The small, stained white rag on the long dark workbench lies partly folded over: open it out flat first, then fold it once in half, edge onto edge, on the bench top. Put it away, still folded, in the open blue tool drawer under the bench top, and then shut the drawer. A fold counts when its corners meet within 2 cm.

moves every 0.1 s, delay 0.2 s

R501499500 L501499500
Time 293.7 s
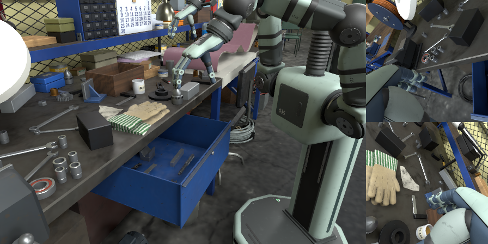C524 R503530526500600499406499467081t513490603i518589604m503590605r489590602e583503519 L511545410500600500594500533080t513510603i518411604m503411605r489410602e599511410

hold
Ri501500500r500491501
Rm501500500r500464495
Ri502500500m502500500r502446473
Rr502456456
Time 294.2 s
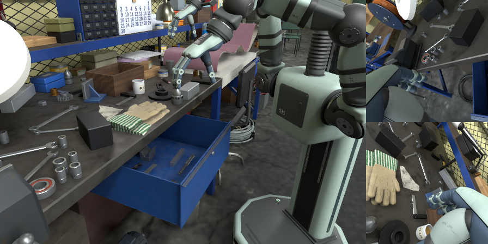C524 R503530526500600499406499467081t513490603i518589604m503590605r489585603e583503519 L511545410500600500594500533080t513510603i518411604m503411605r489410602e599511410

Rr502479460
hold
hold
Rr500500497
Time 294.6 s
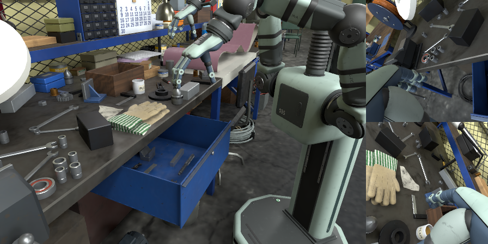C524 R503530526500600499406499467081t513490603i520589604m505590605r491534564e583503519 L511545410500600500594500533080t513510603i518411604m503411605r489410602e599511410

R502497500 L502497500
R502491500e499492499 L502491500e499492499
R501483500e499483498 L501483500e499483499
R501476499e499478500 L501477500e499478501
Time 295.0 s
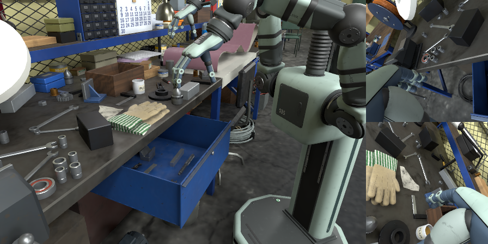C524 R503529526500600500406500467081t513489603i520589604m505590605r491534556e583503520 L511544410500600500594500533080t513510603i518411604m503411605r489410602e599511410

R502473499e498479504 L502474500e498479504
R501475500e498480504 L501475500e498480503
R501478500e499480501 L501478500e498480501
R501480500e499480499 L501480499e499480499
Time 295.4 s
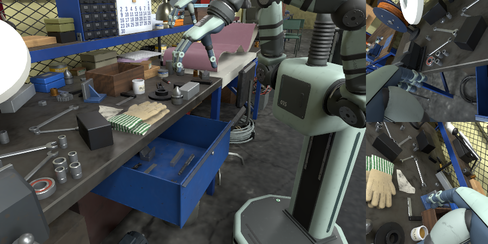C524 R504518525500600500406499467081t513489603i520589604m505590605r491534556e583494520 L511534411500600500594500533080t513510603i518411604m503411605r489410602e599503411

R502479500e499480500 L501479499e499480500
R502481500e499480498 L502481499e499480498
R501487500e499482494 L502487500e500483494
hold
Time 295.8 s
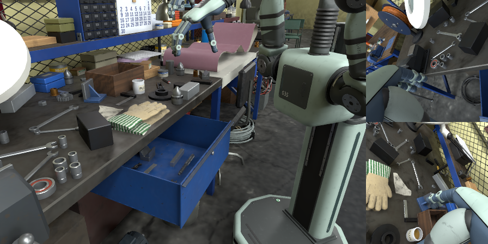C524 R503509525500600500406499467081t513489603i520589604m505590605r491534556e583485521 L511524410500600500594500533080t513510603i518411604m503411605r489410602e599493411

hold
hold
hold
hold
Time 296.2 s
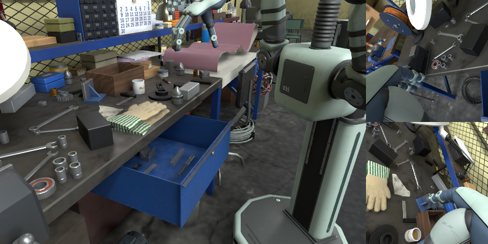C524 R503508525500600500406500467081t513489603i520589604m505590605r491534556e583481519 L511523410500600500594500533080t513510603i518411604m503411605r489410602e599489410

R489514494500502500500t500502501i500495501m500498500e495502491
R475530487500503500500t500506501i500491501m500494500e486506481
R468536483500504500500t500509501i500489501m500491500
R468535484501504500500t500510501i500490500m500489500
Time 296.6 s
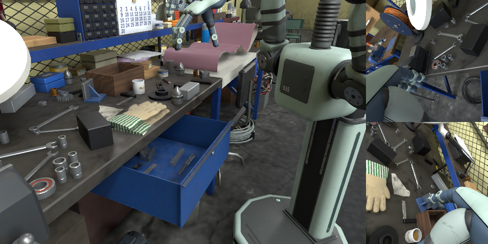C524 R500512524500600499405500469081t513490604i520586605m505589605r491534556e582481518 L511522411500600500594500533080t513510603i518411604m503411605r489410602e599489410

R470535485501504501500t500511500i500490500m500489500
R471534485500504501500t500511500i500489500m500489500
R470535485500504501500t500511500i500490500m500489500
R469535485500504501500t500506500i500496500m500493500
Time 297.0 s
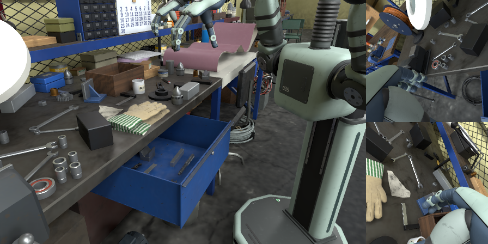C524 R485528517500600500403500474059t513503605i520573605m505576605r491534556e573486509 L511523410500600500594500533080t513510603i518411604m503411605r489410602e599489410

R470535485500504500500t500504500i500497500m500495500
R470535485500504500500t500504500m500496500
R470535485500504501500
R469535485500504501500t500503500i500497500
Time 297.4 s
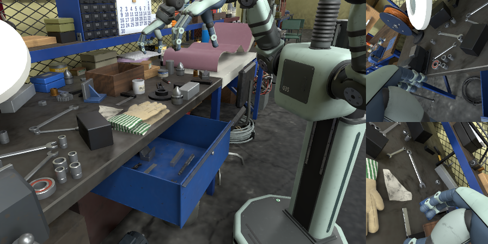C524 R471544510500600500402500480043t513511605i520565606m505567605r491534556e562493504 L511522410500600500594500533080t513510603i518411604m503411605r489410602e599489410

R470534486501504501500t501512498i500493499m500494498r500500498
R470535485500504500500t500501500i500499500m500499500r501500500
R470535484500504500500i500502500m500501500
R469536485500504501500r500500501
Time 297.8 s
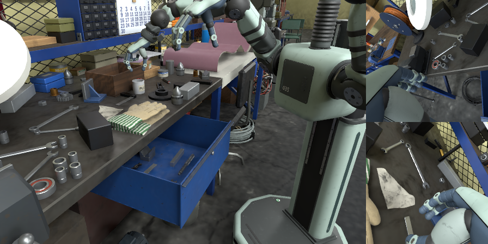C524 R457560503500600500401500486030t513518604i520561605m505562604r491534555e550502501 L511522410500600500594500533080t513510603i518411604m503411605r489410602e599489410

R470535485500504501500
R472532486500504501500
R483519492
R496505498
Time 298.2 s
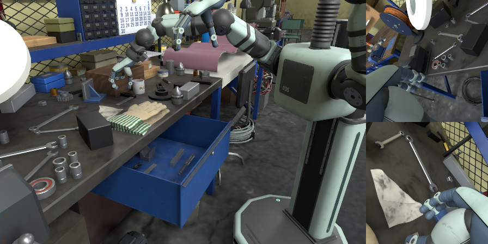C524 R443576496501600500400501492036t513515605i520564605m505564605r492534555e538516503 L511522410500600500594500533080t513510603i518411604m503411605r489410602e599489410

hold
hold
hold
R501500500
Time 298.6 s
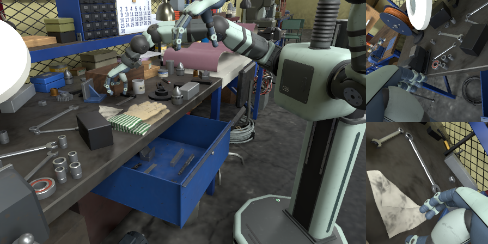C524 R440579495500600500400500494037t513515605i520564605m505564605r492534555e534521504 L511522410500600500594500533080t513510603i518411604m503411605r489410602e600489410

hold
hold
R503499500
hold
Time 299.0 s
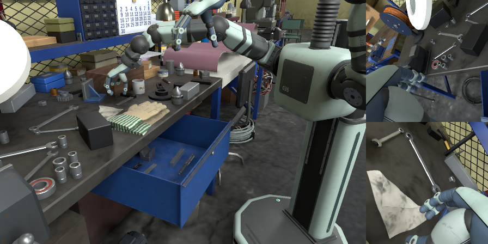C524 R440579495500600500400500494037t513515605i520564605m505564605r492534555e534521504 L511522410500600500594500533080t513510603i518411604m503411605r489410602e600489410

hold
hold
R495514500500501500500
R489529500
R487534500500501501500
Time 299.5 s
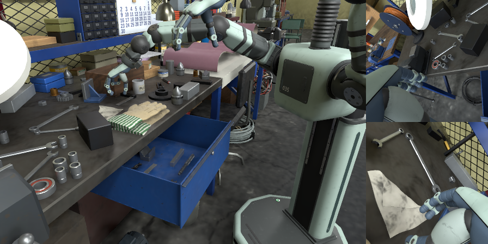C524 R440579495500600500400500493037t513515605i520564605m505564605r492534555e535521504 L511522410500600500594500533080t513510603i518411604m503411605r489410602e600489410

R489529501
R496520500
R501512501
R502510500
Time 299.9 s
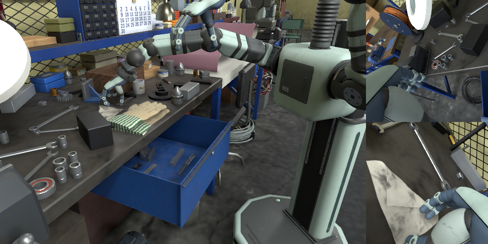C524 R434592495499600500400499495037t513515605i520564605m505564605r492534555e529532506 L511522410500600500594500533080t513510603i518411604m503411605r489410602e599489410

R502510500
R502511500
hold
hold
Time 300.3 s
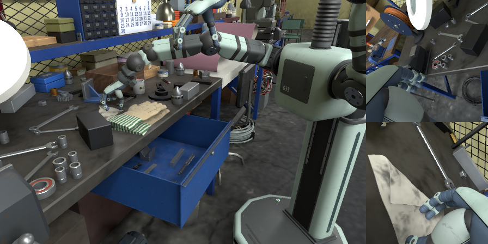C524 R434595495498600499400498495037t512515604i520564605m505564605r492534555e529534507 L512522410500600500594500533080t513510603i518411604m503411605r489410602e600489410

hold
R502507501t501502500i500498500m500499500
R502503501t501505500i500495500m500496500
hold
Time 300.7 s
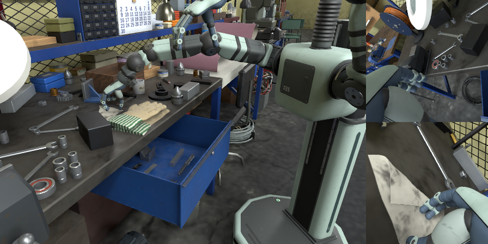C524 R434595495498600499400498495037t512515604i520564605m505564605r492534555e528535507 L511522410500600500594500533080t513510603i518411604m503411605r489410602e599489410

R502502501t501502500i500499500m500499500
Rt501503500i500499500m500499500r500500499
Rr500500498
hold
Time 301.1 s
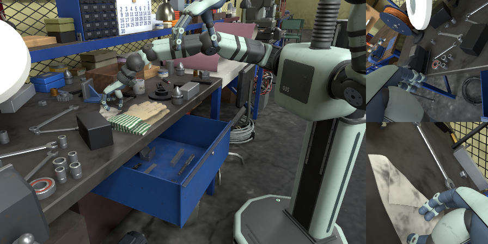C524 R434595495499600499400499495030t512518604i520560605m505561605r492534555e529534507 L511522410500600500594500533080t513510603i518411604m503411605r489410602e599489410

Rt501502500r500501498
Ri500499500
Rt500502500
Rt500504500i500498500m500499500
Rt501508498i500495499m500496499r500500499
Rt501511498i500494499m500495499r500500498
Ri500494499m500495499
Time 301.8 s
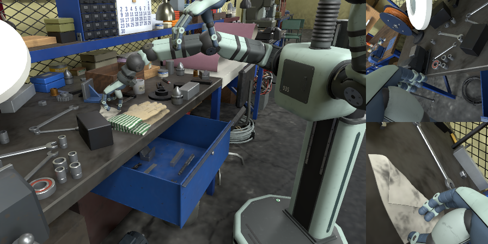C524 R434595495499600499400499495026t512521604i520560605m505560605r492535553e529534507 L511522410500600500594500533080t513510603i518411604m503411605r489410602e599489410

R502501500t500506498m500496499r500500498
R502500500t500504499i499497500m500497500r500500498
Rt500504499i500497500m500497500
Rr500501498
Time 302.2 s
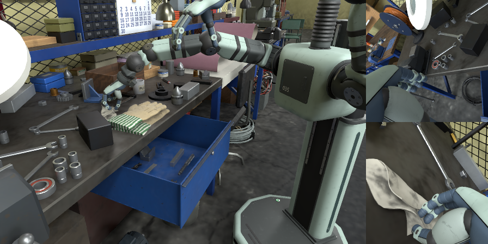C524 R434596495499600499400498495011t514531602i520553604m505554604r492535550e529534507 L511522410500600500594500533080t513510603i518411604m503411605r489410602e599489410

Rt500503500i500498500m500498500r500501498
Rt500503500i500498500m500498500
Ri500497500m500497500r500501498
R502499501t500503499
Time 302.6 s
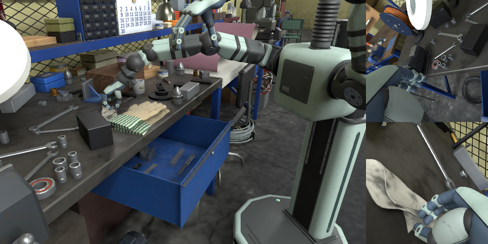C524 R434595495499600500400499495006t514533602i520551604m505552604r492536548e529534507 L511522410500600500594500533080t513510603i518411604m503411605r489410602e599489410

Rt500504499i499497499m500497499
R502499500i499497499m500497499
R502499500
hold
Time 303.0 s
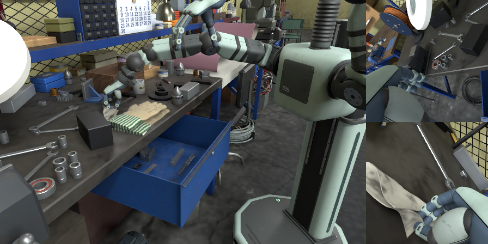C524 R434595495499600500400499495001t514535602i519549604m505549603r492536546e529534507 L511522410500600500594500533080t513510603i518411604m503411605r489410602e600489410

Rt500504499
hold
Ri500496499
R502499500
R503498500m500497499
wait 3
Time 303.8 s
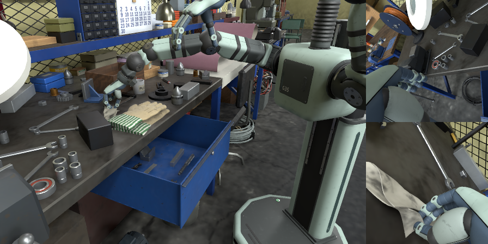C524 R434595495499600500400499495001t514535602i520549605m505549604r492536546e529533506 L511522410500600500594500533080t513510603i518411604m503411605r489410602e600489410

hold
R500494501
R498488501t500503499
R496484500500500503500m500498500
R493484499500500507500t499502500i500497500m500499500
R489483499500500510500
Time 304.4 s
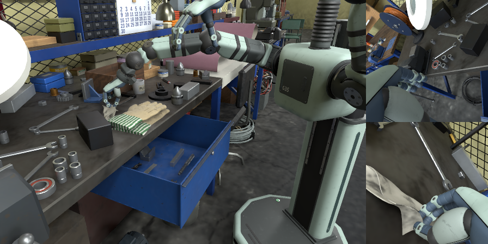C524 R433593495499600500400499495001t514535602i520549605m505549604r492536546e529533508 L511522410500600500594500533080t513510603i518411604m503411605r489410602e600489410

R487482499500500511500m500498499r500500501
R488483502499500512500i499497499
R489486505499501512500t500503499m500497499
R492489511500503508500
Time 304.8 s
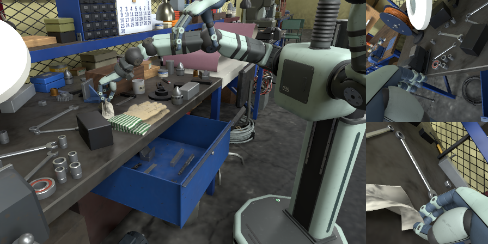C524 R428585495486599500401486495002t514534603i520548605m505549604r492536547e530532506 L511522410500600500594500533080t513510603i518411604m503411605r489410602e600489410

R495493516500506504500
R498496520500508501500
R501499519500509500500e498505501
R504499515500512500500
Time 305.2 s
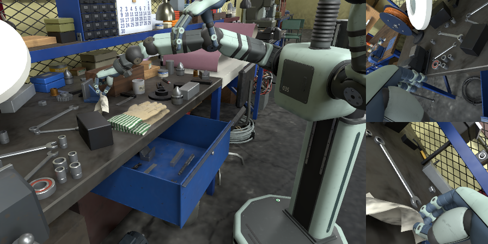C524 R423581498474597500403474498001t513534603i519548605m506548604r491536547e530531506 L511522410500600500594500533080t513510603i518411604m503411605r489410602e600489410

R507499507500515500500r500499501
R510498501500517501500
R511499496501518501500
R511499494501518500500
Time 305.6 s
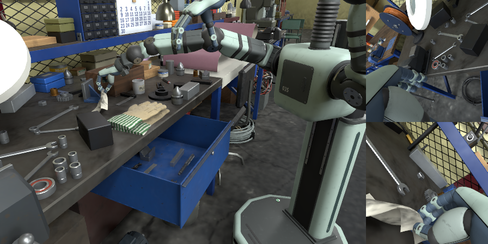C524 R423581506475597504404474514001t513534603i519548605m506548604r492536547e531530503 L511522411500600500594500533080t513510603i518411604m503411605r489410602e599489410

R510499494500518500500
R509499495500518500500
R509499494500518500500
R509500494500518500500
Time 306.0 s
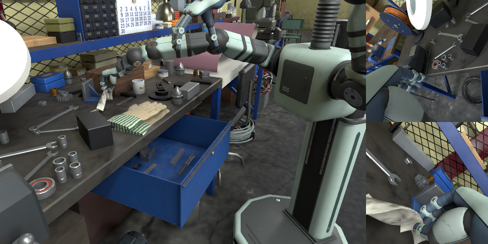C524 R428581504476597511413474543001t513534603i519548605m506548604r492535548e534532496 L511522410500600500594500533080t513510603i518411604m503411605r489410602e599489410

R510501493500517500500
R511503496500513499500
R511506499499509498500
R511509502497505497500
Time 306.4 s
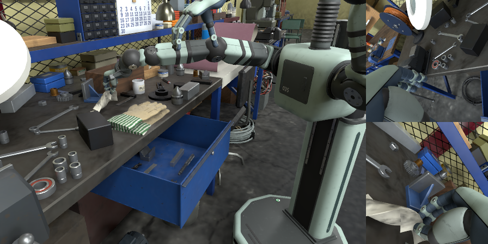C524 R431581501481597517428474565001t513534603i519548605m506548604r492535548e532539496 L511522410500600500594500533080t513510603i518411604m503411605r489410602e599489410

R511511503496502496500
R510510501496500496500
R508510497495499496500
R507510493495500495500
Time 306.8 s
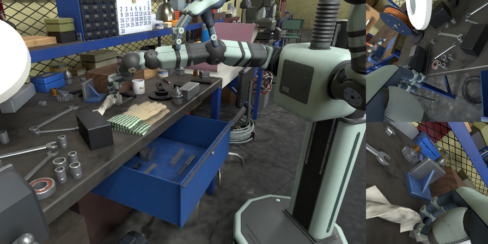C524 R435585501487598515433480572001t513534603i519548605m506548604r492535548e532540495 L511522410500600500594500533080t513510603i518411604m503411605r489410602e600489410

R505509491495500495500
R505510489494500495500
R505509489494500495500
R505508491496500496500
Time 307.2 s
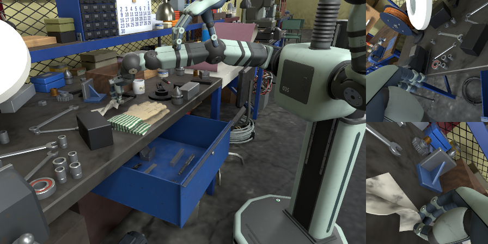C524 R437590498493600507432490573001t513534603i519548605m506548604r492535548e531541496 L511522410500600500594500533080t513510603i518411604m503411605r489410602e600489410

R506508493498500498500
R507507494499500499500
R507504496
R505503499
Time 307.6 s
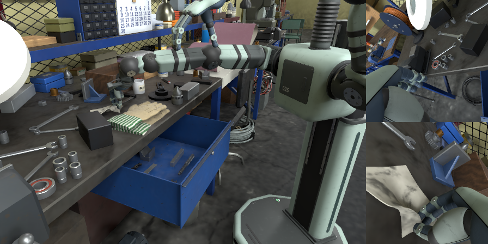C524 R439594494499600501432499573001t513534603i519548605m506548604r492535548e529546499 L511522410500600500594500533080t513510603i518411604m503411605r489410602e600489410

hold
R503501501
hold
hold
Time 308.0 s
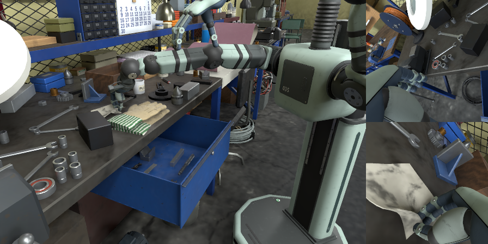C524 R440595492499600501432499573001t513534603i519548605m506547604r492535548e530545498 L511522410500600500594500533080t513510603i518411604m503411605r489410602e600489410

hold
Rt500503499m500499500
Rt500497500i500503500m500504501r500500501
Rt499485502i501513501m500514502r500499504
Rt499477502i500518501m500519501r500500505
Rt500478501i500520500m500519500r500499505
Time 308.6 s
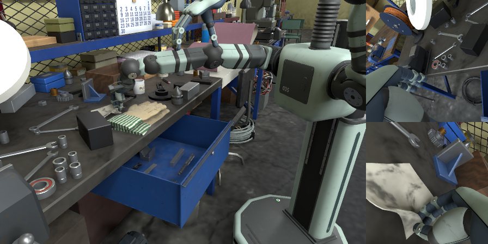C524 R440595492500600501432499573002t513534603i519548605m506548604r492535548e530545498 L511522410500600500594500533080t513510603i518411604m503411605r489410602e599489410

Rt500482499i500516499m499515499r500499504
Rt500486498i500508499m500505499
Ri500501500m500501500
Rt500493499m500498500
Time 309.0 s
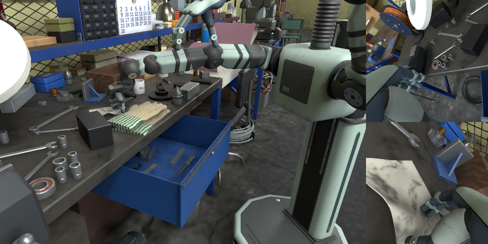C524 R440595492500600501432499573044t513512605i520569605m505569605r492534554e530545498 L511522410500600500594500533080t513510603i518411604m503411605r489410602e599489410

Rt500507500i500497500
Rt501522499i500491500m500493499r500500498
Rt502533495i499486499m500488498
Rt502530493i499485498m500487497r500500497
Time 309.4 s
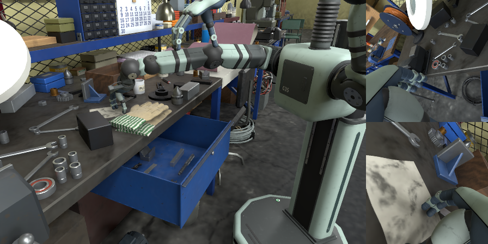C524 R440596492500600501432499573053t513505603i520570605m505570605r492534555e530545498 L511522410500600500594500533080t513510603i518411604m503411605r489410602e599489410

Rt501515496m500491498
Rt500501501i500495499m500495500r500500498
Rt499494504i500499501m500498502r500500498
Rt498479505i501509502m500507503r500500503
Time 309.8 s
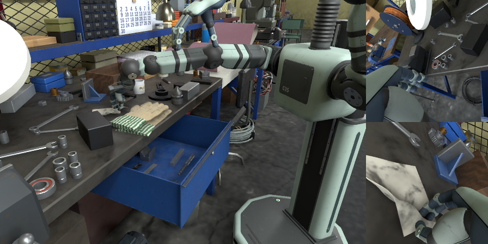C524 R440596492500600501432499573006t514537598i519555604m505556602r492534553e530545498 L511522410500600500594500533080t513510603i518411604m503411605r489410602e600489410

Rt499478504i501512502m500511502r500500504
Rt499479502i501515501m500513501
Rt500487501i501513500
Rt500491500i500508500
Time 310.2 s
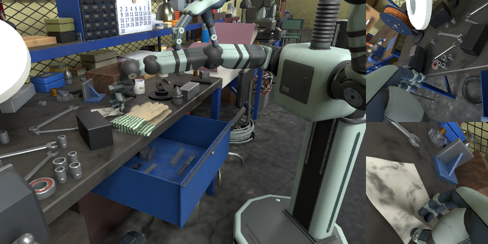C524 R440595492500600501432499573026t513522604i519560605m505561605r492534554e530545498 L511522410500600500594500533080t513510603i518411604m503411605r489410602e600489410

Ri500501500
Rt500496500i500498500
Ri500497500
hold
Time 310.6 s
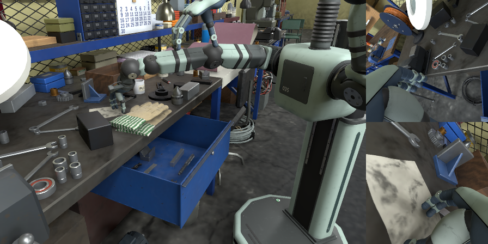C524 R440595492500600501432499573049t512508604i520572605m505569605r492534555e530545498 L511522410500600500594500533080t513510603i518411604m503411605r489410602e600489410

Rt501500500
R503500501
R505501502t501501500
R506501502t500502500
R506501501
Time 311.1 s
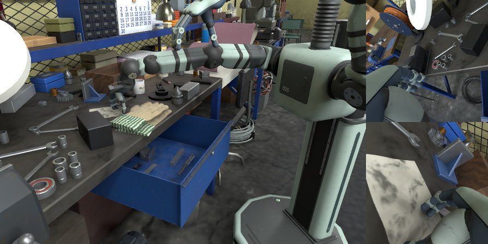C524 R440595492500600501432499573050t513507604i520569605m505569605r492534555e530545498 L511522410500600500594500533080t513510603i518411604m503411605r489410602e599489410

R506501502t499502500
R506501502
R505501501t499501500
Rt498501500
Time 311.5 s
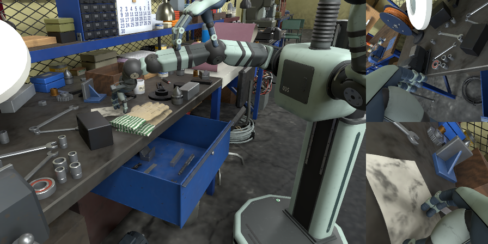C524 R442596493500600501432499573048t514509604i520569605m505569605r492534555e532540495 L511522410500600500594500533080t513510603i518411604m503411605r489410602e599489410

hold
hold
R499486504500494500500t498497500i500503500m500503500
R496472508500488500500t498492500i500506500m500507500
R496468508500485501500t500489500i500509500m500510500
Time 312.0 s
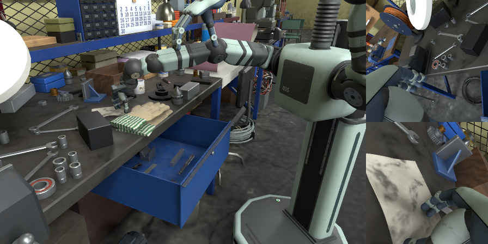C524 R442596493500600501432499573046t513510604i520569605m505569605r492534555e533539494 L511522410500600500594500533080t513510603i518411604m503411605r489410602e599489410

R499474507500485501500t501488500i500511500m500511500
R501483506500485500500t501489500i500510500m500511500
R502491505500483500500t501489498i500508499m500511500
R502495504499483500500t500493499i500506499
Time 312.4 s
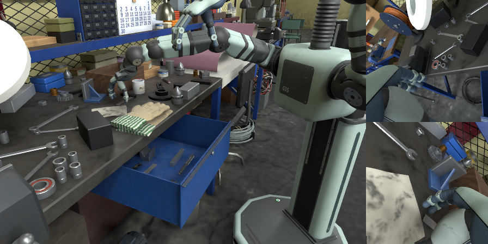C524 R441584496499600501418499558066t512500605i520578606m505578605r492534555e535528496 L511522410500600500594500533080t513510603i518411604m503411605r489410602e600489410

R503495504499484500500i500505499
R503495505500484500500e500494505
R503495505500483500500
R503496504500483499500
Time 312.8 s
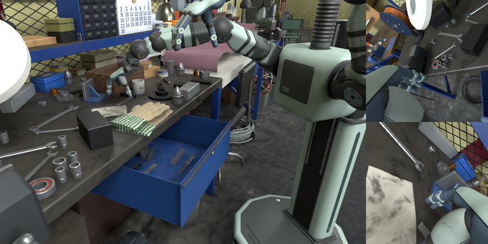C524 R441582497499600500406499535081t513490603i520588605m505589605r492534555e537521498 L511522410500600500594500533080t513510603i518411604m503411605r489410602e599489410

R502495505500484499500
R503495504500483500500
R503495504499483500500
R503495504499483500500
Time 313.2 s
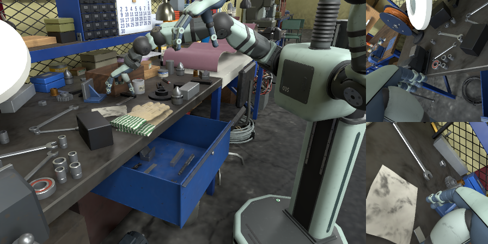C524 R442580499500600501401500513081t512490603i520590604m505589605r492534555e537518502 L511522410500600500594500533080t513510603i518411604m503411605r489410602e599489410

R503495505500484500500
R503496504500484500500
R503496503500484499500
R502497502500490499500
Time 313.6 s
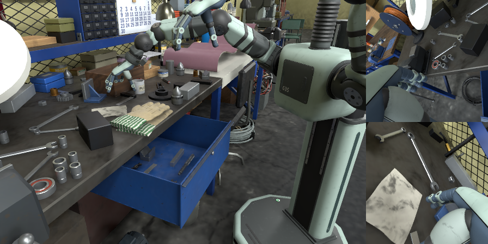C524 R442578501499600500401499487081t512490603i520590604m505589605r492534555e536516508 L511522410500600500594500533080t513510603i518411604m503411605r489410602e599489410

hold
hold
hold
R502499500
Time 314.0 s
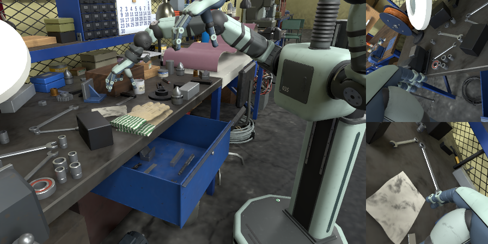C524 R443577502500600500405500469081t512490603i520590604m505589605r492534555e534517513 L511522411500600500594500533080t513510603i518411604m503411605r489410602e599489410

R500501499
R492509492
R484519485
R480524481500501501500
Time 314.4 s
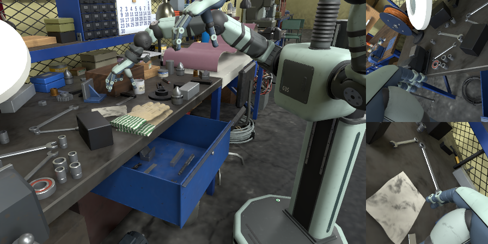C524 R442577502500600500405500469081t512490603i520590604m505589605r492534555e534517513 L511522410500600500594500533080t513510603i518411604m503411605r489410602e599489410

R480524481
R484521483500500501500
R488518487
R495513494
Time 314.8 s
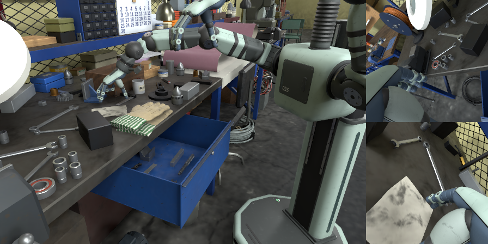C524 R435585495500600500405500470081t512490603i520590604m505589605r492534555e527533515 L511522410500600500594500533080t513510603i518411604m503411605r489410602e599489410

R501510500
R503508500e500500497
R503509500e501500497
R503505499e501501498
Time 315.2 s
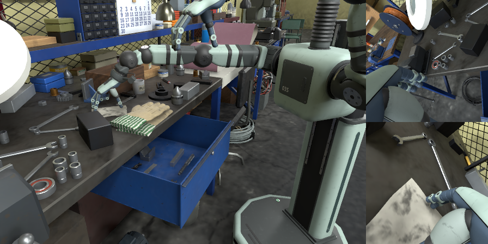C524 R430593491500600500404500471081t512490603i520590604m505589605r492534555e524548518 L511522411500600500594500533080t513510603i518411604m503411605r489410602e600489410

Re500503499
hold
hold
hold
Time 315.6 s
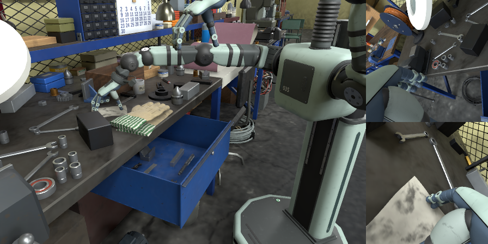C524 R430595491498600500404498470081t512489603i520590604m505590605r492534555e524547518 L511522410500600500594500533080t513510603i518411604m503411605r489410602e599489410

R504502500500500499500t500506502i500498501m500497501
R504501500t500510501i500495501m500494500
Rt500513501i500492501m500490500
Rt501513500i500490500m500488500
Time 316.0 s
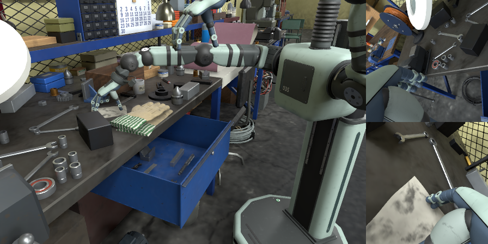C524 R429595491498600500404498471081t512491604i520589605m505589605r492534555e524547518 L511522410500600500594500533080t513510603i518411604m503411605r489410602e599489410

Rt501512500i500489500m500488500
Rt501507500i500489500m500488500
Rt500507500i500493500m500489500
Rt500506500i500494500m500495500
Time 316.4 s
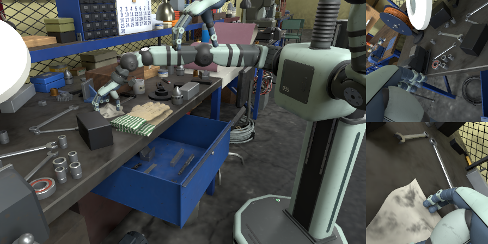C524 R429595491499600500404499470059t513504604i520576605m505576605r492534555e524547518 L511522410500600500594500533080t513510603i518411604m503411605r489410602e599489410

Rt500503500i500499500m500500501
Rt500507500i500497500m500499500r500500499
Rt501509500i500496500m500497500r500500497
hold
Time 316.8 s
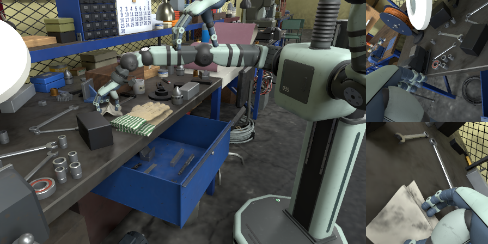C524 R430595491499600500404499470049t512509604i520571605m505570605r492534555e524547518 L511522410500600500594500533080t513510603i518411604m503411605r489410602e599489410

Rt501507500i499496500m500497500
Ri500496500m500497500r500500498
Rt500502500r500500498
Rr500501498
Rm500499500
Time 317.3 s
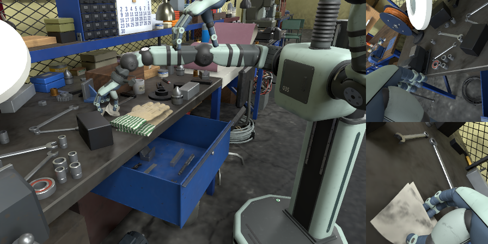C524 R430595491499600500404499470036t513518604i520567605m505565605r492534552e524547518 L511522410500600500594500533080t513510603i518411604m503411605r489410602e599489410

Rr500500501
hold
Rt500499500r500500502
Rt500501500i500498500m500499500r500500502
Rt500505499i500496500m500497500r500500501
R504501501t500506499r500500498
Ri499496500m500497500
R503500500t500504500m500498500
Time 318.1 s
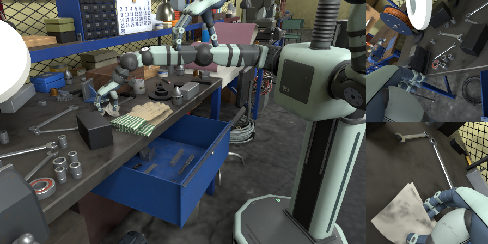C524 R430595491499600500404499470033t513518604i520565605m505563605r492534553e524547518 L511522410500600500594500533080t513510603i518411604m503411605r489410602e599489410

Rt500503500i500497500m500498500r500500498
R504499500t500503500i500497500m500498500r500501498
Rt500503500i500497500m500497500
Ri500497500r500501499
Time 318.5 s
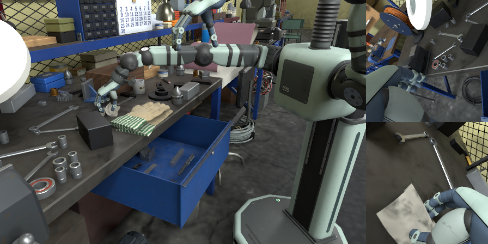C524 R429595491499600500404499470024t513524603i519561605m505560605r492534550e524547518 L511522410500600500594500533080t513510603i518411604m503411605r489410602e599489410

Rt500503500i500497500m500497500
Rt499498501i500498500m500499500r500498507
Rt499500501i500496500m500496500r500498507
Rt499501501i500496501
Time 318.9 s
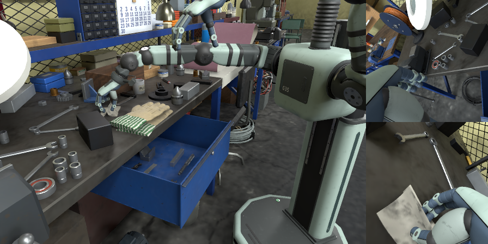C524 R430595491499600500404499470018t513527603i520558605m505557605r492536549e524546517 L511522410500600500594500533080t513510603i518411604m503411605r489410602e600489410

Rt500503500i500496500m500496500
Rt500504500i500495500m500496501
Rt500505500i500494500m500496501
Ri500495500m500496500
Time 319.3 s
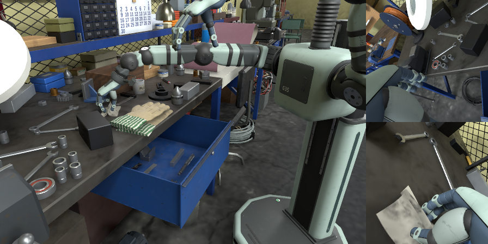C524 R430595491499600500404499470014t512527605i520554606m505553605r492533555e524546517 L511522410500600500594500533080t513510603i518411604m503411605r489410602e600489410

Rt500505500i500494500m500494500
Rt500506500i500493500m500494500
Rt500506500i500493500m500495500
Rt500503499i500491498m500494499
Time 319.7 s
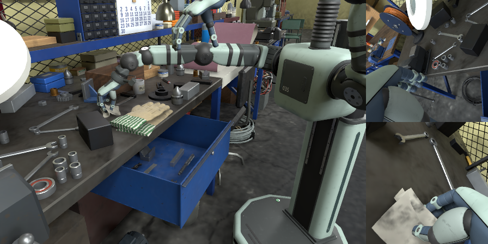C524 R430595491499600500404499470006t512531605i520549606m505548605r492534555e524546517 L511522410500600500594500533080t513510603i518411604m503411605r489410602e600489410

Rt500502499i499492498m500493499
Rm500493499
Rt500507499i498496499m500498499
Rt501513496i498495498m500497497r500500499
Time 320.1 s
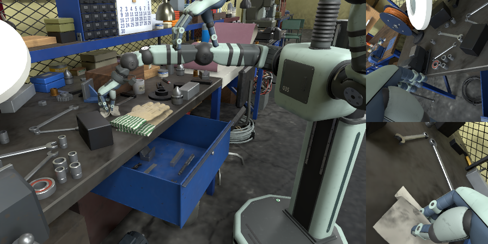C524 R430594491499600500404499470002t512530606i521544606m505544606r492534555e524546517 L511522410500600500594500533080t513510603i518411604m503411605r489410602e599489410

Rt501515496i498494498m500496497r500500497
R503499499500500502500t501515496
R503495500499500505500
R502490501497500507500i498494498r500500498
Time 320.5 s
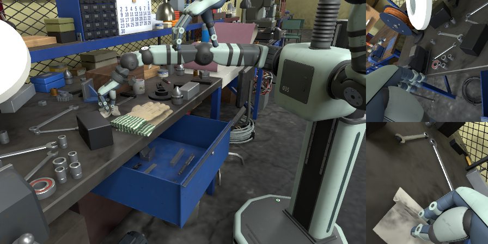C524 R430594491499600500404499470001t512529606i520542605m506544606r492534554e524546517 L511522410500600500594500533080t513510603i518411604m503411605r489410602e599489410

R501487501497500508500r500500498
R498488499497500509500r500500498
R494489498497500510500r500500498
R491489497497500511500r500501498
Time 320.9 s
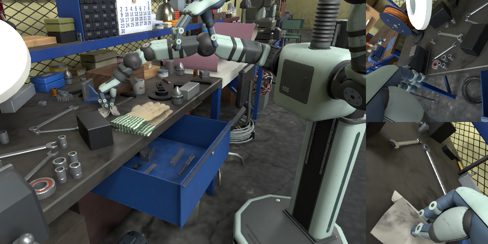C524 R429592491492600497405491470001t512530606i521542606m506545607r492534552e527535513 L511522410500600500594500533080t513510603i518411604m503411605r489410602e600489410

R490489497497500511500
R490488496497500511500r500501499
R490488496497500511500r500501499
R494492498498500508500
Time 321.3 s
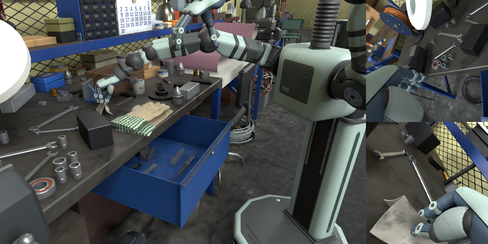C524 R425587489475596492408473471001t512530606i521542606m507545607r492534549e528533511 L511522410500600500594500533080t513510603i518411604m503411605r489410602e600489410

R499497499499500503500
hold
hold
hold
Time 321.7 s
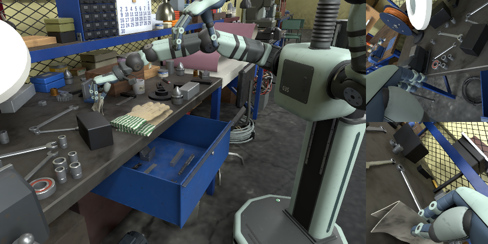C524 R421584488464593489411463472001t512530606i521542606m507545607r492535548e528533510 L511522410500600500594500533080t513510603i518411604m503411605r489410602e600489410

hold
hold
hold
hold
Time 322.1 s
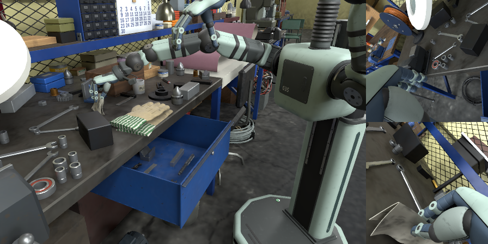C524 R421584488464593489411463473001t512530606i521542606m507545607r492535548e528533510 L511522410500600500594500533080t513510603i518411604m503411605r489410602e600489410

hold
hold
hold
hold
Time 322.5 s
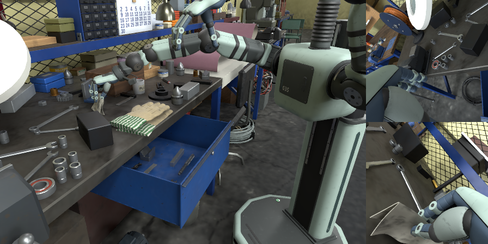C524 R421584488464593489411463473001t512530606i521542606m507545607r492535548e528533510 L511522410500600500594500533080t513510603i518411604m503411605r489410602e600489410

hold
hold
R497501498498500505500
R493503497497500510500
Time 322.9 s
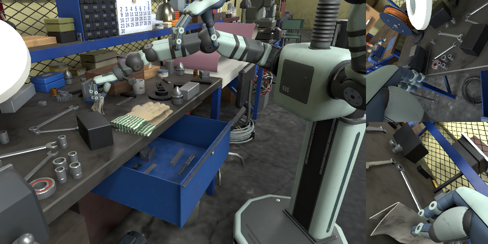C524 R421584488464593489411463473001t512530606i521542606m507545607r492535548e528533510 L511522410500600500594500533080t513510603i518411604m503411605r489410602e600489410

R498506499498500508500
R506505501
R511505503
R513506504
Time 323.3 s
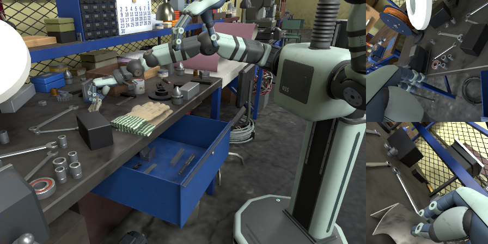C524 R419585488456589487415454474001t512530606i521542606m507545607r492535548e528535509 L511522410500600500594500533080t513510603i518411604m503411605r489410602e600489410

R513506504
R512507504
R512507503
R512506503
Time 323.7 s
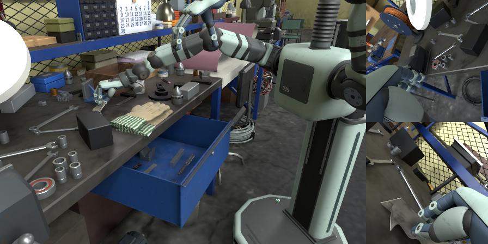C524 R424589489455588487415453474001t512530606i521542606m507545607r492535548e530530506 L511522410500600500594500533080t513510603i518411604m503411605r489410602e600489410

R511506503
R509507502
R508506502
R508506502
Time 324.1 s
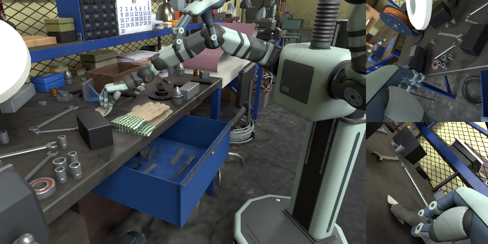C524 R428592490455588487415453474001t512530606i521542606m507545607r492535548e532528505 L511522410500600500594500533080t513510603i518411604m503411605r489410602e599489410

R506503501
hold
hold
hold
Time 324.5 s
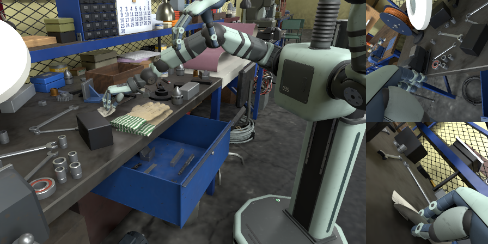C524 R430594491455588487416453474001t512530606i521542606m507545607r492535548e532527504 L511522410500600500594500533080t513510603i518411604m503411605r489410602e599489410

R501501501t501512496i498495498m498495497
R501500501t501503498i500505501m499503499r500499503
Rt500493499i500512501m499511499r500498505
R501499501t501490499i500516500m500513499r500499507
R502498501t500489499i500514499m500511499
R503498501t500490499i499508499m500506500
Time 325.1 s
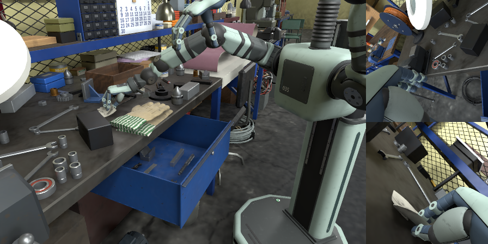C524 R431594491455589487415453474004t512530605i521546607m505548606r492534551e532527504 L511522410500600500594500533080t513510603i518411604m503411605r489410602e599489410

R504499500t500491499m500502500
R504499500
R504499501t500494500
R504499501t500495501
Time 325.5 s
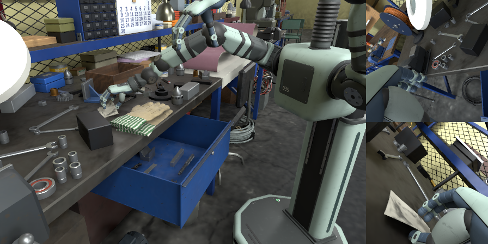C524 R431593491455589487415453474025t513521603i520559606m505559605r492534556e533526503 L511522410500600500594500533080t513510603i518411604m503411605r489410602e599489410

R504498501
R504499501
Rt500498501
Rt500499501
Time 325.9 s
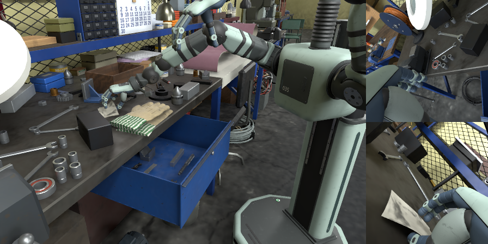C524 R432593492455589487415453474028t513518603i520559606m505559605r492534556e533525503 L511522410500600500594500533080t513510603i518411604m503411605r489410602e599489410

hold
Rt500499501
Rt500499501i500497500m500499500
R500500500t500504500i500494500m500495500
R498500499t500505500i500494500
Rt500506500i500494500m500495500
R499499500t500505500i500494500m500495500
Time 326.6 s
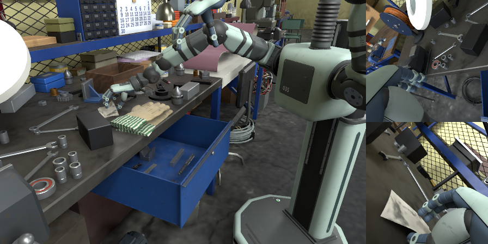C524 R433593492456589487415454474025t513519605i520556606m505557605r492534556e533525503 L511522410500600500594500533080t513510603i518411604m503411605r489410602e599489410

R499498500t500505500i500494500m500495500
R499498499t500505500i500493500m500495500
R499499499t500505500i500493500m500495500
Rt500505500i500493499m500495500
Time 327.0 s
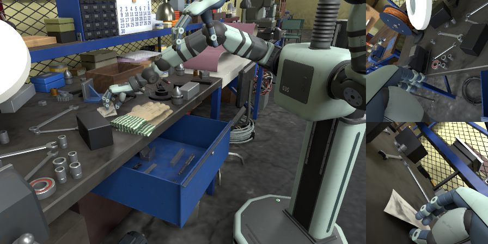C524 R432593492456589487415454474012t513525605i520549606m505551605r492534556e533526503 L511522410500600500594500533080t513510603i518411604m503411605r489410602e599489410

R500500500t500505500i500493498m500495500
R500500500t500506500i500494498m500495500
R501501500t500508499m500494499
Rt500504499m500494500
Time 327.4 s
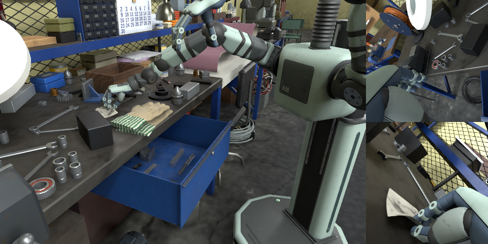C524 R431593491455588487415453474002t513529605i520543606m505545606r492534556e533526504 L511522410500600500594500533080t513510603i518411604m503411605r489410602e599489410

Rt500509497i498495498m499496498
R501502500t501514496i497493497m499495497r500500498
Rt501515496m499495497
Rr500500497
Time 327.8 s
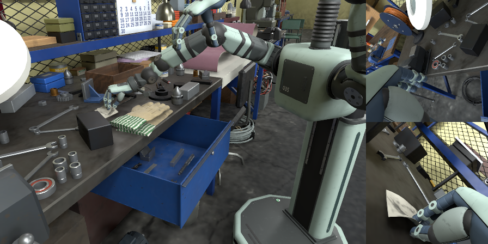C524 R431593491455588487416453474002t513528606i522542605m506543607r492534556e532526504 L511522410500600500594500533080t513510603i518411604m503411605r489410602e599489410

hold
Rr500500498
Rr500500498e496499512
R502503500r500500498e494496522
Rr500500498e494496525
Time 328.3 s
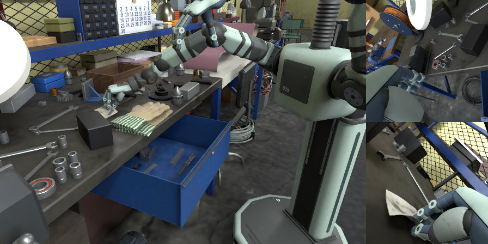C524 R431593491455588487416453474000t512530606i522542605m506544606r492534553e532526504 L511522410500600500594500533080t513510603i518411604m503411605r489410602e599489410

Rr500500498e494498524
Rr500501498e494500525
R502504500e494503525
Re494505525
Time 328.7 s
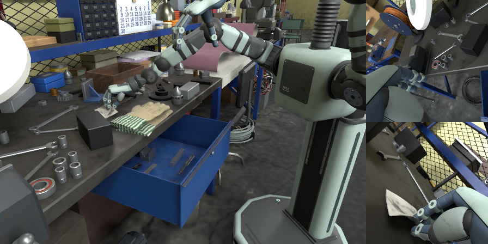C524 R431593491455588487416453474000t512530606i522542605m506544606r492534550e531523514 L511522410500600500594500533080t513510603i518411604m503411605r489410602e599489410

R502504500500499499500r500501499e495507525
R502504499e495510525
Re495511523
R501502499e496510517 L502503499500502500500t500498501i500502501m500502500r500502500
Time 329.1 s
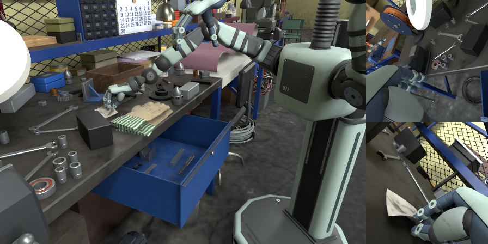C524 R431593491454588486416452474001t512530606i522542605m506544606r492535549e529524525 L511522410500600500594500533080t513510603i518411604m503411605r489410602e599489410

R497492498501500496500 L506515498500508502500t500495501i500505501m500506500r500506500
R493482497502500493500 L510527496501514505500t500492501i500508501m500509500r500509500
R494473496502500493500 L512532495502517506500t500490500i500510500m500510500r500510500
R500470497502500494500 L513532496501517505500t500489500i500510500m500511500r500511500
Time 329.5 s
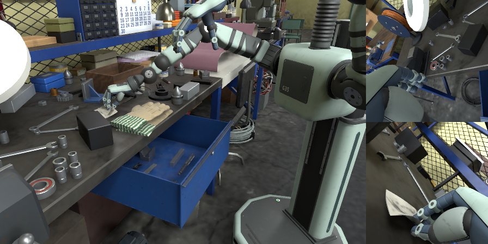C524 R430592491457589487415455474000t512530606i522542605m506544606r492536548e528526532 L512525411499600499596501528080t513508604i518413605m503413605r490412602e601489405

R507467502502500493500 L513531498501517505500t500489500i500511500m500511500r500511500
R515467505503500491500 L512531499501517506500t500489500i500511500m500511500r500511500
R522468503503501491500 L512533498501517506500t500488500i500511500m500511500r500511500
R528472498502503492500 L512533497502517505500t500489500i500511500m500511500r500511500
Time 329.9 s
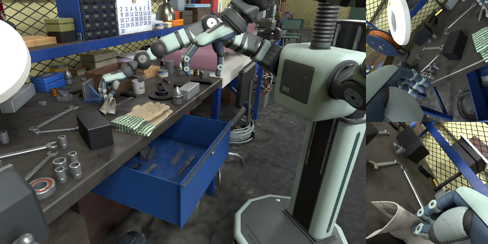C524 R430580491466594489411465472000t512530606i522542605m506544606r492536548e530521529 L516540409491600503600509503057t513496604i518426605m503426605r490426602e610497385

R533481490501509493500 L511533497502517505500t500490500i500511500m500512500r500511500
R538490482501514494500 L511532497501517505500t500490500i500511500m500512500r500511500
R541495476500517495500 L511533497501518505500t500490500i500506500m500508500r500505500
R542498474500517496500 L511533497501518505500t500494500i500506500m500505500r500505500
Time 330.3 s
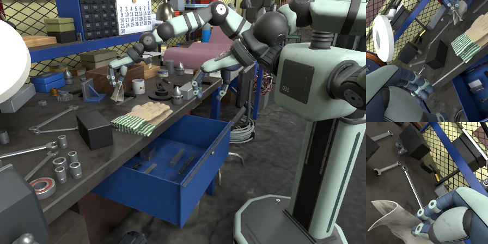C524 R441569490478597494405477477000t512530606i522542605m506544606r492536548e538508528 L521554408484598508596517477030t513483605i518440606m503439605r490439602e616508371

R542499474500517496500 L511532497501517505500m500503500r500504500e507531482
R542499475500517496500 L511532498502517505500i500502500m500501500
R542499474500517495500 L509534499502516506500t500492498i500505499m500503499
R542499474500517495500 L508536499502513507500t500499500i500501500m500501500
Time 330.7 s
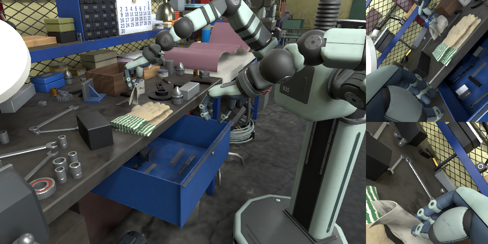C524 R457568480483598498402483499000t512530606i522542605m506544606r492536548e546500517 L525567407480597513587524456014t513475605i518447606m503448605r490446602e620521362

R542499475500517495500e513503467 L506539501503503508500t500496499i500503499m500502499
R541501476500517496500e510506470 L504541502506494510500t500502501i500499500m500499500
R538506478500515496500 L502542503507490511500
R534513481500511496500 L501544504507489512500
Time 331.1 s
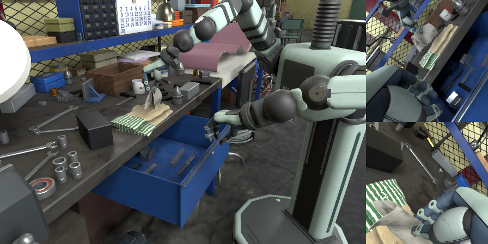C524 R478568467490600501404490528000t512530606i522542605m506544606r492536548e554498504 L528585406472594521573535442008t513471604i518451605m503450605r490449602e623533357

R529522485500506498500 L500544504508489512500
R525530489500502499500 L500539504507490511500i500499500
R523534491499500498500 L501523503504493506500
R521531492 L501506502501498502500
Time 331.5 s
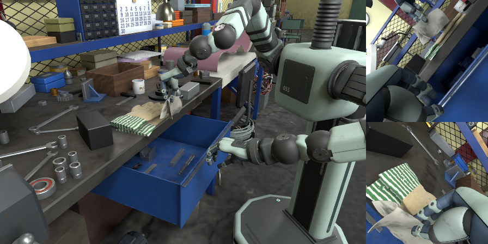C524 R494574458495600502410495544000t512530606i522542605m506544606r492536548e557501493 L528604408453584526574554459010t513472605i518450605m503449605r490449602e624547355

R513517496
R505505499
hold
L500499501
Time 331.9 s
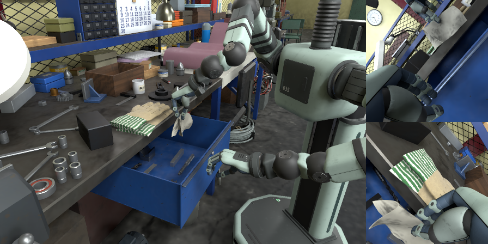C524 R502586454497600502410497544000t512530606i522542605m506544606r492536548e556505490 L528610408447581526573559465011t513473605i518449605m503449605r490449602e623551355

hold
hold
R500499502
R499499503 L501498502
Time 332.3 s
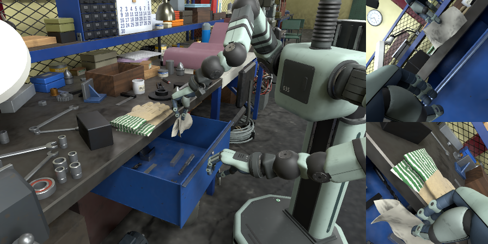C524 R502586454497600502410497544000t512530606i522542605m506544606r492536548e556505490 L528610408447581526573559465011t513473605i518449605m503449605r490449602e622551355

hold
hold
hold
hold
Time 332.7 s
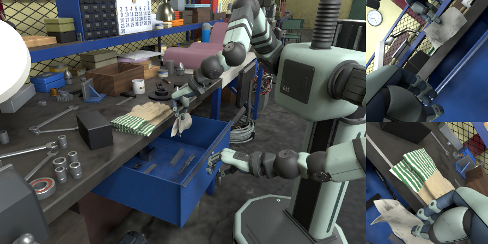C524 R501586454497600502410497544000t512530606i522542605m506544606r492536548e556505490 L528610408447581526573559465011t513473605i518449605m503449605r490449602e623551355

hold
hold
hold
hold
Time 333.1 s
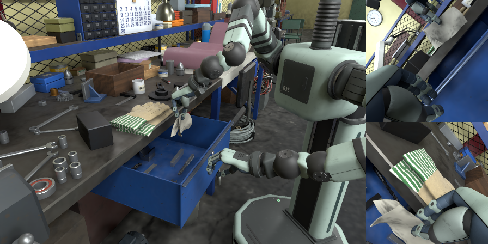C524 R501586454497600502410497544000t512530606i522542605m506544606r492536548e556505490 L528610408447581526573559465011t513473605i518449605m503449605r490449602e623551355

hold
hold
R501519501500503501500
R501540500501506502500
R500547499501507502500
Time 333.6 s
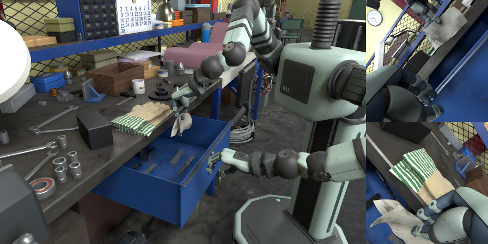C524 R501586454497600502410497544000t512530606i522542605m506544606r492536548e556505490 L528610408447581526573559465011t513473605i518449605m503449605r490449602e623551355

R500545499501507502500e487538482
R499542501501507503500e486541485
R496539504502507504500e489542485
R491533506503506505500e492540487
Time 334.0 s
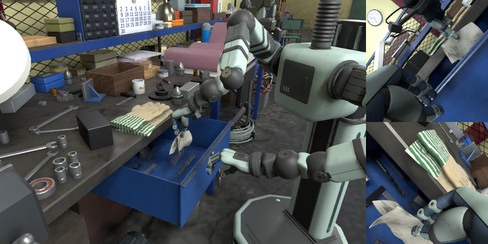C524 R501605453495600504415494552000t512530606i522542605m506544606r492536548e551518482 L528610408447581526573559465011t513473605i518449605m503449605r490449602e623551355

R488528507504505505500e494539490
R486522508504503505500e496534493
R485517509503501505500e498527494
R484513510503500505500e497523498
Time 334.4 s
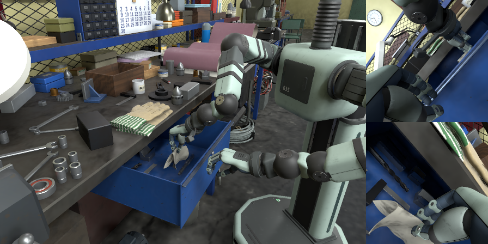C524 R497621455489599509421486560000t512530606i522542605m506544606r492536548e547535477 L528610408447581526573559465011t513473605i518449605m503449605r490449602e623551355

R484513509503500505500e497525499
R485512509503500504500e498524499
R485511508502499503500
R486510508501499503500
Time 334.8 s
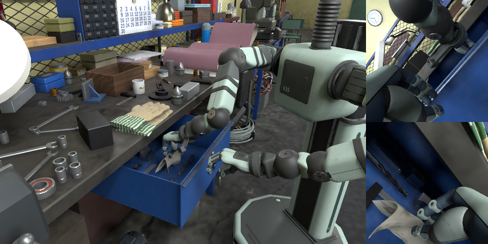C524 R490628459483597514423478560000t512530606i522542605m506544606r492536548e545546476 L528610408447581526573559465011t513473605i518449605m503449605r490449602e623551355

R487509508501500502500
R493506505501500501500
R498501502
R501499501500500501500
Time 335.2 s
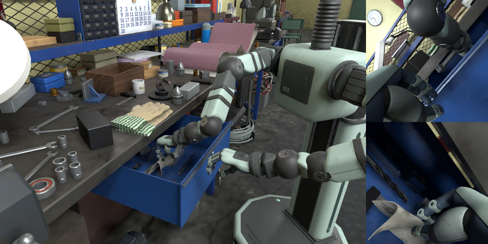C524 R483633462479596517424473559000t512530606i522542605m506544606r492536548e544554476 L528610408447581526573559465011t513473605i518449605m503449605r490449602e623551355

hold
hold
hold
hold
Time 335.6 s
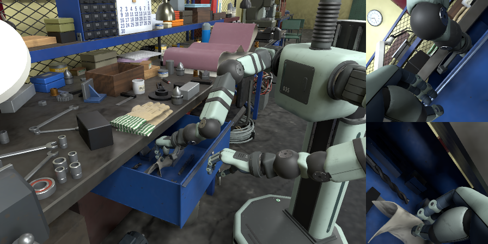C524 R482633462478596517424472559000t512530606i522542605m506544606r492536548e545555476 L528610408447581526573559465011t513473605i518449605m503449605r490449602e623551355

hold
hold
hold
hold
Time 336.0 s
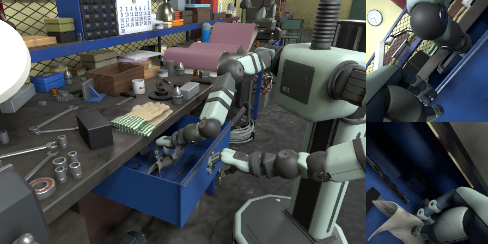C524 R482633462478596517424472559000t512530606i522542605m506544606r492536548e545555476 L528610408447581526573559465011t513473605i518449605m503449605r490449602e623551355

hold
hold
hold
hold
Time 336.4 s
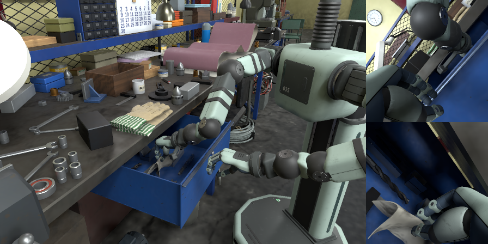C524 R482633462478596517424472559000t512530606i522542605m506544606r492536548e545555476 L528610408447581526573559465011t513473605i518449605m503449605r490449602e623551355

hold
R496502504501500499500
R492505506
R492506506501500499500
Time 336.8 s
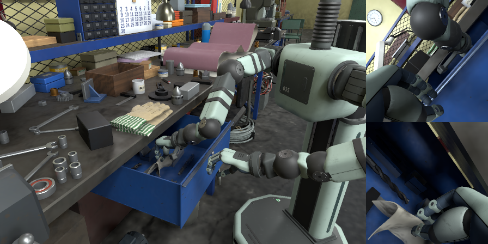C524 R482633463478596517424472559000t512530606i522542605m506544606r492536548e545555476 L528610408447581526573559465011t513473605i518449605m503449605r490449602e623551355

R495506506501500499500
R501506502500500498500
R506505499499500497500
R511506497498500497500
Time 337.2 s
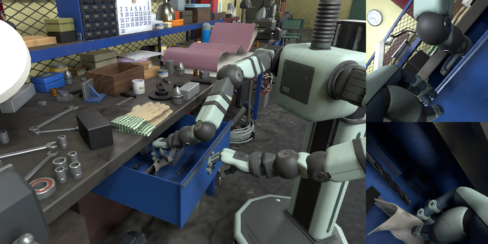C524 R479636465480596519424473558000t512530606i522542605m506544606r492536548e545559476 L528610408447581526573559465011t513473605i518449605m503449605r490449602e623551355

R512506497497500497500
R511505497497500497500
R511506497496500496500
R511506497495501496500
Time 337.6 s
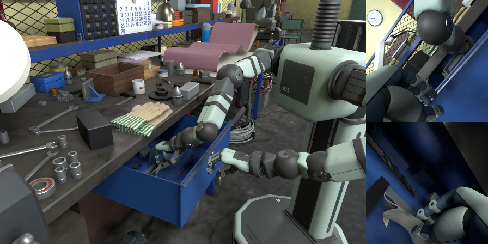C524 R483639463485598516422478559000t512530606i522542605m506544606r492536548e545559477 L528610408447581526573559465011t513473605i518449605m503449605r490449602e623551355

R511506497495501496500
R510507497495500496500
R508508498495500496500
R507508499495500495500
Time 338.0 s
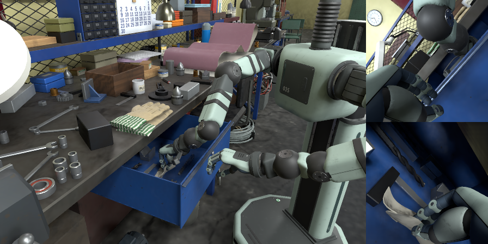C524 R488642460491599509422487561000t512530606i522542605m506544606r492536548e543557478 L528610408447581526573559465011t513473605i518449605m503449605r490449602e623551355

R507507499496500495500
R505505499497500497500
hold
hold
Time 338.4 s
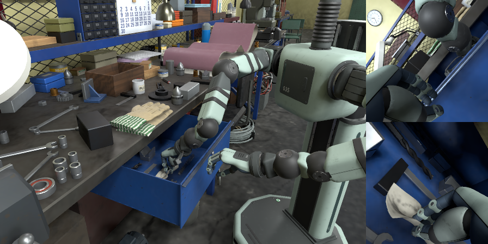C524 R490645459496600503421495561000t512530606i522542605m505543606r492536548e541555480 L528610408447581526573559465011t513473605i518449605m503449605r490449602e623551355

R503503500
R504503500t501507497i499499499m500501499r500499502
R504502500t501495499i499511501m500511500r500498505
R504502500t501487499i499518500m500516500r500498507
R504501500t501485499i499520500m500518500
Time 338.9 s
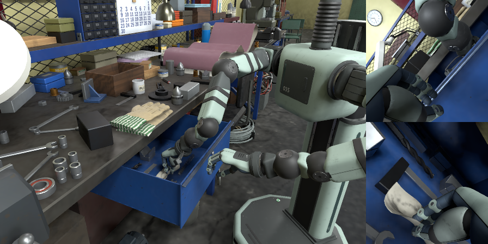C524 R491645459497600502421496562000t512530606i522542605m505543605r492536548e541555481 L528610408447581526573559465011t513473605i518449605m503449605r490449602e623551355

R503499500t500489500i499513499m500511500
R503498500t500496500i499505500
R503499500t500499500
hold
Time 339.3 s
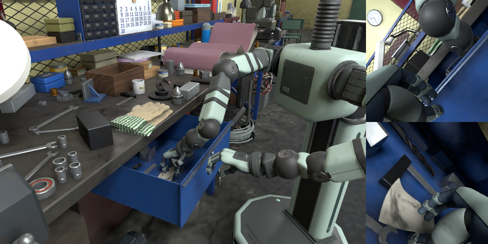C524 R492646458498600502421497561028t513519605i521560606m506560605r492534555e541555480 L528610408447581526573559465011t513473605i518449605m503449605r490449602e623551355

hold
hold
R502491501499500499500e496495503
R503482500e494489506
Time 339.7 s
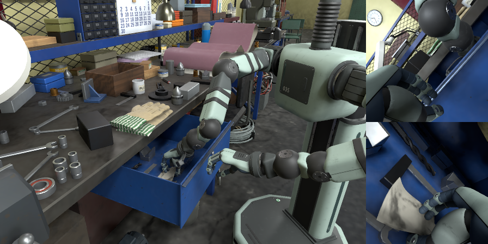C524 R493646458498600502421497561033t513517604i520562606m506562605r492534555e541555480 L528610408447581526573559465011t513473605i518449605m503449605r490449602e623551355

R503478500e496483505
R504478500500498500500
R506476499500496500500
R506473498500495500500
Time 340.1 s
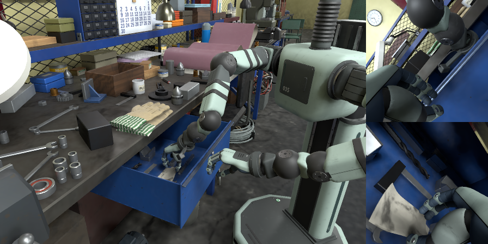C524 R494639458498600501421498561033t513517604i520562606m506562605r492534555e539550482 L528610408447581526573559465011t513473605i518449605m503449605r490449602e623551355

R507472498500495500500
R507474498500495499500
R505484500500496499500
hold
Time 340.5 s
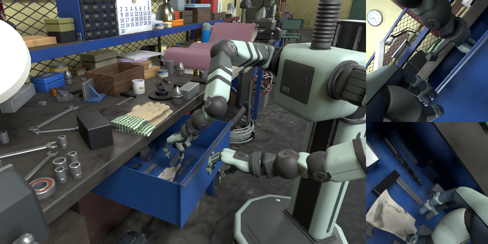C524 R497627456498600501416498555033t513517604i520562606m506562605r492534555e539539485 L528610408447581526573559465011t513473605i518449605m503449605r490449602e623551355

hold
R500500500
hold
hold
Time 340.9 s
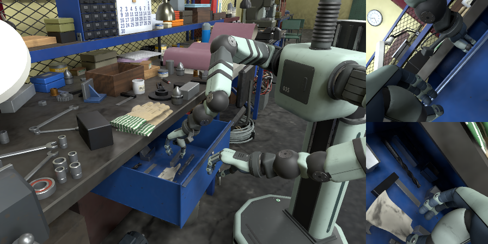C524 R497625456499600501415498552033t513517604i520562606m506562605r492534555e539536486 L528610408447581526573559465011t513473605i518449605m503449605r490449602e623551355

R497509509500500502500t500502500i500497500m500498500
R493519516501499503500t500505500i500494500m500495500
R491523518502499503500t500509500i500491500m500491500
R492522516501499503500t500511500i500494500m500489500
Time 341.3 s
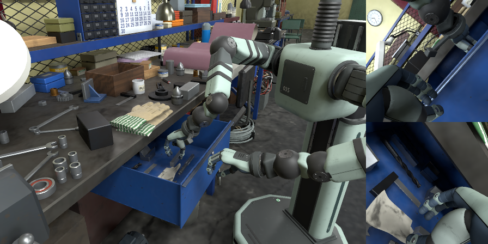C524 R496628458497600502415497552031t513517604i520561606m506561605r492534555e539537486 L528610408447581526573559465011t513473605i518449605m503449605r490449602e623551355

R493519514t500504500i500493500m500495500
R494518511t500503500m500495500
R496517509t500502499i500497499m500498499
R498515507500500499500t501512496i499494497m499493497r500500499
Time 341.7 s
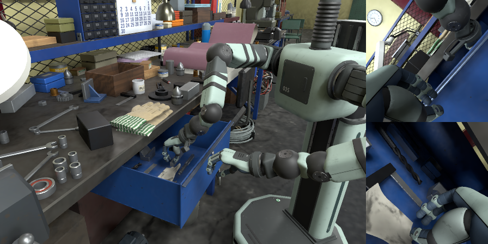C524 R492637464494600503414493551013t513526605i520552606m506552605r492534555e536543488 L528610408447581526573559465011t513473605i518449605m503449605r490449602e623551355

R501513504499500498500t500502500i500499500m500499500r500500501
R503511502498500498500t500504499i500497500m500498500r500501500
R506508501498500497500t501509496i499494498m500495498r500501498
R509505501498500497500t500497501i500501500m500501500r500500501
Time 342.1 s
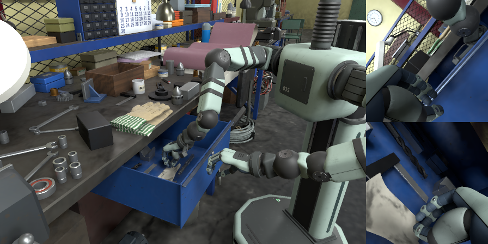C524 R492643466496600503414495551002t513533603i519547604m505547604r492534555e535548489 L528610408447581526573559465011t513473605i518449605m503449605r490449602e623551355

R510502501498500497500t499495502m500503501r500499501
R510500500498500497500t499493503
R508494499
R505487498
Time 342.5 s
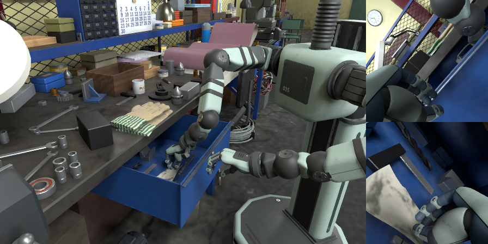C524 R495646466501600500414501551005t513531604i520548605m505548604r492534556e534548490 L528610408447581526573559465011t513473605i518449605m503449605r490449602e623551355

R502481496500500501500
R501477494501500502500
R501473489
R501471485501500501500
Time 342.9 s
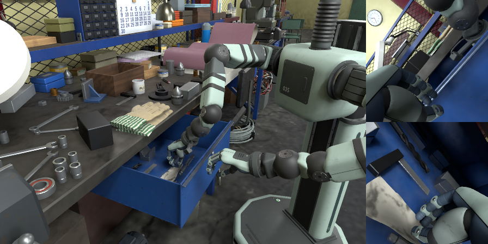C524 R497640464500600499414501551008t512529604i520549605m505549605r492533556e534544491 L528610408447581526573559465011t513473605i518449605m503449605r490449602e623551355

R501470483
R501472485501500501500
R501483491
R501494498
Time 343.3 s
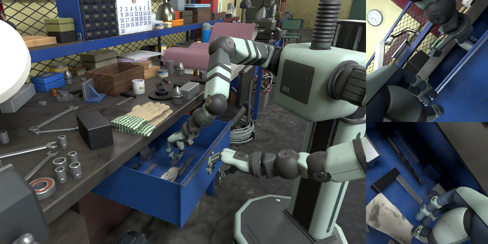C524 R497629458499600501414499551008t512529604i520549605m505549605r492533556e538537487 L528610408447581526573559465011t513473605i518449605m503449605r490449602e623551355

hold
hold
R500507501499500499500t500498500i500502500m500502500
R499515500498500497500t500495500i500506500m500506500
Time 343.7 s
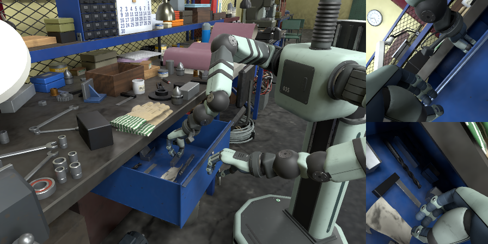C524 R497625456499600501414498551008t512529604i520549605m505549605r492533556e539535486 L528610408447581526573559465011t513473605i518449605m503449605r490449602e623551355

R499518500498499497500t500491500i500509500m500509500
R499518501498499497500t500489500i500511500m500511500
R499517501498499497500t500490500i500510500m500509500
R499516500498499497500
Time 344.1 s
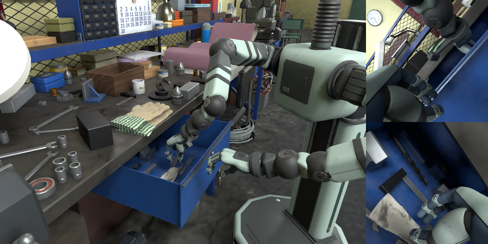C524 R497631455502600499414503550020t512523605i520556605m505556605r492533556e538538486 L528610408447581526573559465011t513473605i518449605m503449605r490449602e623551355

R500515501498500498500
R500514501
R501513501499500499500
R501513501
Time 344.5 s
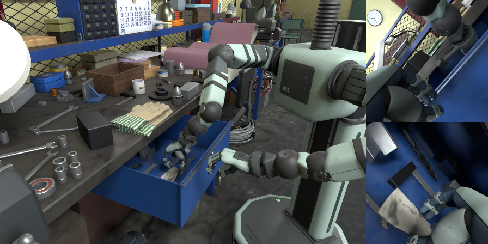C524 R496638455506600497414507550036t512515604i520564605m505563605r492533556e537543487 L528610408447581526573559465011t513473605i518449605m503449605r490449602e623551355

R500513502
R500512502
R500507501
hold
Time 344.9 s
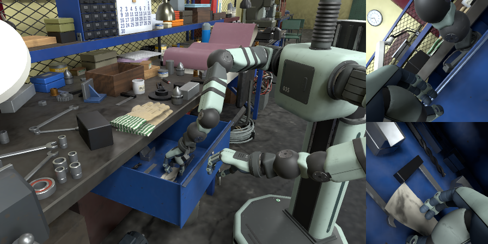C524 R496645455507600496414508550036t512515604i520564605m505563605r492533556e537548486 L528610408447581526573559465011t513473605i518449605m503449605r490449602e623551355

hold
R501499501501500501500t500503500i500499500m500499500
R501500501502500503500t500506500i500496500m500495500
R501501501502500505500
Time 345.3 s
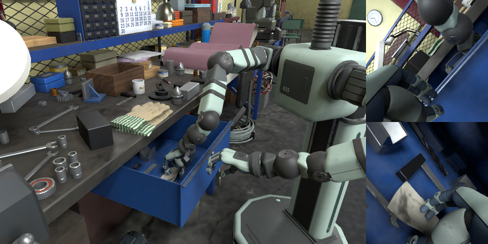C524 R496646455507600496414508550036t512515604i520564605m505563605r492533556e537550486 L528610408447581526573559465011t513473605i518449605m503449605r490449602e623551355

R500501501502500505500t500505500i500496500m500495500
Rt500504500i500496500m500495500
Rt500504500i500496500m500496500
R501499501t500504500i500496500m500495500
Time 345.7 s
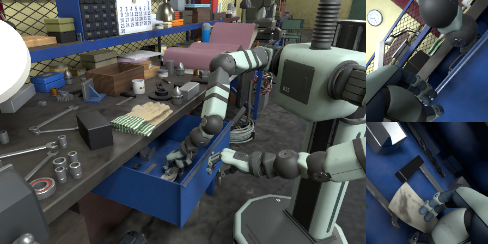C524 R496646455501600499413501550025t512521604i520560605m505558605r492533556e539551483 L528610408447581526573559465011t513473605i518449605m503449605r490449602e623551355

Rt500504500i500496500m500495500
Rt500504500i500496500m500495500
Rt500504500i500496500m500495500
Rt500505500i500496500m500495500
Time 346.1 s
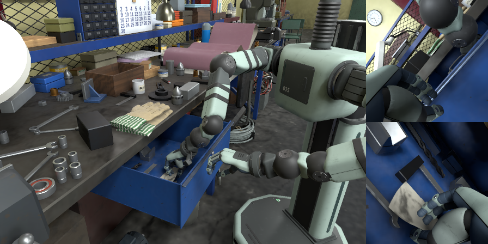C524 R496646455501600500413501550015t513526605i520555605m505552605r492533556e539551483 L528610408447581526573559465011t513473605i518449605m503449605r490449602e623551355

Rt500505500i500496500m500495500
Rt500505500i500496500m500495500
Rt500505500i500496500m500495500
Rt500506499i500496500m500494499
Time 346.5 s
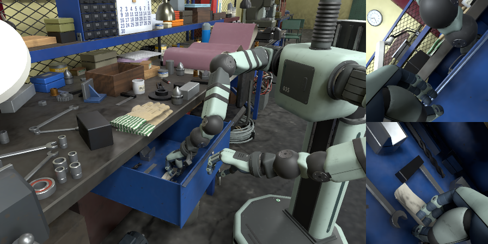C524 R496646455501600500413501550005t513531605i520550605m505547605r492533556e539551483 L528610408447581526573559465011t513473605i518449605m503449605r490449602e623551355

Rt500507499i500496500m500493499
Rt500507499i500495500m500498499
Rt500503499i500495500
Ri500494499
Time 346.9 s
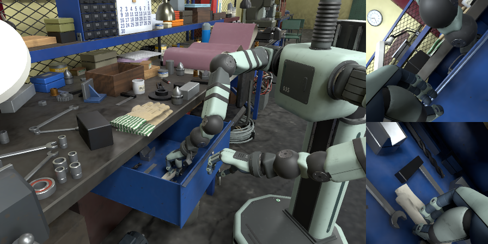C524 R496646455501600500413501550001t512532606i520546606m506545607r492533556e539551483 L528610408447581526573559465011t513473605i518449605m503449605r490449602e623551355

Rt500507498i499497499m499495498
Rt501512497i498496498m499493497r500500498
Rt501513496i498496498
R500497502m499493497r500500497
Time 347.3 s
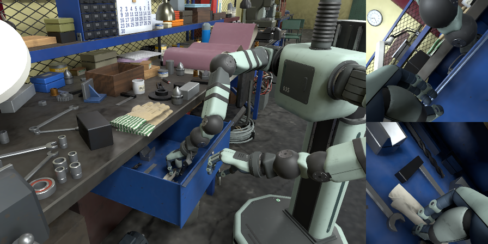C524 R496646455501600500413501550001t512531606i521545606m506546607r492533556e539551483 L528610408447581526573559465011t513473605i518449605m503449605r490449602e623551355

R499492502
R498488502500500501500r500500498
R498486502r500500498
R499484502501500501500r500500498
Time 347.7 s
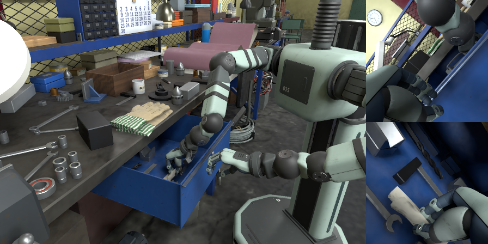C524 R496644455501600500413501550000t512533605i520545606m505546607r492533553e538550483 L528610408447581526573559465011t513473605i518449605m503449605r490449602e623551355

R499481502501500501500r500500498
R499480501501500502500r500501498
R500480501501500502500
R503476500501499501500
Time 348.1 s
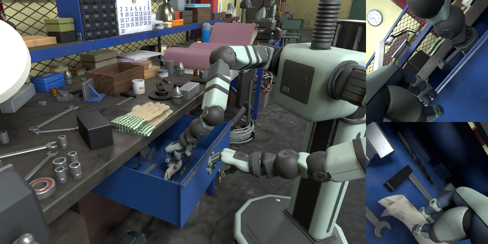C524 R495638456499600501413499549000t512533605i520545606m505545607r492534551e538545484 L528610408447581526573559465011t513473605i518449605m503449605r490449602e623551355

R507472499500497501500r500501499
R509470499500496500500
R510469498500496500500r500501499
R508477498500497500500
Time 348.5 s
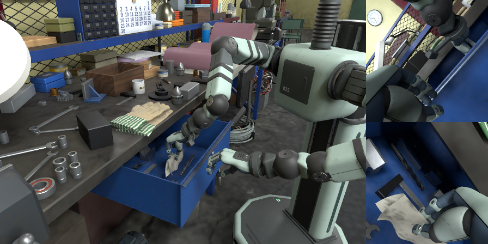C524 R496628455497600502412496548000t512533605i520545606m505545607r492535549e539536485 L528610408447581526573559465011t513473605i518449605m503449605r490449602e623551355

hold
hold
R500500502
hold
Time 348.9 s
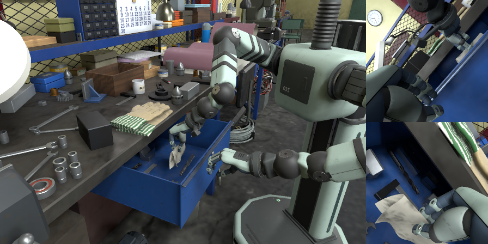C524 R499618454497600502410496544000t512533605i520545606m505545607r492536548e541529487 L528610408447581526573559465011t513473605i518449605m503449605r490449602e623551355

hold
hold
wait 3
R503480500
R506460499e514469503
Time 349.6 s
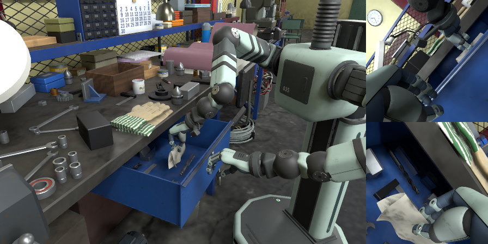C524 R499618455497600502410496544000t512533605i520545606m505545607r492536548e541529487 L528610408447581526573559465011t513473605i518449605m503449605r490449602e623551355

R507452499
R505452500500499500500e518467506
R500452502500498501500e519468507
R498452503501497501500
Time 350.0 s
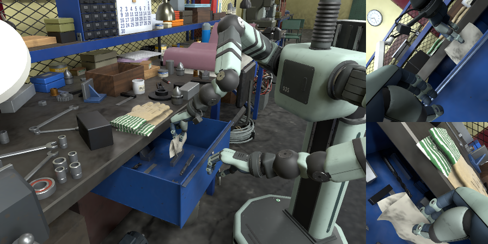C524 R501605454497600502410496544000t512533605i520545606m505545607r492536548e545518488 L528610408447581526573559465011t513473605i518449605m503449605r490449602e623551355

R496452504501497501500
R493453505500497501500
R486461508500495502500
R477471511501493504500
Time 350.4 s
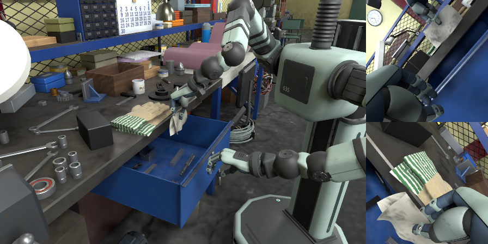C524 R500584455495600503408494540000t512533605i520545606m505545607r492536548e553505493 L528610408447581526573559465011t513473605i518449605m503449605r490449602e623551355

R466482515502491506500
R459490519502490506500
R455494521501489506500
R455495521501489507500
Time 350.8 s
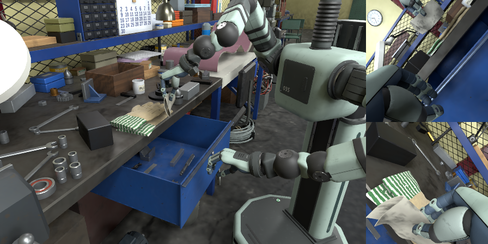C524 R490570459489599503405488530000t512533605i520545606m505545607r492536548e554500499 L528610408447581526573559465011t513473605i518449605m503449605r490449602e623551355

R456496520501489507500
R456497518501489507500
R456500516500489508500
R457504514499489508500
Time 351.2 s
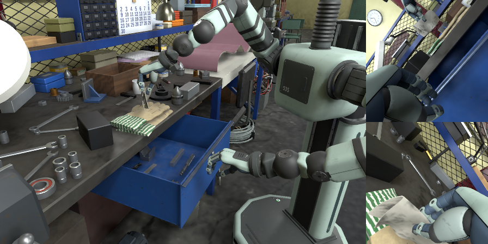C524 R469568467479598503403479514000t512533605i520545606m505545607r492536548e548501508 L528610408447581526573559465011t513473605i518449605m503449605r490449602e623551355

R456506514499489508500
R456506514499488509500
R458506513499488509500
R460507512499489508500
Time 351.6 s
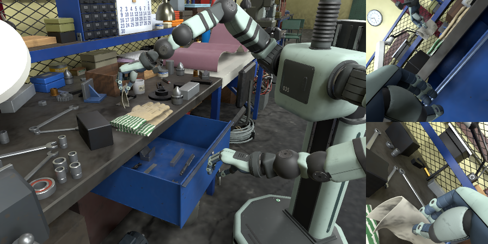C524 R449569474468595499405468498000t512533605i520546606m505545607r492536548e540507515 L528610408447581526573559465011t513473605i518449605m503449605r490449602e623551355

R465508510499491507500
R470510507498492506500
R475513505498494506500
R478514504498495506500
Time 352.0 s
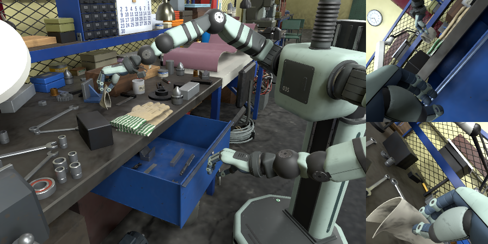C524 R431572478458590493411457483000t512533605i520546606m505545607r492536548e533518519 L528610408447581526573559465011t513473605i518449605m503449605r490449602e623551355

R479514503498495505500
R481513504499495505500
R490508503499497503500
R498502502
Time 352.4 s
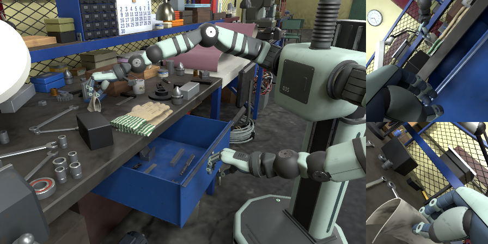C524 R419578480451586487417450477000t512533605i520546606m505545607r492536548e527531520 L528610408447581526573559465011t513473605i518449605m503449605r490449602e623551355

hold
R502499500
hold
hold
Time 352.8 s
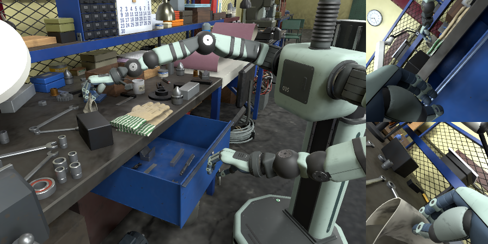C524 R416580480450585485419447475000t512533605i520546606m505545607r492536548e526536520 L528610408447581526573559465011t513473605i518449605m503449605r490449602e623551355

hold
hold
R503499501
hold
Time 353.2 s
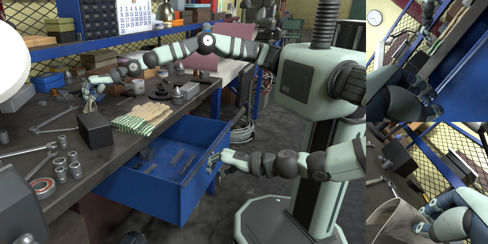C524 R416580480450585485419447475000t512533605i520546606m505545607r492536548e525536519 L528610408447581526573559465011t513473605i518449605m503449605r490449602e623551355

hold
hold
R502499501
R502499501
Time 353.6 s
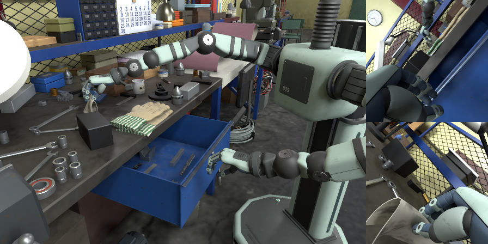C524 R417580480450585485419447475000t512533605i520546606m505545607r492536548e526536519 L528610408447581526573559465011t513473605i518449605m503449605r490449602e623551355

hold
hold
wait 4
R502504494
R503509487
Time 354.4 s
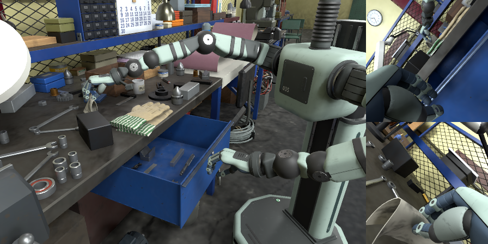C524 R417580480450585485419447475000t512533605i520546606m505545607r492536548e526536520 L528610408447581526573559465011t513473605i518449605m503449605r490449602e623551355

R504511486
R504509491
R504506500
R506505508
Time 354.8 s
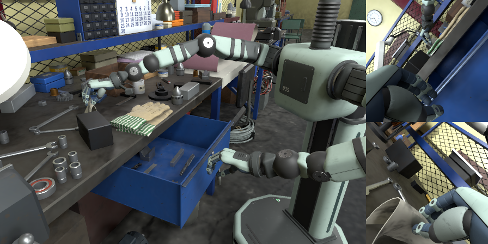C524 R417584476450585485419447475000t512533605i520546606m505545607r492536548e525538516 L528610408447581526573559465011t513473605i518449605m503449605r490449602e623551355

R506502513
R506500515
R507500515
R507499515
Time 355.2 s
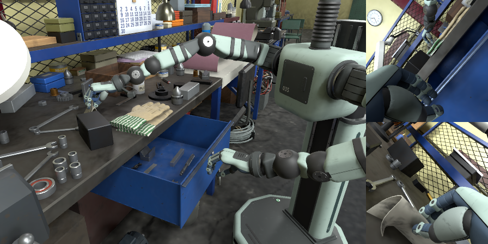C524 R419586478449585485419447475000t512533605i520546606m505545607r492536548e525537519 L528610408447581526573559465011t513473605i518449605m503449605r490449602e623551355

R507499515500499500500
R506499514
R504500509
hold
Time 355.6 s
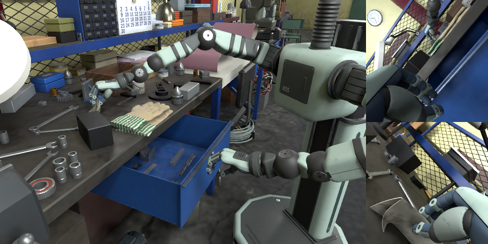C524 R421586484449585485419447475000t512533605i520546606m505545607r492536548e526532524 L528610408447581526573559465011t513473605i518449605m503449605r490449602e623551355

hold
hold
hold
R503500502493500498500
R505500504487500495500
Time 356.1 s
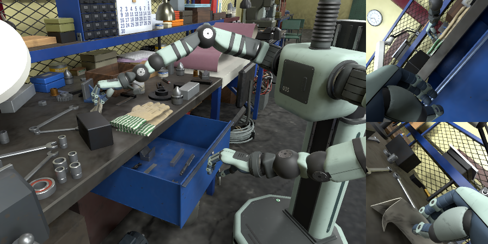C524 R422586486450585484419447475000t512533605i520546606m505545607r492536548e526531526 L528610408447581526573559465011t513473605i518449605m503449605r490449602e623551355

R506501506485500494500
R506501505484500494500
R506502505485500494500
R507503504487500495500
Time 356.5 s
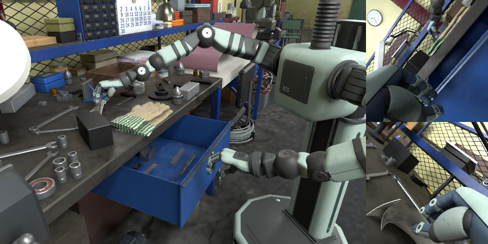C524 R423586486454585474416448481000t512533605i520546606m505545607r492536548e526531531 L528610408447581526573559465011t513473605i518449605m503449605r490449602e623551355

R508504504488500495500
R508505505489499496500
R507505505491499497500
R507506505494500498500
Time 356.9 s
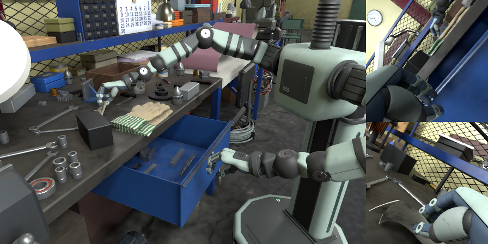C524 R426588488461580454412453493000t512533605i520546606m505545607r492536548e526534538 L528610408447581526573559465011t513473605i518449605m503449605r490449602e623551355

R507506504495500498500
R507505504496500499500
hold
R502500501499500500500
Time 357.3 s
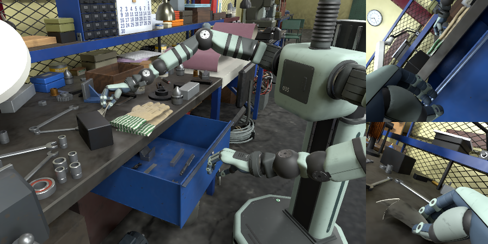C524 R429590489465576445410456497000t512533605i520545606m505545607r492536548e526536543 L528610408447581526573559465011t513473605i518449605m503449605r490449602e623551355

hold
hold
hold
hold
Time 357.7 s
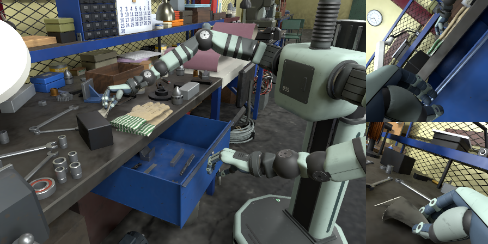C524 R430591490465575444410456498000t512533605i520545606m505545607r492536548e527536544 L528610408447581526573559465011t513473605i518449605m503449605r490449602e623551355

hold
R501500500
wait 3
R502500503501500500500
R504501506502499500500e501502506
R505501507503498501500
R505502507505498501500
R504501506508497502500
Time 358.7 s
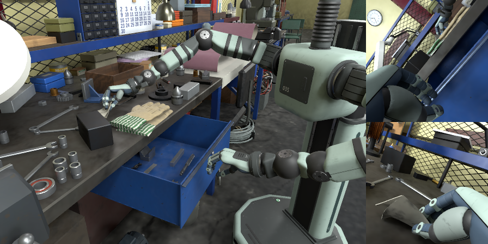C524 R430592490465575445410456498000t512533605i520545606m505545607r492536548e527536545 L528610408447581526573559465011t513473605i518449605m503449605r490449602e623551355

R504502506511496503500
R504501506512495503500
R503501505514496504500
R503502504515496505500
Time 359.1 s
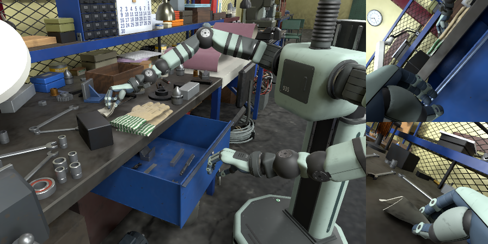C524 R432593493465580451411455490000t512532605i520545606m505545607r492536548e528534546 L528610408447581526573559465011t513473605i518449605m503449605r490449602e623551355

R503502504516497505500
R503502503516498505500
R503502502515499505500
R502502501509500504500
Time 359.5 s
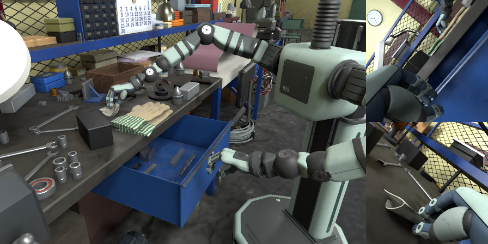C524 R433593496461587469416453472000t512533605i520545606m505545607r492536548e528530543 L528610408447581526573559465011t513473605i518449605m503449605r490449602e623551355

hold
hold
hold
R501501501t501506498i499499499m500498498r500499502
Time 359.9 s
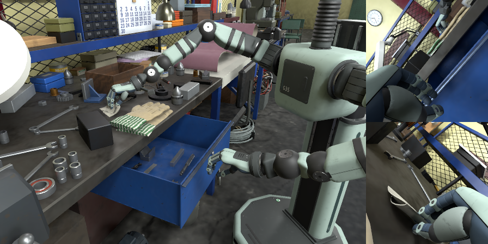C524 R433594496456588481419452465000t512533605i520545606m505546607r492536548e529527540 L528610408447581526573559465011t513473605i518449605m503449605r490449602e623551355

R501500501t500495499i500507499m500507498r500499504
Rt500488499i500514500m500512498r500498506
R502499501t500486499i500512499m500512499r500499505
R503498501t500485500i500508500
R503499502t500487501i500502500r500500502
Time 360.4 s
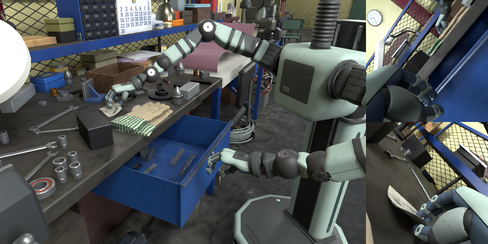C524 R433594497457588481419453465012t513530604i520554606m506553605r492534553e529527540 L528610408447581526573559465011t513473605i518449605m503449605r490449602e623551355

R503500502t500489501
R504500502t500490501
R504501502
R504501502t500491501
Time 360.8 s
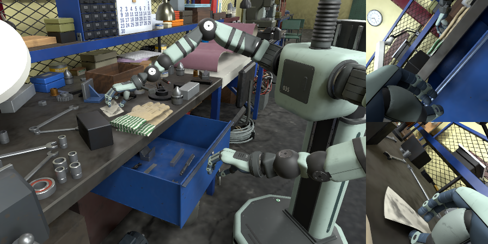C524 R434593497456588481419453465025t513522603i520559605m506559605r492534555e529526541 L528610408447581526573559465011t513473605i518449605m503449605r490449602e623551355

R504501502
hold
Rt499493502
Rt499494502
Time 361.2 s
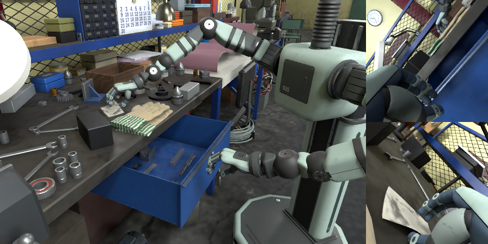C524 R435592497456588481419453465028t513519604i520559606m506559605r492534556e530524541 L528610408447581526573559465011t513473605i518449605m503449605r490449602e623551355

hold
hold
R502503501t499495501
hold
R502502502
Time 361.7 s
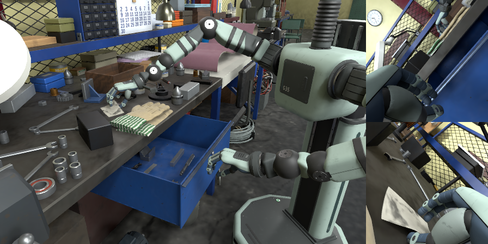C524 R436592497456588481419453465027t513519605i520559606m506559605r492534556e530524542 L528610408447581526573559465011t513473605i518449605m503449605r490449602e623551355

R503502502
hold
hold
Rt499494500
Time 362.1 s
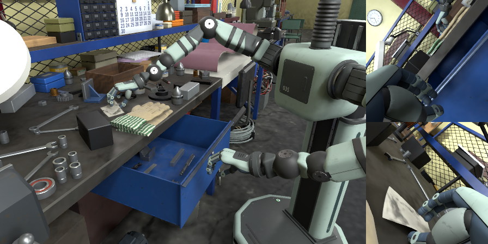C524 R436592498456588481419453465026t513520605i520559606m506559605r492534556e530524542 L528610408447581526573559465011t513473605i518449605m503449605r490449602e623551355

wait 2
Rt500494500
R501501501
R501500501
R501499501
hold
Rt500497501
hold
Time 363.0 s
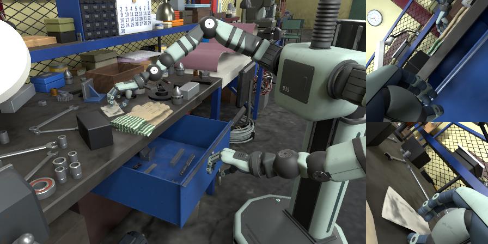C524 R436592498457588481419453465029t513517604i520559606m506559605r492534556e530524542 L528610408447581526573559465011t513473605i518449605m503449605r490449602e623551355

Rt500498501
Rt500501500i500498500m500499500
R500500500t500505500i500494500m500495500
R499500500t500507500
R498500499m500495500
R498499499t500503499m500499500
R498498499t500507498i499495499m500497499r500500499
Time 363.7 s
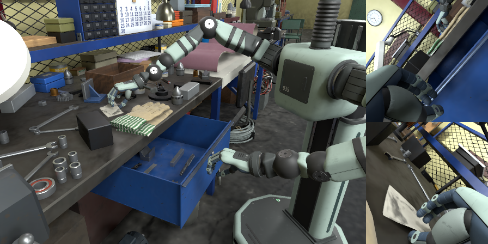C524 R436592498457588481419453465021t513521605i520554606m506555605r492534556e530524542 L528610408447581526573559465011t513473605i518449605m503449605r490449602e623551355

R499498499t500502500i500499500m500499500r500501500
R499499499t500503500i500498500r500500499
R498500499t500505499i500498499m499497499r500500498
R498500499t500499500i500501500m500499500r500499500
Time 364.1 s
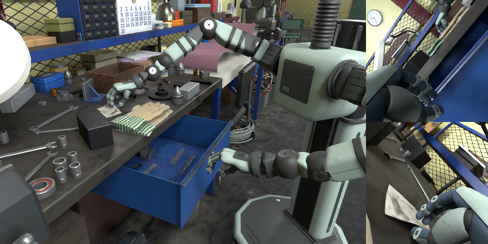C524 R435592497457588481419453465012t513527604i520550605m506552605r492534555e530525541 L528610408447581526573559465011t513473605i518449605m503449605r490449602e623551355

R499500500i500502500r500500501
R500500500m500501501
hold
hold
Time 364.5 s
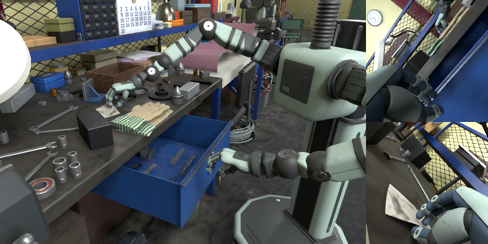C524 R434593497457588481419453465011t513527604i520551605m505551605r492534555e529525540 L528610408447581526573559465011t513473605i518449605m503449605r490449602e623551355

hold
R499500500503500494500
R498500500505500488500
R499500499504500491500
R500500500502500496500
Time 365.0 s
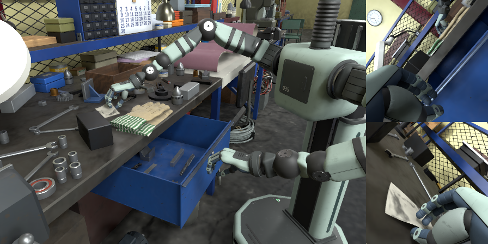C524 R433593497462591484416459464013t513526604i520552605m505552605r492534555e529526539 L528610408447581526573559465011t513473605i518449605m503449605r490449602e623551355

hold
hold
hold
hold
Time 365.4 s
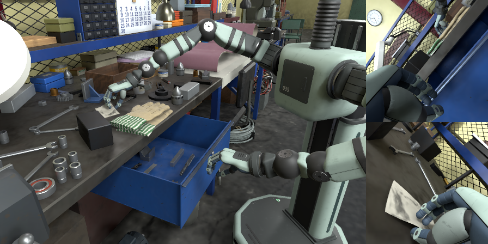C524 R433594497468594486414466463013t513526604i520552605m505552605r492534555e529526536 L528610408447581526573559465011t513473605i518449605m503449605r490449602e623551355

Rt500503500i500497500m500496500
Rt500505500i500496500m500495500
Ri500495500m500495500
Rt500504500i500495500m500494500
Rt500505500i500495500m500494500
Rt500506500i500494500m500493499
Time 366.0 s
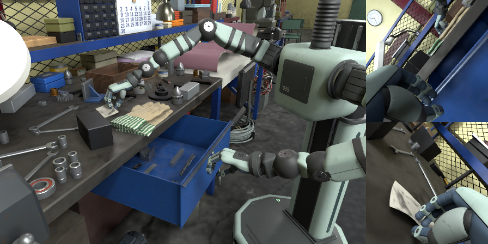C524 R433593496468594486414465463007t513529605i520548605m505548606r492534555e529526536 L528610408447581526573559465011t513473605i518449605m503449605r490449602e623551355

Rt500503499i500493499m500492499
Ri499492498m500497498
Rt500510497i498496498m499495497
Rt501515496i498496498m499494496r500500498
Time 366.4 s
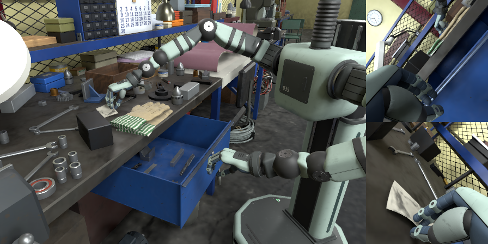C524 R433593496468594486414465463005t512527606i521544606m506545607r492534555e529525536 L528610408447581526573559465011t513473605i518449605m503449605r490449602e623551355

hold
Rr500500497
hold
Rr500500498
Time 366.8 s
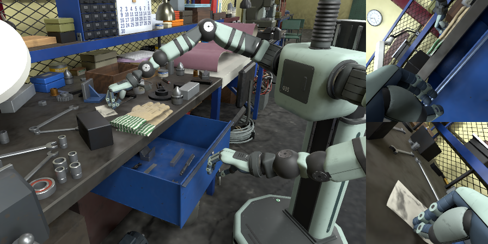C524 R433594497468594486414466463000t512534604i519539604m505541604r492534554e529526536 L528610408447581526573559465011t513473605i518449605m503449605r490449602e623551355

Rr500500498
Rr500500498
Rr500500498
Rt501505499i500501500m500499500r500501498
Rr500501499
R501493501502498501500t501503499i501505501m500501500r500501500
R501484502504493503500t501492500i502513502m501512501r500500503
R501481503506488505500t501480501i502524502m501524502r500499505
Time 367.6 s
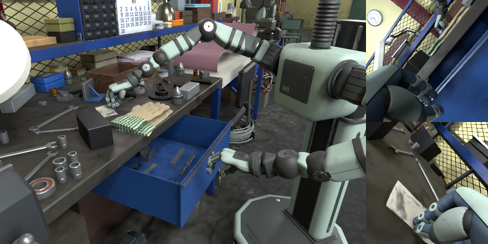C524 R433594497468594486414465463000t512534605i519539604m505541605r492535549e529526536 L528610408447581526573559465011t513473605i518449605m503449605r490449602e623551355

R501488505507487506500t501476500i502527501m500525500r500499505
R500495505507486507500i500518499
R499498506507486507500i499511498r500500502
R500499506506486506500
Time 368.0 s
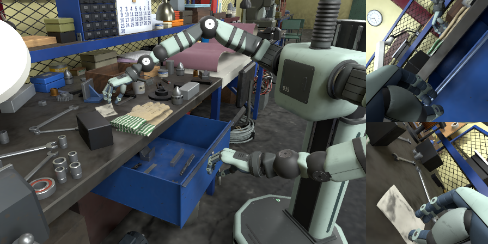C524 R433588498464593489423464448028t513519605i521558607m506561607r492534554e530523538 L528610408447581526573559465011t513473605i518449605m503449605r490449602e623551355

R501499506506486506500
R501499505507487507500
R500499505507487507500
R500499505507486506500
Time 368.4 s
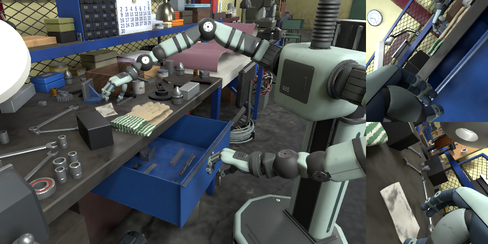C524 R432587500457590490440463429046t513510604i520569606m505569605r492534556e529526540 L528610408447581526573559465011t513473605i518449605m503449605r490449602e623551355

R500499506507486506500
R500499505506487507500
R501500505507487507500
R500502504507486506500
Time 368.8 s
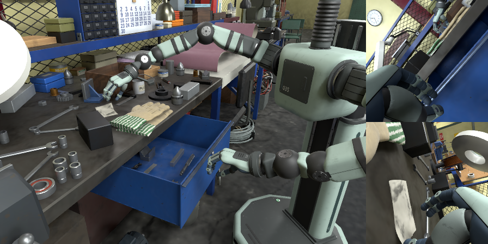C524 R431587502450586491460467415047t513510604i520569606m505569605r492534556e528530541 L528610408447581526573559465011t513473605i518449605m503449605r490449602e623551355

R499505504507486506500
R499509504506486506500
R500511502506486507500
R500509502505490505500
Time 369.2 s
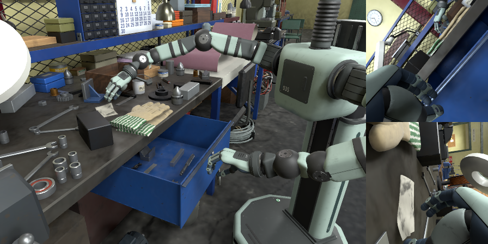C524 R430588504444582489482474405047t513510604i520569606m505569605r492534556e526538542 L528610408447581526573559465011t513473605i518449605m503449605r490449602e623551355

R501503502503496502500
R503500501501499501500
R503498499
hold
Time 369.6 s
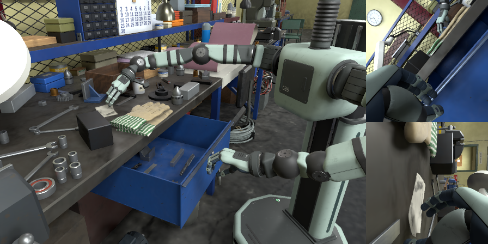C524 R429592505440579486497481402047t513510604i520569606m505569605r492534556e524551541 L528610408447581526573559465011t513473605i518449605m503449605r490449602e623551355

hold
R500502497499499500500
R498504496
R498505497
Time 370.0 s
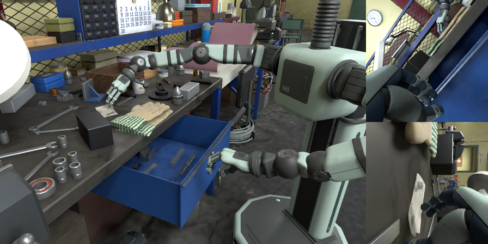C524 R429592505440578486497481402047t513510604i520569606m505569605r492534556e524550541 L528610408447581526573559465011t513473605i518449605m503449605r490449602e623551355

R500503495500501500500
R501501494501501500500
R501501494502501500500
R500501493502502500500
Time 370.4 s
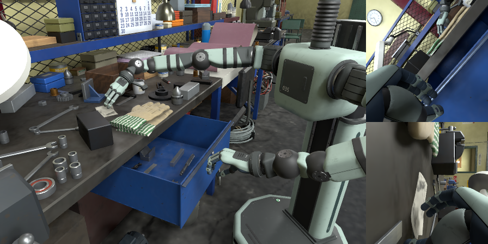C524 R428594503440578485498480402047t512509604i520569606m505569605r492534556e524556539 L528610408447581526573559465011t513473605i518449605m503449605r490449602e623551355

R501500493502502500500
R502500496
hold
Rt502501500
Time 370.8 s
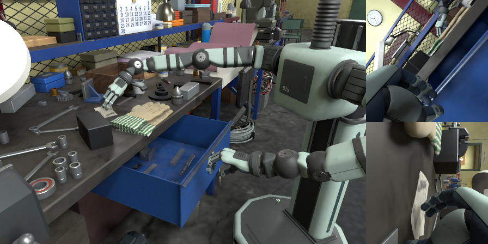C524 R427594500440579489495483402048t511509604i520569606m505569605r492534556e523555537 L528610408447581526573559465011t513473605i518449605m503449605r490449602e623551355

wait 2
R502500499t502498501i500503500m500504500
R502500498501501500500t503497501
R502501497503502499500m500503500
R501501497504503499500t503497500
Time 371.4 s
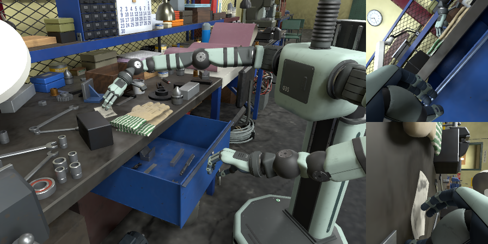C524 R427594500440579490495483401048t512509604i520570606m505569605r492534556e523555536 L528610408447581526573559465011t513473605i518449605m503449605r490449602e623551355

R501501499504503499500
hold
hold
hold
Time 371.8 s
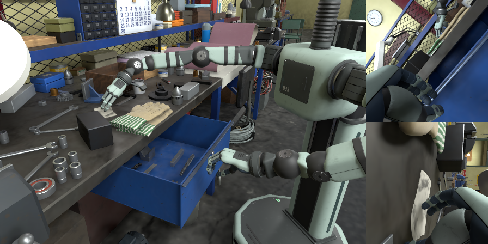C524 R427594499440580496492489401053t512506605i520572606m505572605r492534556e523552534 L528610408447581526573559465011t513473605i518449605m503449605r490449602e623551355

R502501500500501500500t502500500i500499500m500499500
R502501499501501500500t501503500i500496500m500495500
R502501498501501500500t500507500i500492500m500492500
R502500497t500511500i500489500m500490500
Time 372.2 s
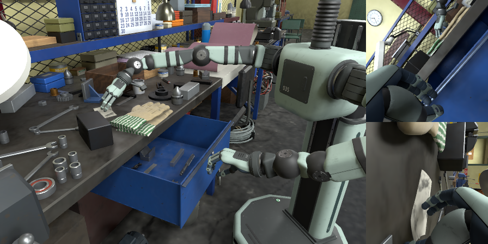C524 R427594499440580497491490401054t512506605i520572605m505572605r492534556e523551534 L528610408447581526573559465011t513473605i518449605m503449605r490449602e623551355

R502500497t500510500i500495500m500495500
R502501498t500504500i500495500m500496500
R502501498t500503500i501496500
R502501498i501497500m500498500
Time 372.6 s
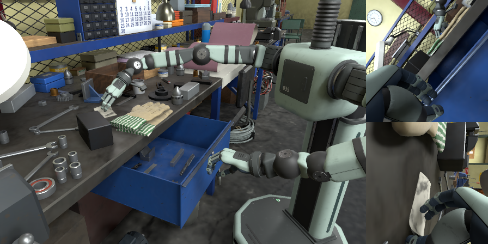C524 R427594497440580498490490401035t513516605i519564605m505563605r492534556e523550533 L528610408447581526573559465011t513473605i518449605m503449605r490449602e623551355

R501501498t500507498i500496499m500496499r500500497
R501501498t500507498i500496499m500495499
Rt500506499
Rr500500498
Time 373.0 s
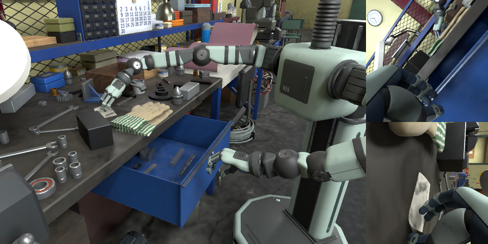C524 R426594496440580498490490401028t513520604i519560605m505559605r492534554e523550532 L528610408447581526573559465011t513473605i518449605m503449605r490449602e623551355

Rt500501500r500500498
Rt500499500r500500498
Rr500501499
R502500499t500502500i500497500m500498500r500501499
R502500498501500500500r500501499
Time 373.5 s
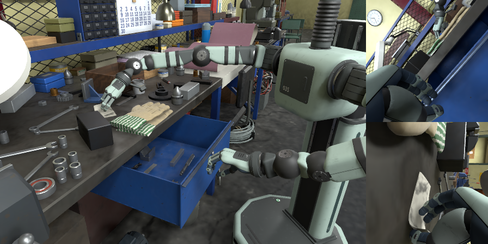C524 R426594496440580498490490401022t513523603i519559605m505556604r492534551e523551532 L528610408447581526573559465011t513473605i518449605m503449605r490449602e623551355

R502500497501501500500t500503500r500501498
R502500498502501500500t500503500i500498500m500498500
R502499498502501500500i501498500
R502499497t500503500m500498500
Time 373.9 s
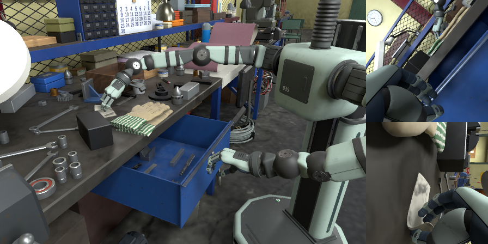C524 R426594495441580500489491401017t513525603i519555604m505554604r492535549e523550531 L528610408447581526573559465011t513473605i518449605m503449605r490449602e623551355

R502500497501501500500i500498501m500498500
R502500498501501500500t500503500m500498500
R502500498501501500500t500503499i500499500m500497499
Rt500504499i500498500
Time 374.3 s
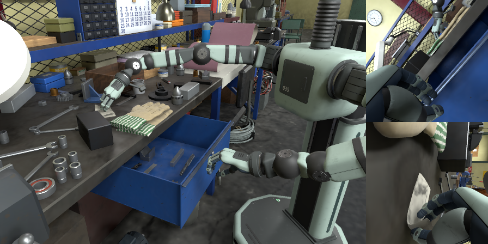C524 R426594494441581502488493401012t513527604i519552604m505552604r492536549e523548530 L528610408447581526573559465011t513473605i518449605m503449605r490449602e623551355

R502499499m500497500
Rr500500499
R502498500
Rt500503499m500498499
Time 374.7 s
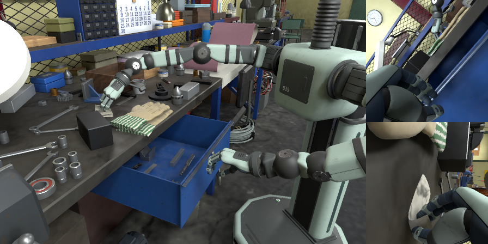C524 R426594493441581503487494401009t513529603i519550605m505550604r492536549e523548529 L528610408447581526573559465011t513473605i518449605m503449605r490449602e623551355

R502498501t500504499i501499499
R502498501
R502498501500500500500i500499500m500499500
hold
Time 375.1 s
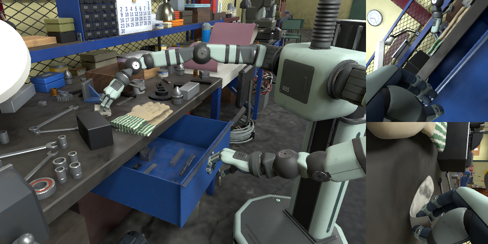C524 R426594493441581503487494401005t513531603i519550604m505549604r492536548e523547529 L528610408447581526573559465011t513473605i518449605m503449605r490449602e623551355

hold
Ri500499500m500499500
hold
R503499500i500499500m500499500
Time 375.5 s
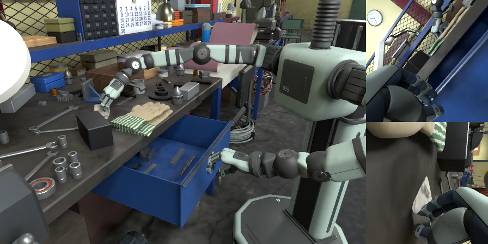C524 R426594493441581503487494401003t513533602i519549605m505548604r492536548e523548529 L528610408447581526573559465011t513473605i518449605m503449605r490449602e623551355

R504498501t500501500m500499500
Ri500499500
Rm500499500
Rt500502500
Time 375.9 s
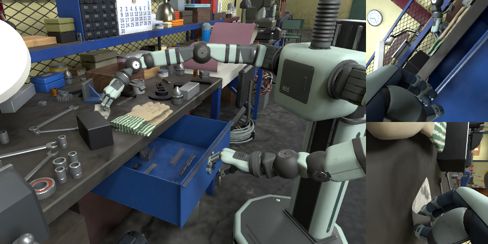C524 R426593493441581503487494401003t513533603i519548605m505547604r492536548e523547529 L528610408447581526573559465011t513473605i518449605m503449605r490449602e623551355

Ri500499500m500499500
R503497500m500498500
R502489497499501500500i500498499
R502481495499502499500t500503499
R502477494499502499500m500498499
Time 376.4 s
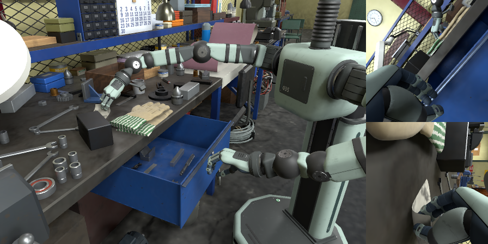C524 R426593493441581503487494401002t513533603i519548605m505547605r492536548e523546529 L528610408447581526573559465011t513473605i518449605m503449605r490449602e623551355

R504476494498502500500i500498500
R508473495498503500500
R513470495499504499500
R519466494499504498500
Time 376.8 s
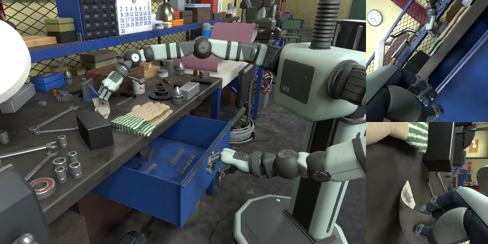C524 R426584490442581503484492402002t513533603i520548604m506547605r492536548e524540528 L528610408447581526573559465011t513473605i518449605m503449605r490449602e623551355

R523465493499505498500m499497499
R525467492500506498500
R528472490500505498500
R534482485500504499500
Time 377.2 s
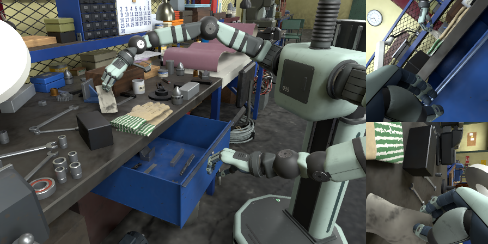C524 R432572488444582505479491403002t513533603i520547605m506547605r492536548e531520525 L528610408447581526573559465011t513473605i518449605m503449605r490449602e623551355

R539491480500504499500t501504499
R543496477500504499500
R544499476501503499500
R544500476501503498500
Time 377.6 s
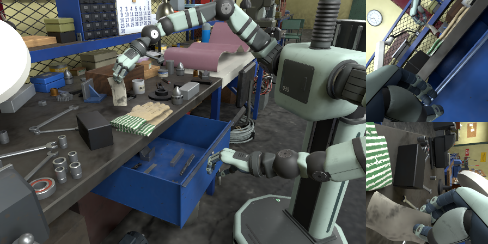C524 R448562481446584509471491405002t512532603i520547605m505546605r492536548e543503519 L528610408447581526573559465011t513473605i518449605m503449605r490449602e623551355

R544500476500504498500
R543499476500504499500
R544499475500503499500
R544501476500503499500e529490490
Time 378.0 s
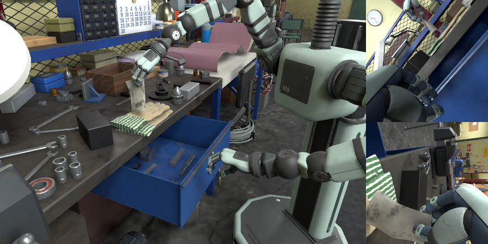C524 R467562470448585513466493406002t513532603i520547605m505546605r492536548e558493509 L528610408447581526573559465011t513473605i518449605m503449605r490449602e623551355

R541505477500503498500e520492500
R534515480501502498500e507497501
R527526483e495502500
R520535486500501500500e483507500
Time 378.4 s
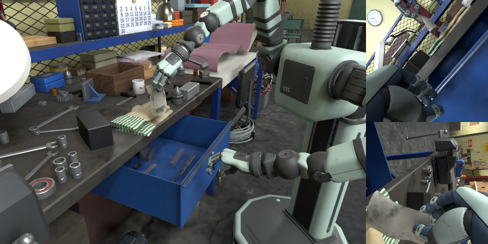C524 R486563459450585515461494408002t513532603i520547605m505546605r492536548e571488505 L528610408447581526573559465011t513473605i518449605m503449605r490449602e623551355

R515539490e479512494
R509540494
R504539497
R503539499e477520487
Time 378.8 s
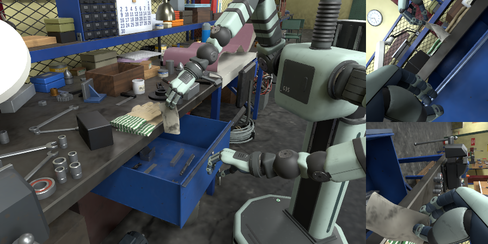C524 R495578452451586517459494409002t513532603i520547605m505546605r492536548e566490504 L528610408447581526573559465011t513473605i518449605m503449605r490449602e623551355

R501534500e474520495
R500519502e482513500
R500505502
hold
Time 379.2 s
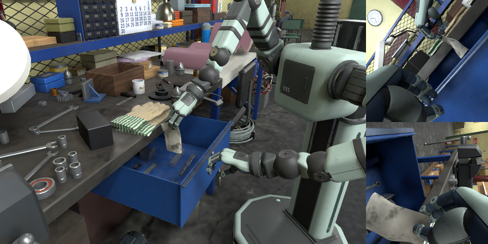C524 R497593451451586517459495409002t513532603i520547605m505546605r492536548e557498499 L528610408447581526573559465011t513473605i518449605m503449605r490449602e623551355

hold
hold
hold
R499499501
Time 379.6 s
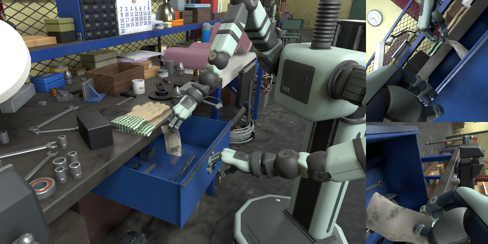C524 R496596451451586516459494409002t513532603i520547605m505546605r492536548e555499499 L528610408447581526573559465011t513473605i518449605m503449605r490449602e623551355

R498499501
hold
hold
hold
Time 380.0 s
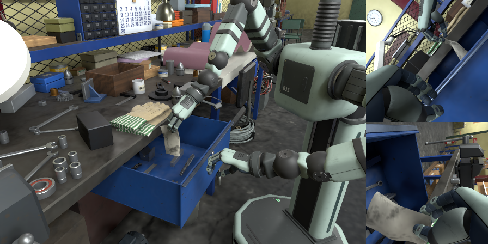C524 R496596451451586516459494409002t513532603i520547605m505546605r492536548e555499499 L528610408447581526573559465011t513473605i518449605m503449605r490449602e623551355

R502513509504499498500
R504526517507499496500
R504529520508499496500
R503528520508499496500
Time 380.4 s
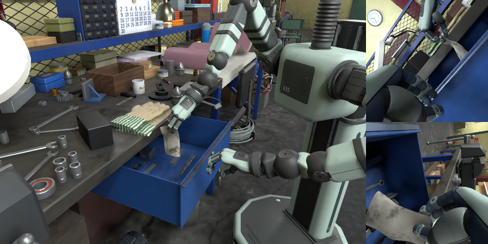C524 R496598452452586518460497408002t513532603i520547605m505546605r492536548e554500499 L528610408447581526573559465011t513473605i518449605m503449605r490449602e623551355

R500524520508499496500
R496519519507498496500
R494517518506498496500
R493516516505498497500
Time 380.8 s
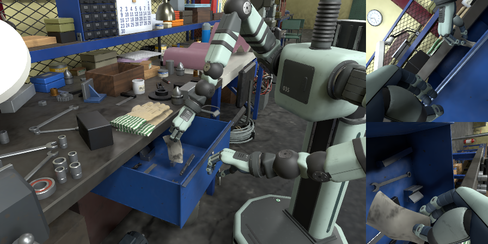C524 R497610460457586527461509408002t513532603i520547605m505546605r492536548e550505497 L528610408447581526573559465011t513473605i518449605m503449605r490449602e623551355

R493516514505498497500
R494515511504498497500
R497509507
hold
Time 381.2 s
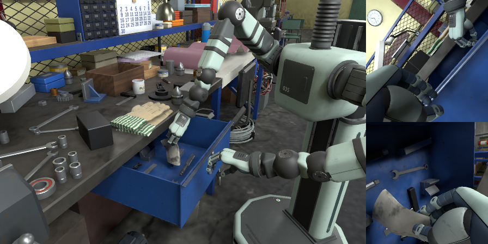C524 R494619467461585534465521409002t513532603i520547605m505546605r492536548e545510498 L528610408447581526573559465011t513473605i518449605m503449605r490449602e623551355

hold
hold
hold
hold
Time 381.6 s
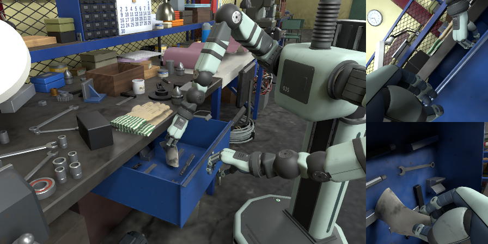C524 R493621469462585535467523409002t513532603i520547605m505546605r492536548e543512499 L528610408447581526573559465011t513473605i518449605m503449605r490449602e623551355

hold
hold
hold
hold
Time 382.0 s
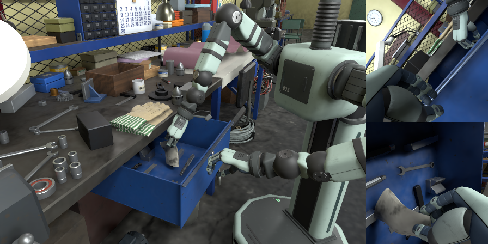C524 R493621469462585535467523409002t513532603i520547605m505546605r492536548e543512498 L528610408447581526573559465011t513473605i518449605m503449605r490449602e623551355

R499505499502501500500
R498510497503502499500
R498510494502501499500
R496507491501500500500
R495505489
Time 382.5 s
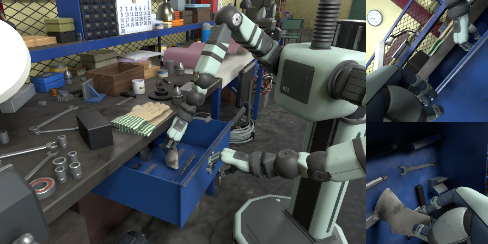C524 R492623468463585538465525410002t513532603i520547605m505546605r492536548e543514496 L528610408447581526573559465011t513473605i518449605m503449605r490449602e623551355

R495505489
R494506489501501500500
R495509489502501500500e494515495
R495509489e491517499
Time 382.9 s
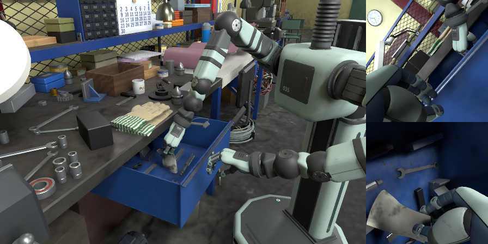C524 R490626463463584539465526410002t513532603i520547605m505546605r492536548e542518493 L528610408447581526573559465011t513473605i518449605m503449605r490449602e623551355

R495510490501501500500e493517497
R496511491501501500500e496518493
R497512491501500500500e495519495
R496513492501500500500e493520499
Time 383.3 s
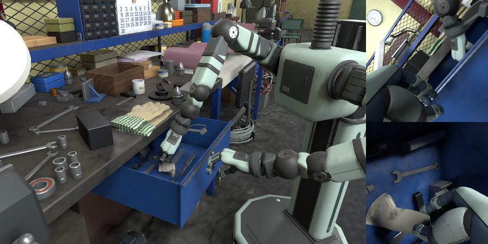C524 R487630458464583542464529411002t513532603i520547605m505546605r492536548e540525491 L528610408447581526573559465011t513473605i518449605m503449605r490449602e623551355

R496513493e494519498
R497513494
R498513494
R498513495
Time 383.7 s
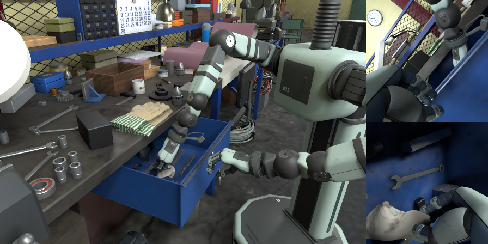C524 R486636455464583543464530412002t513532603i520547605m505546605r492536548e537532490 L528610408447581526573559465011t513473605i518449605m503449605r490449602e623551355

R498512496
R499511497500500500500
R499510498e497515500
R499506499e496512502
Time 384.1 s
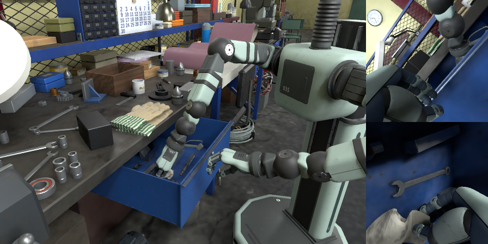C524 R484642452464583543464530412002t513532603i520547605m505546605r492536548e537539488 L528610408447581526573559465011t513473605i518449605m503449605r490449602e623551355

hold
hold
hold
hold
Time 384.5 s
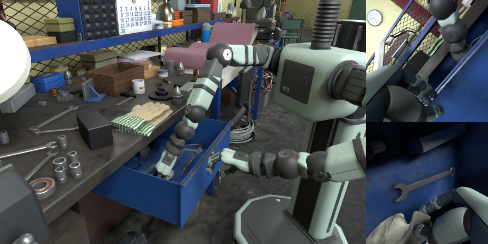C524 R484645451464583543464530412002t513532603i520547605m505546605r492536548e536543488 L528610408447581526573559465011t513473605i518449605m503449605r490449602e623551355

R502489501498499501500
R502479502496499502500
R502476502495499502500
R501477502495498502500
R500477500493498505500
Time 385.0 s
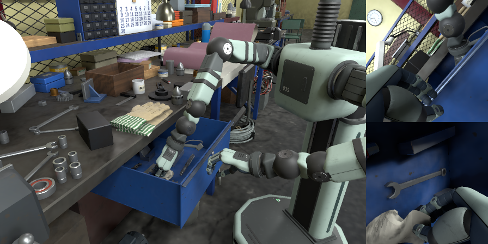C524 R484640451462584540464526410002t513532603i520547605m505546605r492536548e536538489 L528610408447581526573559465011t513473605i518449605m503449605r490449602e623551355

R501477497491498508500
R501478496490497509500
R500479496490497509500
R500482496489496509500
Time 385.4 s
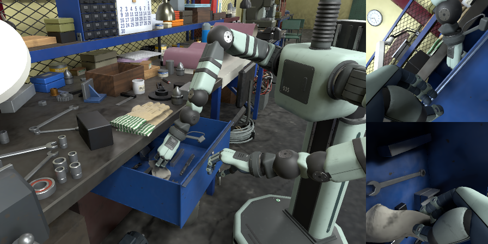C524 R484630449454584529465513407002t513532603i520547605m505546605r492536548e536529493 L528610408447581526573559465011t513473605i518449605m503449605r490449602e623551355

R500486496489496510500
R500490497489496511500
R501491497489495511500
R501492497488494511500
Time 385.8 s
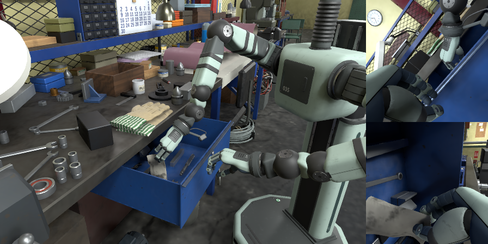C524 R483622447440579512470492405002t513532603i520547605m505546605r492536548e536524497 L528610408447581526573559465011t513473605i518449605m503449605r490449602e623551355

R501493498489495510500
R501496500493497506500
hold
hold
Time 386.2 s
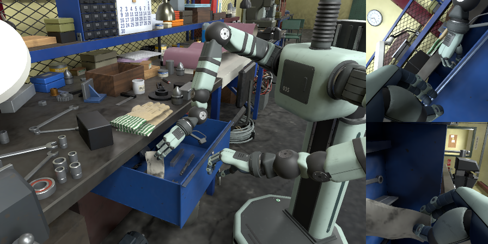C524 R483619445429570496480474406002t513533603i520547605m505546605r492536548e535526499 L528610408447581526573559465011t513473605i518449605m503449605r490449602e623551355

hold
hold
hold
hold
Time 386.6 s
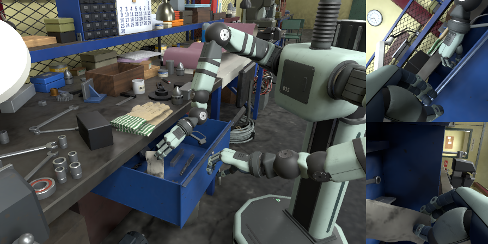C524 R483619445428569495481472406002t513533603i520547605m505546605r492536548e535527498 L528610408447581526573559465011t513473605i518449605m503449605r490449602e623551355

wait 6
R495500491
R489502482
R488505483
R489507490
R492508497
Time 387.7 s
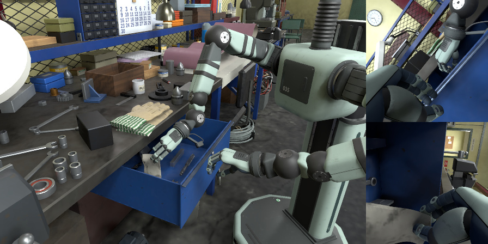C524 R481619441428569494481472406002t513533603i520547605m505546605r492536548e535529497 L528610408447581526573559465011t513473605i518449605m503449605r490449602e623551355

R496509502500500501500
R500509506
R503508510
R506506513e496503506
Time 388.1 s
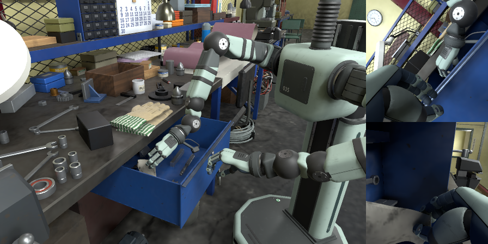C524 R477624438428569495481473406002t513533603i520547605m505546605r492536548e534534495 L528610408447581526573559465011t513473605i518449605m503449605r490449602e623551355

R507505515
R508505516
R508505516
R508506515
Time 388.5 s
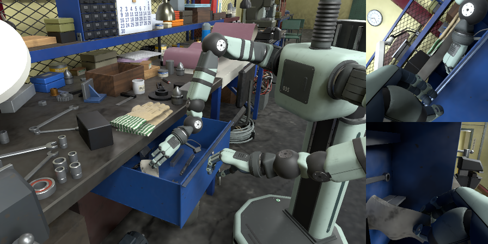C524 R479627443428569495481473406002t513533603i520547605m505546605r492536548e532535497 L528610408447581526573559465011t513473605i518449605m503449605r490449602e623551355

R508507515
R508508515
R508508514
hold
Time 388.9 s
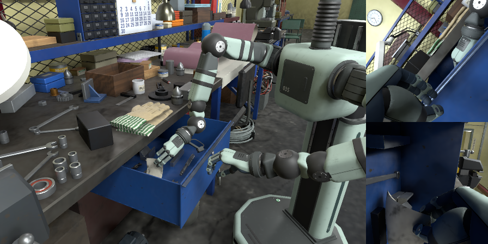C524 R483630450428569495481473406002t513533603i520547605m505546605r492536548e532536498 L528610408447581526573559465011t513473605i518449605m503449605r490449602e623551355

R502501503
hold
hold
hold
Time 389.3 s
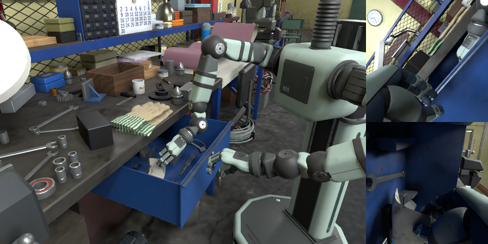C524 R484632453428569495481473406002t513533603i520547605m505546605r492536548e532537497 L528610408447581526573559465011t513473605i518449605m503449605r490449602e623551355

hold
R503503506500501498500
R506507511501503496500
R508509513501503496500
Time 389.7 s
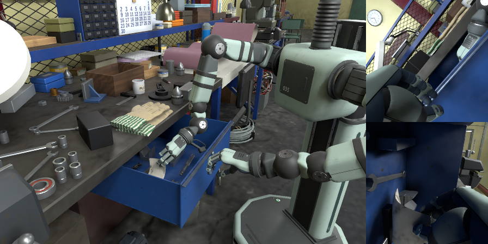C524 R484632453428569495481473406002t513533603i520547605m505546605r492536548e532537497 L528610408447581526573559465011t513473605i518449605m503449605r490449602e623551355

R508510512501503496500
R507510511502504494500
R506510511503504492500
R506509510502504492500
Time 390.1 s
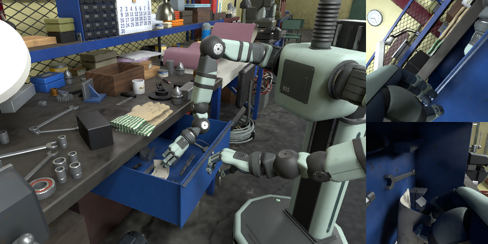C524 R487636457432573499475475406002t513533603i520547605m505546605r492536548e531538499 L528610408447581526573559465011t513473605i518449605m503449605r490449602e623551355

R505509510502504492500
R505509509503504492500
R504509508503504492500
R504508508502504492500
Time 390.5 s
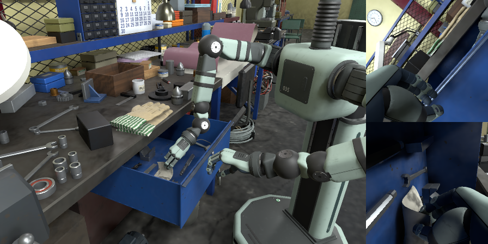C524 R490642462443582507466484407002t513532603i520547605m505546605r492536548e529538503 L528610408447581526573559465011t513473605i518449605m503449605r490449602e623551355

R504506508502503493500
R503503505502502496500
hold
hold
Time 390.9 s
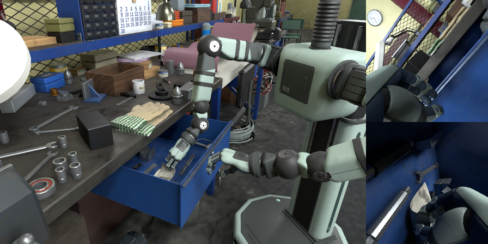C524 R492645465452587512460491409002t513532603i520547605m505546605r492536548e529537505 L528610408447581526573559465011t513473605i518449605m503449605r490449602e623551355

hold
Rt500503499i500499499m500499499r500500501
R500499500t500497500i500504500m501504500r500499503
Rt500490501i500509500m501510500r500498506
Rt500488502i500511501m500512501r500498506
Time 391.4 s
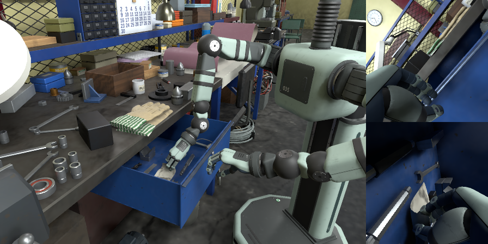C524 R492645465453587513460492409002t513532603i520547605m505546605r492536548e529537505 L528610408447581526573559465011t513473605i518449605m503449605r490449602e623551355

Rt500490501
Rr500500503
Ri500501500m500501500
hold
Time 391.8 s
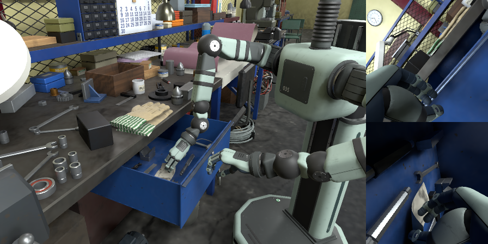C524 R492645465452587513460491409024t513521605i520558605m505558605r492533554e529537505 L528610408447581526573559465011t513473605i518449605m503449605r490449602e623551355

hold
R501498501
R502496502
R502494503500501498500
R503492504502502496500e500491506
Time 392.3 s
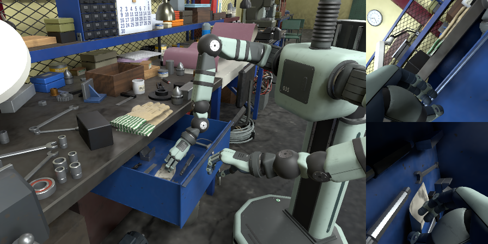C524 R492645465452587513460491409026t513520604i520558605m505558605r492534556e529537505 L528610408447581526573559465011t513473605i518449605m503449605r490449602e623551355

R504489504503504494500
R503487504503505492500
R502484503504506490500
R502486503503506491500
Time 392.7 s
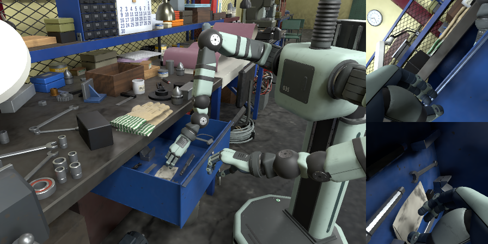C524 R493642467458589517456496410026t513520604i520558605m505558605r492534556e529533507 L528610408447581526573559465011t513473605i518449605m503449605r490449602e623551355

hold
R501498501
hold
hold
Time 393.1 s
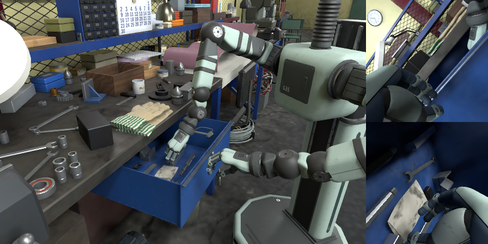C524 R494637468470593523450505414026t513520604i520558605m505558605r492534556e531527508 L528610408447581526573559465011t513473605i518449605m503449605r490449602e623551355

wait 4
R501496499495504496500
R501492497489508493500
R501491497487509492500
R501492498487509492500
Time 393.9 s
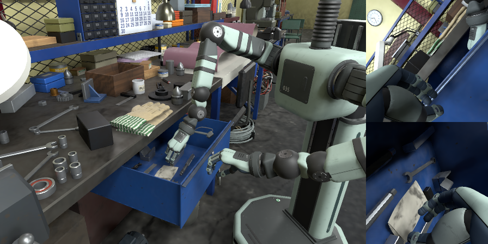C524 R494636467472594521448503415026t513520604i520558605m505558605r492534556e531527509 L528610408447581526573559465011t513473605i518449605m503449605r490449602e623551355

R501493496488510493500
R502493495489511493500
R503494495491513493500
R503495495493515494500
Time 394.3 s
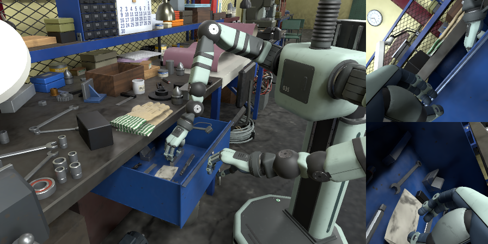C524 R495633465485599505436494423026t513520604i520558605m505558605r492534556e529526517 L528610408447581526573559465011t513473605i518449605m503449605r490449602e623551355

R504496495494515494500
R504496494494515494500
R504496494494515494500
R504496494495515493500
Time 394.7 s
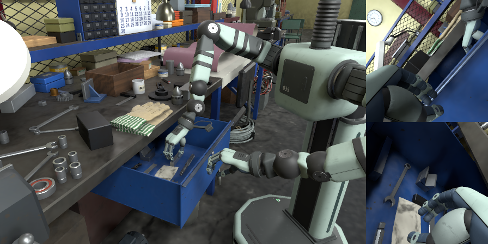C524 R496631462494600496423493437026t513520604i520558605m505558605r492534556e529526518 L528610408447581526573559465011t513473605i518449605m503449605r490449602e623551355

R504496495495515493500
R503495495495515494500
R502495495498516496500
R500495494502517499500
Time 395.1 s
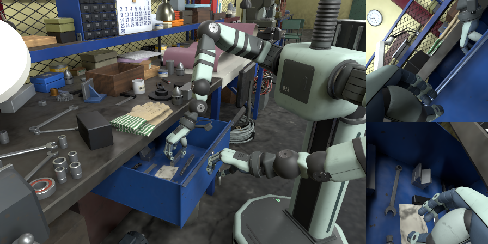C524 R498629459504599487409498460026t513520604i520558605m505558605r492534556e529526517 L528610408447581526573559465011t513473605i518449605m503449605r490449602e623551355

R499494494504517500500
R498494494504517500500e506504476
R497494495504517501500
R497494495505517501500
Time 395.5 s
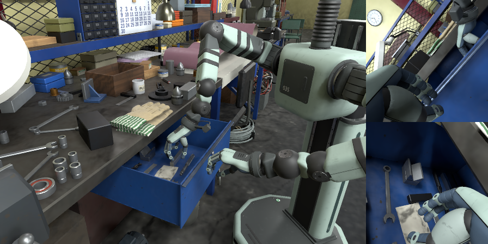C524 R498627456504599486401502484026t513520604i520558605m505558605r492534556e531526509 L528610408447581526573559465011t513473605i518449605m503449605r490449602e623551355

R498493494505517500500
R498493494504517500500
R497494495504517500500
R497494495504517500500
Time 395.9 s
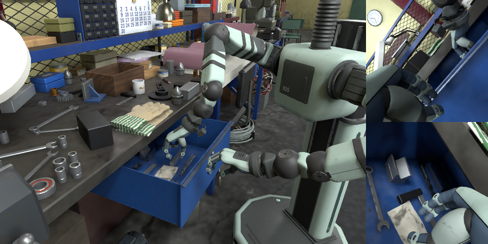C524 R497625454501600491400502507026t513520604i520558605m505558605r492534556e534528498 L528610408447581526573559465011t513473605i518449605m503449605r490449602e623551355

R497494495505517501500
R498494495504515501500
R500496497502509500500
hold
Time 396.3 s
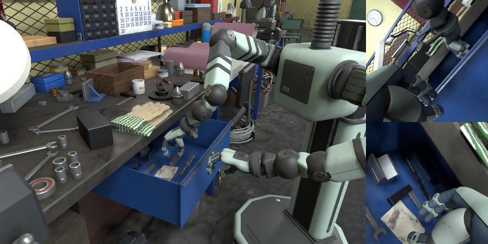C524 R495623451500600498407501536026t513520604i520558605m505558605r492534556e539532488 L528610408447581526573559465011t513473605i518449605m503449605r490449602e623551355

hold
R500500502500500500500
hold
R503491500 L500510501
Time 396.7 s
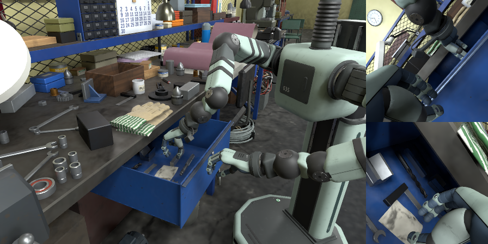C524 R495622450500600500410500543026t513520604i520558605m505558605r492534556e541534484 L528610408447581526573559465011t513473605i518449605m503449605r490449602e623551355

R507475500 L500528501
R509463501 L496536503
R509460501 L491533506
R506459501e513472503 L487526508
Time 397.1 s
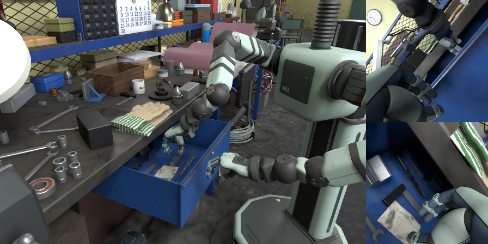C524 R496617450500600500410500543026t513520604i520558605m505558605r492534556e541530485 L528615408447581526573559465011t513473605i518449605m503449605r490449602e620553355

R503458501e515473503 L485517509
R502458501e515475503 L485509508
R501457501e517476502 L487503508
R500467501e514483500 L488499507
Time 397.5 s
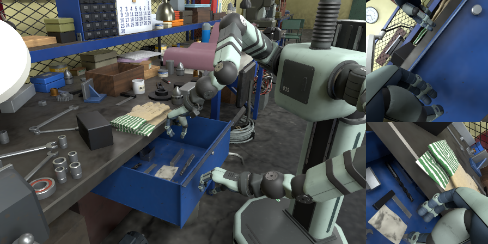C524 R499599450500600500410500543026t513520604i520558605m505558605r492534556e547517488 L522627411447581526573559465011t513473605i518449605m503449605r490449602e608560358

R500485502 L489499506
R500496501 L485499508m500499501
L477500512e482505509
R499501502 L471500515m499494503
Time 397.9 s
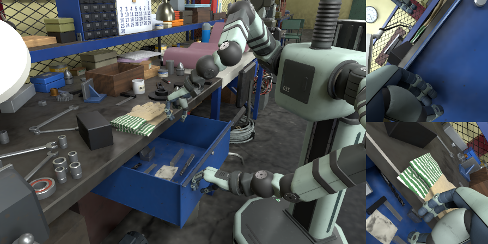C524 R499586450500600500410500543026t513520604i520558605m505558605r492534556e552509489 L518628413447581526573559465009t513473605i518449605m504452604r490449602e603561360

L470500515m499492503
L470500515m499491503
L471500515
L471499515m500491503
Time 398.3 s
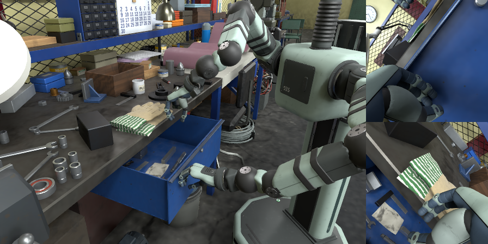C524 R499586450500600500410500543026t513520604i520558605m505558605r492534556e552509489 L507628419447581526573559465008t513473605i518449605m503454604r490449602e594563365

L471498515m500491503
L470498515m500491503
L470498516
L472498515m499490503
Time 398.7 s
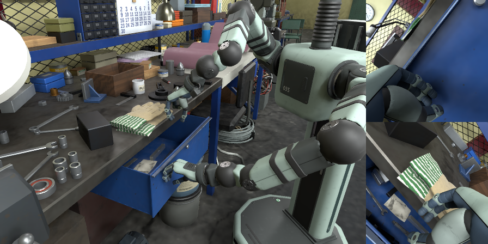C524 R499586449500600500410500543026t513520604i520558605m505558605r492534556e552509489 L496629424447581526573559465009t513473605i518449605m503452604r490449602e585564372

L477498513
L482498510
L486497508
L489497506
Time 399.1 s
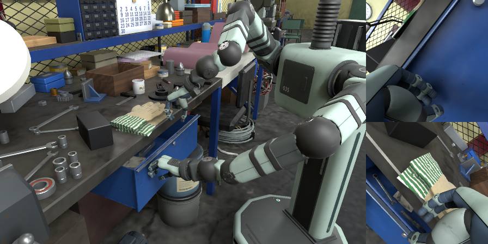C524 R499586450500600500410500543026t513520604i520558605m505558605r492534556e552509489 L483629430447581526573559465011t513473605i518449605m503448606r490449602e577566381

L490497506m500495501
L492497505
L495498504m500495501
L497499503500500500500m500492502
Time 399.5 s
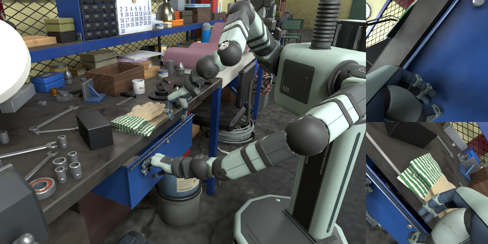C524 R499586449500600500410500543026t513520604i520558605m505558605r492534556e552509489 L478629432447581526573559465011t513472605i518449605m503448606r490449602e574567385

L498499502m500491503
Lm500490503
hold
Lm500489504
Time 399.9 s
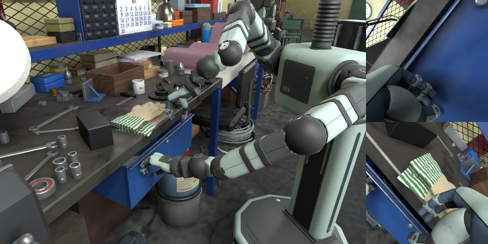C524 R499586449500600500410500543026t513520604i520558605m505558605r492534556e552509489 L477628433447581526573559465009t513473605i518449605m504452604r490449602e573568386

R499500502
R499500503 Lm500488504
hold
Lm499488503
L498499503m499487503
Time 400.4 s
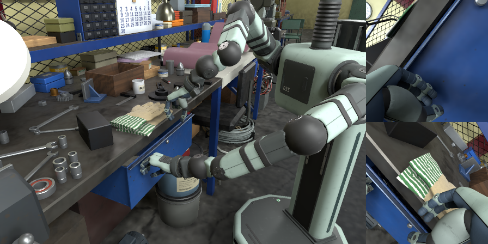C524 R499586450500600500410500543026t513520604i520558605m505558605r492534556e552509489 L477628433447581526573559465009t513473605i518449605m504451605r490449602e573568386

hold
L497499503
L495499504m499486504
Lm499485504
hold
Lm499483505
L496500503
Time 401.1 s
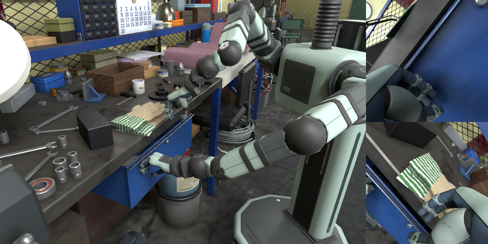C524 R499586450500600500410500543026t513520604i520558605m505558605r492534556e552509489 L477628433447581526573559465009t513473605i518449605m503453604r490449602e573568386

L498500502m499482505
L508500497m499481505e506499492
L520499492e513497482
L528498488
L531498486m500507498
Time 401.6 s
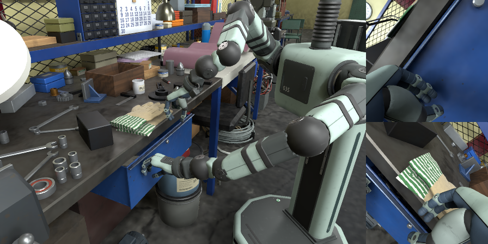C524 R498586450500600500410500543026t513520604i520558605m505558605r492534556e552509489 L478629432447581526573559465013t513473605i518449605m503445607r490449602e574568384

R502499501 L531499486m501513497
R501499501 L528499487m501513496
L518500492m501508498
L506500499
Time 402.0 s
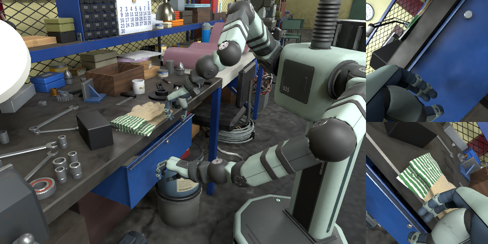C524 R499586450500600500410500543026t513520604i520558605m505558605r492534556e552509489 L492628425447581526573559465013t513473605i518449605m503444607r490449602e582565375

hold
hold
Lt500501500i500498501m500498500r500498500
Lt500505500i500495501m500495500r500495500
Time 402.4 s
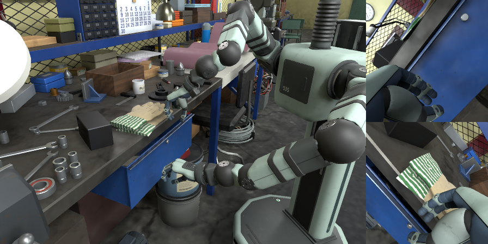C524 R499586450500600500410500543026t513520604i520558605m505558605r492534556e552509489 L495629424447581526573559465010t513473605i518449605m504449606r490449602e585564372

Lt500508500i500492500m500491500r500492500
Lt500510500i500491500m500490500r500491500
Lr500493500
Li500496500
hold
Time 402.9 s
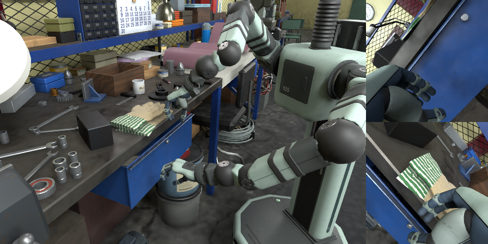C524 R499586450500600500410500543026t513520604i520558605m505558605r492534556e552509489 L495629424447581526573559465025t513479605i518442606m504441606r490441602e585564372

hold
hold
hold
hold
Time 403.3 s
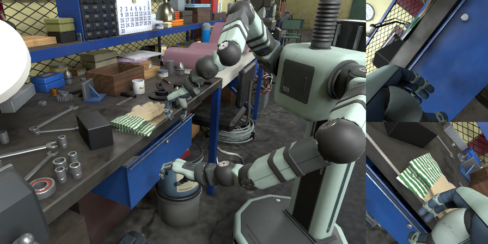C524 R499586450500600500410500543026t513520604i520558605m505558605r492534556e552509489 L495629424447581526573559465033t513483605i518438606m504438606r490438602e585564372

hold
hold
hold
hold
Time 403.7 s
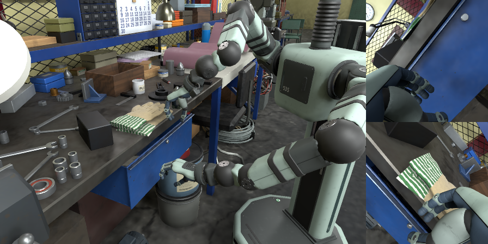C524 R499586450500600500410500543026t513520604i520558605m505558605r492534556e552509489 L495629424447581526573559465033t513483605i518438606m504438606r490438602e585564372

done
